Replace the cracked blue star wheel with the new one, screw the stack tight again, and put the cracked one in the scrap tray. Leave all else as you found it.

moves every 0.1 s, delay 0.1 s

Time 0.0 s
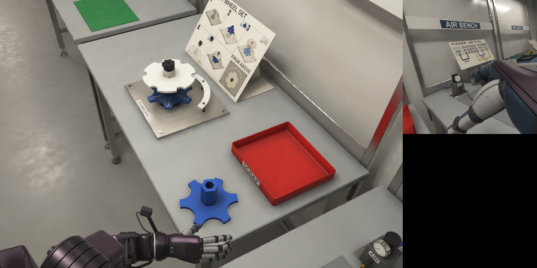C546 R514706372571541557571460442081t513490603i518589604m503590605r489590602l476588586e456648322

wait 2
Ri501500500r500491501l500498501
Rm501500500r500464495l502480506
Ri502500500m502500500r502446473l505455497
Rr502455456l506448474
Rl504466460
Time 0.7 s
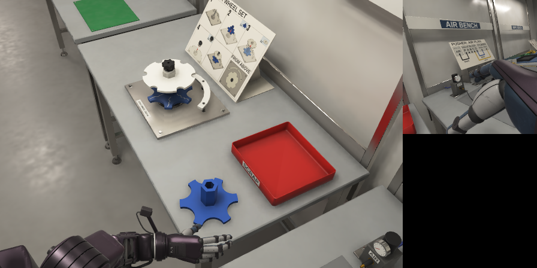C546 R514706373571541557571460442081t513490603i519589604m505590605r490544589l479555590e456648322

Rr501496480l502488467
Rl500499487
Rr500500498l501500498
R499499500r500501496l500501498
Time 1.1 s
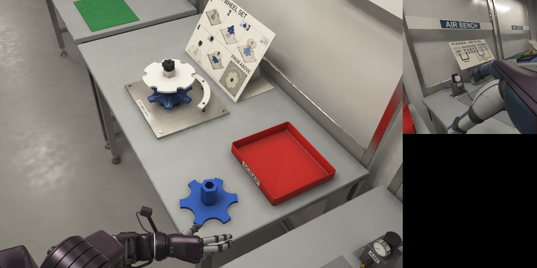C546 R514706373571541557571460442081t513489603i520589604m505590605r492533559l482532553e456648322

R499496500r500500498l501500499e500497500
R500493501r500500498l500500499e500493500
R500490501r500500499l500500499e500490501
R499487501e500487501
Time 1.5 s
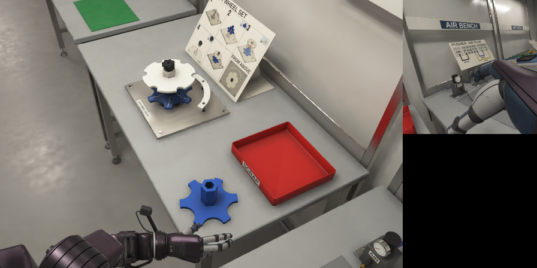C546 R514704373571541557571460442081t513489603i520589604m505590605r492533556l482532551e456645322

R499483500e501483500
R499480500e501480500
R499478500e500478500
R499474501e498476498
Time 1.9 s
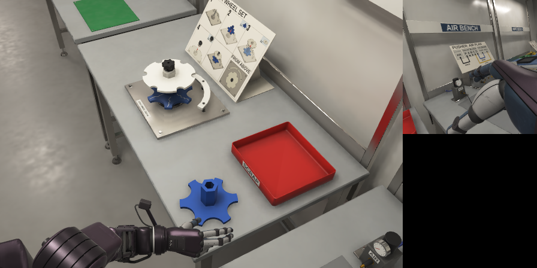C546 R514697372571541557571460442081t513489603i520589604m505590605r492533556l482533550e456637322

R500473501e498476497
R500475500e499477498
R499477500e499478499
R499480501e500479501
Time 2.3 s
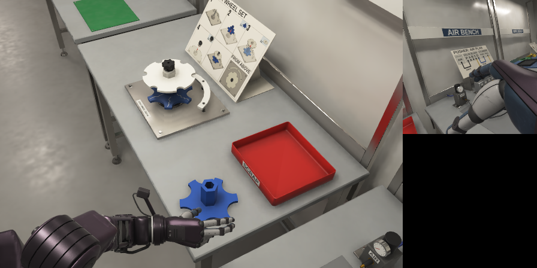C546 R514686372571541557571460442081t513489603i520589604m505590605r492533556l482533550e455627321

R499479501e500479500
R500479500e501480500
R500479500e500479500
R499480500e500479501
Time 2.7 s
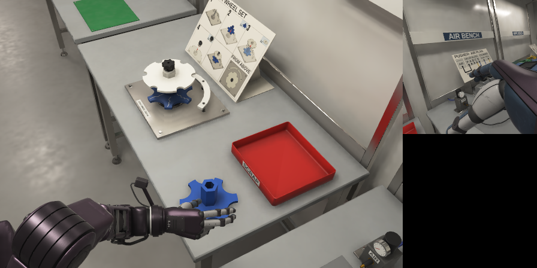C546 R514676372571541557571460442081t513489603i520589604m505590605r492533556l482533550e455618321

R499478501e500479500
R499479501e500479500
R499480501e500480501
R499481500e501480501
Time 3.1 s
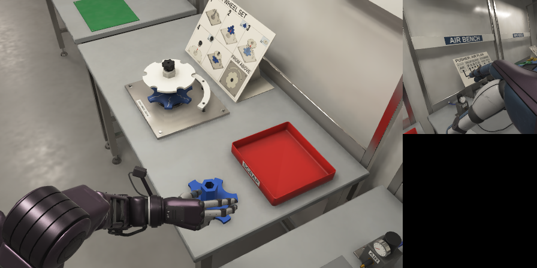C546 R514668372571541557571460442081t513489603i520589604m505590605r492533556l482533550e455609321

R500478500e500478500
R500477500e500478500
R499477501e500478499
R499478501e500479500
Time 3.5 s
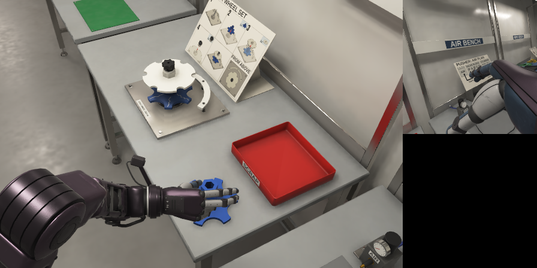C546 R514659372571541557571460442081t513489603i520589604m505590605r492533556l482533550e455600321

R499478501e500479500
R499480500e500479501
R499478500e500478500
R500478501e500478500
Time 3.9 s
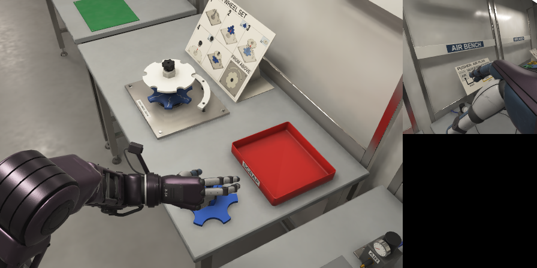C546 R514650372571541557571460442081t513489603i520589604m505590605r492533556l482533550e455591321

R500479501e501479501
R499479501e501478501
R499477500e500477500
R499477500e500477500
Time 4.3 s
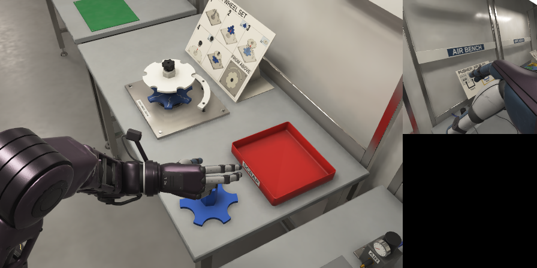C546 R514640373571541557571460442081t513489603i520589604m505590605r492533556l482533550e455582321

R499475500e499477499
R499478501e500478500
R499479501e500479501
R500479501e500479500
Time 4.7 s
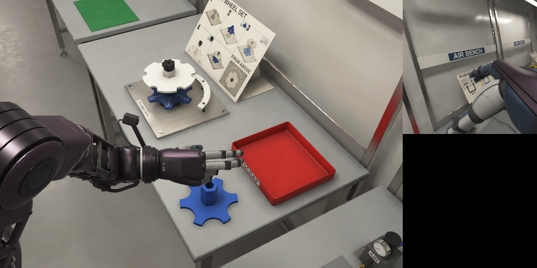C546 R514630372571541557571460442081t513489603i520589604m505590605r492533556l482533550e455572321

R500478501e500479500
R499478500e500479500
R499479500e500479500
R499479500e500479500
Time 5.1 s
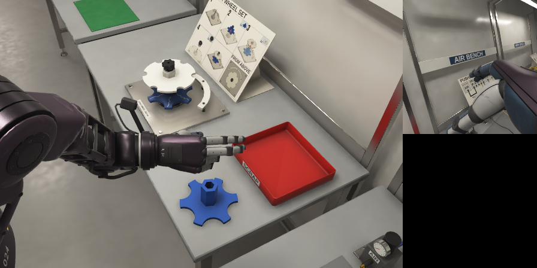C546 R514621372571541557571460442081t513489603i520589604m505590605r492533556l482533550e455563321

R499479501e501479500
R499478501e500479500
R499479501e500479500
R499481500e501480502
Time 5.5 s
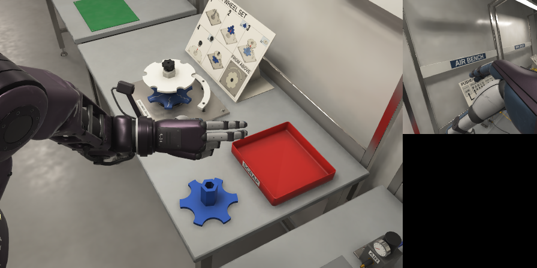C546 R514613373571541557571460442081t513489603i520589604m505590605r492533556l482533550e455554321

R499485500e503481504
R500488501e502485503
R500491501e501491501
R499494501e500495500
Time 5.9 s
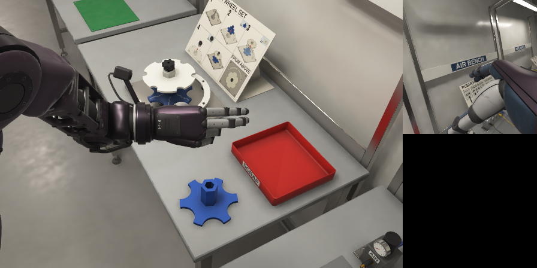C546 R514607373571541557571460442081t513489603i520589604m505590605r492533556l482533550e456548322

hold
R499499500
hold
hold
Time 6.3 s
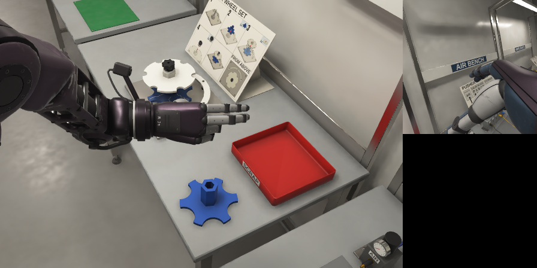C546 R514606372571541557571460442081t513489603i520589604m505590605r492533556l482533550e456548322

hold
R499496501
R499488501e499490499
R499480501e499481499
R499475500e499477499
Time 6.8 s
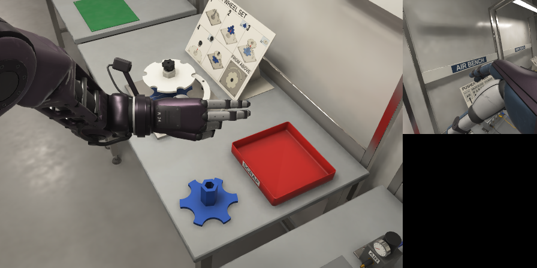C546 R514602372571541557571460442081t513489603i520589604m505590605r492533556l482533550e456544321

R499476501e499477499
R499478501e500478501
R499486501e502483504
hold
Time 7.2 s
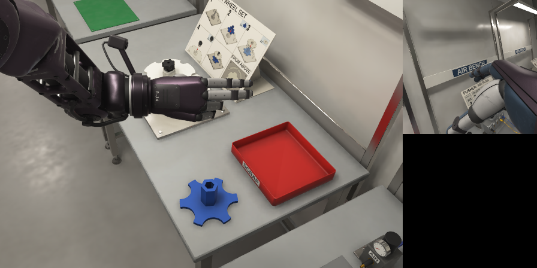C546 R514593372571541557571460442081t513489603i520589604m505590605r492533556l482533550e456535322

hold
hold
hold
R499499500
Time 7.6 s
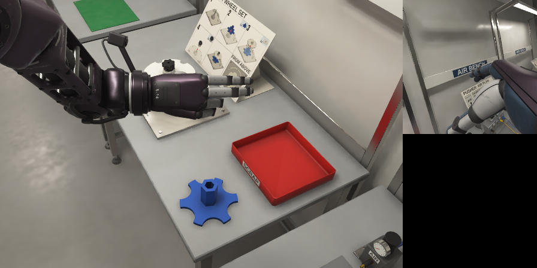C546 R514593373571541557571460442081t513489603i520589604m505590605r492533556l482533550e456534322

R499500500
R500505499502501504500
R501516496506503511500e508503495
R501531491512506519500e514506492
R498545487517509528500e521510487
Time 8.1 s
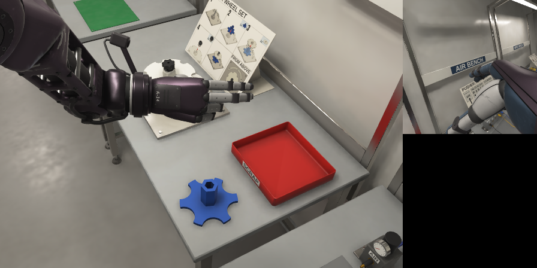C546 R514598371568545558573471438081t513489603i520589604m505590605r492533556l482533550e459536320

R491557486523514536500e527514482
R482565486528519543500e531519478
R471570488533526550500e534524473
R458568493536533555500e536529469
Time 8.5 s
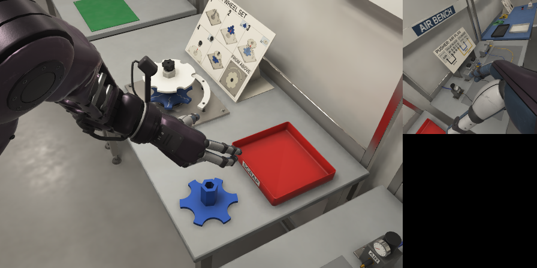C546 R509623365552558562555533423081t513489603i520589604m505590605r492533556l482533550e473544312

R447561500539541560500e537536465
R442547508540549564500e535542461
R443531516539557567500e531547458
R455513521535564569500e526553455
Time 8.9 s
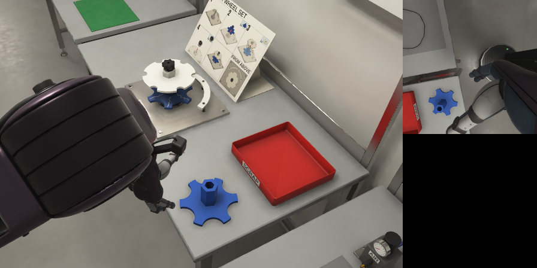C546 R487647366539563567452576456081t513489603i520589604m505590605r492533556l482533550e487560297

R474499523531569571500e520557451
R497493519528573571500
R521494508525574569500
R541502493521574567500
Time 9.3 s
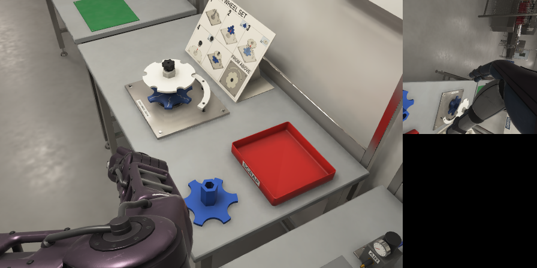C546 R481647373530577556428480567081t513489603i520589604m505590605r492533556l482533550e493582279

R554514475518574563500
R557528457515573558500
R551540442511570552500
R539547433507564544500
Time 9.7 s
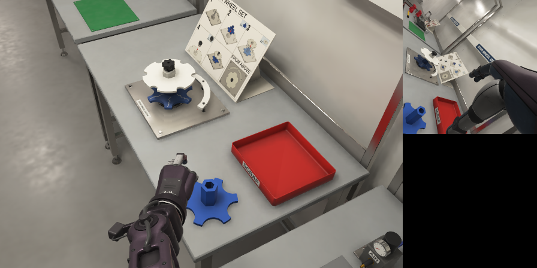C546 R501656361514586549537449578081t513489603i520589604m505590605r492533556l482533550e488601259

R526549428504559537500
R513546430501551530500
R503539437499542524500
R497531449498533518500
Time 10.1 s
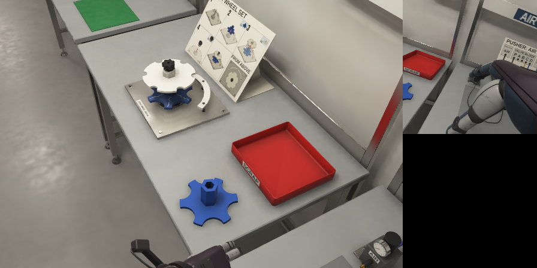C546 R512675331505589545597485518081t513489603i520589604m505590605r492533556l482533550e478609247

R495521464497523511500
R496512479497514506500
R498504493
hold
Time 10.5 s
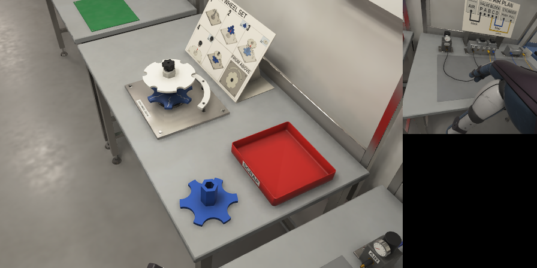C546 R511683317505591541599500488081t513489603i520589604m505590605r492533556l482533550e476611244

hold
R499500501500500500500
hold
B501503500
B502508501
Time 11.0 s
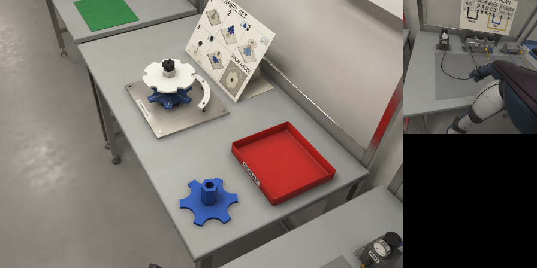C546 R511683317505591541599500488081t513489603i520589604m505590605r492533556l482533550e476611245

B503515502
B504521504
B505526504
B506532505
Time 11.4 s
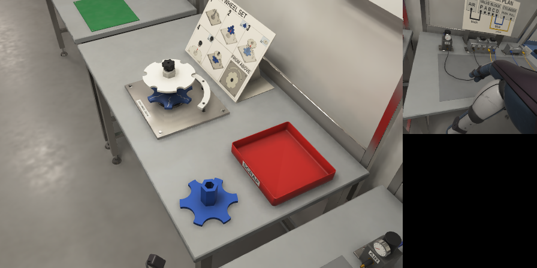C546 R510683327505591541599500489081t513489603i520589604m505590605r492533556l482533550e476611254

B507537505
B508542506
B509547507
B510552508
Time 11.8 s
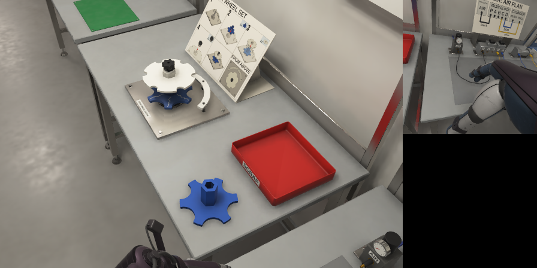C546 R507683347504591541600500491081t513489603i520589604m505590605r492533556l482533550e475611273

B511557509
B512561509
B512563509
B513566510
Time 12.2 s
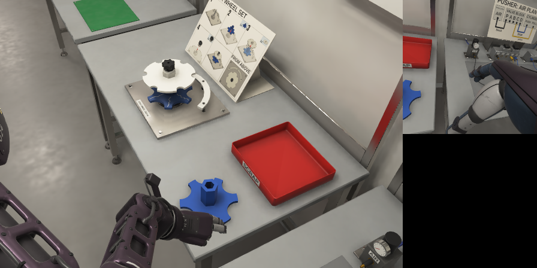C546 R504683372503591541600500493081t513489603i520589604m505590605r492533556l482533550e473611301

B513569511
B513571511
B514572511
R499499501 B514574511
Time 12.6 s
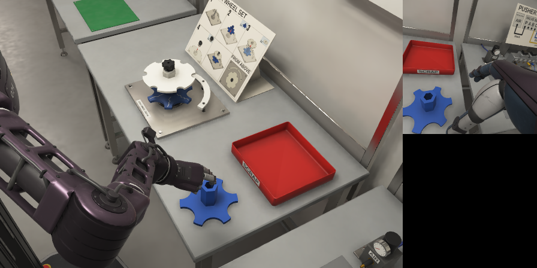C546 R499683405502591541600500496081t513489603i520589604m505590605r492533556l482533550e470611334

B514575511
B514574511
B514573511
B514573511
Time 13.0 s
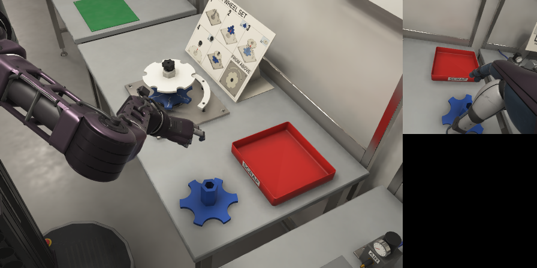C546 R492683441500591541600500499081t513489603i520589604m505590605r492533556l482533550e465611368

B514572511
B514570510
B513566510
B512564510
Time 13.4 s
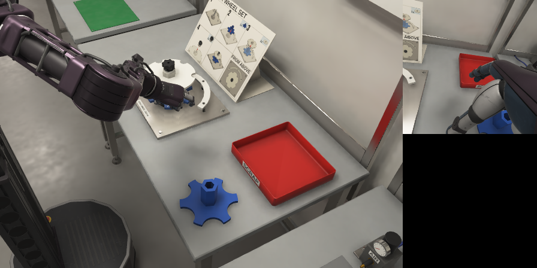C546 R485683474499591541600500503081t513489603i520589604m505590605r492533556l482533550e460611400

B511561509
B510556508
B510551508
B510548507
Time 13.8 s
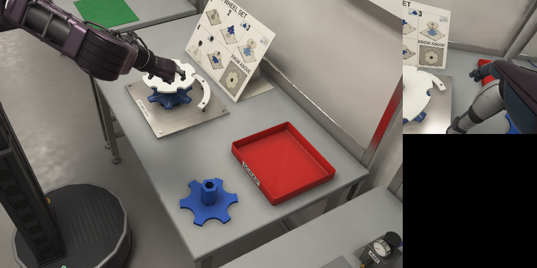C546 R477683502498591541600500505081t513489603i520589604m505590605r492533556l482533550e454611426

B509543506
B507538506
B506533505
B505526504
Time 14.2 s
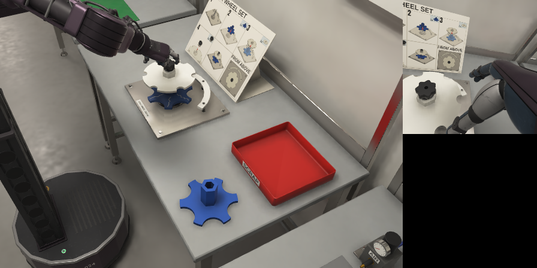C546 R471683523497591540600500507081t513489603i520589604m505590605r492533556l482533550e451611444

B504520503
B503515502
B502509501
hold
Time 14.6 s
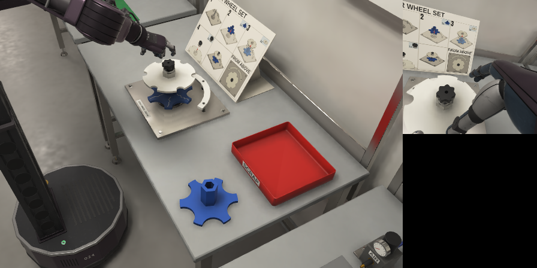C546 R469683530497591541600500508081t513489603i520589604m505590605r492533556l482533550e449611452

hold
hold
hold
hold
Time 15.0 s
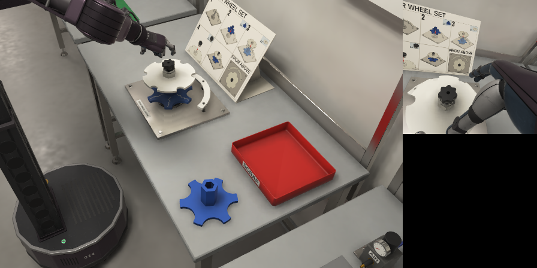C546 R469683530497591541600500508081t513489603i520589604m505590605r492533556l482533550e449611452

R500500504498501500500t500501500i500499500m500499500
R501502505496503500500i500497501m500499500
R503505508493506500500t500512503i500492502m500494501r500501499l500500499
R505507511490508500500t500505501i500495501m500495500r500501500l501500500
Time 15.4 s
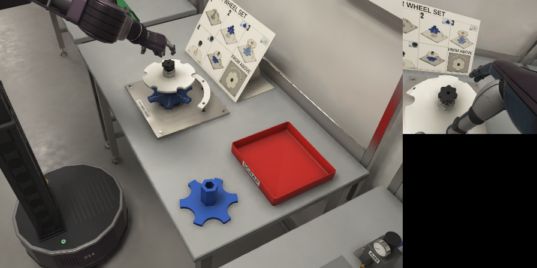C546 R470684532498593536600500503081t513492604i520586605m505588605r492533555l482533550e451612456

R507508515488510500500l501500500
R508509518486511501500t500507501i500498501m500498500l500501500
R508510518485512502500t500502500i500498500m500496500l499500500e516503550
R507510517485512502500t500512501i500494500m500493500r500500499l500500499e515495554
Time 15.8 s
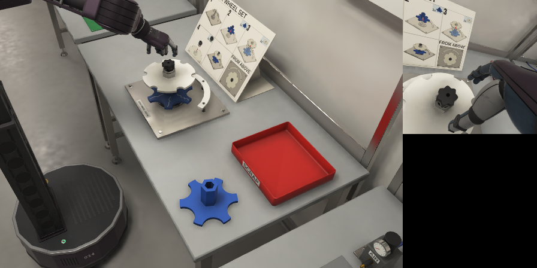C546 R473688537501598520600501490072t513499605i520582606m505584606r492534555l482533550e458614474

R506510515486510502500t500500499i500500499m500496500r500499500l500499500e511493550
R505511512489508502500t500500499i500499499m500495500e506496543
R503518508493505501500t500499499i500498499m500495500l500500501e503497534
R502523505496503501500t500502500e500504526
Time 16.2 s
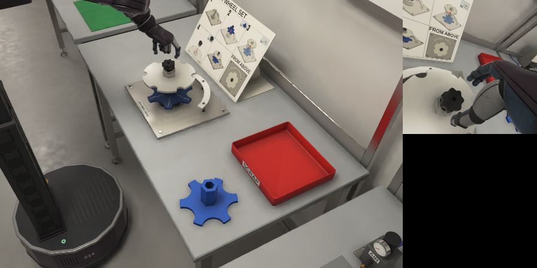C546 R476695542500600501597500476063t513502605i520578605m505576606r492533555l482532550e460612492

R500521502t500504500i500495500m500495500e498509515
R499516500t500510500i500489500m500491500
R498508500t500510500i500487500m500488500
R498503500t500510500i500488500m500491500
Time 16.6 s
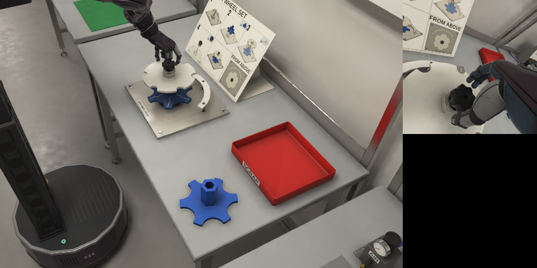C546 R476702542500600500597500475046t513510605i520569605m505569606r492533555l482533550e459615496

R497501501t500510500i500501500m500501500
R496502501500500500500t500503500i500498500m500496499
Rt502521495i499488498m500487496r500501498l500500498
Rt504535487i498476495m499476492r500500497l501500498
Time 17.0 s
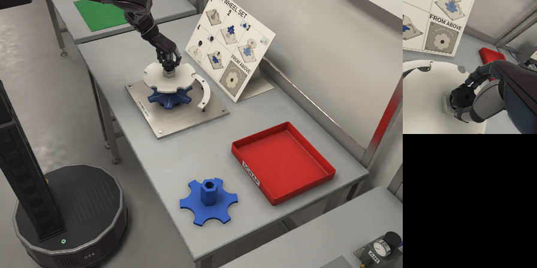C546 R476702542500600500597500475043t513514605i520569605m505570606r492533555l482533550e459616497

Rt505542481i497473493m499472490
Rr500500498l501501498
R497500501500499500500t505543479i497473492m499472490r500500498l501500498
R497500500500494500500r500500498
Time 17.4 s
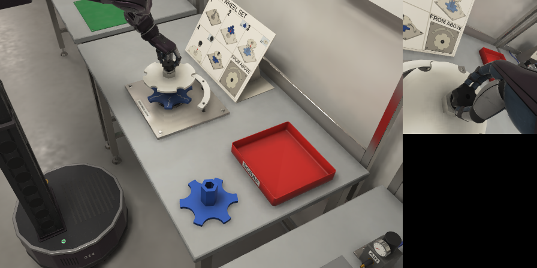C546 R476702543500600500597500475039t513516605i521566605m505568605r492534552l483533548e459616497

R498500500500487500500r500500498l500500498
R498500500500476500500
R498500500500466501500r500500498l500500498e499500469
R498500501500455501500e495506456
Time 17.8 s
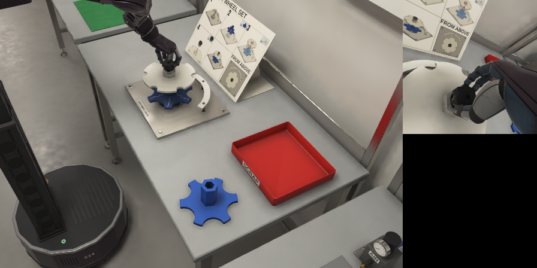C546 R476702542500600500600500507037t520516604i521566605m501565605r492533550l482533545e460615489

R498499502500449500500t496543479i496473492r500501498l500501498
R498499503501445499500e499485475
R498499503501445500500
R499499502500446500500t496544479i498475493r499501499l500501499
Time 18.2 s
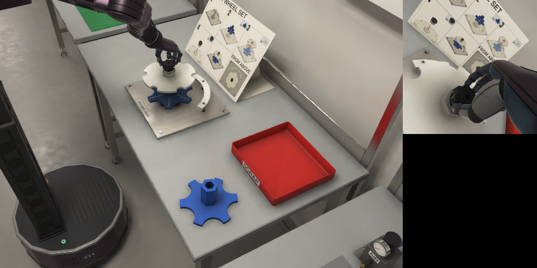C546 R476702542500600500567500574037t516515604i519564605m501565605r492534548l482534543e459610478

R500500501500446500500
R500500501501446500500
R501499502501447500500t500544480i498478494m504476491r500501499e503500518
R501499503500447500500t500542482i498480494m504478491e501513517
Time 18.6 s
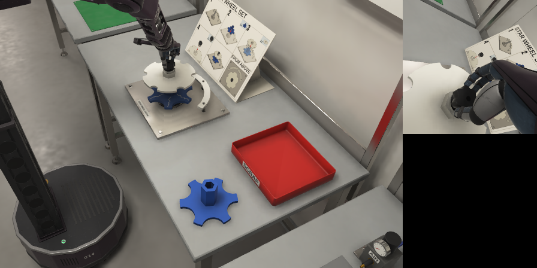C546 R476702542501600501505499600038t512513604i520563605m501565605r491535547l482535543e460606483

R501499504500447500500t499533490i498486497m502482494e498523517
R502499503499447500500t501513499i498496500m499494499e497529525
R502500503499448500500t503500500i499502500m497500500r500499501
R502500504500452500500t502499500i499504500m498503500
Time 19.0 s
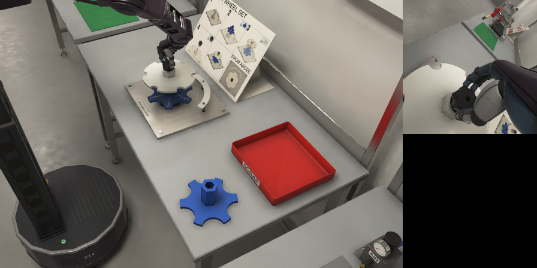C546 R476702542500600500426500568041t513511605i522563606m504565606r492535547l482535543e459616493

R501500504500459500500m498502500
R499500503500476500500t499506500i498497500m502499500r500499508l500498507
R498500501500491500500t500521497i498489498m503491498r500499506l501498506
R498499500t502536490i498480496m502483495r500500503l500499503
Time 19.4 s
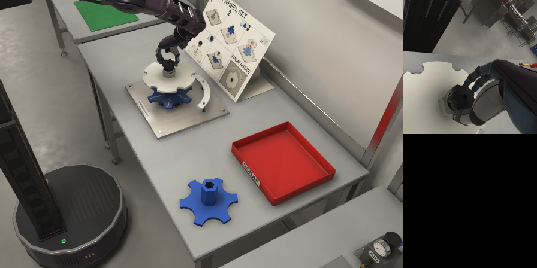C546 R477702542499600501406499534042t513511605i520566605m504565605r492534553l482533548e457621505

Rt505549478i497473492m500478491r500500498l500501498
Rt504538487i498480495m500483494r500500498l500500499
R498499501500505500500t502513498i499493499m500495499r500500501
R498499501500512500500t501498500i500502500m500502500l500500501
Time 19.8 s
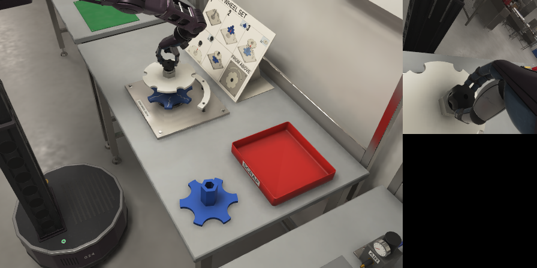C546 R477702542499600500406499535039t512513605i520565605m504564605r492534551l482533547e457621504

R498500501500526500500t501496500i500504500m500504500l500500501
R498500501500541499500t501495500i500506500m500506500
R498499500500551500500t502495500i500506500m501507500r500500501l500500501
R498498500500555500500t502496500r500500502l500500501
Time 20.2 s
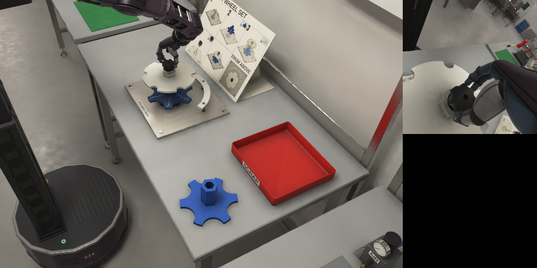C546 R477703543500600500438500578051t512507605i521570605m505569605r492534553l482533548e459616489

R498499500501557500500t500499500l500500501
R498499502501558500500t500501500l501500501
R499499502501558500500
R500499502501558500500l500500501e503482506
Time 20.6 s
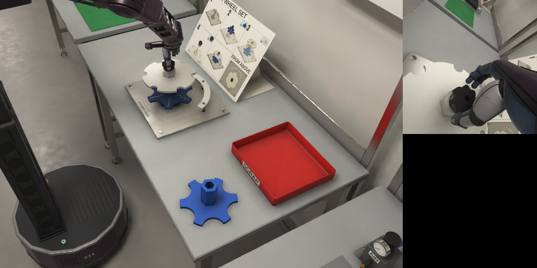C546 R476702543500600500506500600054t513506605i520572605m505572605r492534555l482533549e460607481

R500499500500557499500l500500501e501497504
R499500499499557500500t500501500e497518495
R498501499499557500500e493535491
R498501498499557500500e492540500
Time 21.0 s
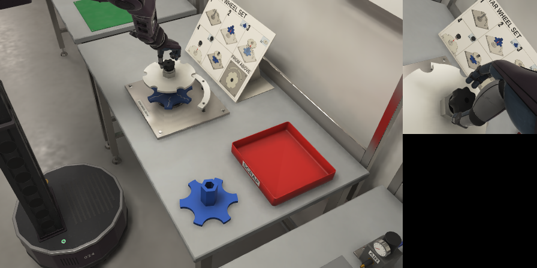C546 R477702543500600501578499563054t513506604i520572605m505572605r492534555l482533550e459612481

R498500498499557500500t500506500i499497500m500497500
R498500501499554500500t500505500i499495500m500495500e498521529
R498501502499541500500t500505500e501508531
R499500502500522499500t500509500i500490500m500490500e502498522
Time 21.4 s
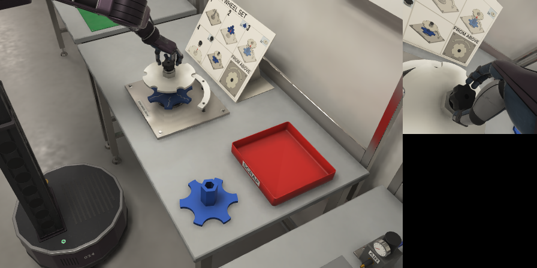C546 R477702542500600500599500489046t513510605i520569605m505569605r492534555l482533550e458621490

R499500501500496499500t500511500i501500500m500500501
R499499500500474500500t500502500i501500500m500499500
R498499500500458500500t500508499i499498500m500497499r500500499l500500499
R499500500500449500500t499514497i499492499m500491497r500500497l500500498
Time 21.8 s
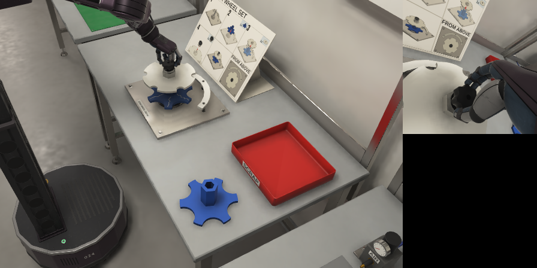C546 R477702542500600500600500503043t514513605i521568606m505569606r492534555l482533550e459618486

R500500500500443500500t499520495i499489498m500488497l501500498e500482472
R500499500500443500500l501500498
R500499501500443500500t499522495i499490499m500488498r500500498l501500498
R500499501501443500500r500500498
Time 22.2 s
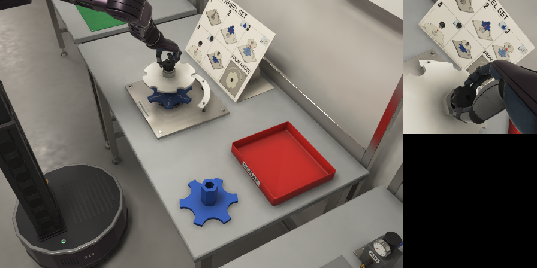C546 R476703542500600499559501580040t514513604i520565605m505566605r492534552l483533547e459610478

R501499501501443500500m500489498r500500498l500500498
R501499502501443499500r500500498l500500498e504493521
R501499503501442499500e502509521
R501499503500443500500t498523495m500491497r500500498l500500498e499522520
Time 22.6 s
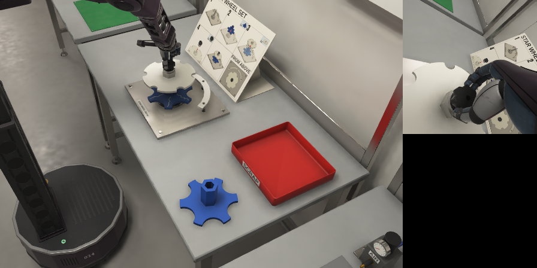C546 R476702542500600501492499600040t515512605i520564605m505565605r492534550l482533545e460608485

R501499502499443500500e497530524
R501499502499444499500
R501500502499448499500t496523495i499493499r500501499l500501499
R500499503500458500500t497517497i499494499m500493498
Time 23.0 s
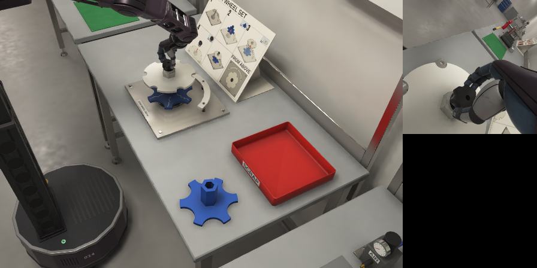C546 R477702542500600500422500563040t515513605i520565606m505566605r492534548l482533544e459618498

Rt499506500i500498500m500497500
R500500503500500500500t500499500i500501500m500501500r500499501l500499501
R499500503500523500500t500497500i500503500m500503500
R499499502500541500500t499495500i499505500m500505500
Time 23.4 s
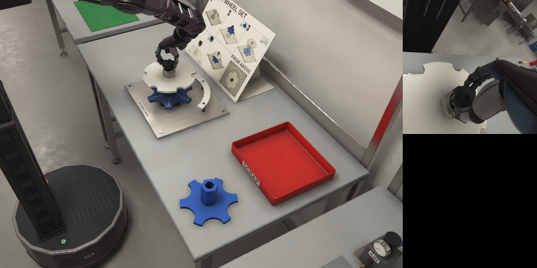C546 R477703542500600500414500551044t516510605i521567606m506567605r492534549l482533544e458619500

R499499500500551500500t498494500i499507500m500506500r500500502l500500501
R499499500501555499500t498496500i500505500m500503500r500501504l500501503e500485452
R498498501501558499500t498499500i500502500l500500503
R497498502501557500500r500500503
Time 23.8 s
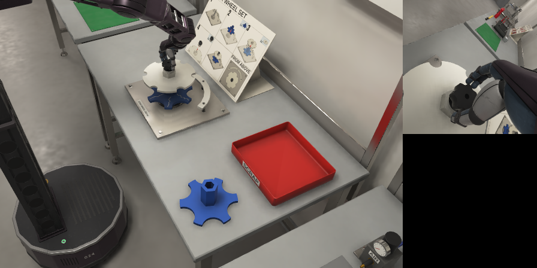C546 R477703542500600500465500594055t514505605i520573606m506572605r492534551l482533546e459612482

R498498503501557500500r500500503l501499503
R499499503501558500500e504481509
R500499501501558499500e502494508
R499500499499557499500l500500501e498514498
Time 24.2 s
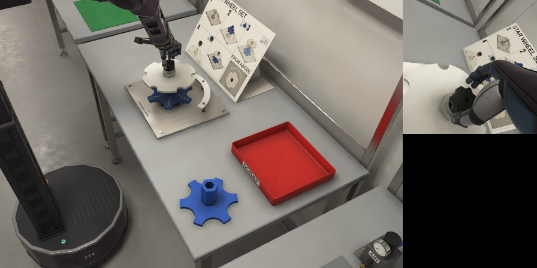C546 R477702543500600501546499589054t513506605i520572606m506572605r492534555l482533549e461605483

R499500498499556500500e494532493
R498501498499556501500t500499500i500498500m500498500
R498501499499556500500t500504500i500499500m500497500
R498500502499553500500t500503500i500497500m500495500
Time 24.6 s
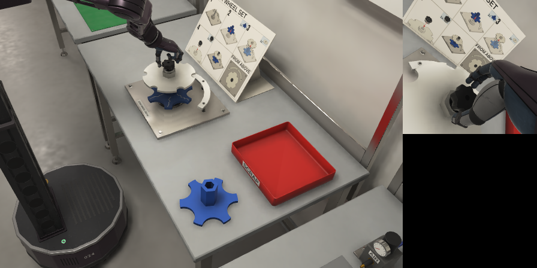C546 R477702542500600500599500516053t513506605i520571606m506570605r492534555l482533550e459616485

R498500503499540500500t500509500i500496500m500495500e499512526
R499500502499525500500t500503500m500495500e501501522
R499500501500512499500t500503500i500496500m499500500
Rt500499500i500495500
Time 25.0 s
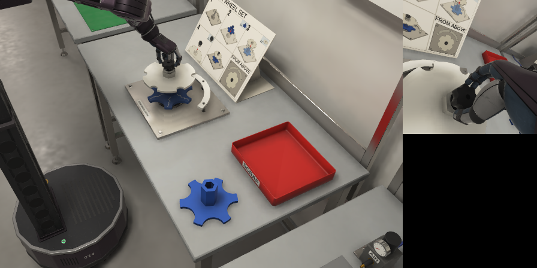C546 R477702542500600500597500475045t513511605i520568606m506569606r492534555l482533550e458619493

R498499501500500500500t500507499i499497499m500496499
Rt501515497i499493499m500491498r499500498l500500498
Rt501521495i499490498m500489497
Ri499489499r500500498l501500498
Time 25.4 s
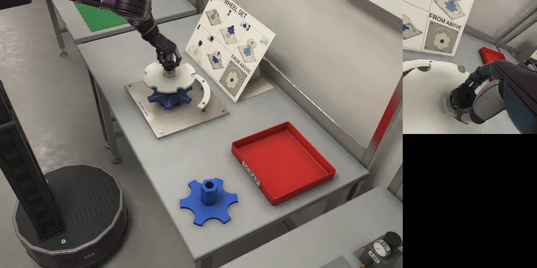C546 R477703542500600500597500474042t513513604i520567605m505568605r492534554l482533549e458619494

Rt502520496i499487498m500488497r500500498l501501498
Rr500500498
R498498502r500500498l500500498
Rt502521496r500500498l500500498
hold
Rr500500498l500500498
hold
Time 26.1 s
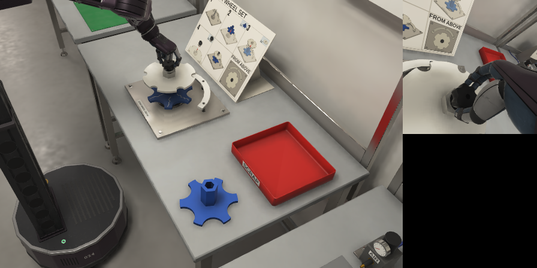C546 R477703542500600500597500474041t512514604i520567605m505567605r492534550l482533545e458619494

R498498502500492500500
R498498502500478500500r500501498l500501499e502491488
R498498502500463500500
R498498502501452500500e499491466
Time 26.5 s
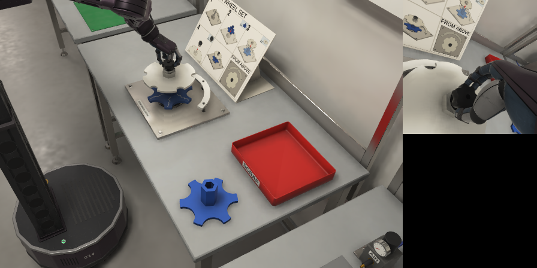C546 R477703542500600499600500503041t512513604i520566605m505567605r492535548l482534543e459616489

R498498502501445500500e496494459
R498498501500443500500e494495461
R499498502500444499500t505522495i499489498m500489498r499501499l500501500
R499498502501443499500
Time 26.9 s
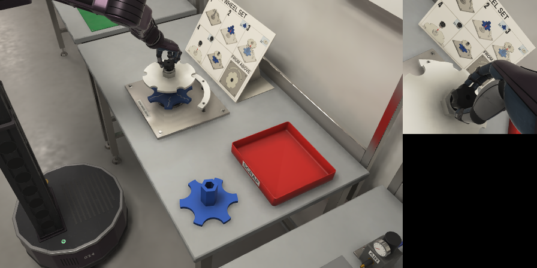C546 R477702542500600499567501574041t512513605i520566605m505566605r492535547l482534543e458613475

R499498503501444500500
R499498503501444501500
R499497503501444501500e506491532
R498497504500444500500t501523495i499491499m500492498r500501500e502510525
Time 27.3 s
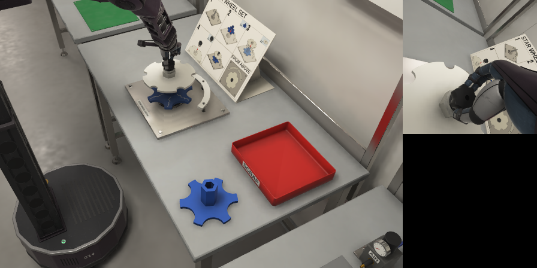C546 R477702542501600501491499600041t515510605i520564605m505564605r491536547l482535543e461605485

R498498503499443500500e498523522
R498498502499444500500t498524495i499493499m501494498e496531525
R498499502499448500500e493533530
R499499502499452500500t497525495i499492499
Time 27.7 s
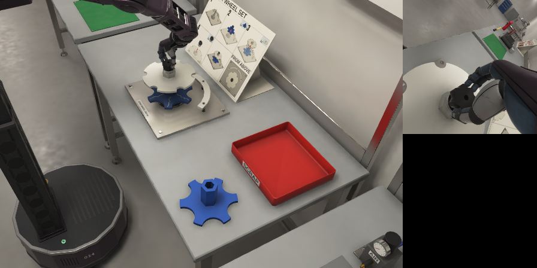C546 R477702542500600501422500562041t515511605i520565605m505565605r491536547l482535543e459617496

R498499502499468500500t498512498i500495499m500496499
R498499503500490500500t501499500i500499500m499499500
R498499503500514500500t501497500i500501500m499501500
R498499502500534499500t501496500i499504500m499503500
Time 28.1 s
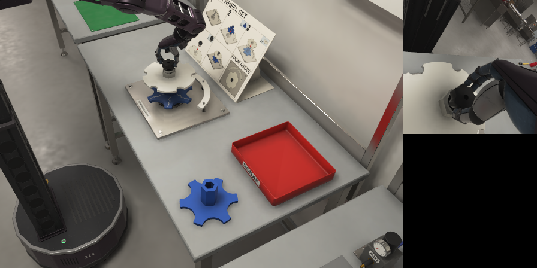C546 R477702543500600500411499546044t515509605i520566605m505565605r491536547l482535543e458620501

R498499501500547500500t500495500i499507500m500507500r500500501l500500501
R498499500500554500500t498496500r500498505l500500503
R498499501500558500500t498499500i500503500m501504500r500499503l500499503
R498499502501559500500t498501500r500498505l501498505
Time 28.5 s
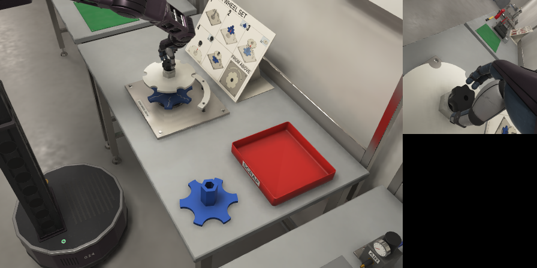C546 R477702543500600499464501593055t514505605i519572605m505572605r491535550l481535545e460612484

R498499502501558500500r500499504l501498503
R499499502501558500500t499501500
R499499502501558500500l500500501e503485511
R500499500500558499500r500500502l500500502e500504503
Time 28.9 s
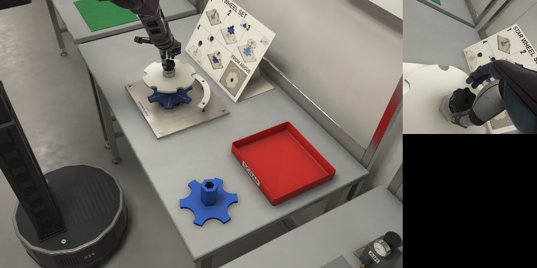C546 R477702544500600502545499589055t513505605i520572605m505572605r491534554l482533548e461604484

R499501498499558500500t500502500e497523497
R498501498499558500500e494536496
R498501498499558500500t500503500i500499500m500498500
R498501499499556501500t500509500i500495500m500495500r500500498l501500499
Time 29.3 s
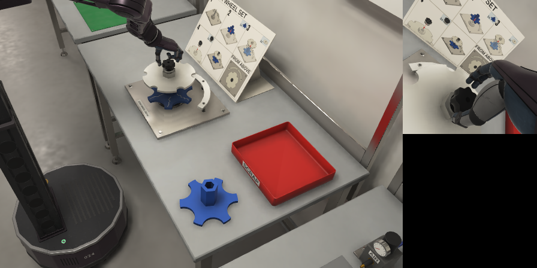C546 R477702542500600501597500526053t513507605i520572605m505572605r491534556l482533550e459615484

R498501501499548500500t500505500r501500500l501500500e498518528
R498500502499532500500t500504500i500495500m500495500e500506525
R498500502500509500500t500511500i500488500m501500500r500500501
R498500500500485500500t500503500i500498500m500498500e502492495
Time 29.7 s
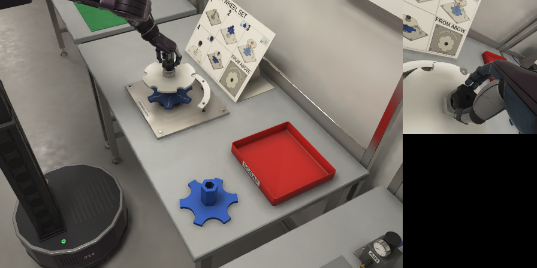C546 R477702543500600500599500483042t513514605i520566606m506569605r492534556l483533550e459619492

R498499500500465500500t500510498i499496499m500494498r499500498l500500498
R498500500500453500500t501517496i499492498m499489497e499492467
R499500500500446500500t500519495i499490498m500489497r500500497e495496459
R499499500500443500500t500521495i499489498m500488498l501500498e494495462
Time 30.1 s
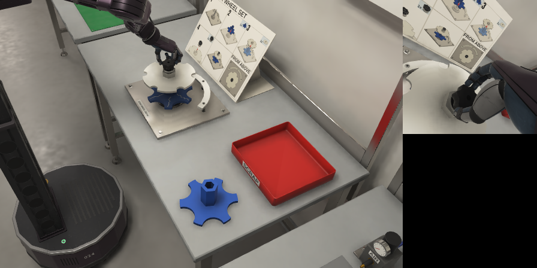C546 R476702543499600499587501550040t514514604i520565605m505567605r491534553l482533548e459615481

R500499500501442499500r500500498
R500499501501443499500i499490499r500500498l501500498
R500499502501443499500r500500498l500500498
R501499502501444500500
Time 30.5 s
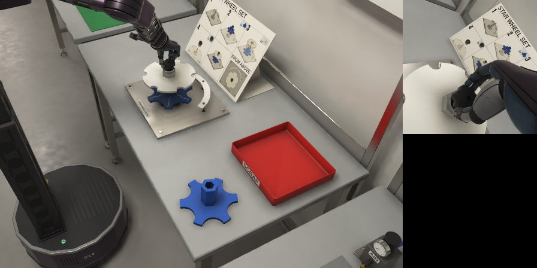C546 R476702542501600500532500595040t514513604i520564605m505566605r492534551l483533546e460608478

R501498503501443500500t499522495m500490498r500500498l500500498e506489533
R501498504500442500500e502509527
R501499503499442500500t497524495i500493499m500493498r500500498e499525524
R501499503499443500500e495531526
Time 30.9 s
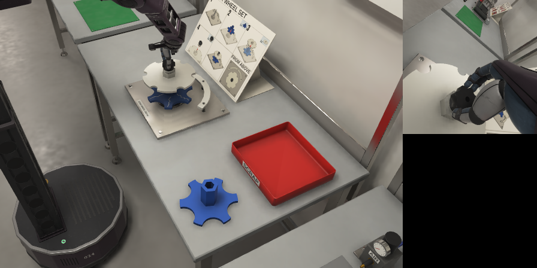C546 R476702542500600501453499588040t515511605i520563605m505564605r492533549l482533544e460610490

R501499503500446499500e494533531
R501499503500452500500t496523495i499494499r500501499l500501499
R500499504500465500500
R499499505500482500500t495521495
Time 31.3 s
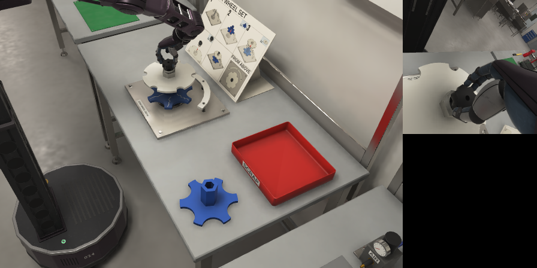C546 R477702542500600500407500536040t516513605i521564605m505566605r492534548l482534543e457620503

hold
Rt495523495i499491499m500491498r500501499l500501499
hold
R499499505500502500500t497512498i499496499m500495499
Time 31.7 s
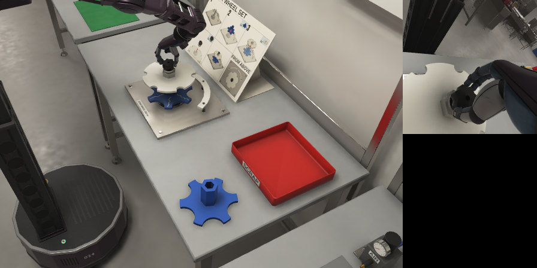C546 R477702541500600500406500535040t515513605i521564606m506566605r492535547l482535543e457620504

R499499505500506500500t501500500i499500500m499500500r500499501l500499501
R499500505501518500500t500498500i500502500m500502500r500499501l500499501
R499500504501534499500t500496500i500504500m500504500
R498499501500547500500t498495500i500507500m500507500r500500502l500500501
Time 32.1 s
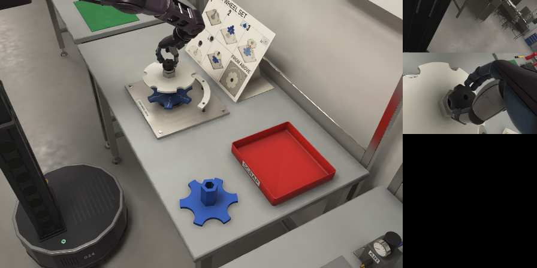C546 R477702543500600500418500558046t515509605i521567606m506568605r492534548l482534543e459618497

R498499500500554500500t498496500m500504500l500500503
R498499500501557500500t498498500i499504500r500500504l500499502
R498498501501557499500t498500500i499501500l501499505
R498498502501558500500t499501500
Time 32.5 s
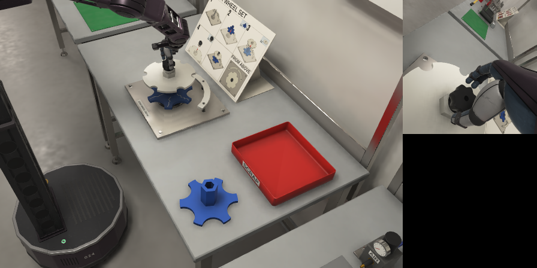C546 R477702543500600500485500599055t513505605i520573606m506572605r492534552l482533546e460610481

R498499502501557500500r500500502
R500499502501557500500e503486511
R500499500500557499500r500500502l500500501e500504503
R499500499499557499500t500501500e497522496
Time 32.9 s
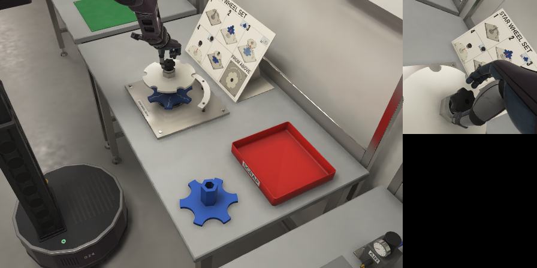C546 R477701544500600501563499577055t512505605i520573606m506572605r492534554l482533549e461605484

R498501498499557500500r500500502e494536496
R499501499499556501500t500502500m500499500
R499500500499556500500t500509500i500496500m500495500r499500500l500500499
R498500502499547499500t500504500i500491500r499500500l500500501
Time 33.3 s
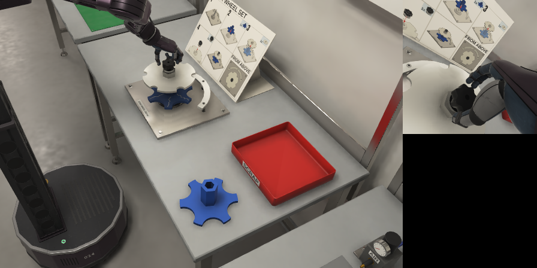C546 R476702542500600500600500497047t513510605i520571606m506570605r492534555l482533550e459617487

R498500502499532500500t500504500i500496500m500495500l500500501e500506524
R499500501500509500500t500511500i500495500m500499500l500500501
R499500501500485500500i500502500
R498500501500465500500t500502499i500498499m500497499l500500499e502488482
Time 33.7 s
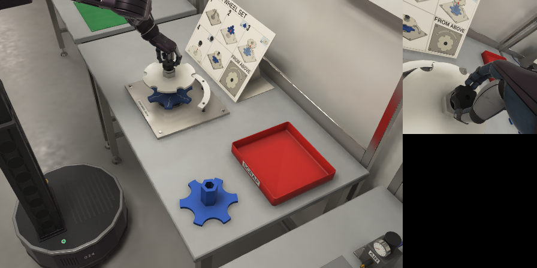C546 R476702543500600500600500495043t513514605i520569606m505570606r491534555l482533551e459618491

R499500500500452500500t501509498i499493499m500492498r500500498l500500498e499490468
R500500501500446500500t501516496i499487498m500487497l501500498e495496459
R500500501501444500500t501519496r500500497l501500498
R499499501501443500500t501522495i499489499m500488498l501501498
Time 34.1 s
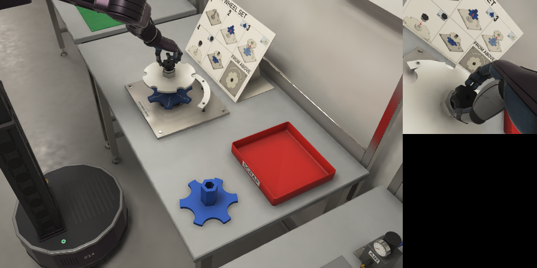C546 R476702542500600499581501558042t513513605i520566605m505567605r491534553l482533549e458614477

R499499502501442499500m500490498r500500498
R500499503501442499500t500522495m500489498r500500498l500500498
R500499503501443500500r500500498l500500498
R501499503500443500500e506492533
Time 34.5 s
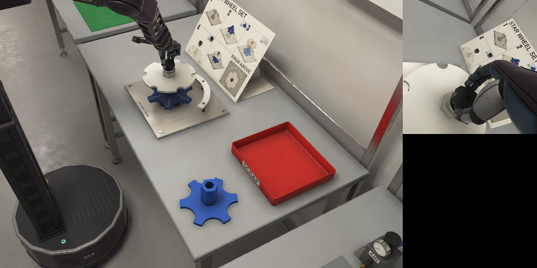C546 R476702542500600501503499600041t513511604i520564605m505566605r491534551l482533546e460605482

R501498504500442500500i500492498m500491498r500500498l500501498e502509527
R500499503500442500500e499524524
R500499503500443500500e495531525
R500499503499446499500t498524495i499493499m500493498r500501498l500501498e493533531
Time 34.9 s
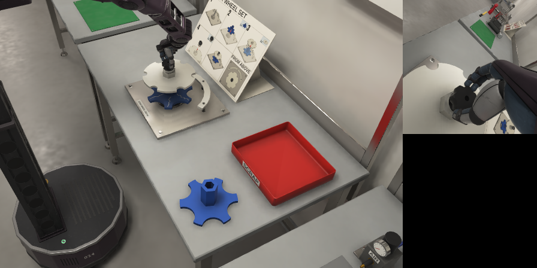C546 R477702542500600501428499569041t515511604i520565605m505565605r491534549l482534544e460613492

R499499503499451500500
R499499503500467500500t498512499i499496500m500496500r500500499l500500499
R499499504500489500500t500499500i500499500m500499500r500499501l500500501
R498499503500513500500t500497500i500501500m500502500
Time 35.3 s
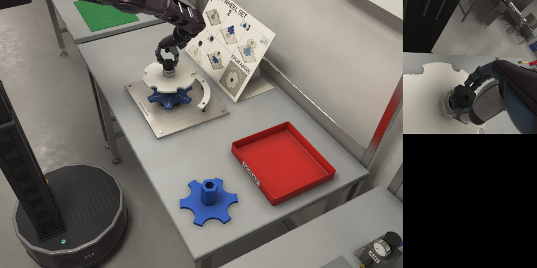C546 R477702542500600500408500539043t515511605i520566605m505565605r492534548l481535543e457620503

R498500502500534500500t500496500i500503500m500504500l500500501
R499500500500547500500t499496500i500507500m500507500r500500502l500500501
R499498500501553500500t499497500i500506500r500500503l501498503
R498498500501556499500t499499500
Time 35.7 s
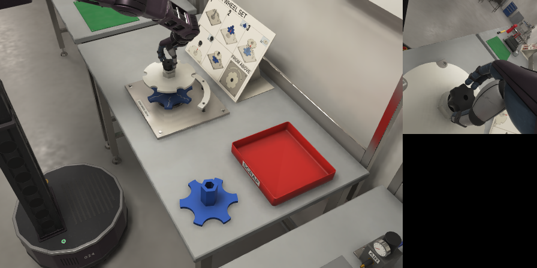C546 R477702543500600500455500589054t514505605i520572605m505572605r492533551l482534546e459614487

R498498501501558499500t499501500r500501504l500499502
R498498503501557500500l500500501
R499499503501558500500r500501503l500500501
R500499502501557500500r500500502l501500501e503486511
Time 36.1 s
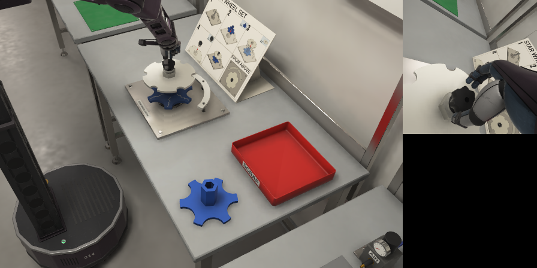C546 R476702543500600501536499593054t513506605i520572605m505572605r492534554l482533547e461605483

R500499500500557499500l500500501e500504502
R499500499499557500500l500500501e497523496
R499501498499557500500l500500501e494536495
R499500499499556500500t500503500i499498500m500499500l501500502
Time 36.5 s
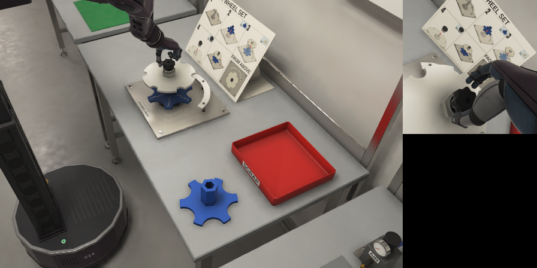C546 R477702542500600501594500535053t513506605i520572605m505572605r492534555l482533549e460612482

R498500500499556500500t500510500i499495500m500495500r500500499l501500500
R498500502499547500500t500505500i500495500r500500501l500500501e498518528
R498501502499532500500t500504500i500495500m500495500e500506524
R499500502500517499500t500501500i500499500m500498500
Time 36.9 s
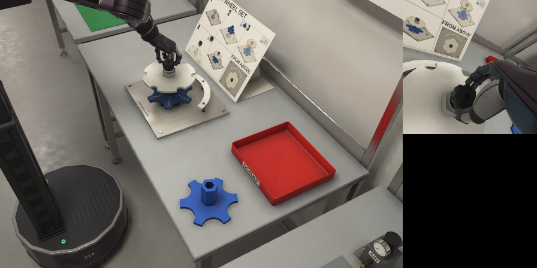C546 R476702543500600500598500478044t513512605i520568605m505569605r492534556l482533550e459619492

R499500501500507499500t500510499i499495500m500494499r500500498l500500499
R498500500500502500500t501518497i499492499m500491498l501500498
Rt501520496i499490499m499489498
Rt501520495i499488498m499487497r500500498l501500498
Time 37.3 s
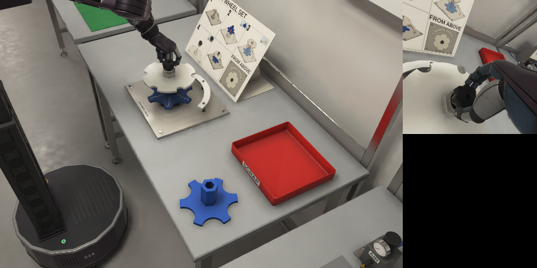C546 R476702543500600500597500474041t513515605i520567605m506569605r492534554l482533548e458619493

R499499501500492500500r500500498l500500498e501495497
R499499500500478500500i499488498m500487497r500500498
R499499500500463500500r500500498l500500498
R499499500500452500500t500517496i499491499m500490498r500500498
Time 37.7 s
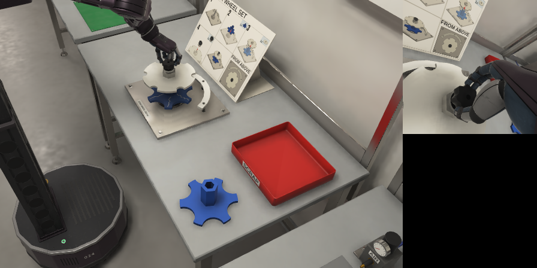C546 R476702543500600500599500512040t514514604i520566605m505567605r492534551l482533546e459616488

R499499501500446500500t499520496i499490499m500489498r500500498l500501498
R499499501500443500500t499521495r500500498e500481475
R500499501501442500500r500500498l500501498
R500499502501442500500t500522495r500501498
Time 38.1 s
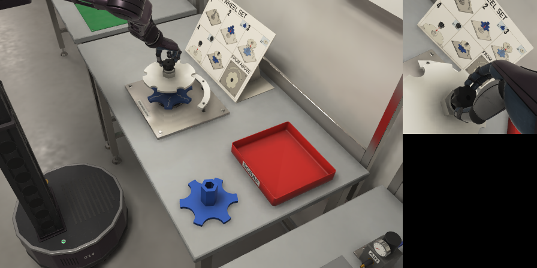C546 R476702542500600500567500574040t513514604i520565605m505567605r492534549l482534544e459610478

R500499502500443500500
R501499502500443500500
R501499503501443500500e503503520
R501499504501443500500i499492499r499501499l500501499e500518517
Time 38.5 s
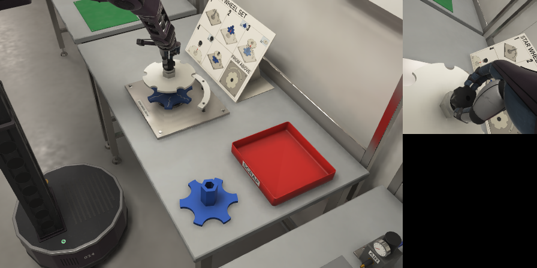C546 R476702542500600501481499598040t514512605i520564605m505565605r492535548l482534543e461606484

R500499503500442500500e497528518
R500499503499443499500t497524495i499494499m500493498e497530529
R500500503499447499500
R500500504500452500500
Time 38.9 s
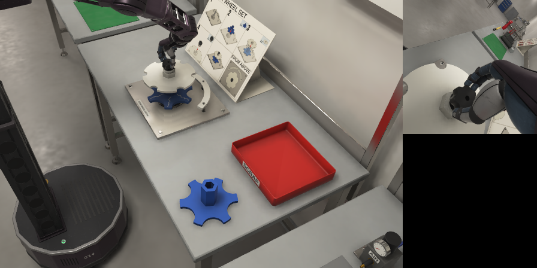C546 R477702542500600500417500556040t515513605i520565605m505566605r491535547l482535542e459616495

R500499504500467501500t498512498i499496499m500496499
R499499504500488500500t500499500i500499500m500499500
R499500504500512500500t500497500i500501500m500502500
R499499503500533500500t499496500i500504500m500504500
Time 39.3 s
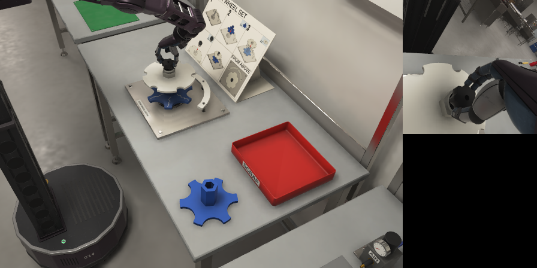C546 R477702542500600500411500546044t516510605i520566605m505566605r491535547l482535542e458619501

R499499502500547500500t498495500i500507500m500507500r500500501l500500501
R498499501501554499500t498496500m500505500r501498503l500498504
R498499500501557499500t497497500r500499505l500499503
R498498501501558500500t498500500l501498505
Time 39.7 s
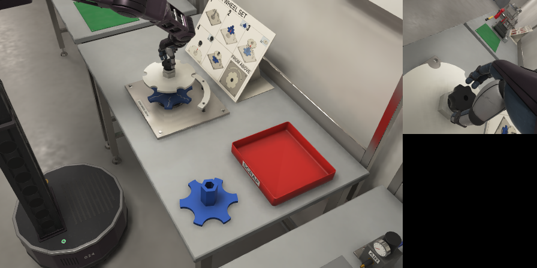C546 R477702542500600500475500597055t513505605i520572605m505572605r492534551l481534545e460612483

R498498502501558500500r500500502l500500503
R499498502501557500500t500502500r500500502
R500498502501558500500l500500501e503486510
R500499501500557499500r500500502l501500501e500505503
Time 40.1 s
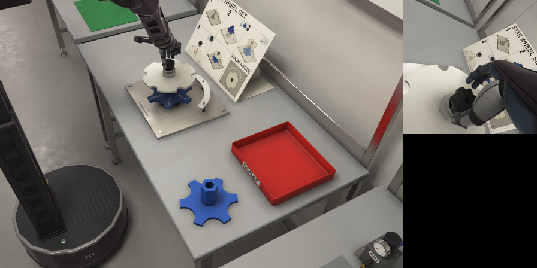C546 R477701543500600502546499589054t513506605i520572605m505572605r492534553l481534548e461603483

R499501499499556500500r500500502e497522496
R498501498499557500500l500500501e494536496
R498500499499557500500t500502500i499499500m500499500l500499501
R498500500499557500500t500509500i499495500m500495500r500500499l500499500
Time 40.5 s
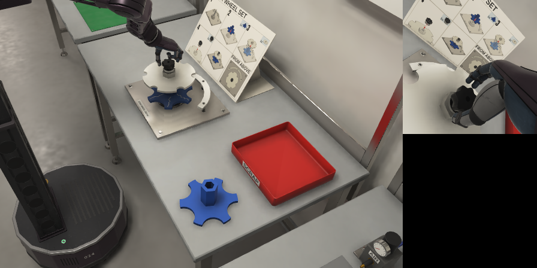C546 R476701542500600500599500517053t513507605i520572605m505572605r492534555l482533550e459615484

R498500502499548500500t500504500r500500501l501500501e498518528
R498500502500533500500t500504500i500495500m500495500e500507524
R499500502500509500500t500510500i500501500m501500500r500500501
R499500501500484500500i500501500e502492495
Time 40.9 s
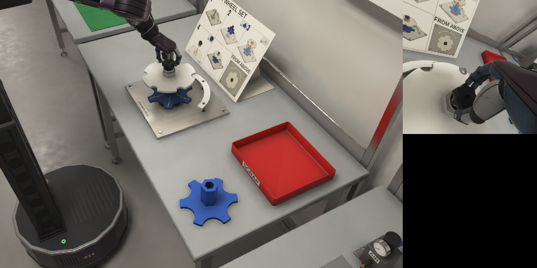C546 R476702543500600500598500480044t513513605i520569605m505570605r492534556l482533550e459619492

R499499501500465500500t500501500i500498500m500498500
R500499500500452499500t500507498i500492499m500491498r500500498l500500498
R500499500500445499500t500514496i499489499m499488497
R500500501500443500500t500519495i499490499m500489497r500500497e499483474
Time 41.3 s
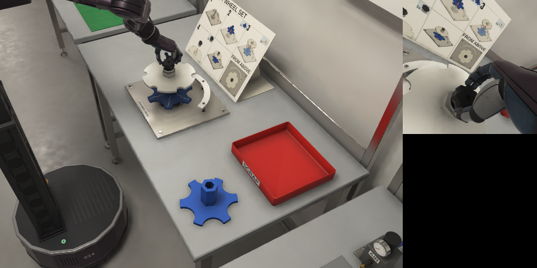C546 R476702542500600499587500550040t514514604i520566605m505567605r492534554l482533549e459613482

R500499501500442500500t499522495i499490499m500489498l500500498
R500499501501442500500r500500498
R500499502501442500500r500500498l501500498
R501499502500443500500r500500498l501500498
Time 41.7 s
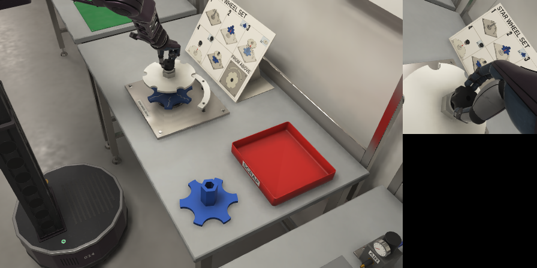C546 R476702542500600500532500595040t514513605i520564605m505566605r492534552l482533547e460606479

R501499503501443500500e503502520
R501498504501442500500i499493499r500500498l500500498e500517517
R501499503500443499500e498528518
R501499503499443499500e496529528
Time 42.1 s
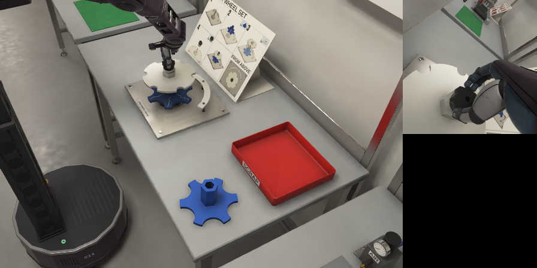C546 R476701542500600501444499583040t516512605i520564605m505565605r492534549l482533545e460611487

R501499503499446500500t496523495i500494499m500493498r500501498l500501499
R500500503499451500500
R500499504500464500500
R499499504500483500500
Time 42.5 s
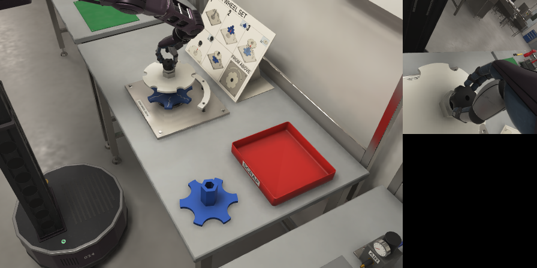C546 R477701542500600500408500539040t516513605i521564605m505566605r492534548l482534544e458619502

Rt495523494i499492499r500501499l500501499
R499499504501499500500
hold
hold
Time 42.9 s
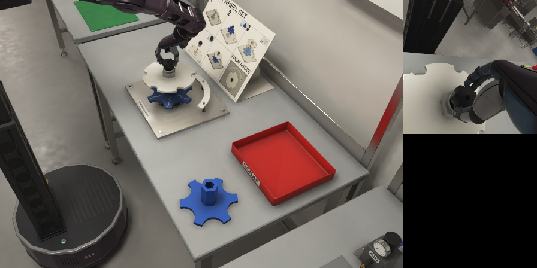C546 R477701541500600500406500535040t515513604i521565605m505566605r492535547l482535543e457620504

R498499505500504500500t497511498i499496499m500495499
R498499505500511500500t500500501i500499500m500499500
R499499505500526500500t500498500i500502500m500502500
R499499504501540500500t500497500i500505500m500505500
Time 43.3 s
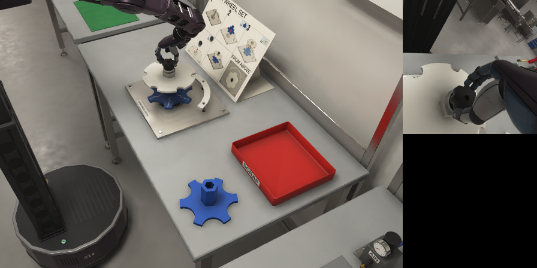C546 R477701543500600500414500552044t515510605i521566605m506566605r492535547l482535543e458618499

R499499501501551500500t499495499i499507500m500507500r500500501l500500501
R498499499501555500500m500504500r500498503l501497503
R497498499501557500500t499498500r500499505l500499503
R497498501500557500500t499500500l501498503
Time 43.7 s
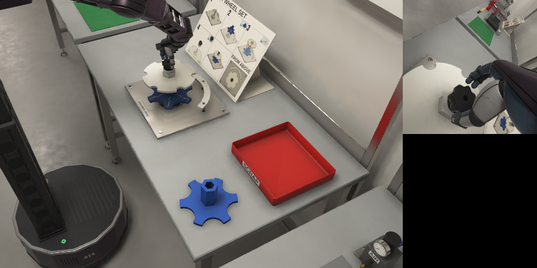C546 R476701542500600500485500599055t513505604i520572605m506572605r492534551l482533546e460611482

R498499503500558500500t499501500r500500502l500500504
R499499503501558499500r500500502e504480511
R501499501501557499500t500501500l500500503e501496506
R500500498500557500500r500500502e498515497
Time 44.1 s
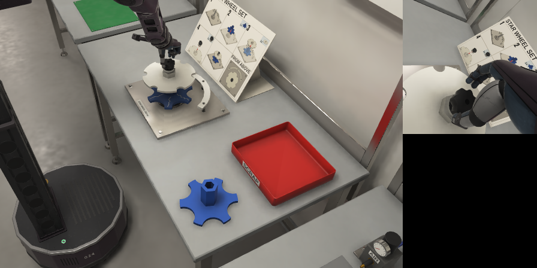C546 R477701543500600501563499578054t513505604i520572605m506572605r492534553l482533549e461604484

R499501498499556500500e495532494
R498501498498557500500t500502500r500500502e494539501
R499500500499557500500t500508500i499497500m500497500r500500501
R498500502499554500500t500506500i500495500m500495500e497524527
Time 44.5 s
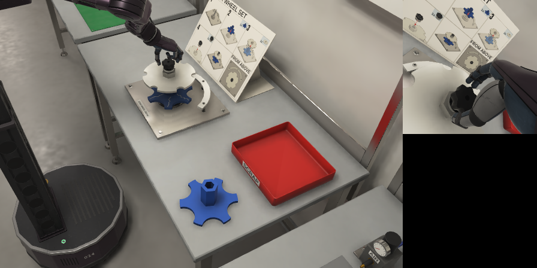C546 R476701542500600500600500506049t513510604i520571605m506571605r492534555l482533550e459617485

R498500502499540500500t500506500i500495500e499511527
R499500502500522499500t500509500i500490500m500498500e501500520
R499500501500496499500i499500500m499500500
R499500500500474500500i499497499m499496499e502490487
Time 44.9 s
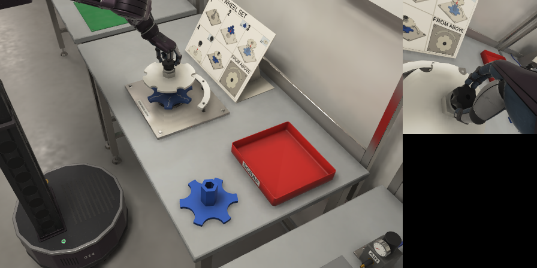C546 R476701543500600500599500483043t513513605i520568606m505570605r492534555l482533550e459618492

R499500500500457500500t501514497i499493499m500492498r500500498l500500498
R500499501500448500500t501519496i499489499m500488498
R500499501500443500500t499519495m500490498r500500497l501500498
R500499501500443500500t499521495i500489499m500489498l501500498e500481480
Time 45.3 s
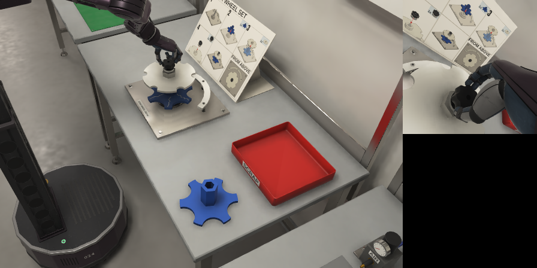C546 R476701543500600500586500550040t514514604i519566605m505568605r492534553l482533548e459612481

R500499501501443500500i500490499r500500498
R501499502501443500500r500500498l500500498
R501499502500443499500i499492499r499500498l500500498
R501499503500443499500
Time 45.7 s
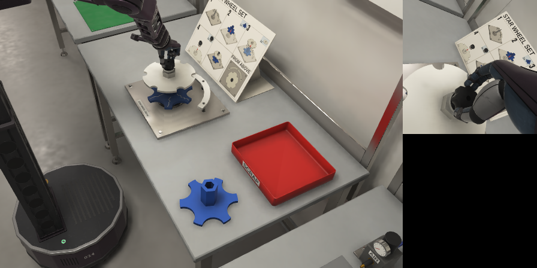C546 R476701542500600500522500597040t514513605i520564605m505566605r492534550l482533546e460605481

R501499504501443500500t499522495m500492499r500500498l500500498e502511519
R501499504501442500500e499524517
R501499503499442500500e497532523
R501500503499444499500t497524495i499495499r500501499l500501499
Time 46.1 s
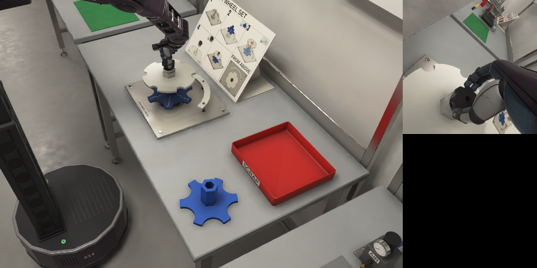C546 R476701542500600501444499583040t515512605i520563605m505565605r492534549l482533544e460613489

R501500503499448500500
R500499504500456500500
R499499505500473500500t495523495i499493499m501492498r499501499l500501499
hold
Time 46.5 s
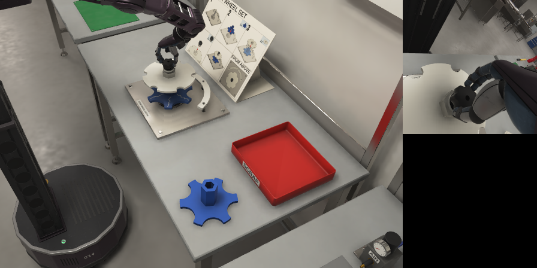C546 R477701541500600500406500535040t516513605i520565605m505566605r492535548l482534543e457619503

R499500505501498500500
hold
Rt494522494i499492499r500501500
R498499505500500500500t495517496i499494499m500494498
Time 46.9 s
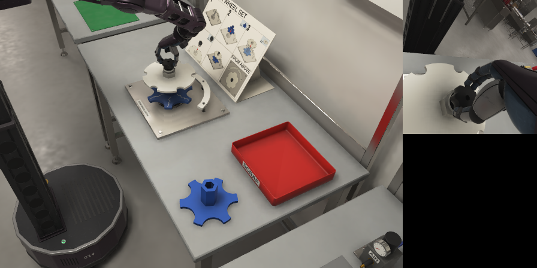C546 R477701541500600500406500535040t515513605i521565605m506566605r491535547l482535543e457620504

R498499505500504500500t498506500i500498500m500498500
R499500505500510500500t501499500i500501500m500501500r500499500
R499500505501525500500t501497500i500504500m500503500r500499500
R499500503501539500500t500496500i499505500m500505500
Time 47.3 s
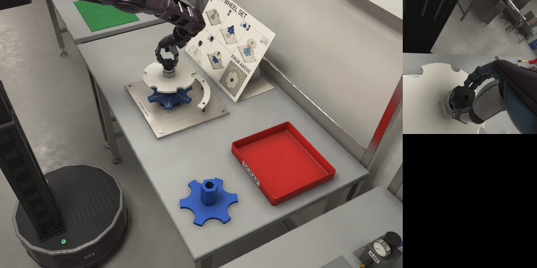C546 R477701543500600500418500557047t515508605i521567605m506568605r491535547l482535543e458618499

R498499500501549500500t498495500i499506500m500505500r500500501l500500502
R498498499501553500500t498497500m499503500r500499505l500499502
R498498500501555500500r500499505l501498505
R498499501500555500500t499501500l500499503
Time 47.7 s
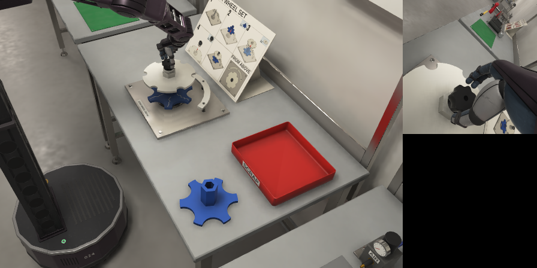C546 R476701542500600500480500598055t513505605i520572605m505572605r492534552l482533546e460611482

R498499503500555500500
R499498503501555499500r500500502l500500501
R500499501501555499500e502491507
R500500500500554499500l501500501e498512495
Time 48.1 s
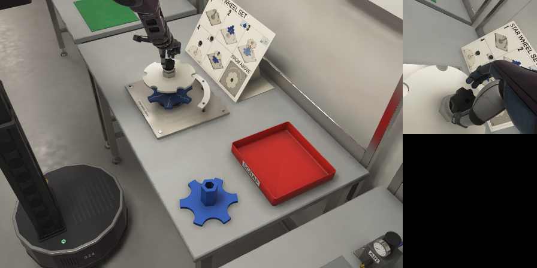C546 R476701544500600501548499588054t513505605i520572605m505572605r492534554l482533548e461603484

R499501498499555500500r500500502l500500501e495529490
R499500498499554500500l500500501e493537493
R499500499499554500500l500500501
R499500501499554500500t500502500i500498500m500498500l501500502e498523526
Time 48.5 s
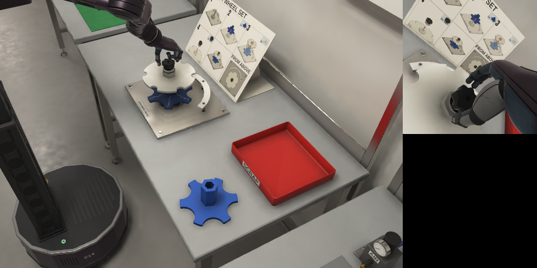C546 R476701542500600500596500528054t513506605i520572605m505572605r492534555l482533549e459616482

R499500502499555500500t500504500m500497500l501500501e500514538
R499500503499551500500t500503500i500496500m500495500e502500544
R500500502500538499500t500504500i500495500m500495500e502492539
R500499502500521499500t500509500i500489500m500499500e501491526
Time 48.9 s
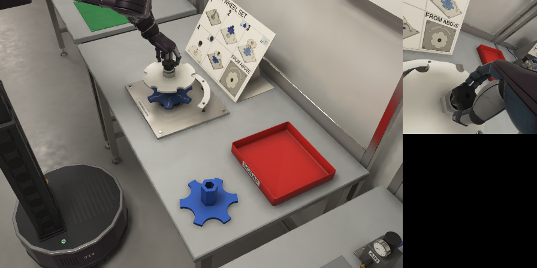C546 R476701543500600500591500459048t513509605i520569605m505570605r492534556l482533550e459617498

R499499501500498500500t500511500i500501500m500501500
R498499501500477500500t500511500m500501500e503490492
R498499500500460500500t500502499i499496499m500495499
R499500500500452500500t499508498i499488499m500490499r500500498l500500498e500498462
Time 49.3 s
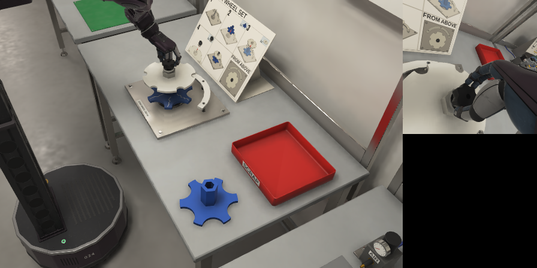C546 R476701543500600500598500483042t514515605i520569605m505571605r492534556l482533550e460613496

R500500501500448500500t499516495i499486498m500486497e495508448
R499500501501447500500t499519495r500500497e492508449
R499499501501446499500t500522494i499489498m500488497l501500498e496493466
R499499501501447499500t500522495m500489498r500500498
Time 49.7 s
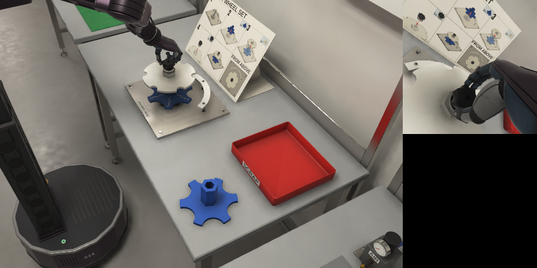C546 R476701542500600500579500562040t514514604i520565605m505567605r492534553l483533547e459613479

R500499501500447500500r500500498l501500498
R500499502500446500500i499490499r500500498l500500498
R501499502501447500500
R501499502501447500500i499491499m500490498r500500498l500500498e505492523
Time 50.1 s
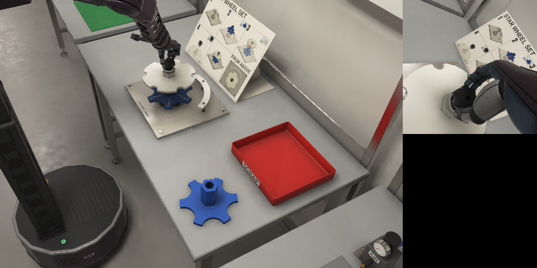C546 R476701542500600500524500597040t513513604i520564605m505566605r492534551l482533545e460605480

R501498503501446499500e503505521
R500498503500446499500e501518518
R500498503500447500500t498523495m500492498r500501498l500501499e498527518
R501498503499449500500e496529524
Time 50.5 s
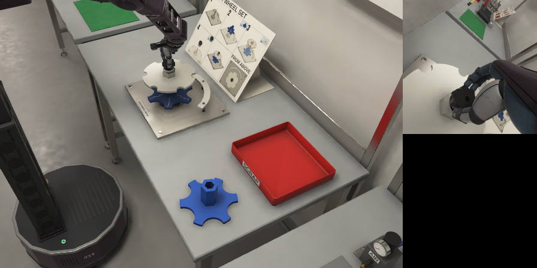C546 R476701542500600501442499581040t515512605i520563605m505565605r492534549l482534544e460611488

R500498503499454499500
R500497503500460500500
R500496504500469500500
R499496503500478500500t497524495i499492499r500501499l500501499
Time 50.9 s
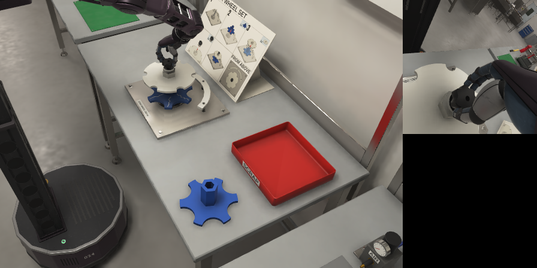C546 R477700542500600500411500545040t514512605i521564605m506565605r492534548l482534543e458618500

R499498502500487500500
hold
hold
R498499502
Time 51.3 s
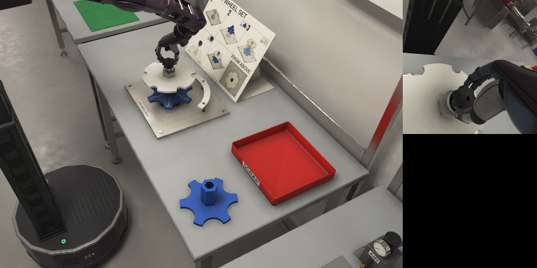C546 R477700542500600499406500535040t511513604i521564606m506567606r492535547l482535542e457619504

R498498502t501523495m500489497r499501500
R498493502
R498487502
R498478500501501500500t502522495
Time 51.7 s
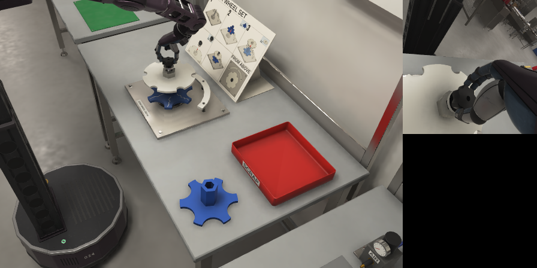C546 R477697543500600500406500535040t511514604i521564606m506567606r491536547l482535542e458617503

R499473497501502500500t503519496i499493498m499491497
R500476493500506500500t503517497i499494499m499491498
R500485490500510500500
R500495487500514500500t502519496i498492499m500490498
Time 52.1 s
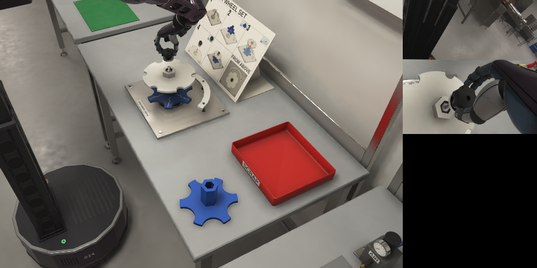C546 R477689540500600500410500543040t512514604i521565605m505567605r491536547l482535542e461609494

R501503483500517500500t502521495i498490498m500489497
R501507481500518500500t502522495e497504470
R501507481501519500500
R500507481501519500500
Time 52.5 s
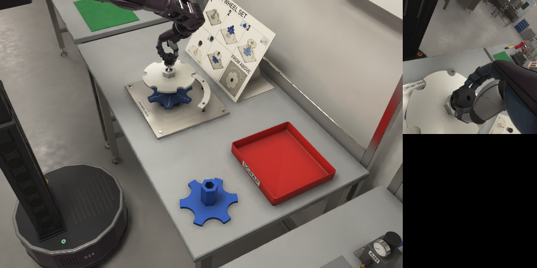C546 R478691532500600500424500564040t512514604i520565605m505567605r491536547l482535542e460609482

R500507481500519500500
R501508481500519500500
R501508481500519500500
R501508481500519500500
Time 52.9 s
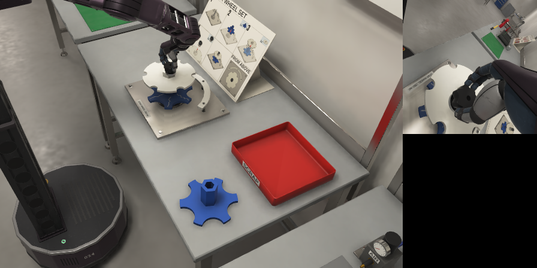C546 R480695524500600500445500583040t512514604i520565605m505567605r491536547l482535542e458609471

R501509481500519500500
R501509481500519500500
R501509481500519500500
R501510480500519500500
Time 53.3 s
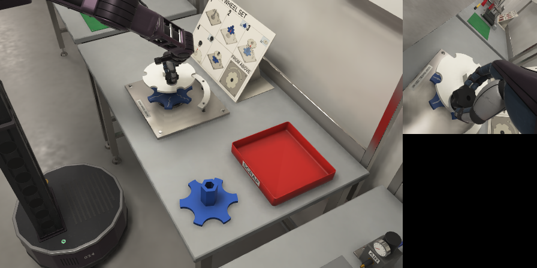C546 R481699516500600500470500595040t512514604i520565605m505567605r491536547l482535542e455610463

R501510481500519500500
R501511481500520500500
R501510482500519500500
R501511481500519500500
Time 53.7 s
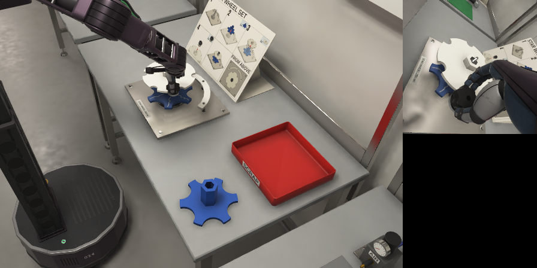C546 R482705507499600501501499600040t512514604i520565605m505567605r491536547l482535542e451612455

R501511481500519499500
R501512481500519499500
R501512481500519500500
R501512481500519500500
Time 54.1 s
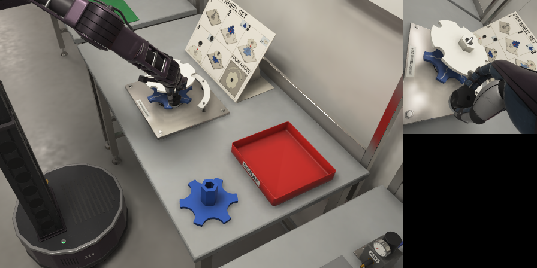C546 R483709499500600501526499597040t512514604i520565605m505567605r491536547l482535542e447615450

R501512482500519500500
R501512481500519500500
R501513481500519500500
R501513481499519499500
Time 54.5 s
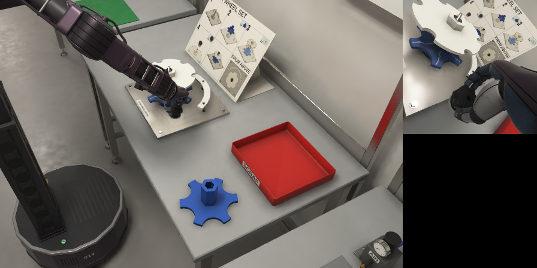C546 R485716490499600501555500584040t512514604i520565605m505567605r491536547l482535542e443619445

R502513482499519499500
R502514482500519500500
R501515482500519500500
R501515481500519500500
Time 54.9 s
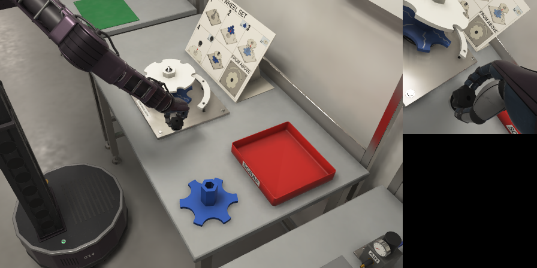C546 R486722482500600501576500565040t512514604i520565605m505567605r491536547l482535542e438625442

R501514482500519500500
R502514482500518499500
R502515483500517499500
R501517486500515500500
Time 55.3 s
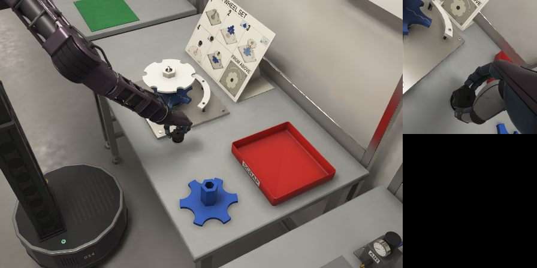C546 R487729474500600501590500544040t512514604i520565605m505567605r491536547l482535542e432632441

R501519491499511500500
R501522495499506499500
R500524498
R499520500
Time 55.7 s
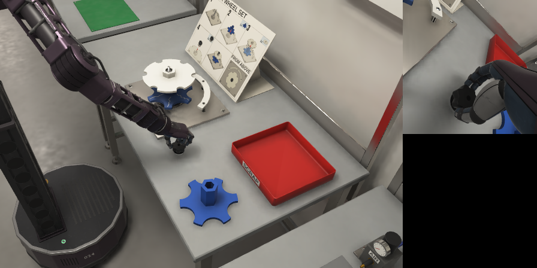C546 R488737472500600501593499536040t512514604i520565605m505567605r491536547l482535542e429641446

R499513501500500500500
R499506502
hold
hold
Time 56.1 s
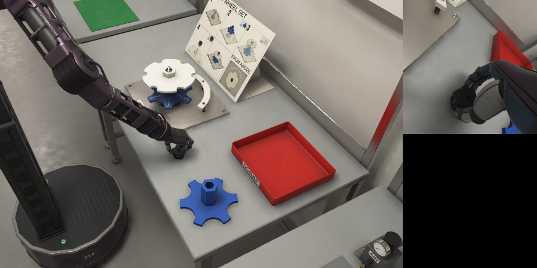C546 R487741472500600501593499536040t512514604i520565605m505567605r491536547l482535542e428644448

Rt502517497i499493499m500492498
R499499501t501506500i500498500m500497500
R499498500t500499500i500501500m500501500
R500496500
R500492501t500498500i500503500m500503500
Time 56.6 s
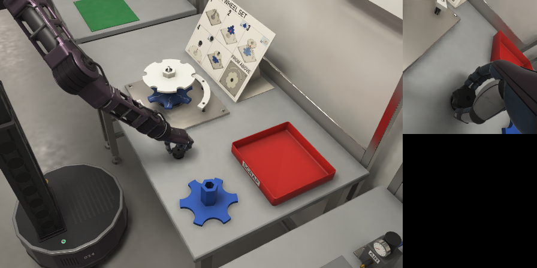C546 R487740472500600501593499536043t513512605i520566605m505568605r491536547l482535542e428644448

R500486502t500499500i500501500m500501500
R500474503t500491500i500508500m500508500r500500501l500500501
R499464507501501500500t500493500i500506500m500505500r500498503l500498504
R497458517503503501500t500491500i500510500m500507500r500498505l500499503
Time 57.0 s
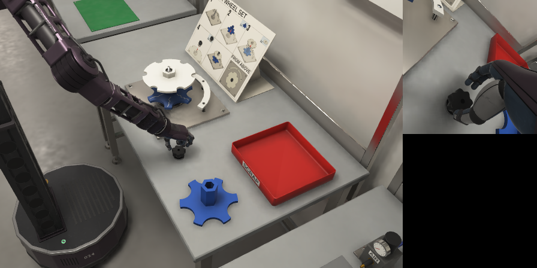C546 R488731473501600501593499536055t513506605i520572605m505574605r491536548l482535543e430635442

R495458529504505502500i500506500m500504500r500499503l501498505
R494462538506506502500r500500502
R494467544507507503500r500500502l501499503
R494469547508507502500
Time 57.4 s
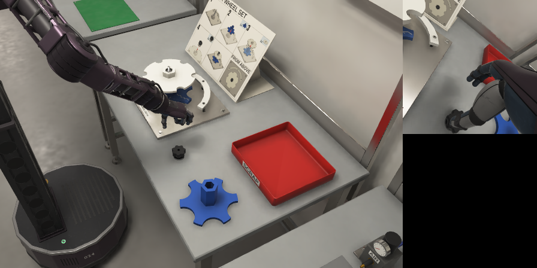C546 R485714488498600509596499527065t513501605i520578605m505578605r491534552l482533548e433625438

R494471548508507502500r500500502l500500501
R494474549508507502500r500500502l500500501
R494476551508508501500e510507513
R493479551508508501500
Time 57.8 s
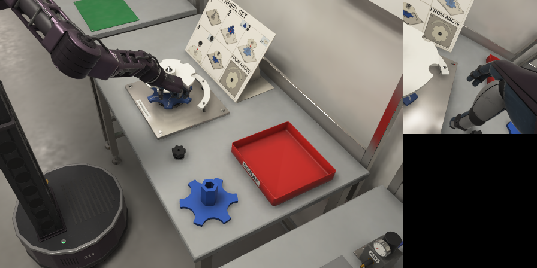C546 R482704506497598519598500518065t513500605i520578605m505578605r491534554l482532549e436627442

R493481552508508501500r500500501
R493484553509508501500
R493487552509508500500
R493492546508508500500
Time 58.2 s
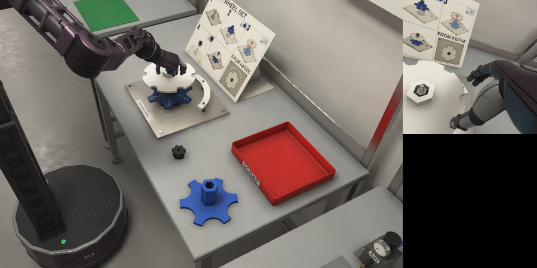C546 R479697528498595531600500506065t513500605i520578605m505578605r491534555l482532550e439635452

R494498539506507500500
R496504525504504500500e502513518
R497508512e501506509
hold
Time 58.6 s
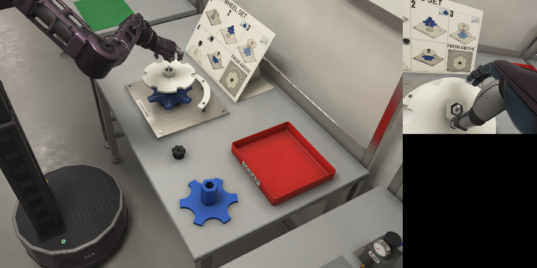C546 R477696542501592539600500498065t513500605i520578605m505578605r491534555l482532550e440641460

R499502501
hold
hold
hold
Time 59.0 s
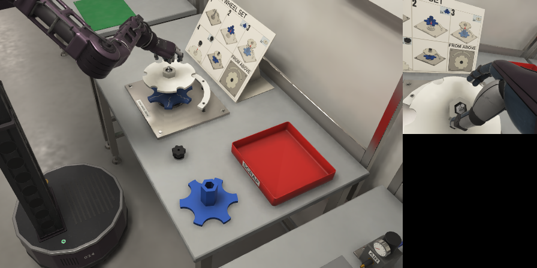C546 R476698542501592539600500498065t513500605i520578605m505578605r491534555l482532550e440641461

hold
hold
R500500500
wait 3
R499505500500501499500t500502500i500499500m500498500
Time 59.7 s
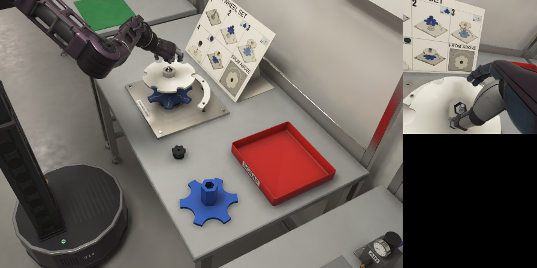C546 R477698542501592539600500498065t513500605i520578605m505578605r491534555l482532550e440641461

R499512499t500508500i499496500m500496500r500500499l500501499
R499522499t500504500i500496500m500495500r500499500l500500501
R500528500t500504500i500496500m500495500l500500501
R499525500t500501500i500499500m500499500r500500501
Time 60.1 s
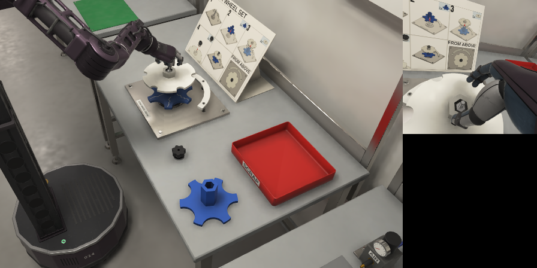C546 R477706541502592539600500497056t513506605i520574605m505573605r491533555l482533550e438645462

R499517500t500506500i500497500m500497500r500500499l501500499
R499509501t500503500i500496500m500495500r500501500l501500500
R499504501t500510500i500489500m500488500
Rt500510500i500488500m500488500r500500501
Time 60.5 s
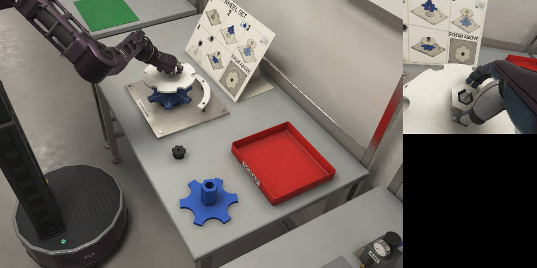C546 R477711541502592539600500497048t513509605i520571605m505569605r491534555l482533550e436647463

R499500500t500510500i500488500m500488500
Rt500503499i500499499m500498499
R499501501t501512498i499497499m500495498r500500498l500500498
Rt501521495i499493498m500492496
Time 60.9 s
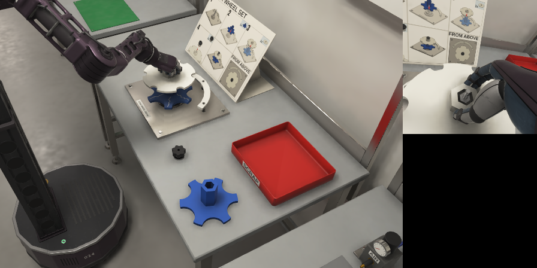C546 R477711541502592539600499497041t513512605i520565605m505565606r492534556l482533550e436648463

Rt501522496i499491499m500490497r500500497
R499499500t501523495i499489498m500488497l501500498
R499494500t501522495r500500498
R499486501r500500498l501500498
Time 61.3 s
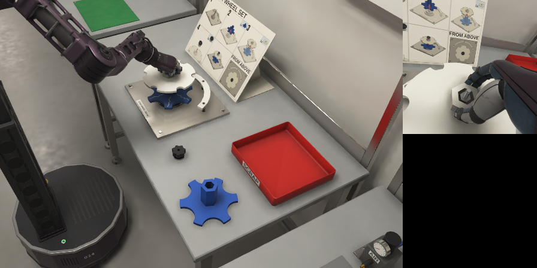C546 R477710541502592539600500497039t513513605i520565605m506565605r492534552l483533547e436647463

R500473501r500500498l500500498e508486493
R499462501
R495459504500499500500r500500498l500500498
R491462510500497500500
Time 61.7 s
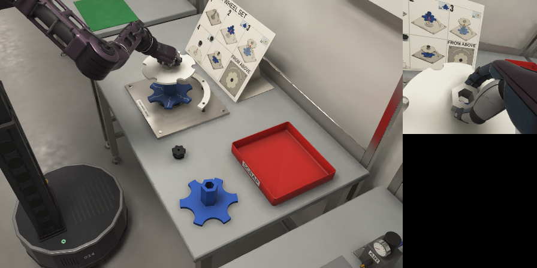C546 R476697542502592539600499497039t512513605i520565605m506565605r492533551l482533545e440642460

R484474519500494500500
R475487529500491500500t502522495r500501498l500501499
R468500536500489500500e503511521
R464508541500487500500e501514526
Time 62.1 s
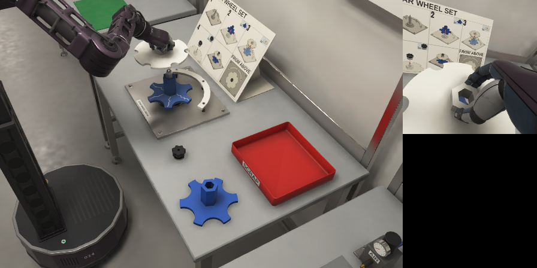C546 R467691552497592539600499509039t513513605i520565605m506565605r492534548l482534544e441643465

R464514541500487500500e498517528
R465518540500487500500e495518529
R465522539500488500500e493519530
R466525537501488500500e491518530
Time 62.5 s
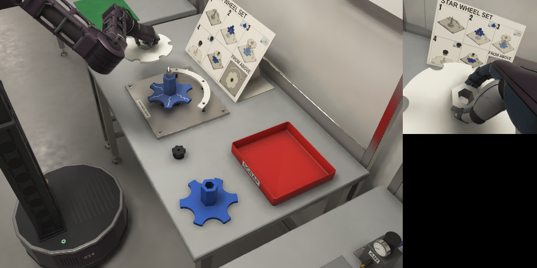C546 R449700570489592537596499529039t513513605i520565605m506565605r492534548l482534544e439651478

R466528536501488500500e488518530
R468530535500489500500e487516530
R469532534500490500500e485515532
R471534533500490500500e483514532
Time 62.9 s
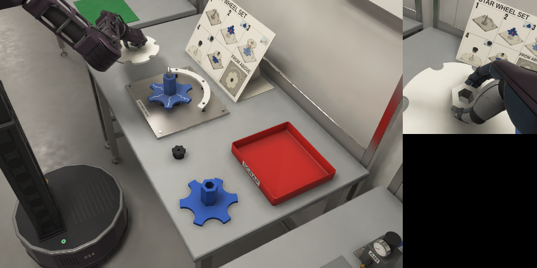C546 R437712583484592535590499543039t513513605i520565605m506565605r492534548l482534544e433658491

R471536532500490500500e481513532
R472537530500490500500e479512533
R476538527501491500500e478510533
R479539523501493500500e476509532
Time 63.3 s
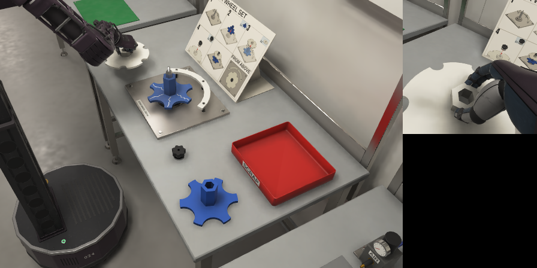C546 R424730597478592533582499557039t513513605i520565605m506565605r492534548l482534544e424663505

R487535513500496500500t503522495m499487496r500501499l500501499
R494530505
R499523500
R500514499
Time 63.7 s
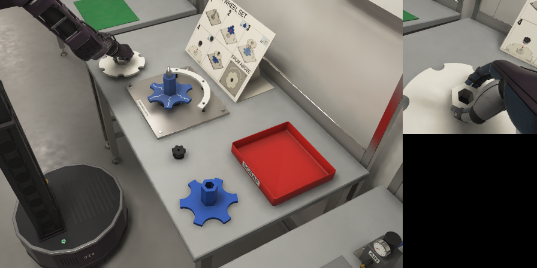C546 R422741599477592532581499559039t514513605i520565605m505564605r492535547l482535543e415665514

R500507499
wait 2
Rt501517497i499492499m500491498r500501500
Rt500506500i500497500m500497500
R500499500t500499500i500501500m500501500r500499500
R500497500r500499500
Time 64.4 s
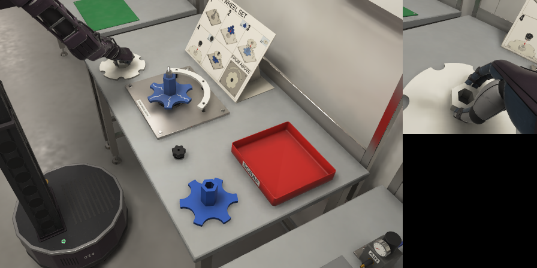C546 R422743599478592532581499558040t514512605i520565605m505565606r492536547l482535543e414666515

R500493500t500498500i500503500m500503500
R500487500t500499500i500501500m500501500
R501476499t500492500i500508500m500508500r500500501l500500501
R503466496500501500500t500494500i500506500m500506500r500499503l500499503e522493482
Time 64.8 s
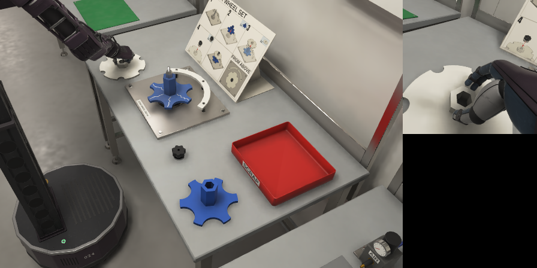C546 R422737599478592532581499558047t514509605i520568605m505568606r492535547l482535543e417665511

R509461489501503500500t499491500i500510500m500510500e526491476
R516460480501506501500r500499505l501499504
R524463472502509501500l500500503
R528469468502510501500r500500503
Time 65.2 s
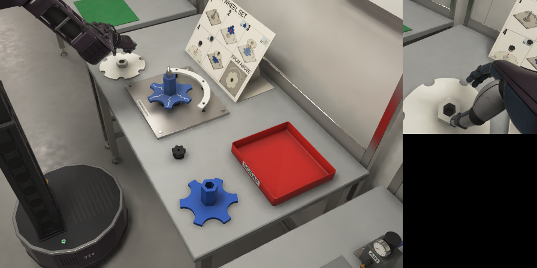C546 R429720591480591536586499551065t513500605i520578605m505577606r492533552l482533547e428661499

R530472465502511501500r499500503l500500501e517488463
R531473464502511501500l501499502
R532475464502512501500t500501500l500500501
R532477464502512501500l500500501
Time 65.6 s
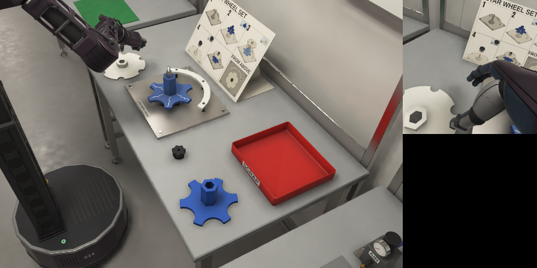C546 R441710579484590541592499539066t512500605i520578605m505578606r491533555l482533549e434656484

R532478463502512501500l500500501e509484465
R532480462503512501500e508481466
R533482462503512501500
R534484461502512500500
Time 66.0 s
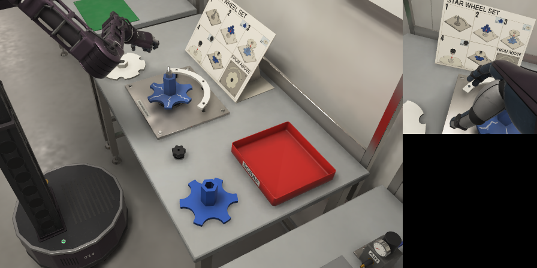C546 R456701563490588546598499522065t513501605i520578605m505578606r491533556l482533550e438649469

R534487461502513500500
R533489462503512500500
R529494467503511500500e500484478
R523499473502509500500
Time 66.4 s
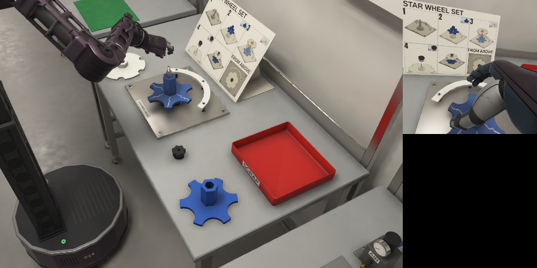C546 R471696547498586551600499504065t513501605i520578605m505578606r491533556l482533550e438642458

R514504484501506500500
R507507492
R502506498
hold
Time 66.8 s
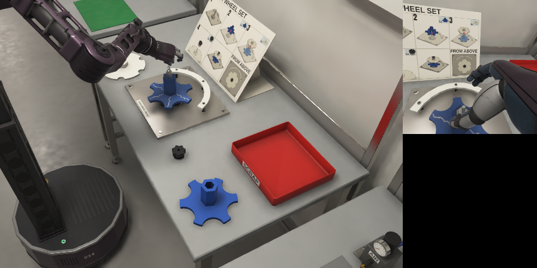C546 R477698541502585552600500497065t513501605i520578605m505578606r491533556l482533550e437641456

hold
hold
R498505502i500499500m500499500
R498513502t500506500i500496500m500496499r500501499l500500499
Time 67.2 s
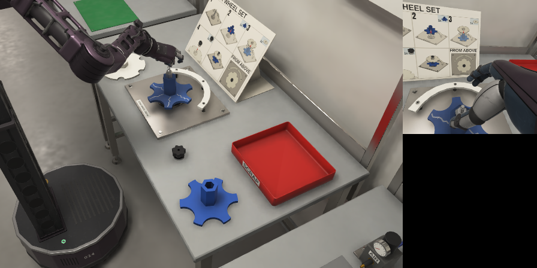C546 R477699541502585552600500497065t513501605i520578605m505578606r491533556l482533550e437642456

R499524502t500503500m500496500r501500500l501500500
R500534501i500495500m500495500
R499539500t500502499
R499538500t500503500e492517513
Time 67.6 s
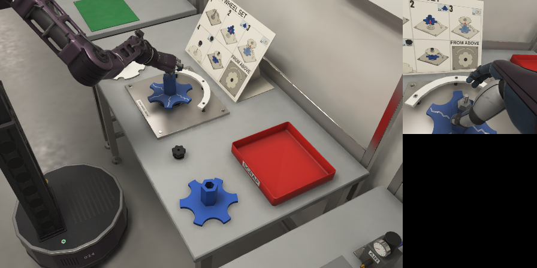C546 R477712541501585552600500497056t513504605i520573605m505572605r492533556l483533550e433648460

R499530500t500502500i500498500m500499500e495513511
R499519501t500504500i500497500m500497500
R499509501t500510500i500494500m500493499r499500498l500500498
Rt500509500i500490500m500490500r499500500l499500500
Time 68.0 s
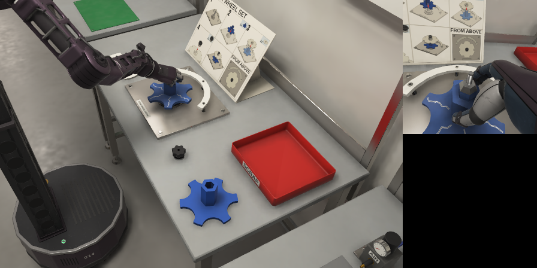C546 R477721541502585552600500497044t513512605i520568605m505567605r492533555l483533549e431652464

R499501500t500511500i500488500m500488500
Rt500501500i500496500m500499500l500500501
Rt501510498i499498499m500498498r500501499l501500499
Rt501519496i499494498m500494497r500500497l501500498
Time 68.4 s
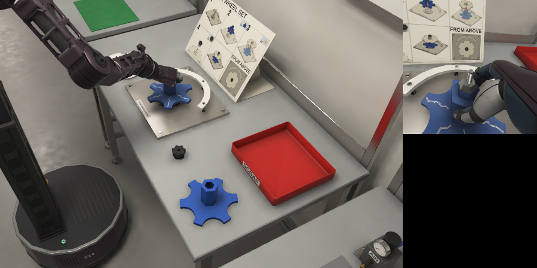C546 R477721541502585552600500497041t513513605i520566605m505566605r491534555l482533549e431653464

Rt501522495i499491498m500491497
Rt501520496l501500498
Rt501521495i499488498m499488497r500500498l501500498
R500495500r500500498
R500488500r500500498l500500498
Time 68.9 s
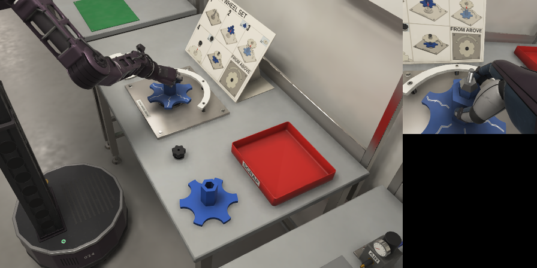C546 R477721541502585552600500497039t513514604i520566605m505566605r492533552l483533547e431652463

R500475501
R499464501r500500498l500500498
R499454500
R499448500e513474485
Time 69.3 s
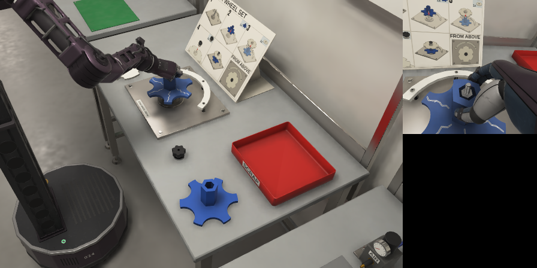C546 R477707541502586552600500497039t512514604i520565605m505565605r492533550l482533545e434647458

R499446501r500501498l500501499e514473487
R500446501500500500500e513474489
R502447500500501500500e511476490
R505450498500503500500e510478493
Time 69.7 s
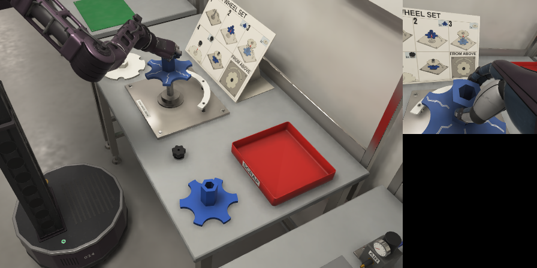C546 R477685541502586552600500496039t512514604i520565605m505565605r492534548l482534544e440636454

R511460495500505500500e508482495
R518471492500508500500
R527483488500512500500
R534492485500515500500
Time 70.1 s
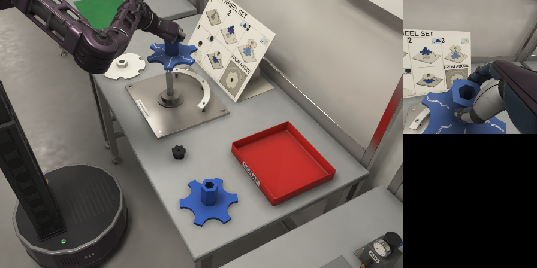C546 R485673538508586551599500484039t512514604i520565605m505565605r492534548l482534544e443631453

R536508483500517500500
R535523484500517499500
R530535486500514499500
R524541488500512500500e499516516
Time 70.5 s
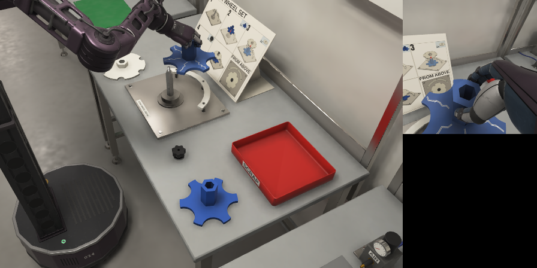C546 R501681531520586548593500462039t512514604i520565605m505565605r492534548l482534544e443635457

R517546491500509500500e497518517
R510549495499506499500e495521518
R503547498e494521517
R499539500e494517514
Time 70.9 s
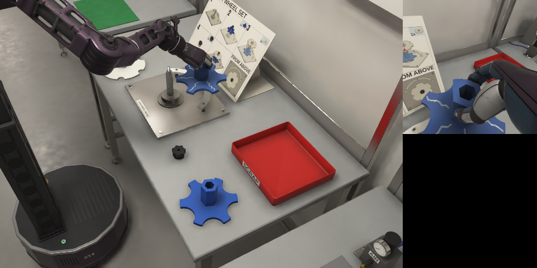C546 R507701528524586545589500454039t512514604i520565605m505565605r492534548l482534544e441643465

R497528500
R497517501
R498507500
hold
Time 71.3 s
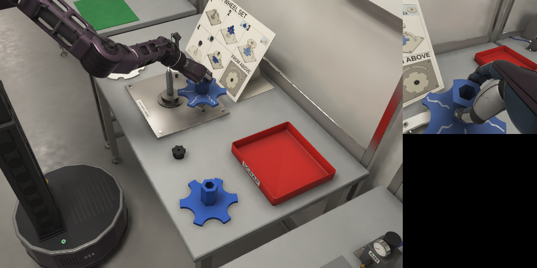C546 R507710528524586545589499454039t512514604i520565605m505565605r492534548l482534544e439647468

Rt503522495r500501499l500501499
hold
hold
hold
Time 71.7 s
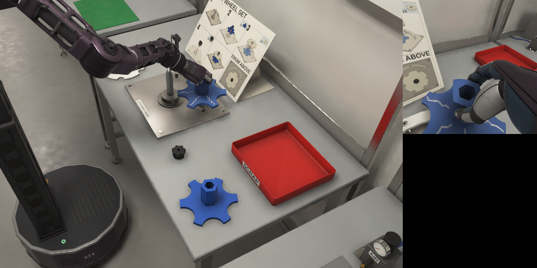C546 R507710528524586545589499454039t513514604i520565605m505565605r492535547l482535543e439647468

Rr500501500
R498498501
hold
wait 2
B501498500
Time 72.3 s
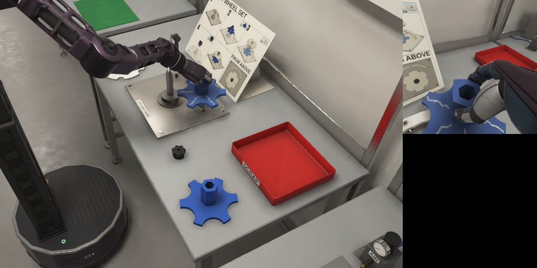C546 R507709528524586545589499454039t513514604i520565605m505565605r492536547l482535543e439647468

B502493500
B504485500
B505476500
B507468501
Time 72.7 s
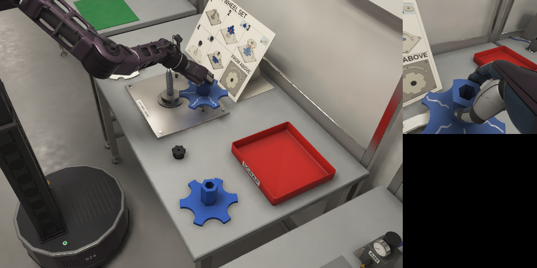C546 R511709523524586545589499454039t513514605i520565605m505565605r492536547l482535543e443647463

B509462501
B511456500
B512450500
B513446501
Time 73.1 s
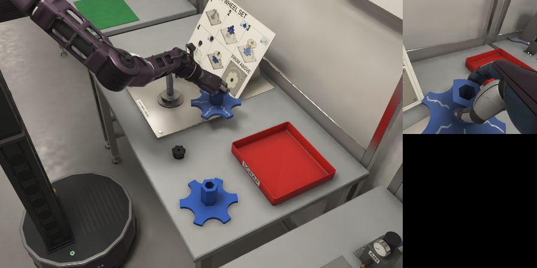C546 R525709509524586545589499454039t513514605i520565605m505565605r492536547l482535543e456647450

B514443501
B515441501
B515440501
B514440501
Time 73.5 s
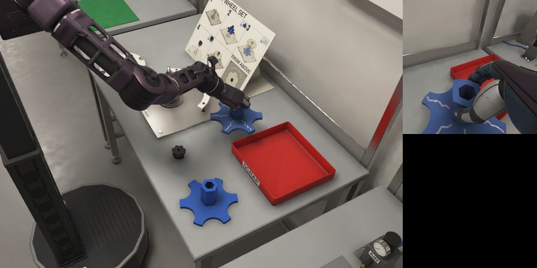C546 R541710492524586545589499454039t513514605i520565605m505565605r492536547l482535543e474647432

B514441500
B514444500
B513447501
B511452501
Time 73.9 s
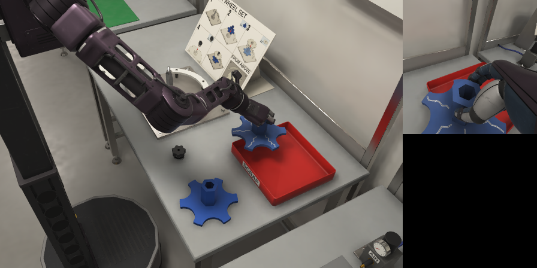C546 R558710475524586546589499454039t513514605i520565605m505565605r492536547l482535543e491647414

B510458501
B509465500
B507472500
B505479500
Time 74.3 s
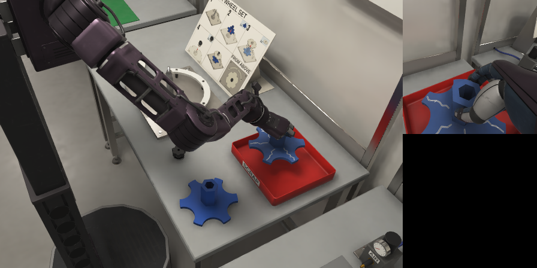C546 R570710463524586546589499455039t513514605i520565605m505565605r492536547l482535543e502647402

B503488500
hold
hold
R498504502 B500500500
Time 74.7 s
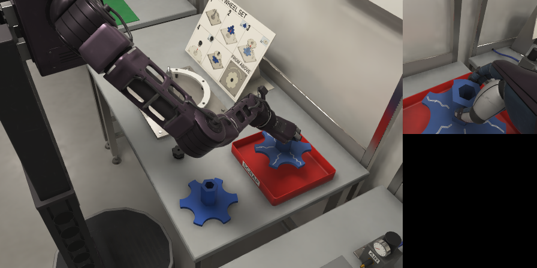C546 R571710461524586545589499455039t513514605i520565605m505565605r492536547l482535543e504647400

R499512503
R500523503501500501500
R500531503
R499534503
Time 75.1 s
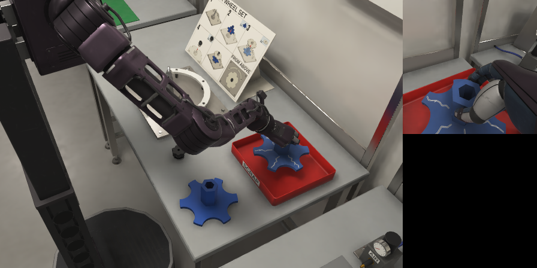C546 R572719462523586546589501455039t513514605i520565605m505565605r492536547l482535543e503651406

R498532502
R498524501
R498515500
R499507500
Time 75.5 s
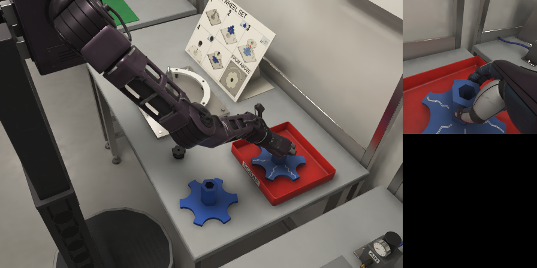C546 R571730463523586546589501455039t513514605i520565605m505565605r492536547l482535543e500655414

hold
hold
Rt501517497i499492499m500492498
R499498500t500506500i500497500m500497500
Rt500499500i500501500m500501500
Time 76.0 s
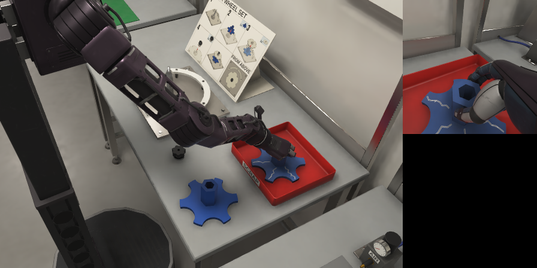C546 R571730463523586546589500455040t513513605i520565605m505565605r492536547l482535543e500656414

R499496501
R499492501t500498500i500503500m500503500
R499486500t501500500i500501500m500501500e505493489
R499476500500499500500t500491500i500508500m500508500r500500501l500500501e507488481
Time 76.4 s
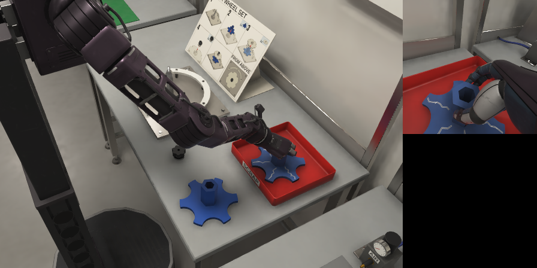C546 R571727463523586546589500455044t513511605i520568605m505568605r492536547l482535543e501654412

R497468499t500494500i500506500m500506500r500499503l500499503e507486475
R490467496t500490500i500509500m500509500l501497504e504486470
R482471491499499501500r500499505l500499503
R472481484498499501500m500504500
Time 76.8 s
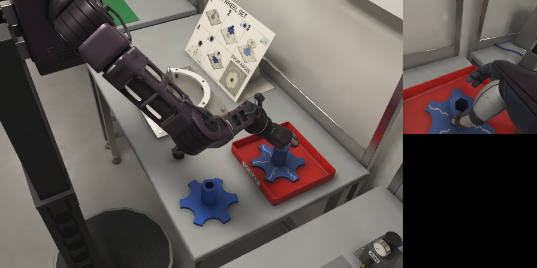C546 R568714461522586546589500455062t513502605i520577605m505576605r492534550l482533546e503648400

R463492479498498501500t500499500l500500501
R456499475498498501500r500500502l500500501
R454502473497498501500l500500501e484490466
R453503473497498501500r500500502l500500501
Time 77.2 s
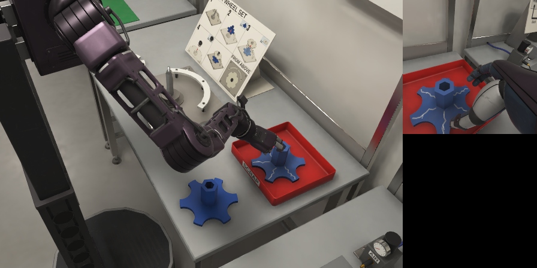C546 R551712450520588543591500458065t513500605i520578605m505578605r492534554l482533547e497645385

R454503474497498502500l501499503
R454503474497498502500
R453503473497498501500
R453503473497498501500e486485477
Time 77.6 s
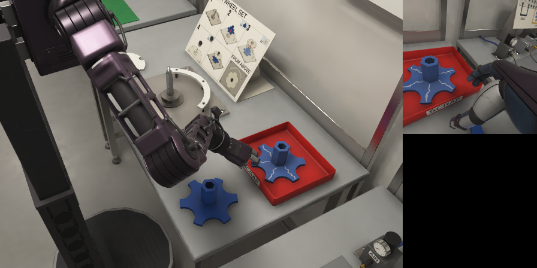C546 R532714437518590540592500460065t513501605i520578605m505578605r492534555l482532550e490640373

R455503474497498502500e488484480
R461506478e489488485
R467508481498499501500
R479510489
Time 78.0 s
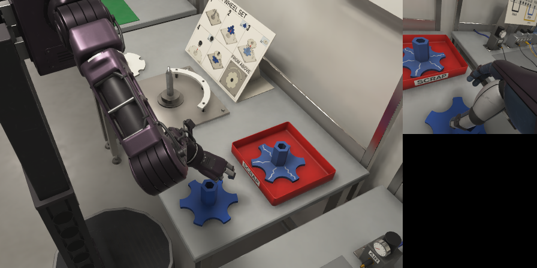C546 R516716426516592537592500462065t513501605i520578605m505578605r492534555l482532550e486636366

R489510495499499500500
R496507499
hold
hold
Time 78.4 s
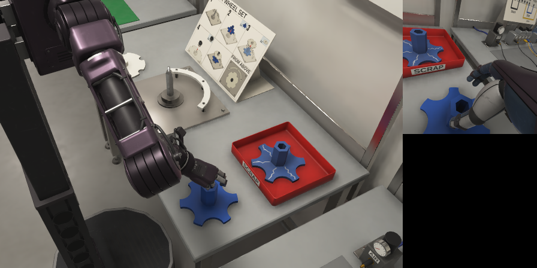C546 R513719425515592536593499463065t513501605i520578605m505578605r492534555l482532550e484636366

hold
hold
hold
R501501502
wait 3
R500504499t500501500i500498500m500498500
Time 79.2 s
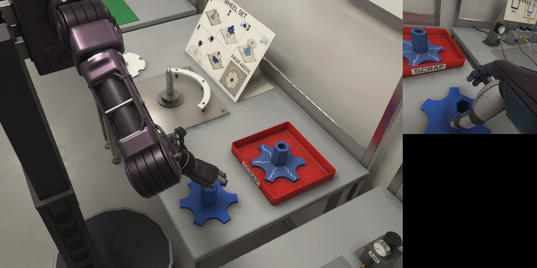C546 R513719425515592536593499463065t513501605i520578605m505578605r492534555l482532550e484637366

R499511498500500501500t500507500i499495500m500495500r500500499l500501499
R499520498t500503500i500495500r500500501l500501500
R499526499t500503499i500495500m500495500
R499524500t500503499r500500501
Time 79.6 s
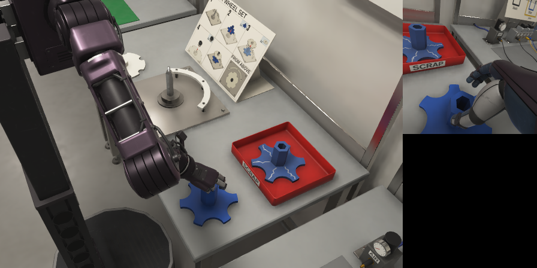C546 R513725424514592537593500463056t513505605i520573605m505574605r492534555l482533550e482641368

R499516501t500509500i500493500m500492500
R500508501t500512500i500488500m500488500l500499500
R500503501t500512500i500488500m500488500
R500501501t500504500
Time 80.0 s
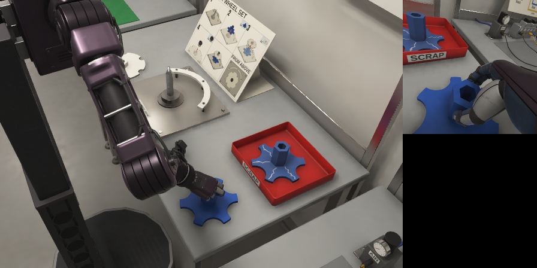C546 R513731424514592537593500463040t513511605i520564606m505564606r492534556l482533550e481644370

R499502501t500508499i499498499m500498499r500500499l500500499
Rt501517497i499495499m500495498r500500497l501500498
Rt501523495i499493498m500493497
Ri499491498l501500498
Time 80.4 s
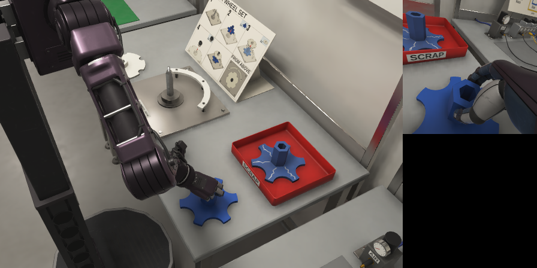C546 R513731424514592537593500463039t513513604i520565605m505565605r492534554l483533549e481644370

Rt501522495i499488498m499489497r500500498l500500498
R501500500m499488497r500500498
R501495500r500500498l500500498
R500489501
R501477503m500489497r500500498l501501498
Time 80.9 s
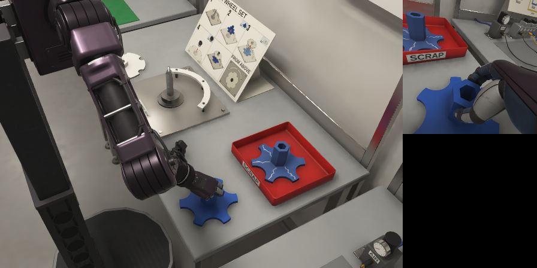C546 R513729424514592536593500463039t513513604i520564605m505564605r492534551l482533546e481643369

R503467507e511481491
R507461516500497500500e515481495
R512461525500494500500r499500498l500500499
R518464534500493500500
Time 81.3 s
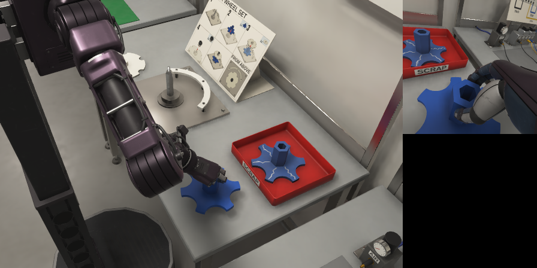C546 R516715430513592537594500467039t512513604i520564605m505564605r492534549l483533545e486636367

R520468539500492500500
R521470541500491500500
R520471541500491500500r500501499l500501499
R520471541500491500500
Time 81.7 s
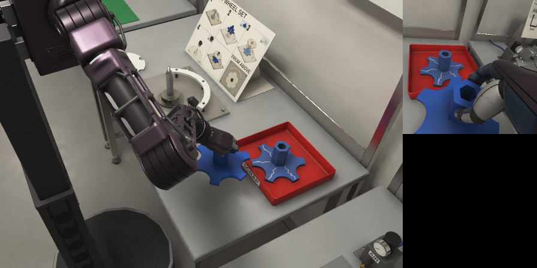C546 R524702447508592538598500478039t512513604i520564605m505564605r491534548l482534544e493637373

R520471540501492500500e520502520
R520471540501492500500e521501522
R520471540500491499500e521501524
R518473536500492499500
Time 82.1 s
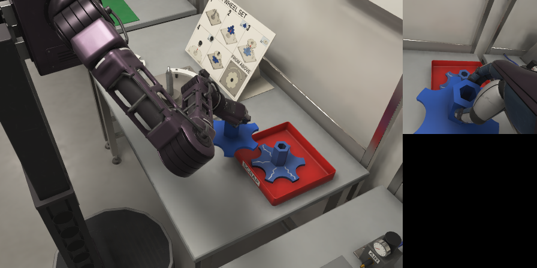C546 R532690464503592539600500491039t512513604i520564605m505564605r492535548l482534543e501638382

R514478530500494500500
R510484521500496500500
R506489513500497500500
R502494506
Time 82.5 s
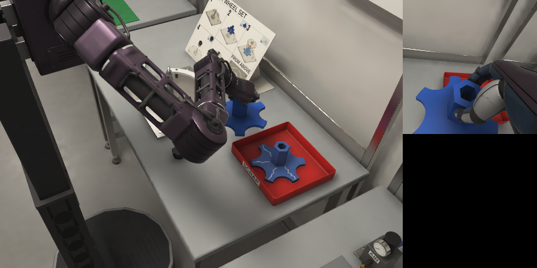C546 R536683473501592539600500498039t512513604i520564605m505564605r492535548l482534543e506638389

Rt503522495r500501499l500501500
hold
hold
hold
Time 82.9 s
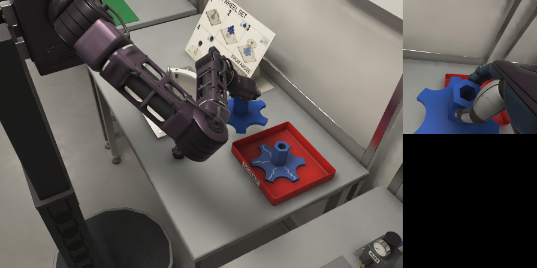C546 R537683474500592539600501498039t513513604i520564605m505564605r492536547l482535543e506638389

hold
R498499500
hold
hold
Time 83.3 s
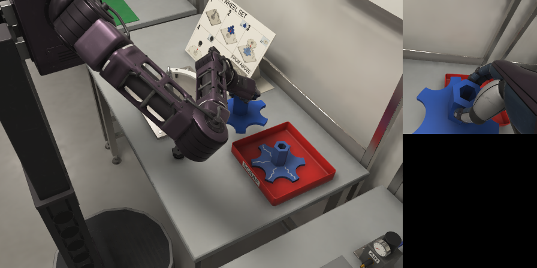C546 R536683474500592539600500498039t513513604i520564605m505564605r492536547l482535543e506638389

hold
B500502500
B498509500
B496520500
B493531500
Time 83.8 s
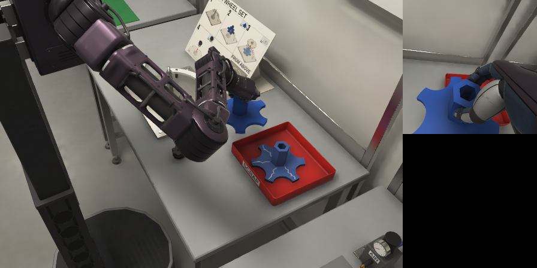C546 R535683475500592539600501498039t513513604i520564605m505564605r492536547l482535543e503638392

B492541500
B490549500
B489557500
B487561500
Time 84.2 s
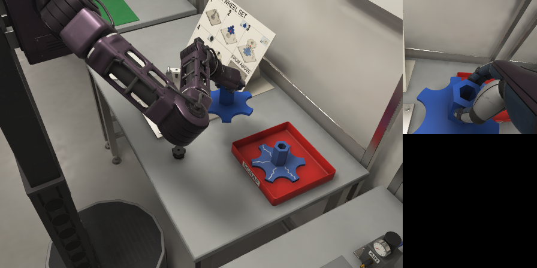C546 R522683490500592539600500498039t513513604i520564605m505564605r492536547l482535543e490639408

B486566499
B486567499
B487568500
B487566500
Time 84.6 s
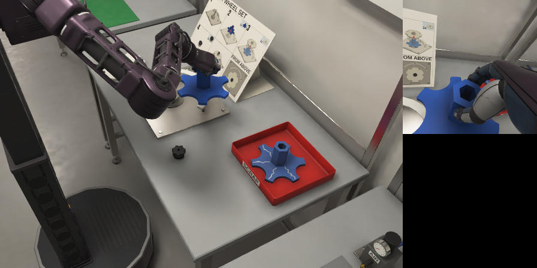C546 R503683510500592539600500498039t513513604i520564605m505564605r492536547l482535543e471638429

B487563500
B488558500
B490551500
B491543500
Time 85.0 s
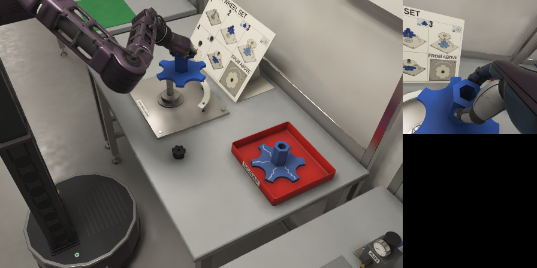C546 R486683531501592539600500498039t513513604i520564605m505564605r492536547l482535543e454638448

B493535500
B495524500
B497514500
hold
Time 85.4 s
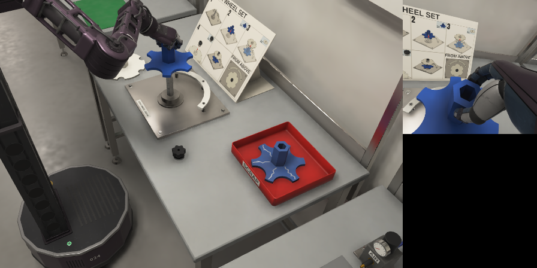C546 R477683541501592539600500498039t513513604i520564605m505564605r492536547l482535543e446638457

hold
hold
hold
hold
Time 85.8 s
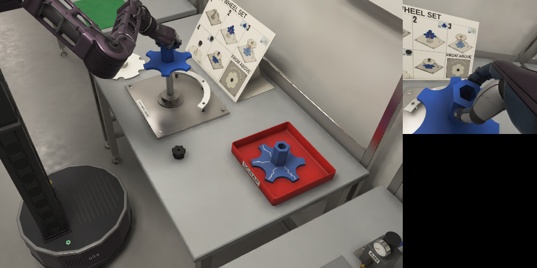C546 R477683540500592539600501498039t513513604i520564605m505564605r492536547l482535543e446638457

hold
hold
hold
hold
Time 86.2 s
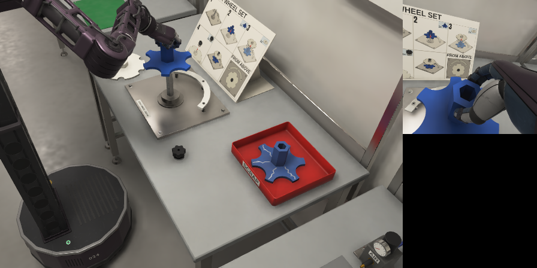C546 R477683541500592539600500498039t513513604i520564605m505564605r492536547l482535543e446638457

hold
R499504501
R499511502501500499500
R499517502
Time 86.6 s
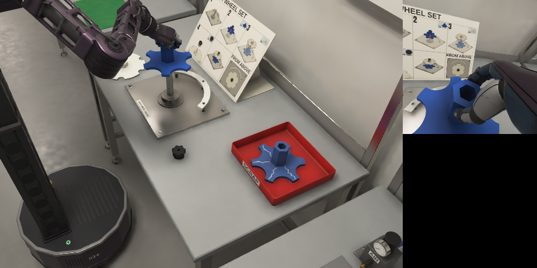C546 R477685541501592539600500498039t513513604i520564605m505564605r492536547l482535543e445639457

R499520501
R499519501
R499517500
R499515501
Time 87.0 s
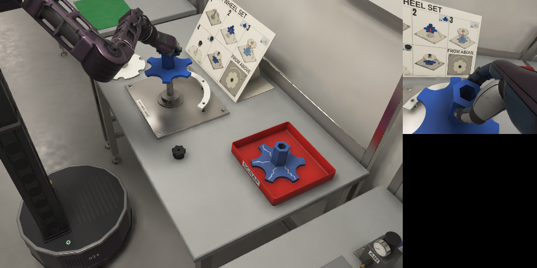C546 R477693541501592540600500498039t513513604i520564605m505564605r492536547l482535543e443643458

R498517500
R498522500
R499529500e495510506
R499534501e494512508
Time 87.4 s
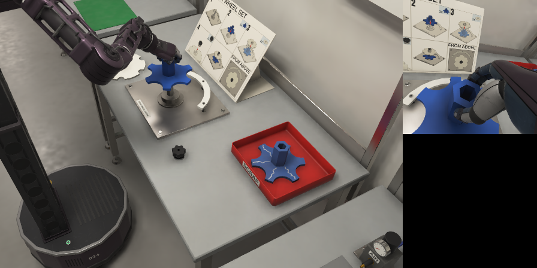C546 R477702541501592540600500498039t513513604i520564605m505564605r492536547l482535543e441647460

R499535501e493513509
R498532500
R499527500
R499519500
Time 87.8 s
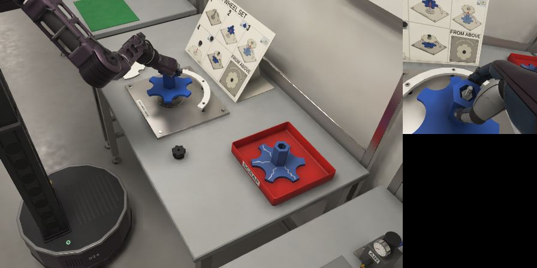C546 R477718541501592540600500498039t513513604i520564605m505564605r492536547l482535543e438652463

R499513501
R499506500
hold
hold
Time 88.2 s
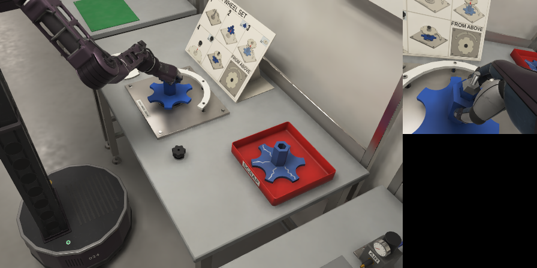C546 R477721541501592540600500498039t514513604i520564605m505564605r492536547l482535543e437654465

Rt501522495r500501500
R499500501t500517497i499491499m500492498
R499499501t500506500i500497500m500497500r499500500
Rt500499500i500501500m500501500r500499500
R499498501t500497500i500503500m500503500
R499497501t500499500i500501500m500501500
R499493501t500498500i500502500m500502500
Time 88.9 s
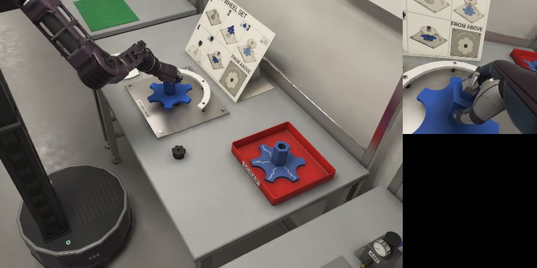C546 R477720541501592540600500498044t513510605i520567606m505567606r492535547l482535543e437654464

R500487500t500494500i500506500m500506500r500500501l500499501
R500477500t500493500i500508500m500508500r500498502l500500502
R500466500t500496500i500505500m500505500r500499505l500499503e510484490
R499457501t500495500i500505500m500505500r500499504l501498503e512481489
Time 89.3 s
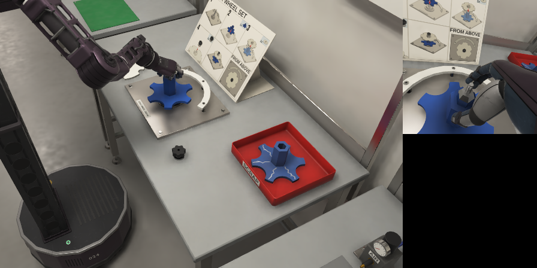C546 R477711541501592540600500498057t513505605i520574606m505573606r492534549l482535545e439650461

R498455502t499496500i500504500m500505500l501498504e512481490
R494462507500498501500r500500502
R489472512500496500500l500500503
R482487521500493500500t500499500r500500502
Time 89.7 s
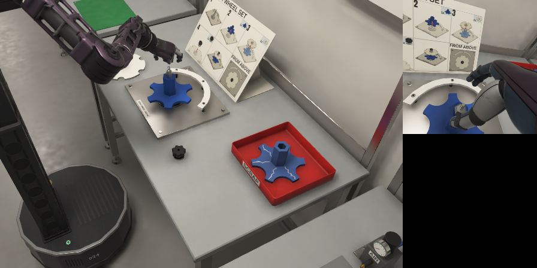C546 R475695543500592540600500500065t512501605i520577606m505578606r492534553l482533549e443644459

R475500529500491500500r500500502
R470509535500490500500
R467515538500489500500e497517526
R466519538500488500500r500500501
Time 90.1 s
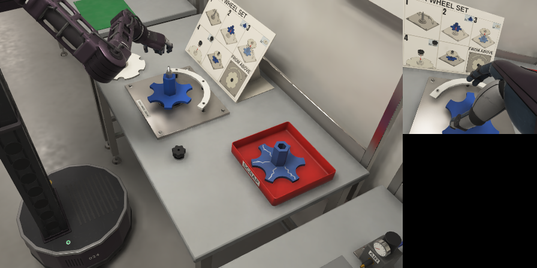C546 R462698557494592539599500514065t513500605i520577606m505578606r492534555l482533550e442650468

R467519537500488500500
R467521537500488500500
R467522537500488500500e491515530
R467523537500488500500e491513531
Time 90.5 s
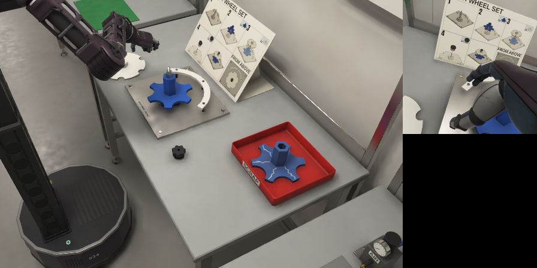C546 R448707572488592537595500532065t513500605i520577606m505578606r492534555l482533550e438658481

R469524536500489500500e489512531
R468526535500489500500e487512532
R469526534500489500500e486511532
R469528534500489500500e484509534
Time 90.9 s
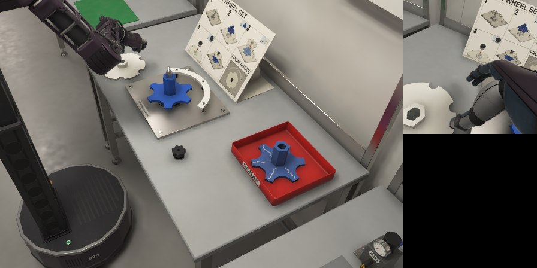C546 R434718586482592535588500547065t513500605i520577606m505578606r492534555l482533550e432663494

R470528533500490500500e482508535
R475527528500492500500e482506531
R480525522500493500500e483505527
R488519513e488503518
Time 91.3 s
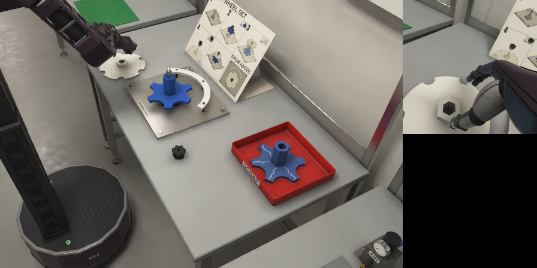C546 R423730597477592532582500558065t513500605i520577606m505578606r492534555l482533550e424665507

R494514506500498500500
hold
R499502500
hold
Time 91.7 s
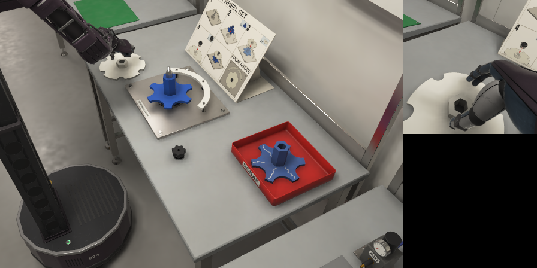C546 R422733599477592532580500559065t513500605i520577606m505578606r492534555l482533550e422666510

hold
hold
hold
R500500500
R501500500
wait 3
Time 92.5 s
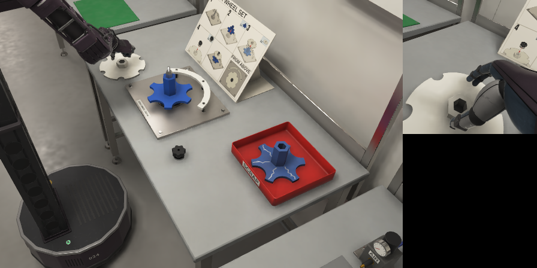C546 R422733599477592532581500559065t513500605i520577606m505578606r492534555l482533550e422666510

R499504501500501500500t500502500m500499500
R498509501500502499500t500508500i499497500m500496499r500500498l500500499
R498515501500502499500t500504500m500495500r499500500l501500500
R499519501500502500500t500504500i500497500m500495500r500500501l500500501
R499517501t500502500i500497500m500496500r500500501l500500501
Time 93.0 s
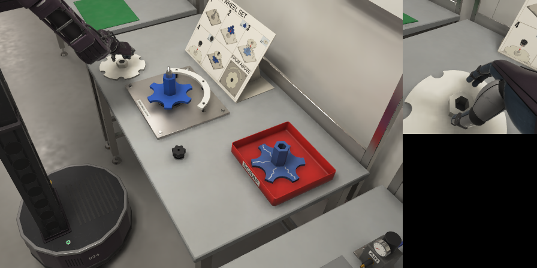C546 R422738599478592532582499557057t513505605i520575606m505574605r491534555l482533550e418667512

R499512500t500508500i500491500m500492500
R499506500t500511500i500490500m500488500
R500503500t500510500i500489500m500488500
R500502500i500488500
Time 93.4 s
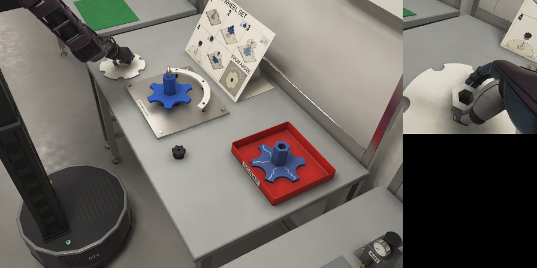C546 R421742599478592532582500557042t513512605i520566606m505566606r492534556l482533550e415667514

Rt500506499i500498499m500497499r500500499l500500499
Rt501515497i499496498m499495497r500500498l500500498
Rt501523495i499493498m499492497r500500497l501500498
R499501500l501500498
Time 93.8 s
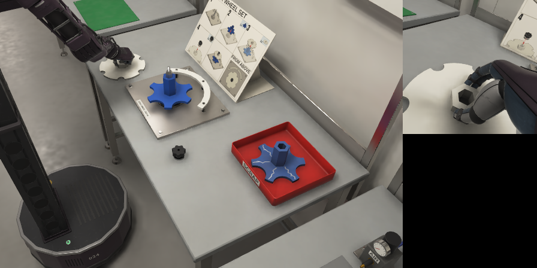C546 R421743599478592532582500557039t513513604i520565605m505565605r492534554l482533549e415667514

Rt501522495i499489498m500488497r500500498l501500498
R500500500r500500498
R500495500r500500498l500500498
R500487500
R502473499r500500498l500500498
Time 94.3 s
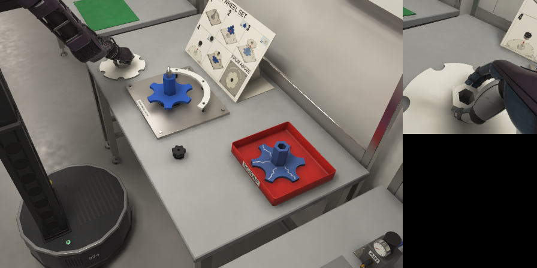C546 R421742599478592532582500557039t513513604i520565605m506565605r492533551l482533546e417667513

R505462495500502500500e522495480
R512456486500504500500e526493474
R519455478500506500500r500501498l500501498e526492469
R525456472500508500500e524491467
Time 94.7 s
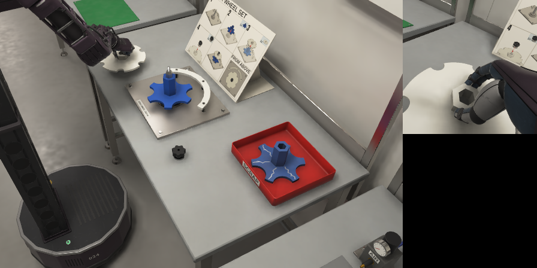C546 R425726595479592533585500553039t513513604i520565605m506565605r492533550l482533545e427665502

R527460470500510500500e521490467
R529463468500511500500e520488467
R530465467500511500500r499501499l500501499e518487468
R531467465500511500500e516486468
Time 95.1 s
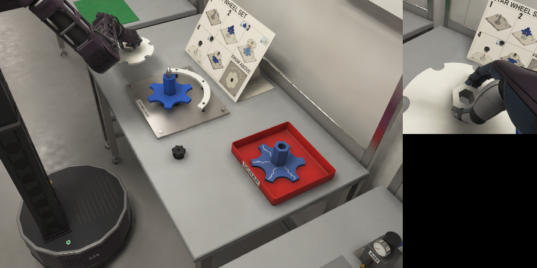C546 R439708581485592536592500539039t513513604i520565605m506565605r492534548l482534543e435660489

R532470464500511500500e514485467
R533474463500511499500e512483468
R534476462500512499500e511482468
R535480461500513500500e509482468
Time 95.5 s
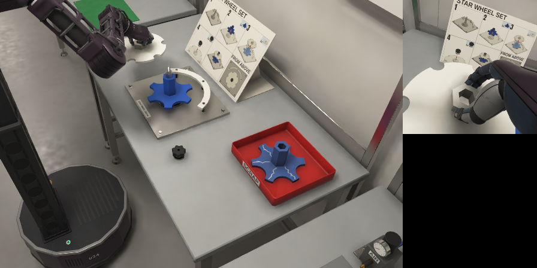C546 R452698567491592538597499525039t513513604i520565605m506565605r491535547l482535542e441653475

R536484461500513500500e506482469
R536490460500513500500e503482470
R535495460500512500500e501483472
R529503466500510500500e499488479
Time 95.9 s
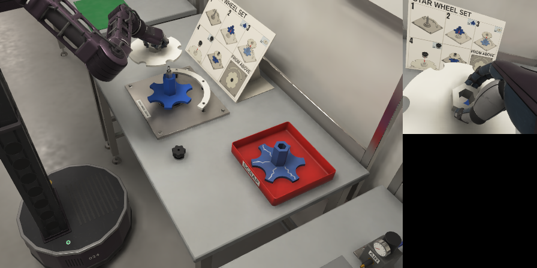C546 R468692551497592539600500507039t512513604i520565605m506565605r491535547l482535542e443646462

R522511475499508499500e497494487
R512514487499505499500e497500495
R504513495e497502499
R499508499
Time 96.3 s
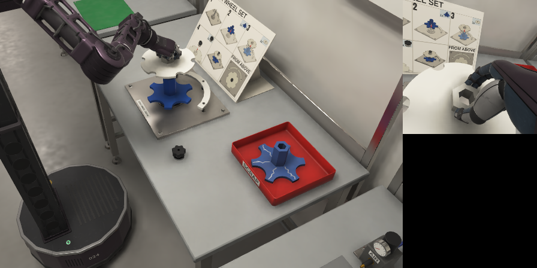C546 R477698542502592539600499497039t512513604i520565605m506565605r491535547l482535542e442645459

hold
hold
hold
R499499501
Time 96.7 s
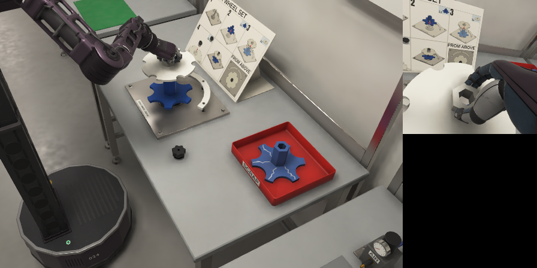C546 R477698541502592539600499497039t512513604i520565605m506565605r491535547l482535542e442645459

hold
R499499502
Rt503522495r500501500
hold
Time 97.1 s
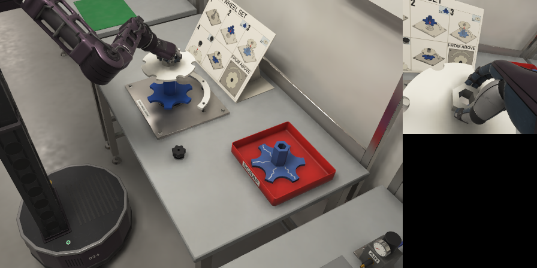C546 R477698542502592539600499497039t513513604i520565605m506565605r491535547l482535542e442645459

hold
R499504500500500501500
R499511500499501502500
R499516500
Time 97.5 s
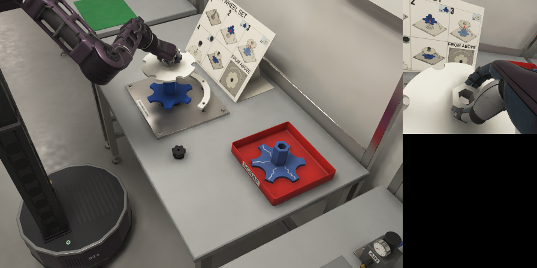C546 R477701542501592538600501497039t513513605i520565605m506564605r491536547l482535542e442646460

R499517500
R499516501
R499515500
R499513500
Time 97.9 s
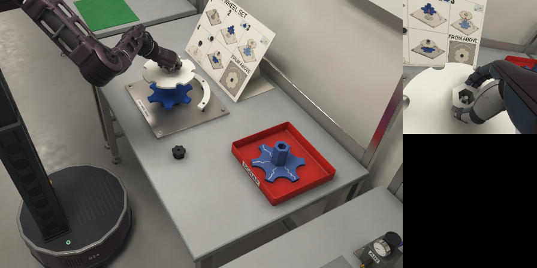C546 R477709541500593538600501496039t514513605i520565605m506564605r491536547l482535542e440649462

R499511500
R499506501
hold
hold
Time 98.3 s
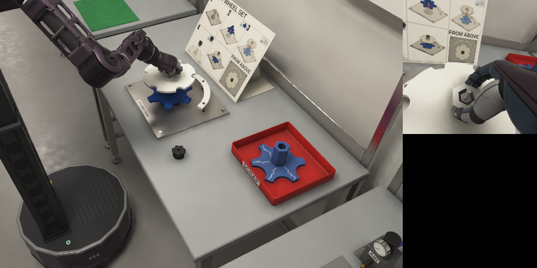C546 R477711542501593538600501496039t513513605i520565605m506564605r491536547l482535542e439651462

hold
hold
Rt501522495
R499500500
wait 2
Rt500511499i500495500m500494499
R499499500t501500500i499500500m500499500
R499498500t500498500i500502500m500502500
R499497501t500500499i500501500m500501500
R499492501t500498500i500502500m500502500
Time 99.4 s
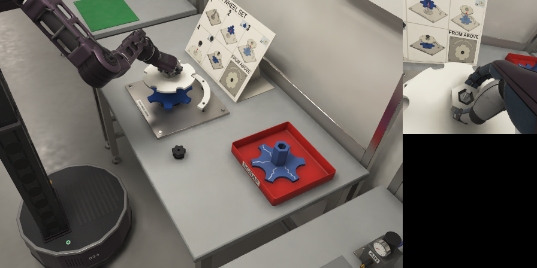C546 R477711541500593538600501496043t514511605i520566605m506566605r491536547l482535542e439650462

R499486501t500499500
R499475500t500490500i500509500m500510500r500500501l500499503e509488494
R499466499499499500500t499495500i500506500m500506500r500498505
R501466493498498500500t499492500i500509500m499509500r500499504l501498505
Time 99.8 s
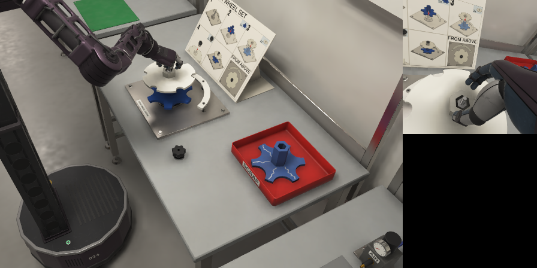C546 R477699541500593537600501497057t513504604i520573605m506574605r491535550l481534545e442646460

R502473486498497500500l500499502
R503487474496494500500r500500502l500500501
R504499463494492500500l500500501
R505510454492490500500r500500502
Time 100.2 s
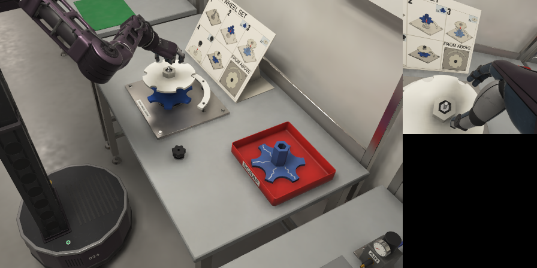C546 R479695530498595532600501504065t512501605i520578605m505578605r491534552l481533547e443637450

R505516451492489500500r500500502
R505520450492489499500l501500501
R505521451492489499500r500500502l501500501
R505524453492490499500l500500501
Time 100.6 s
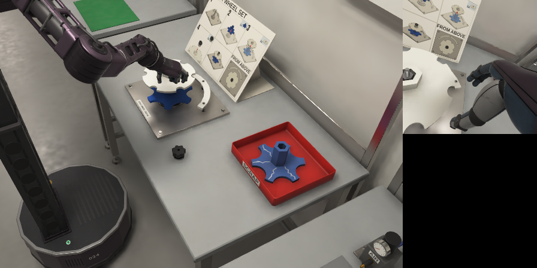C546 R482704506495598519598501522065t512500605i520578605m505578605r491534555l482533548e439628440

R505526453493490498500l500500502
R505528454493490498500r500499501e496493493
R505530455493490498500
R506531456493491497500
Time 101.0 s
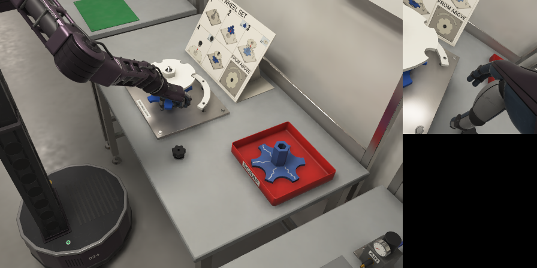C546 R485716486496600508593500536065t512500605i520578605m505578605r491534556l482533550e437625436

R504533458493491497500
R503532464494492497500
R503529472496494498500
R501523483497497499500
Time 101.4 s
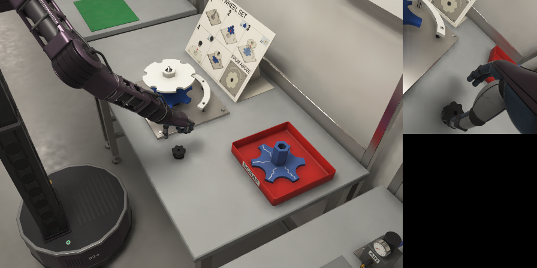C546 R487728473499600502589500545065t512500605i520578605m505578605r491533556l482533550e434632437

R500515493498499499500
R499507499
hold
hold
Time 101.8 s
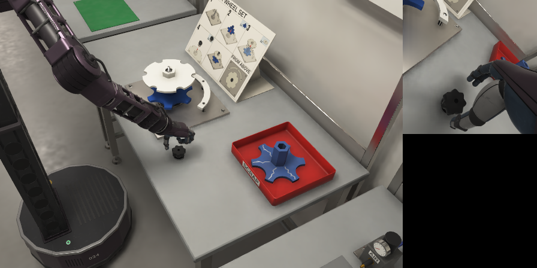C546 R488732471500600500589500546065t512500605i520578605m505578605r491533556l482533550e433636439

hold
hold
R500499501
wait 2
R500503501t500501500
R501507501t500506501i500497501m500497500r500500499l500500499
R501514502t500504500i500495500m500495500l501500500
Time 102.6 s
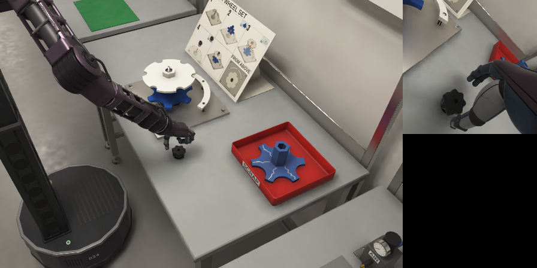C546 R488733471500600500589500546065t512501605i520578605m505578605r491533556l482533550e433637440

R500518502t500504500i500496500
R499516501m500496500
R499511501t500508500i500492500m500492500
R499505501t500510500i500489500m500488500
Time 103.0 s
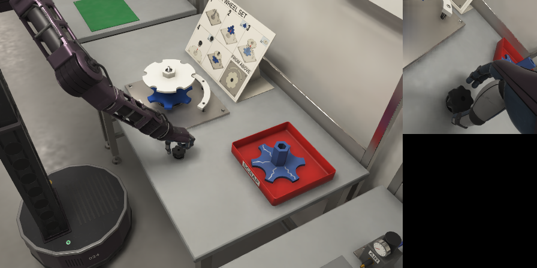C546 R488740471500600500589500546053t513507605i520572606m505571605r492533555l483533550e432643444

R499502501t500510500i500489500m500488500
R500501500t500502500i500488500m500494500
Rt500506499i500498499m500498499
Rt501516498i499496499m500495498r500500498l500500498
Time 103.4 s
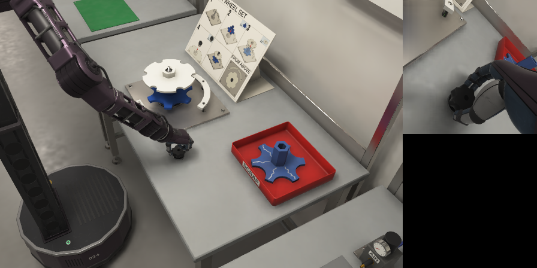C546 R488741471500600500589500546043t512509605i520563606m505564606r492533555l483533550e431644445

R499501501t502525495i499494498m500493497
Rt502523496r500500497
Rt502523495i499489498m500488497l501500498
R500499501i499488498r500500498
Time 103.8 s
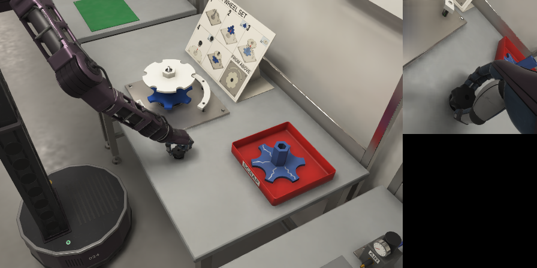C546 R488741471500600500589500546041t513512604i520565605m505565605r492533552l483533547e431644445

R501495501r500500498l500500498
R500488501t501519497i499490499m500489498r500500498l500500498
R500476502500499500500t501515498i499492499m500491498r500500498
R499467504500497500500r500500498l500500498
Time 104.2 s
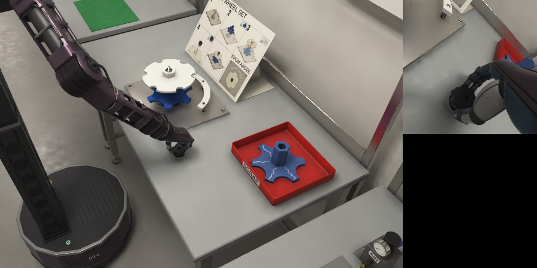C546 R488734472500600500588500547041t513511605i521565606m505565606r492533550l482533545e432639441

R498467507500493500500t501518497i498491498m500490497r500501498
R498472511500489500500t501521496i498490498m500489497l500501498
R498479516500485500500t502523495i498489498m500488497r500501499
R498483519500483500500r500501499
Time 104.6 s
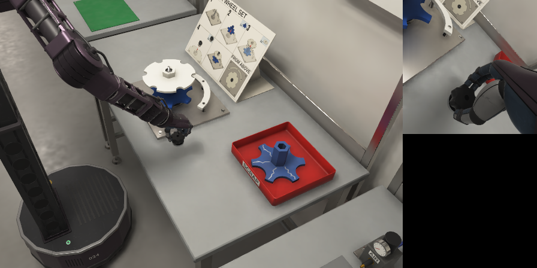C546 R487725476500600500581500559041t513511605i520564605m505565605r492534548l482534543e437628437

R497485520500481501500l500501499
R497485520501481501500i499489498r500501499
R497485519501481500500
R497486519500481500500
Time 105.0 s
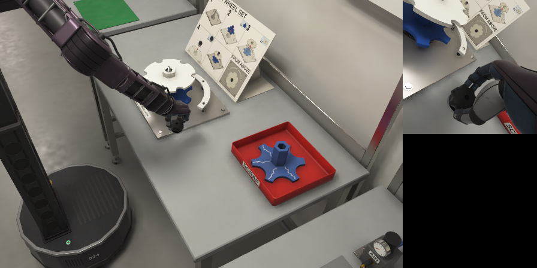C546 R486718485500600501559499581041t513512604i520564605m505565606r492535547l482535543e443621439

R497486519500481500500
R497486520500480500500
R497486520500480501500
R497486521500481501500e511492510
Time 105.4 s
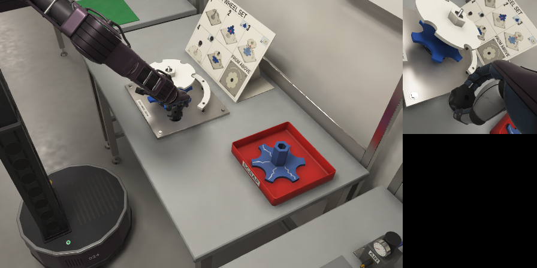C546 R485712493500600501533499594041t513512604i520564605m505565606r492535547l482535543e448616444

R497487521500481500500
R497488520500481500500
R497487520500481500500
R497487520500481500500
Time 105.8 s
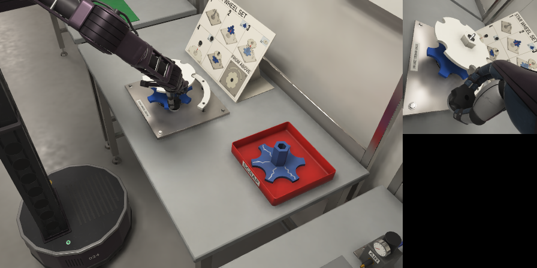C546 R484708500500600501509499600041t513512604i520564605m505565606r492535547l482535543e452613448

R497488520500481500500
R497489520500481500500
R497489520500481500500
R496489520500481500500
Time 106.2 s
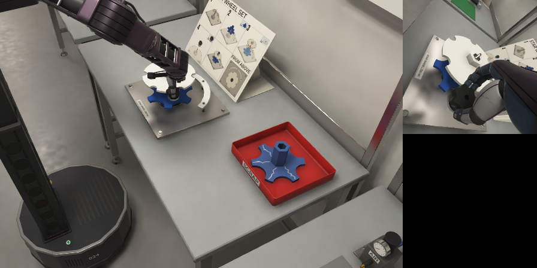C546 R482703509500600501478499598041t513512604i520564605m505565606r492535547l482535543e456611454

R497489520500480500500
R497490520499480500500
R497490521500481500500
R496491520500481500500
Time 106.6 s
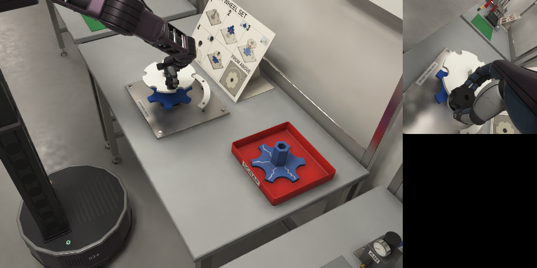C546 R481699517500600500451500587041t513512604i520564605m505565606r492535547l482535543e460610462

R497491520500481500500
R497491520500481500500
R496492520500481500500
R496492520500481500500
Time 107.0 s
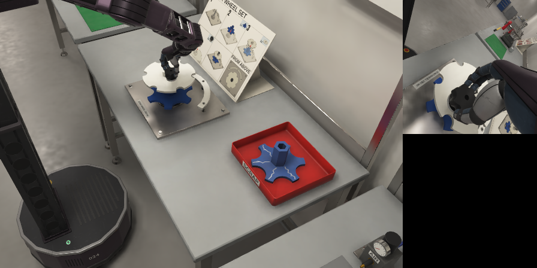C546 R480695525500600500429499570041t513512604i520564605m505565606r492535547l482535543e464610472

R496492520499481500500t501522495m500488496r499501500
R496492520499481500500
R496493520500481500500
R497493520500481500500
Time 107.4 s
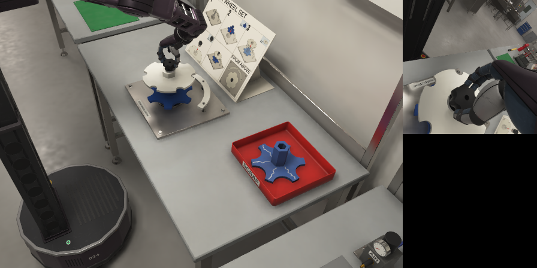C546 R479693532499600500414500550041t513511604i520564605m505564605r491536547l482535542e465610483

R496493519500481500500
R496494519500482500500
R496496517500484500500
R497499513500487499500
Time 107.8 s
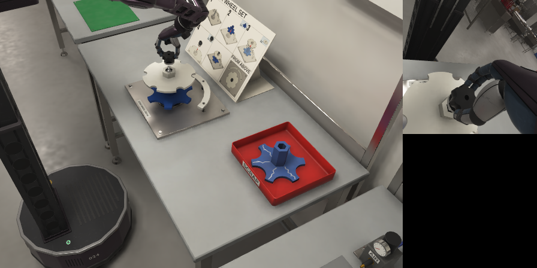C546 R477691540499600500404499526041t513511604i520564605m505564605r491536547l482535542e466611495

R498504508500492499500
R498508504500496500500
R498510502500498500500
R499510501
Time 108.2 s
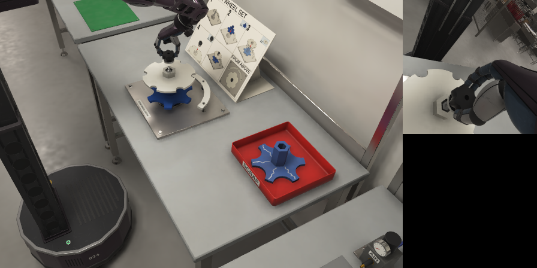C546 R477694542499600500402499518041t513511604i520564605m505564605r491536547l482535542e465614500

R499509501
R498507500
R498503500
hold
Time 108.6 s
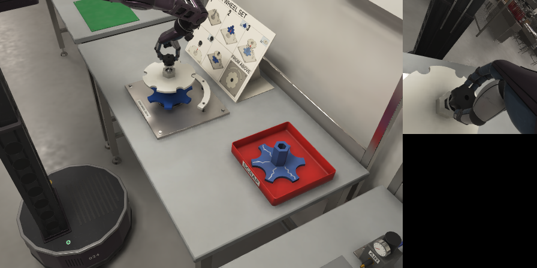C546 R477697542500600500402500518041t513511604i520564605m505564605r491536547l482535542e464617501

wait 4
R498499500
hold
hold
hold
R498502500
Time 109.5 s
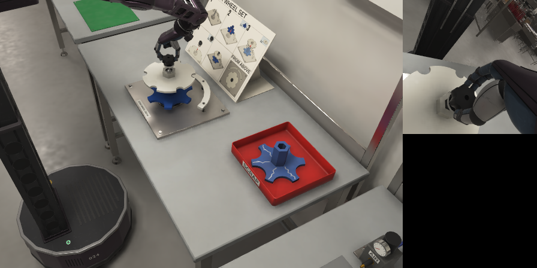C546 R477697542500600500402500518041t513511604i520564605m505564605r491536547l482535542e464617501

R497504500
R497506500
R498506501
R499507501
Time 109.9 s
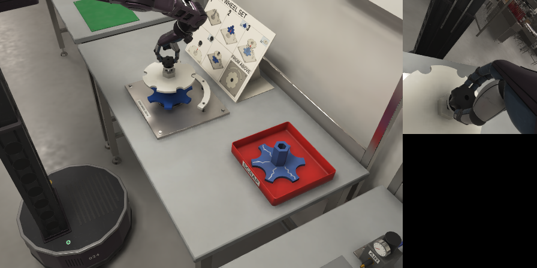C546 R477700542500600500402500518041t513511604i520564605m505564605r491536547l482535542e463618501

R498507501
R498504500
hold
hold
R499500500500515500500
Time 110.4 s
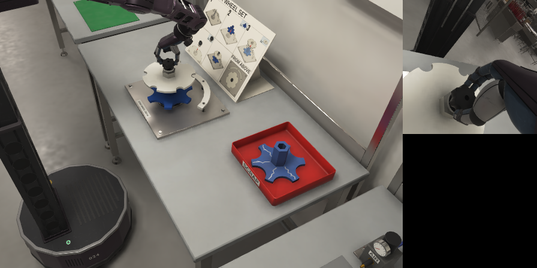C546 R477701542500600500402500518041t513511604i520564605m505564605r491536547l482535542e463620502

R499500500500531500500e504492472
R499500500500544500500
R499500500500552500500
R499500501500556500500
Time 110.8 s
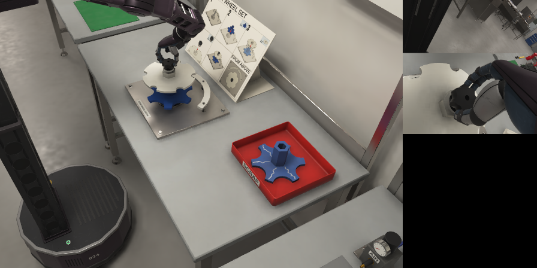C546 R476701542500600499421500562041t512511604i520564605m505564605r491536547l482535542e465616488

R499500501500557500500
R499500501501557499500
R499500501501555499500
R499500501501549500500
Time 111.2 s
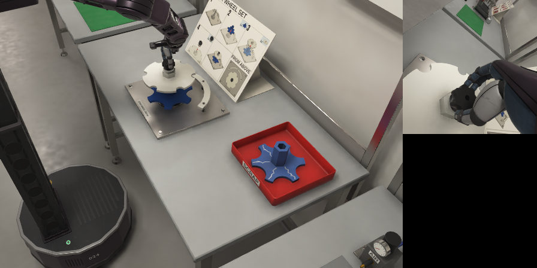C546 R477701542500600500491500600041t511511604i520564605m505565605r491536547l482535542e465607479

R499500501501542500500t504523496e503486510
R500500501500538500500e500500501
R500500500499544500500e498513495
R499500500499551500500e495528491
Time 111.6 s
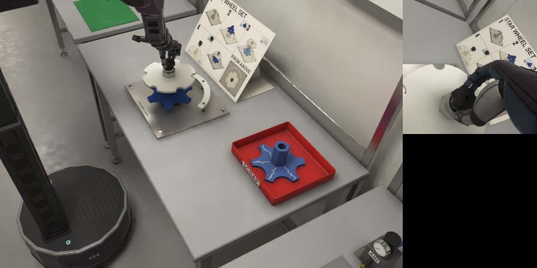C546 R477701542500600501551499586041t512511604i520563605m506564605r491536547l482535542e466605481

R499500500499555500500e492540492
R499500499500555500500
R498500499500552500500
R498501500499544500500t502519497i499492499m499491498e499516526
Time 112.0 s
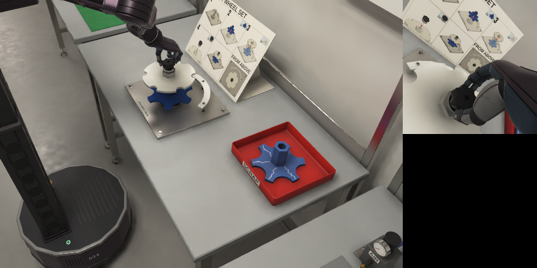C546 R477701542500600501599500516041t513511604i520564605m506564605r491536547l482535542e463619482

R498501501499524500500t500507499i499497499m500496499
R498500501500502499500t499499500i500501500m500501500e501498504
R498500500500478499500t500497500i500503500m500503500e502490489
R499500500500460500500t500495500i500504500m500504500
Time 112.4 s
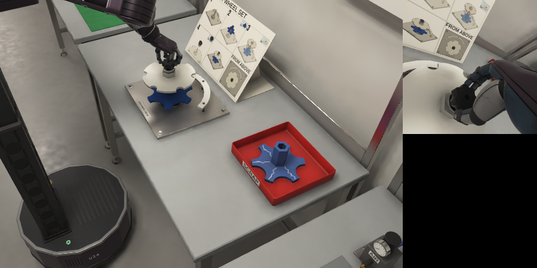C546 R477702542500600500600500501044t513510604i520566605m505566605r491536547l482535542e464619485

R499500501500449500500t500494500i500506500m500506500r500499503l500500501e498487467
R499499501501445500500t500497500i500505500l500498504
R499499501501442500500r500498506l500499503e501477484
R499499501500442500500t500501500i500501500l501499505
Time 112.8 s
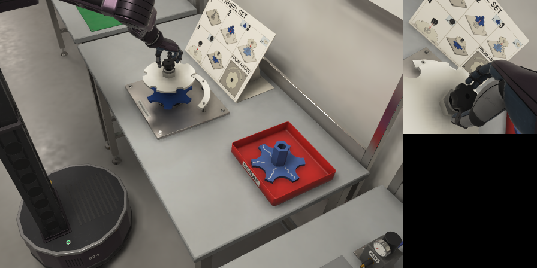C546 R477702542500600500574500568055t513505604i520572605m505572605r491535550l481534545e464612475

R499499502500442500500r500500503
R500499502501443500500r500500502l501499503
R500498501501442500500r500500502l500500501e505493525
R500498501500442500500l500500501e502506523
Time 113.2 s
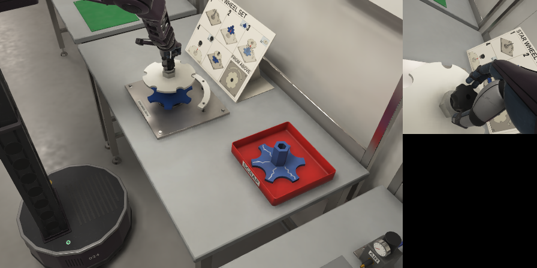C546 R477702542500600501499499600054t513506604i520573605m505572605r491534554l482533549e466605483

R499499500499442500500l500500501e500521522
R499499500499443500500t500501500i500499500e497529523
R499500499499443500500t500507500i499497500m500497500e495530531
R499500499499446500500t500504500i500496500
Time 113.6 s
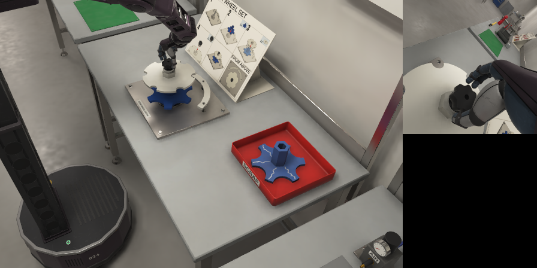C546 R477702542500600501425499566054t513506604i520572605m505572605r491534555l482533550e465615493

R499500501499459500500t500505500i500495500m500495500
R498499503500476500500t500509500i500491500m500491500
R498499502500501500500t500511500i500488500m500488500
R499499500500524499500t500502500i500499500m500499500
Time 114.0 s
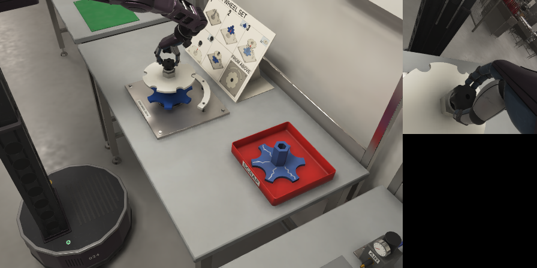C546 R477702542499600500403499523043t513511605i520566605m505567605r491534555l482533550e463619502

R500500500500542499500t500511499i499497500m500498499r500500499l500500499
R500500500500551500500t502519496i498494498m500494497r500500497l501500498
R499500501500556500500t503522495i498490498m500490497
R499499501500558500500t503522495i498487498m500487497l501501498
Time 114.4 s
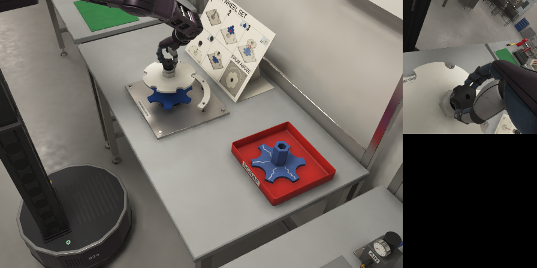C546 R477702542500600499433500574042t512514604i520567605m505568605r491534554l482533548e465614485

R498499501501557500500r500500498l501500498
R498499502501557500500r500500498
R498498503501558500500r500500498l500500498
R499498502501557500500e503487510
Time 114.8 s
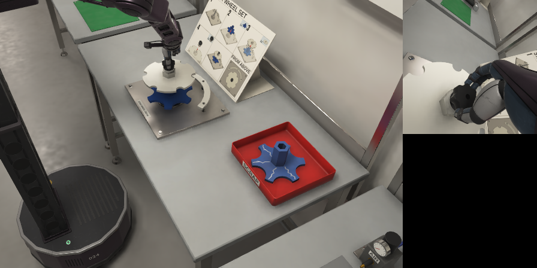C546 R477702542499600500509500600041t512513604i520566605m505566605r491534551l483533546e466604481

R500499501500557499500t504523495i499490498m500490497r500500498l500500498e499507498
R499499500499557500500e495527490
R499499500499557500500e493537493
R499499499499556500500t504524495r500501498l500501499
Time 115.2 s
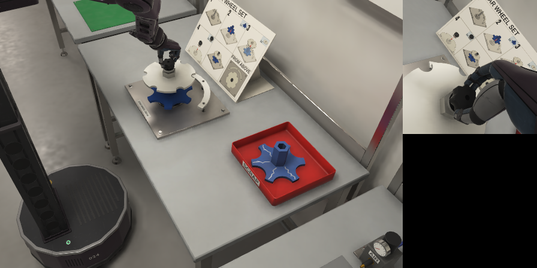C546 R477702542500600501585500552041t513512604i521565605m505566605r492534549l482533544e465613480

R498499500499552500500
R498499501500545500500
R498499500500529499500
R498499500
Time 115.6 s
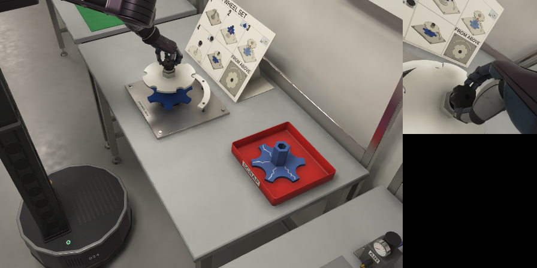C546 R477702542500600501600500493041t514513605i521566605m505566605r492535548l482534543e463622487

hold
hold
R498499501500496500500t500513498i499494499m500494499
R498499501500489500500t500501500i500499500m500499500
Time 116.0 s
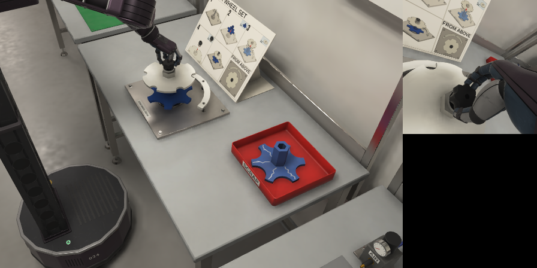C546 R477702542500600500600500492041t514513605i521566605m505566605r492535548l482534543e463622487

R499499501500474500500t500498500i500502500m500502500e502488485
R499499500500459500500t500496500i500504500m500504500
R498499500500449500500t499493500i500507500m500507500r500500501l500500501
R499499499500444500500t498494500i500505500m500505500r500498502l501498502
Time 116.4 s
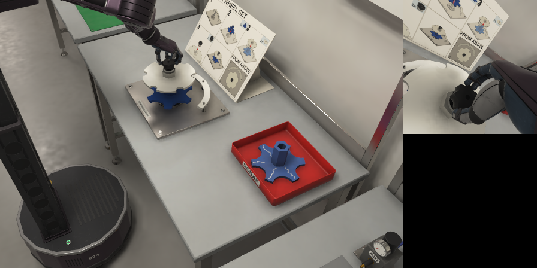C546 R477702542500600500594500535047t515510605i521569605m505569605r492535548l482534543e464616478

R499500500500443500500t498497500i499502500m500502500r500499505l500499504
R499500501500442500500r500500504e504476499
R499499501501442500500t499501500m500499500r500500503l500500503
R500498501501443500500r500500502
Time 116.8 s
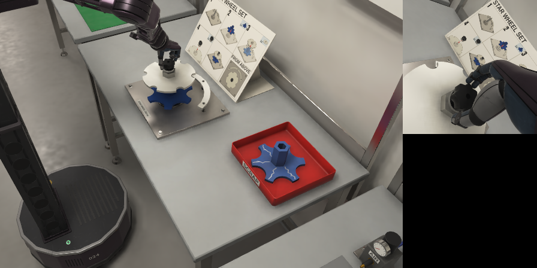C546 R477702542500600500537500593055t513505605i520572605m505573605r492534552l482533547e465607477

R500498501500443500500t500501500r500500502e506492529
R500499501500442500500l500500502e502506525
R499500499499442501500e499523521
R499500499499443500500r500500501e497530524
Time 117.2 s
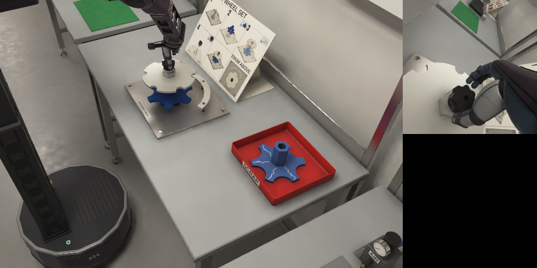C546 R477702542500600501456499590054t513506605i520572605m505572605r492534554l482533549e466609487

R499500498498444499500t500506500i500497500m500497500e496529532
R499500499499447500500t500504500i500495500m500495500
R498500501499460500500t500504500i500495500m500495500
R498499502500478500500t500509500i500490500m500490500
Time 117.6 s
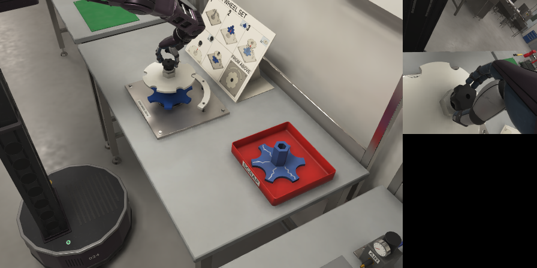C546 R477702541499600500406499533047t513510605i520569605m505569605r492533555l482533550e463618501

R498499501500503500500t500511500i500488500m500488500
R499500500500526500500t500502500i500498500m500498500
R500500499500543500500t501511498i499497499m500497498r500501499l501500499
R500500500500552500500t503520496i499494498m500494497r500500497l501500498
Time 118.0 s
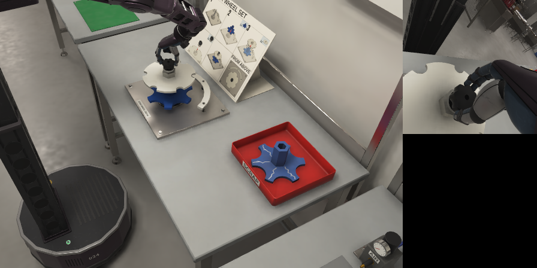C546 R477702542500600500415500553043t511511605i520566606m505566606r492534555l482533550e464617494

R499500500500556500500t504522496i499491499m500490497
R498499501500558500500t504521496i499487498m499487497r500500498l501500498
R498499501500558500500r500500498l501500498
R497499502501557500500i498487498r500500498
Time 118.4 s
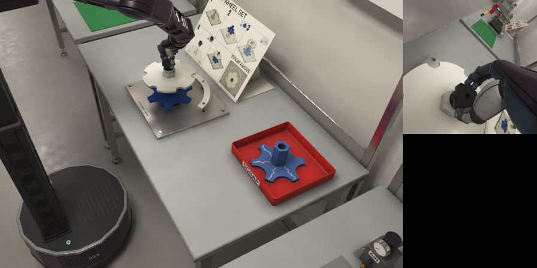C546 R477702542500600499480500598041t513513605i521566605m505566605r492534552l483533547e465610479

R498499502501557500500r500500498l500500498
R499499502501557500500e503488511
R499499501500557500500t503523495i499489498m501490497r500500498l500500498e499509499
R498499500499557500500e495528490
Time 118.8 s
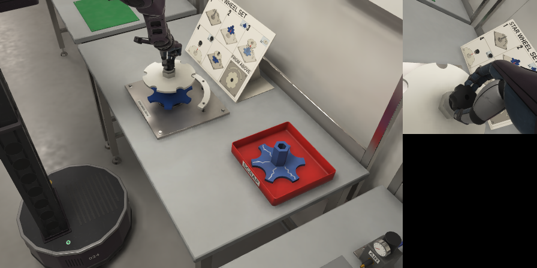C546 R477702542500600501559499581041t512511605i520564605m505564605r492534550l483533545e466605481

R498499500499557500500e492540493
R498499499499557500500t504524495i499491498r500501498l500501499
R498499500499552500500
R497499501500544500500t503518497i499492499m499492498r500501499
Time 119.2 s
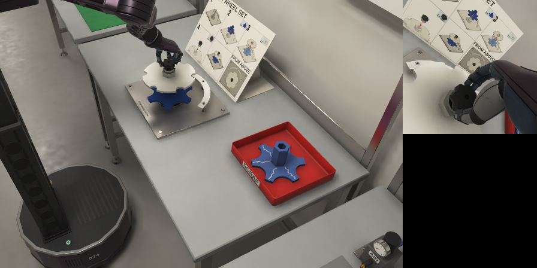C546 R477702542500600500597500524041t512512604i520565605m506565605r492534548l482533544e464619483

Rt501506500i500497500m500497500r500499501l500499500
R498499500500499500500t500498500i500501500m500501500r500499501e501498501
R498499500500476499500t500496500i500503500m501503500e502488488
R498499501500459500500t500495500i500505500m500505500
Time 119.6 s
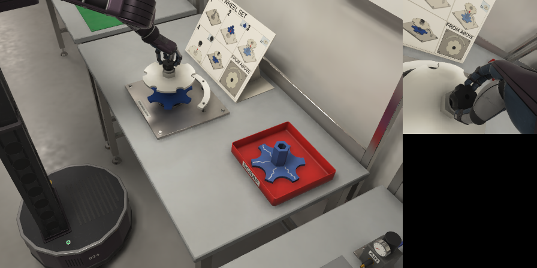C546 R477702542500600501600500503044t512510605i520567605m505566606r492533549l482533544e463620484

R498499500499449500500t500495500i500506500m500506500r500500503l500500501e498487468
R499500500500445500500t500497500l500501503
R499500500501444500500t500499500i500502500m500502500r500499503l500500504e501478484
R500499500500442500500r499501503
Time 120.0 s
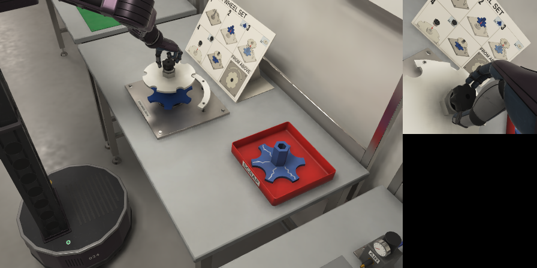C546 R477702542500600500572500569054t512506605i520573605m505572606r492533551l482533546e464613475

R499499501500442500500t500501500r499501503l501499502
R500499501500443500500r500501503
R500499501500444500500l500500501e505492527
R500498501500443500500r500500501l500500501e503509525
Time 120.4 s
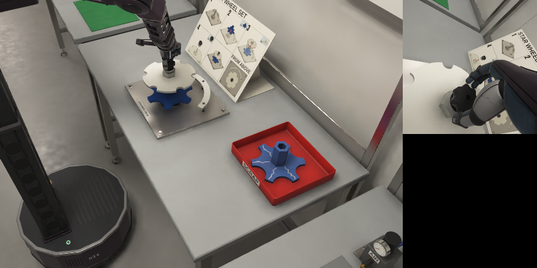C546 R477702542501600501496499600054t512506605i520573605m505572606r492534555l482532549e466605483

R499500500499443501500e499522522
R499500499499443500500l500501501e497530523
R499500499499443500500t501506500i499497500m500497499e495531531
R499500500499447500500t500504500i500495500m500495500
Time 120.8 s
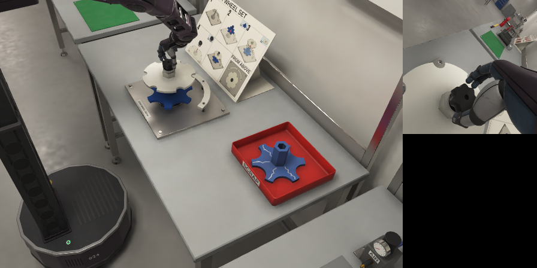C546 R477702542500600501424500564054t512507605i520573605m505572606r492534555l482533550e465616493

R499500502499461500500t500504500i500495500m500495500
R498499503500476500500t500504500i500495500m500500501
R498499501500489500500t500504500i500495500m500501500
Rt500501500i500499500m500499500
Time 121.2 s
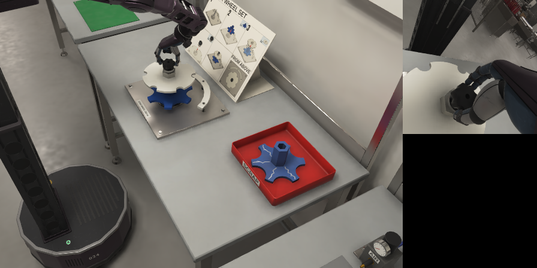C546 R477702542500600500402500519045t513511605i520567605m505569606r492534555l482533550e463619503

Rt500508499i499497500m500494499r500500499l500500499
Rt501516497i499493499m500490498r500500497l500500498
Rt502521495i499490498m500489497l501500498
Rt502520496l501501498
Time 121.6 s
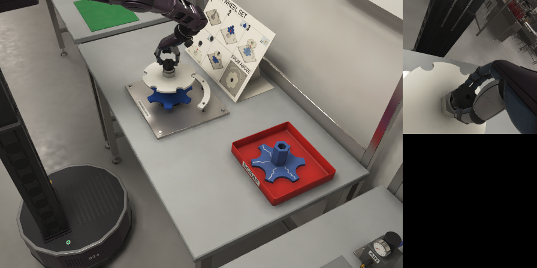C546 R477702542500600500402500519041t513513604i520566605m506567605r492534553l482533548e463619504

Rt501522495i499488498m499488497r500500498l501501498
R498499502r500500498
Rr500500498l500500498
Rt501520496i499490499m500490498r500500498l500500498
Rt501522495m500489497r500500498
Rr500501498l500500498
R499499502500508500500i499489498r500501498
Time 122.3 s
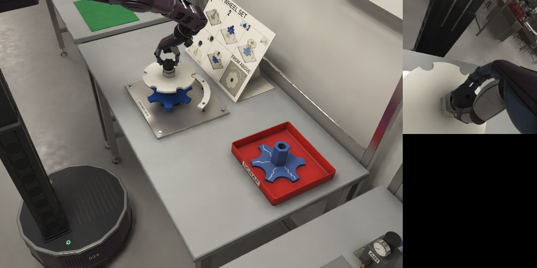C546 R477702542500600500402500519040t513513604i521565605m505566605r492534549l482534545e463619504

R499499502500522500500l500501498
R499499502500537500500
R499499502500548499500
R499499501500554499500r500501499
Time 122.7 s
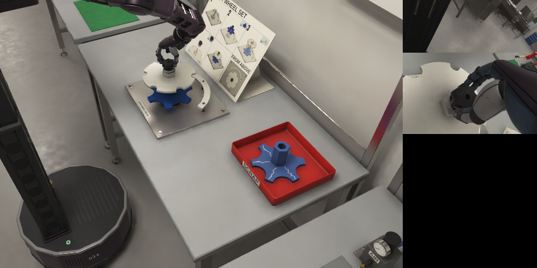C546 R477702542500600499421501562040t513513604i521565605m506566605r492535548l482535543e465616492

R499499501501556500500
R499499502501557500500
R499499502501557500500
R499499503501556500500
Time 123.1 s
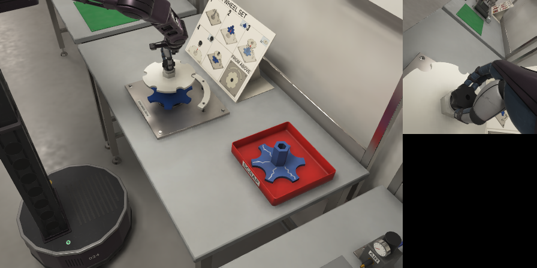C546 R476702542499600500492500600040t512512604i521564605m505566605r492535547l482535543e465608479

R500499503501556500500e504482513
R500499502500557499500e501498506
R500499501499556499500t504523495i498492499m500491498r499501500e497519495
R500499501499556500500e493536490
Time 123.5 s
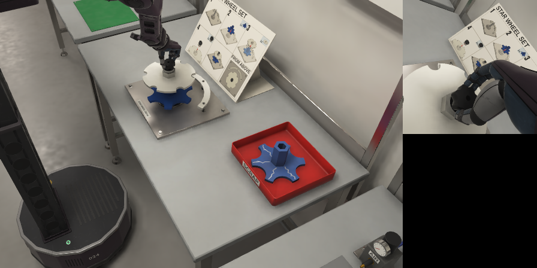C546 R477702542500600501574500567040t511512604i520564605m505565605r492536547l482535543e466607481

R500499500499556500500
R499500499499554500500
R499500500499548499500
R498500500500533499500t501512498i499495499m500495499
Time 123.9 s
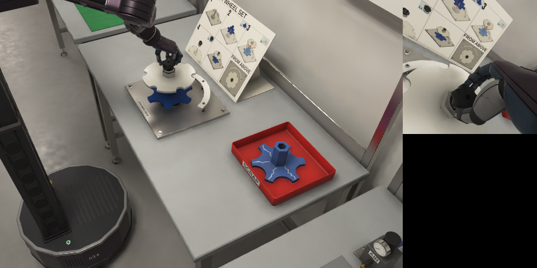C546 R477702542500600500600500506040t513513604i520565605m506566605r491536547l482535543e464620486

R498499500500510500500t499500500i500499500m500499500
R499499500500487500500t500497500i500502500m500502500
R499500500500467500500t500495500i500503500m500503500
R498500500500453500500t499493500i500507500m500507500r500500501l500500501
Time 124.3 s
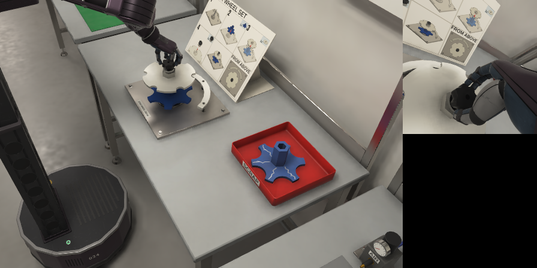C546 R477702542500600500597500526047t513509604i520568605m506569605r491536547l482535543e463619483

R499499501500446500500i500505500m500505500r500500503l501498502
R499499501500442500500t500498500m500502500r500499503l501498504
R499499501500442500500r500498506l500499503e503476492
R499499501501442500500l500501504
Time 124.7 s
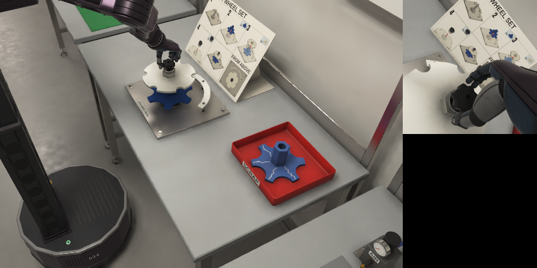C546 R476702542500600500557500582055t513505604i520572605m506573605r491535551l482533546e464611475

R500499501501442500500t500501500r500500503l500500504
R500499501501442500500r500500502
R500498501500442500500e504500527
R500498501500442500500e500516520
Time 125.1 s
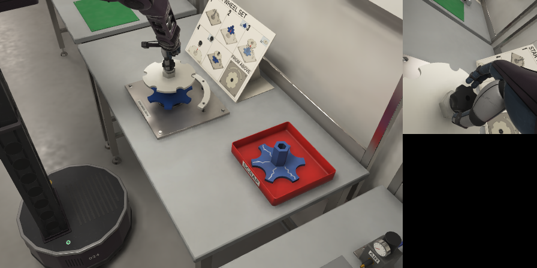C546 R477702543500600502477498597054t513506604i520572605m506572605r491534555l482533550e466606485

R499500498499442500500r500499501e498527521
R499500498499442500500t500504500i500499500m500498500e495530527
R499500499499444499500t500511500i499496500m500495499r500500499l501500499
R499501500499452500500t500505500i500495500m500495500r501500500l501500500
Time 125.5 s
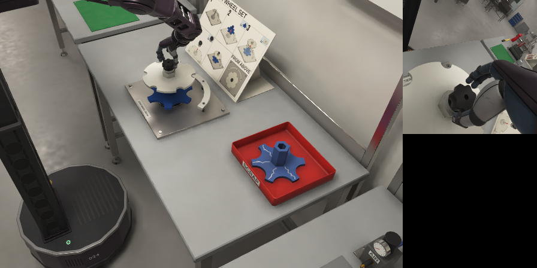C546 R477702542500600501408500540046t513511604i520570605m506569605r491534555l482533549e464617496

R499500502499468500500t500504500m500495500
R498499502499490500500t500498500i500488500m500494501r500500501
R498499500500515500500i500488500m500501500
R498499499500535499500t500503500i500500499m500499500
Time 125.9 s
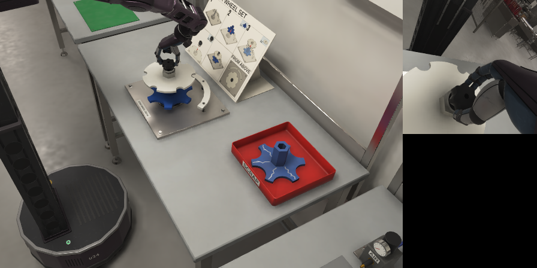C546 R476702542499600500407500538044t512509604i521564606m506566606r492534556l483533550e463619501

R500499499500549499500t501515498i499499499m500496498r500500498l500500499
R500500501500555500500t502523496i498496498m499491497l500500498
R499499502501557500500t502522496i498491499m499489497r500500497
R499499502501557500500t502522495i499489498m499487497l500500498
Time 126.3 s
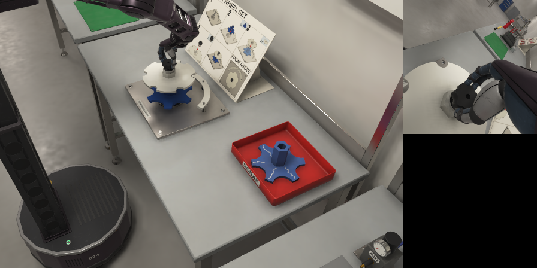C546 R477702542500600499452501588041t513513604i520566605m505566605r492534554l482533548e465613483

R499499502501557500500r500500498l500500498
R499499503501556500500r500500498
R499498503501556500500r500500498l501500498e504481511
R500498502501557499500e501498505
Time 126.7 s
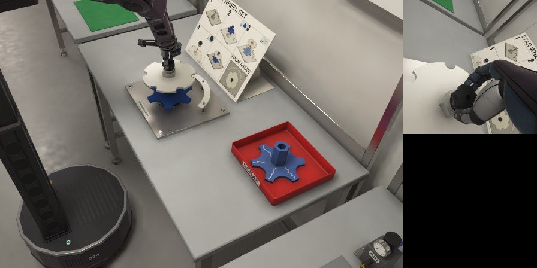C546 R477702542499600501531499595040t512512604i520564605m505565605r492534551l482533546e466604482

R500499501500557499500i499492499m500490497r500500498l500501498e497518495
R499499501499556500500e493535490
R499499500499556500500
R499499500499553500500r500501498l500501498
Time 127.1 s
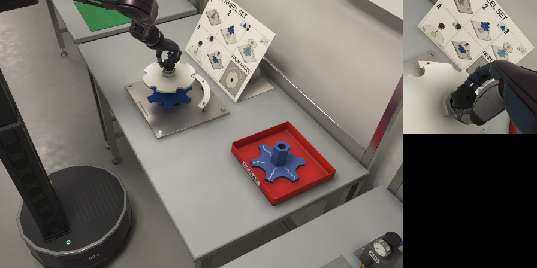C546 R477702542500600501591500541040t513513604i521565605m505566605r492533549l482534544e464615481

R499499501500548500500
R498499501500536500500
R498499500499517500500
Ri498490499m500488497r499501499
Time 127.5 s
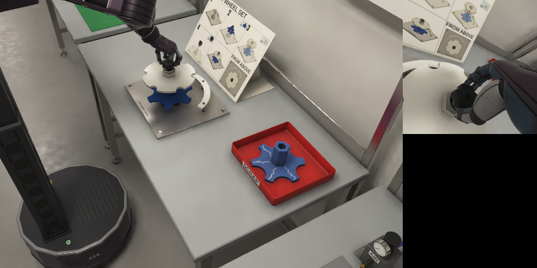C546 R477702542500600500600500491040t513513604i521565605m505566605r492534548l482535543e463622488

Rt502518497i498492499m500489498
Rt502520496i498490499m500488497
R498499500500498500500t500510499i499495500m500494499
R498499500500493500500t499500500i501500500m500500499r501499500
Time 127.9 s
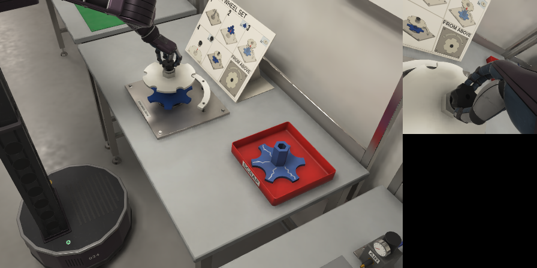C546 R477702542500600500600500492041t514513604i520566606m505566606r491535547l482535543e463622488

R499499501500482500500t499498500i501502500m500502500
R499499501500466500500t499496500i500504500m500504500e502486481
R499499500501453500500t499493500i500506500m500506500r500500502l500500501
R499499500501446500500t499494500i499504500r499501504l500498504e497487466
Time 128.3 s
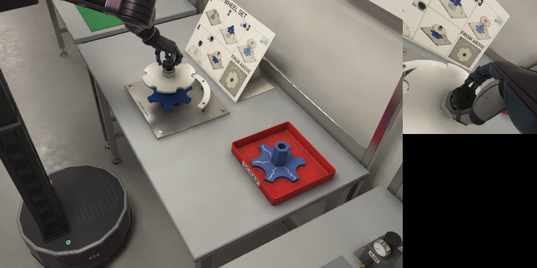C546 R477702542500600500589500545052t513507605i521571606m505572605r492534548l482535543e464617481

R499500500500444500500t499497500m500502500r500499504l500499503
R499500500500443500500r500499503l500499505
R499499502501442500500t500501500r500498503
R500498502501443500500r500500502l501499503
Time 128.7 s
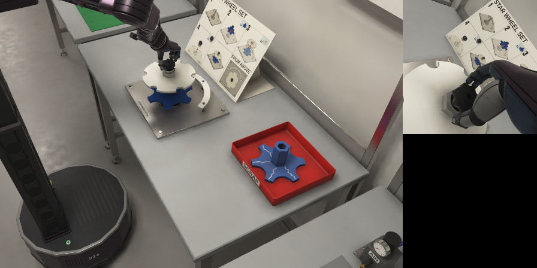C546 R476703542500600500528500596054t513506604i520572606m505573605r492533553l482533548e464610476

R501498502501442500500r500500502l501499502
R501498501500442500500m501500500l500500501e505495533
R500498501500442500500r500500501l500500501e501513525
R499500499499443500500r500500501e498525522
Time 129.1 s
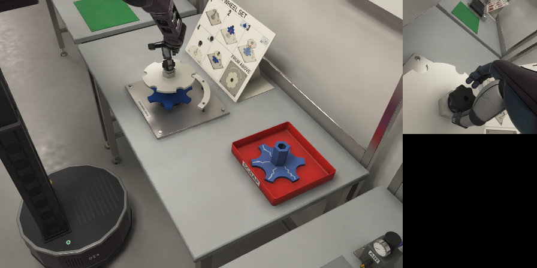C546 R477702543500600501456499590054t513506605i520572606m505572605r492533554l482533550e466607488

R499500499499443500500t500503500i500499500m500498500r500501501e495531526
R499500499499444500500t500510500i500496500m500495499r500501500l500500499e493530534
R499500500499453500500t500505500m500495500r500501501l501500500
R498500501499469500500t500504500i500496500m500495500l501500500
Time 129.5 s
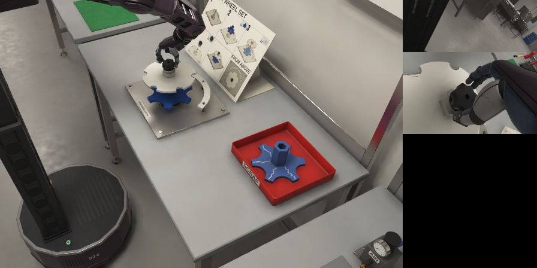C546 R477702542499600500406499533045t513511605i520569606m506569605r492534555l482533550e463618500

R498499502499491500500t500498500i500488500m500491501l500500501
R498499501500515499500i500488500m500501500
R499499500500535499500t500501500i500499500m500499500
R500499499500548500500t501512499i499500499m500498499r500500499l500500499
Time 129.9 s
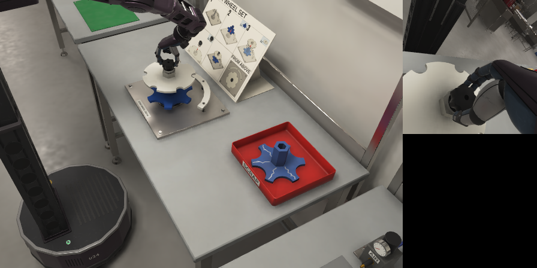C546 R477702542500600499415500553044t512509605i521565606m506567606r492534555l482533550e464617497

R501500501501555500500t502521497i498496498m499492498r500500497l500500498
R500499502501558500500t501522496i498490498m499489497l501500498
R499499502500557500500t501519496i499488498m499488497l501500498
R499499503501557500500t500520496i499487498m500487497r499500498l501500498
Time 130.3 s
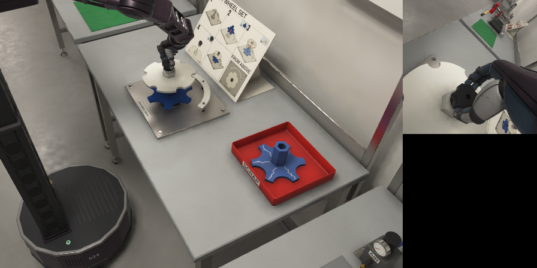C546 R477703542499600499471501596040t513513604i520565605m505566605r492534553l483533548e465611481

R499498503501557500500r499500498
R500498502501557500500t500522496r500500498l500500498e504481511
R500498502500556499500i499490498r500500498l500500498e501498505
R500498501500557499500e497518495
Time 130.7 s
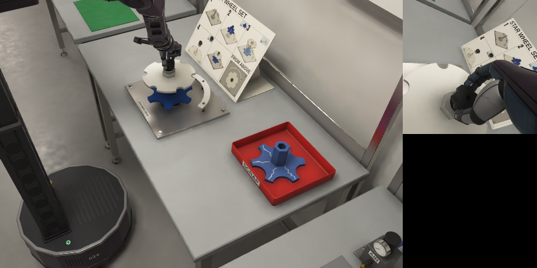C546 R477702543500600501559499581040t511511605i521563605m505565606r492534550l482533546e466605482

R499499500499556500500t503524495i499492498r500500498l500500498e493535490
R499499499499557500500
R499499499499554500500t504522496r500501498l500501498
R498499500499548499500
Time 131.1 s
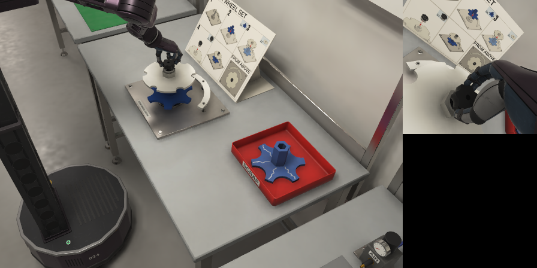C546 R477703542500600500599500514040t513512605i521564605m506566606r492534548l482534544e464618483

R498499500500532499500t500510499i499495500m500494499l500501500
R498499500500510500500t499500500i500499500m500499500r500499501l500499501
R498499500500487500500t499498500i500502500m500502500r500499501l500499501
R498499500500467500500t500496500i500504500m500504500e501488481
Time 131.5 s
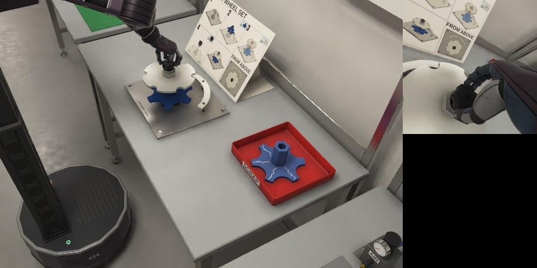C546 R477703542500600500600500503043t513511605i521566605m506567606r492534549l482533544e463621486

R498499501500453500500t500494500i500507500m500507500r500500502l500500501
R499499501500445500500i499506500m500505500l500500503e498486469
R500500501500443500500t500497500i499503500r500501504
R500500500501442500500m500500499r500500503
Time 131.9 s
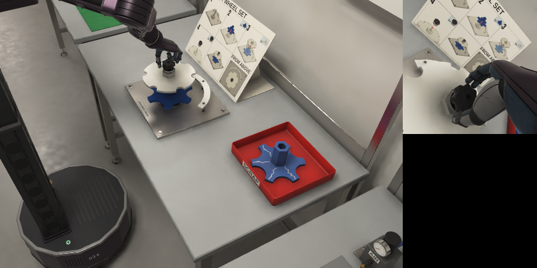C546 R477703542500600499573501569055t513506605i521573605m506573606r492534551l482533547e463614475

R499499501501441500500t500501500r500500503l501500501
R500499502501442500500r500499502l501500501
R500498502501442500500r500500502l500500501
R500498502501442500500l500500501e505496533
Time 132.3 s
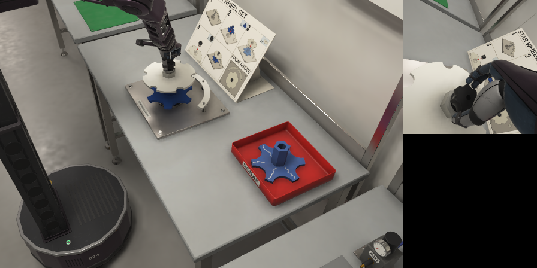C546 R477703542500600501498499600054t513506605i520572605m506573605r492533554l482533548e466605483

R500498501500442500500r500500501l500500502e501513525
R499500499499442500500e497525521
R499500498499442499500t500502500i500499500m500499500e495531524
R499500498499442499500t500509500i499496500m500495500r500500499l500500499e493531533
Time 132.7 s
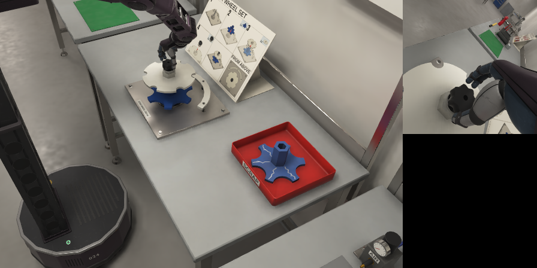C546 R477702542500600501424499565054t513506605i520572605m506573605r492534555l482533550e465614493

R499500499499452500500t501515499i499492500m500492499r500500497l501500498
R499500501499469500500t500503500i500496500m500495500r500500501l500500501
R498499502499483500500t499497500i500495500m500495501l500500501
R498499500499492500500t499505499i500497500m500498500r500500502
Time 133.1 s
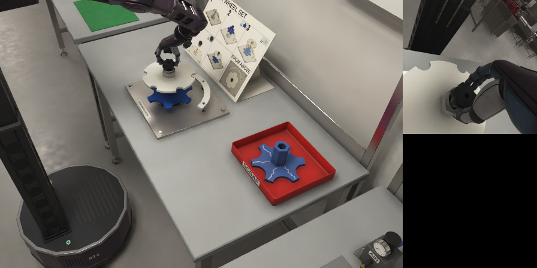C546 R477702542500600500402500520044t513511605i520568606m506567605r492533555l482533550e462620504

Rt500515498i500494499m500495499r500501498l500500498
R499500499t502524495i499491498m500493497r500500497
Rm500492498l501500498
R498499500500508500500t503522495i499488498m500489497r500500498l501501498
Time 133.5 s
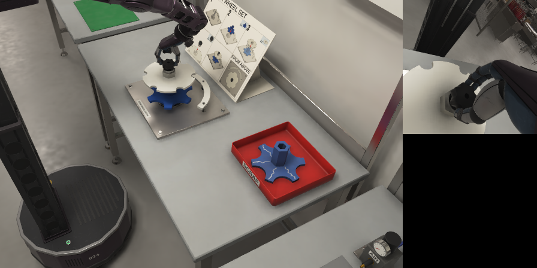C546 R477703542500600500402500518041t512514604i520567605m505566605r492534553l482533548e462620505

R498499500500522500500r500500498
R497500500500537500500r500500498l500500498
R498500500500549499500r500500498l500500498
R498499500500555500500
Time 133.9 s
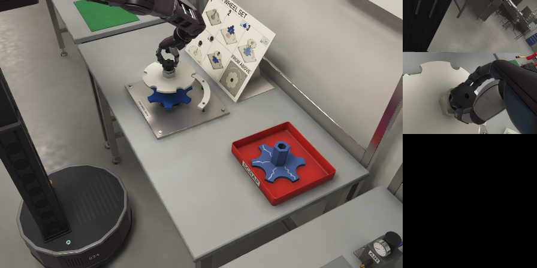C546 R477703542500600499427501569040t512513604i520566605m506565605r492534550l482533545e464617492

R498499500501557500500m499490498r500500498l500500498
R498499501501558500500
R497499501501557500500
R497499502501557500500t505522495m500491498r499501499l500501499
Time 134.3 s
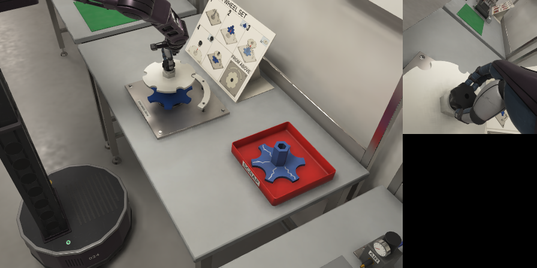C546 R477703542500600500491500600040t512513604i520566605m505565605r492534549l482533544e465609479

R497499503501557500500e504482511
R498499503501557500500e501499505
R498499502500557500500t506524495i499492499r500501499l500501499e497518495
R497499501499557500500e494532492
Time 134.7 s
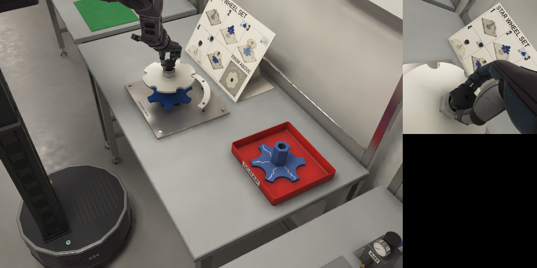C546 R477703542500600501567499574040t511511604i520564605m505564605r491535548l482535543e466608481

R497499501499556500500e493537500
R497499501499553500500
R498499502500549500500i499490499r500501499
R498499503500533500500t502512498i499494499m500495499r500501500
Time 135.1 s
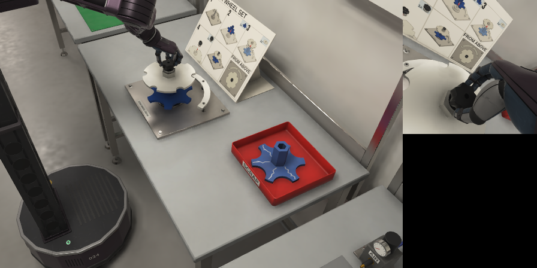C546 R477703542500600500600500500040t513513604i519566605m505566605r492536547l482535542e463620485

R498499503500511500500t499500500i500499500m500499500r500499500
R499499502500487500500t500497500i500502500m500502500r500499500e502492495
R499499502500467500500t500495500i500504500m500503500
R498500502500453500500t501493500i500506500m500506500r500500502l500499501
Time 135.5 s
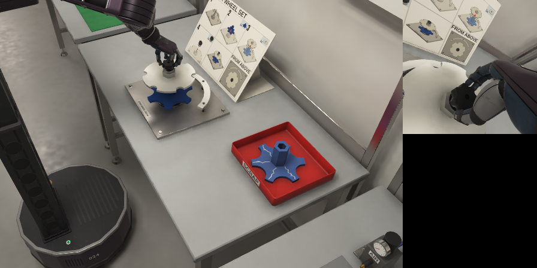C546 R477703542500600500598500518046t512510604i519569605m505568605r492535547l482535542e464619484

R498500500500447500500i500504500r500499503l500499503
R499499499500444500500t500498500r500499506l501498504e497487471
R499499499501443500500m501501500l501499505
R499499501501443500500l500499503
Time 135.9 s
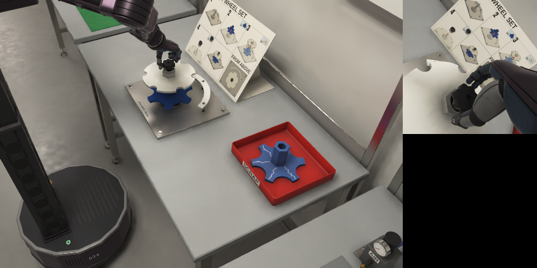C546 R476703542500600500556501583055t512505604i519572605m505572605r492534552l482533546e463613474

R500498502501442500500t500501500r500500502
R501498502501442500500r500500502l500500501e509479536
R501498502500442500500l500500501e505496533
R499499500499443500500l500500501e501513525
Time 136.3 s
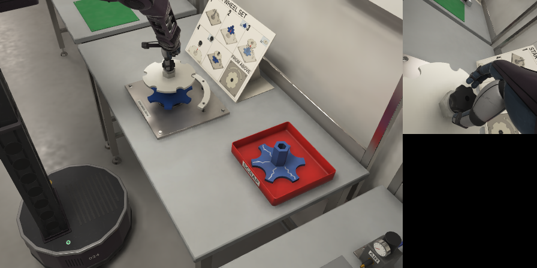C546 R477702543500600501466499594054t513506604i519572605m506572605r492534555l482533549e466606486

R499500498499443500500l500500501e498526522
R499500499499443500500t500504500i500499500m500498500e495531526
R499500500499444500500t500511500i500495500m500495500r500500499l501500500e493531534
R499500500499453500500t500505500r500500501l501500501
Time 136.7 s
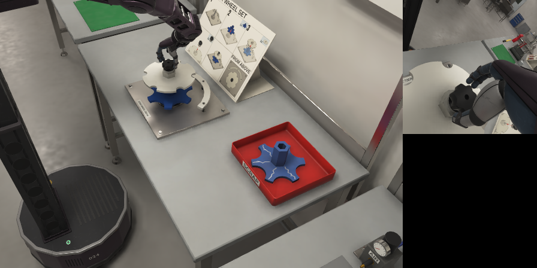C546 R477703542500600500408499540046t513511605i519570605m506569605r492534555l482533549e464617497

R499500501499468500500t500504500i501495500m500495500
R498499502500491500500t500498500i501488500m500488500r500500501
R498499501500515500500t499500500i500496500m500499500
R499499500500535499500t500510499m500498499r500500499l500500499
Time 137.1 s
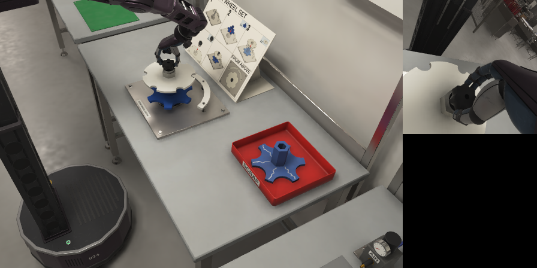C546 R476703542499600500405499532043t513509605i521564606m506565606r492534556l483533550e463619501

R500500500500548499500t501521497i498498499m499497498r500500497l500500498
R500500501500556500500t503524495i499493498m499492497
R499499502501558500500t503521496i499491499m499490498l501500498
R498499503501558500500t502521495i499488498m500487497r500500498l501500498
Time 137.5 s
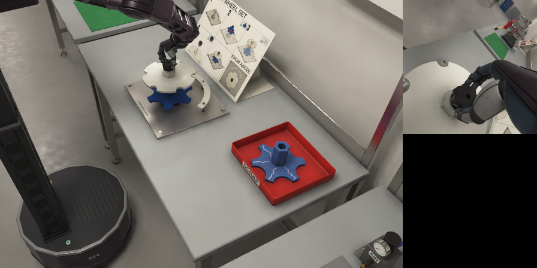C546 R477703542500600499452501588041t513514604i520567605m505567605r492534553l482533548e465613483

R498499503501556500500r500500498
R498499503501556500500t501522495m500489497r500500498l500500498
R499498503501556500500t502523495r500500498l500500498e504482512
R500498502501557500500i499491499m500490498r500500498e501498506
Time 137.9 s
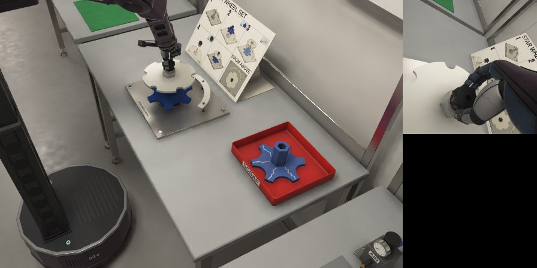C546 R477703542499600501532499595040t511512604i520564605m505565605r492533551l483533546e466605482

R500499501499557499500e497518495
R499499501499556499500t504523495i499492499r500500498l500501498e494533493
R499499500499556500500t505524495e493537500
R499499500500554500500
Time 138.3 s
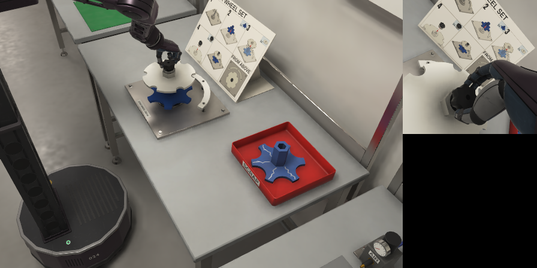C546 R477703542500600501591500541040t513513604i521565605m506566606r492533549l482534544e464615481

R499499501500549500500
R498499501500536500500t502522495i498490498m499489497r499501499l500501499
R498499501499517500500e500504512
hold
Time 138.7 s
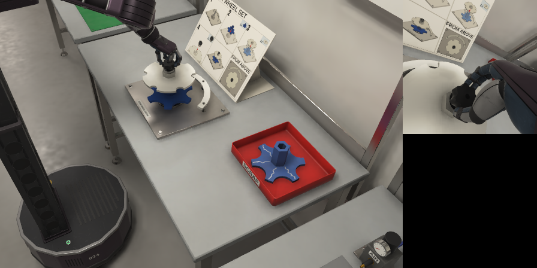C546 R477703542500600500600500492040t514513604i520566605m505566606r492534548l482535543e463622488

hold
Rt501522495r500501500
hold
R498499501500498500500t500511499i499494500m500494499
R498499501500494500500t501500500i501500500m500499500r500499500
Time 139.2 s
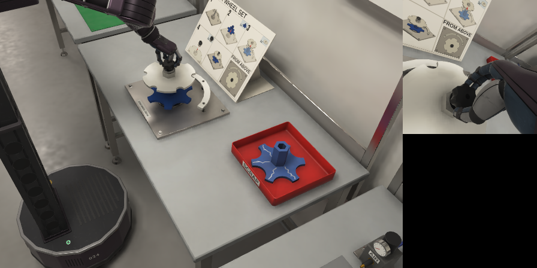C546 R477703542500600500600500493041t514513605i520566605m505566606r492535547l482535543e463622488

R499499501500483500500t500498500i500502500m500502500r500499500
R499499501500468500500t500496500i500504500m500504500
R499499500501456500500t498493500i500507500m500507500r500500502l500499501e501483474
R499499500501449500500t498493500i500504500r500501504l500499503e498486469
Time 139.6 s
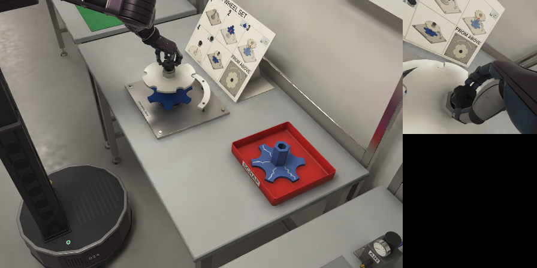C546 R477703542500600500597500525047t515510605i520569605m505569606r492534548l482535543e464618481

R499500500500447500500t498497500m501502500r500500504l501498504e496490470
R499500500500446500500l500499505
R499499500501445500500r500500502l500500503
R500498501501445500500r500500502l500500503
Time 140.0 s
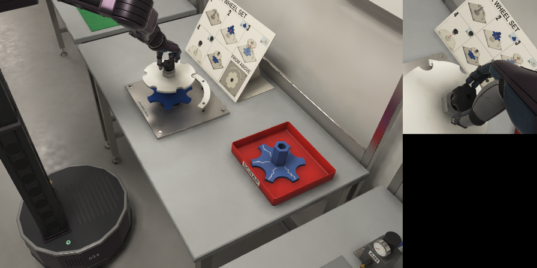C546 R476703542500600500552500585055t513506605i520572605m506573606r492534552l482533547e464611475

R500498502501445500500t500501500
R501498502500445500500r500500502e507490534
R500499501500446500500r500500502l500500501e502506525
R499500498499446500500e499520520
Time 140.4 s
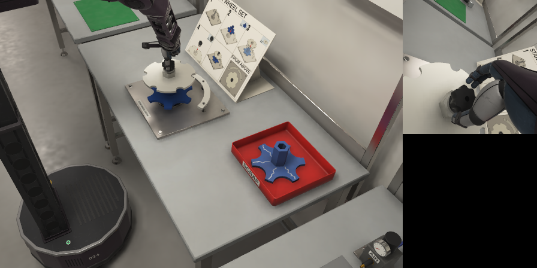C546 R477703543500600501475499597054t513506605i520572605m506573606r492534554l482533549e466607486

R499500499499446500500t500505500i500498500m500497499e496527521
R499500499498447500500t501519498i499490500m499490498r500500499l500500499e495530528
R499500500499455500500t499504500i500495500m500495500r500500501l501500500
R499500501499470500500t499498500i500495500m500495500
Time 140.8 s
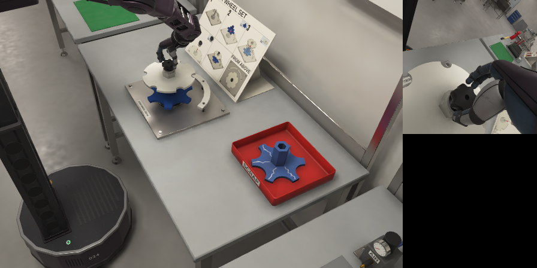C546 R477703542500600500415500552042t514513605i520567606m505568605r492534555l482533550e464617497

R498499502500492500500t499509499i500496500m500496500r500500501
R499499501500515499500t501530493i499487498m500487497r500500498l500500498
R499499500500534499500t504546481i498480495m499481493
R499499501500547500500t505547479i498477494m499479492
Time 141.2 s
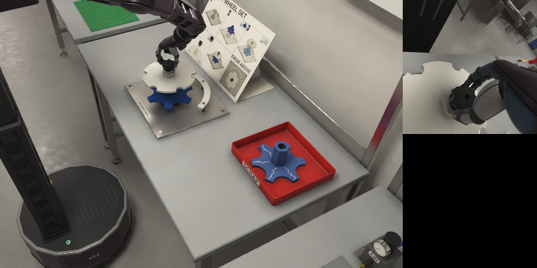C546 R477703542500600500414500552041t513513605i520566606m505566605r492534555l482533549e465616493

R498499502500554500500t506547478i497475493m499476491r500500498l501500498
R498499502500556500500r500500498
R498499502501555500500t506547477r500500498l501500498
R499499503501556500500r500500498l500500498
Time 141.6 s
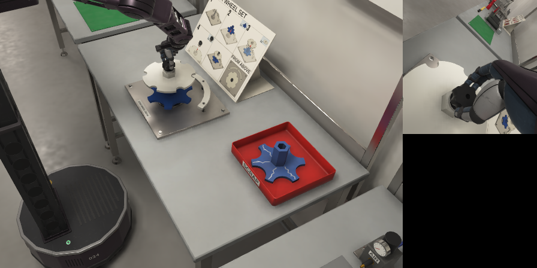C546 R477703542499600499475500597039t513514605i520565605m504566605r492534552l483533547e465609480

R499499504501556500500e503482506
R500499503501556499500r500500498l500500498e501495503
R500499502500556499500e498513496
R499499501499555500500r500500498e497522499
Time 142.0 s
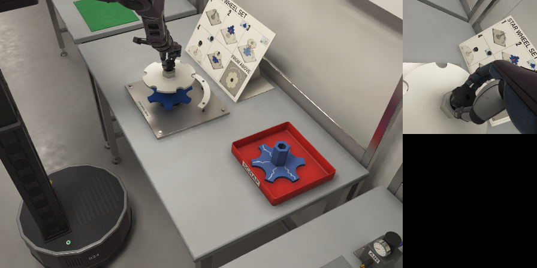C546 R477703542500600501554499584039t513513605i519565605m504565605r492534550l483533545e466608480

R499499501499551500500
R499499501499546500500
R499499501500539500500
R499499500500533499500t510547477r499501499l500501499e499511518
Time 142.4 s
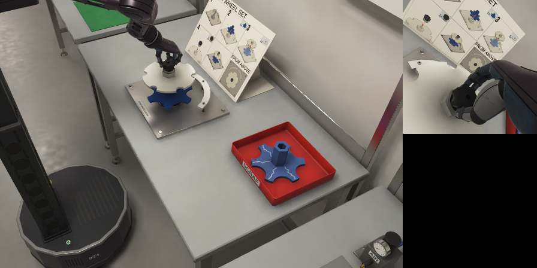C546 R476703542499600500596500529039t509514604i520565606m505566605r492534549l483533544e465616485

R499499499499526499500
R499499499499521500500t514547477m499474490
R499499499500514500500
R499499498500507500500t518547477r500501499l500501500
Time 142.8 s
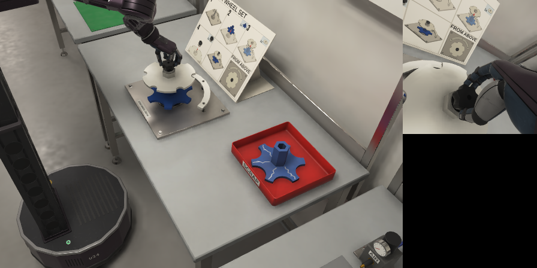C546 R477703543500600501600500494038t504515604i521563605m507567605r491534548l482534543e464619490

R499499497499503500500
Rt520547476m497473489
hold
Rt512527493i497488497m498485496
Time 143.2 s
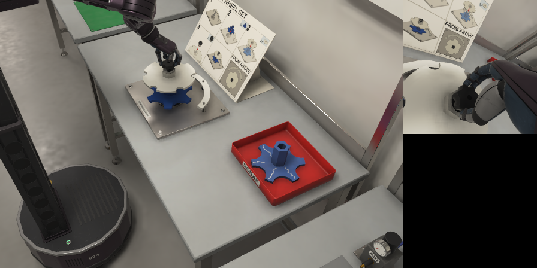C546 R477703543500600500600500493038t506515604i522563605m507567605r491535547l482535543e464619491

Rt499500500i501500500m501500500
R499498497t499498500i500502500m501502500
Rt499496499i500504500m500504500
R498498499t501488499i499509500m500509500r500500501l500500501
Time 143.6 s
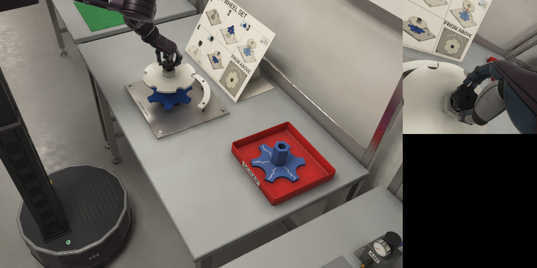C546 R477703542500600500600500491044t505512604i523567606m507570605r491535547l482535543e464619490

R498498500t505488500i498511500m499509500r500498503l500500503
R499498502t506493501i498508500m499503500r500499505l500499503
R499498502t505500501i498501500m498497500r500499503l501498504
R499495501t504503501m499497500r500500505l500499503
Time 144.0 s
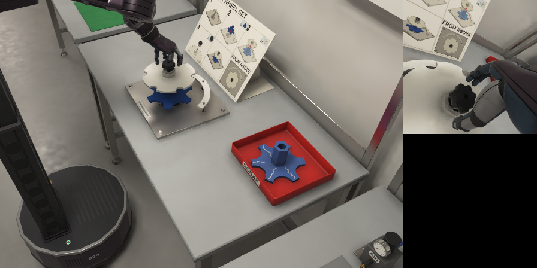C546 R477702542500600500600500491062t510502604i521576606m506576606r491534551l482534546e464618490

R499490500t502502500r500500504
R498482499501499500500t501497500i500503500m500504500
R497473497502499500500l500500501e504480489
R495470492504497500500t500495500i500505500m500505500e502480479
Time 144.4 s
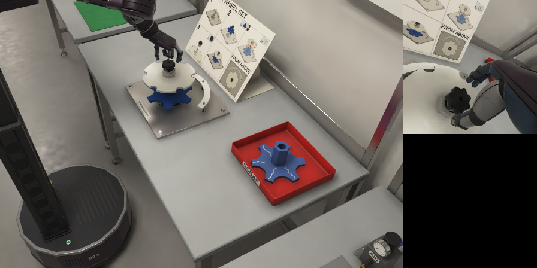C546 R476693541500600502600500492064t512501605i520577606m506578606r492534555l481533549e465614487

R491473485507493499500e498483465
R487478478510490499500t500495500i500505500m500505500l501500501e493486452
R484481472513488500500
R482482469514487501500t500495500i500505500m500505500
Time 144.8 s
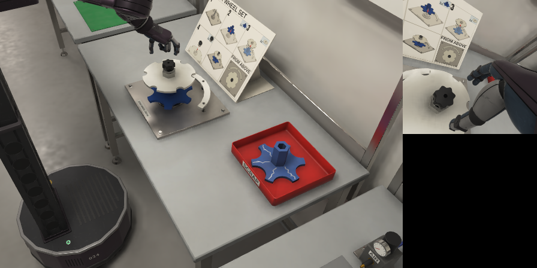C546 R471684531499598518600500507075t512496605i520583606m506583606r492534555l482533550e463608468

R483482469514487501500e466496430
R484483471514487502500t501496499i500504499m500504499e458498433
R485485474513488502500e456496442
R488488480510491502500m500503499e463495458
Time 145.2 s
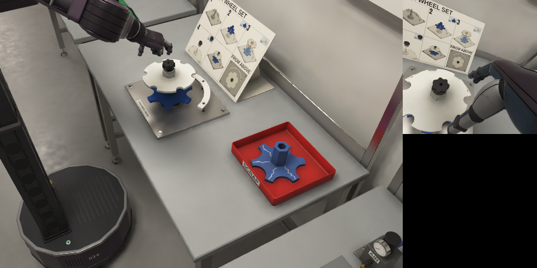C546 R466678521492594534597500523081t513492604i520586605m506587605r492534555l482533550e448606441

R492491487507494501500m500502500
R496495494504497501500t500499500
hold
hold
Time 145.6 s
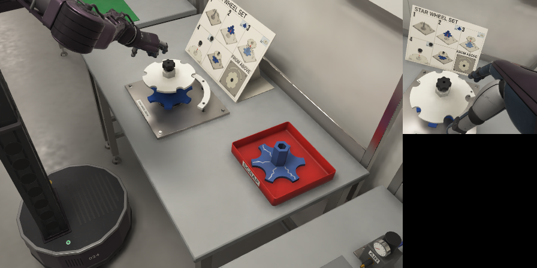C546 R464675517489591539596500529081t513490604i520586605m506589605r492534555l482533550e441604434

hold
hold
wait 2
R500501500
hold
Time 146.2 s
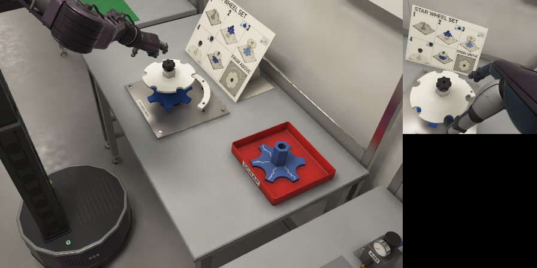C546 R464676517488591539596500529081t513491604i520586605m506589605r492534555l482533550e441604434

hold
R500500501
hold
hold
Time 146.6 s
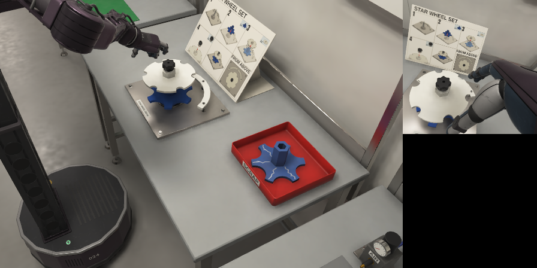C546 R464676517488591539596500529081t513491604i520586605m506589605r492534555l482533550e441604434

hold
hold
hold
hold
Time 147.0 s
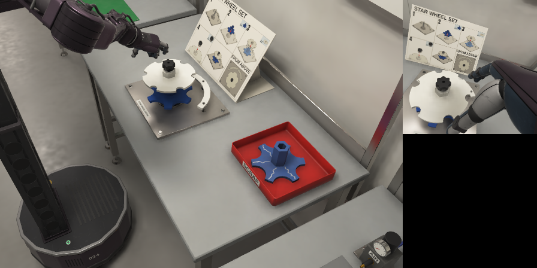C546 R464676517488591539596500529081t513491604i520586605m506589605r492534555l482533550e441604434

done
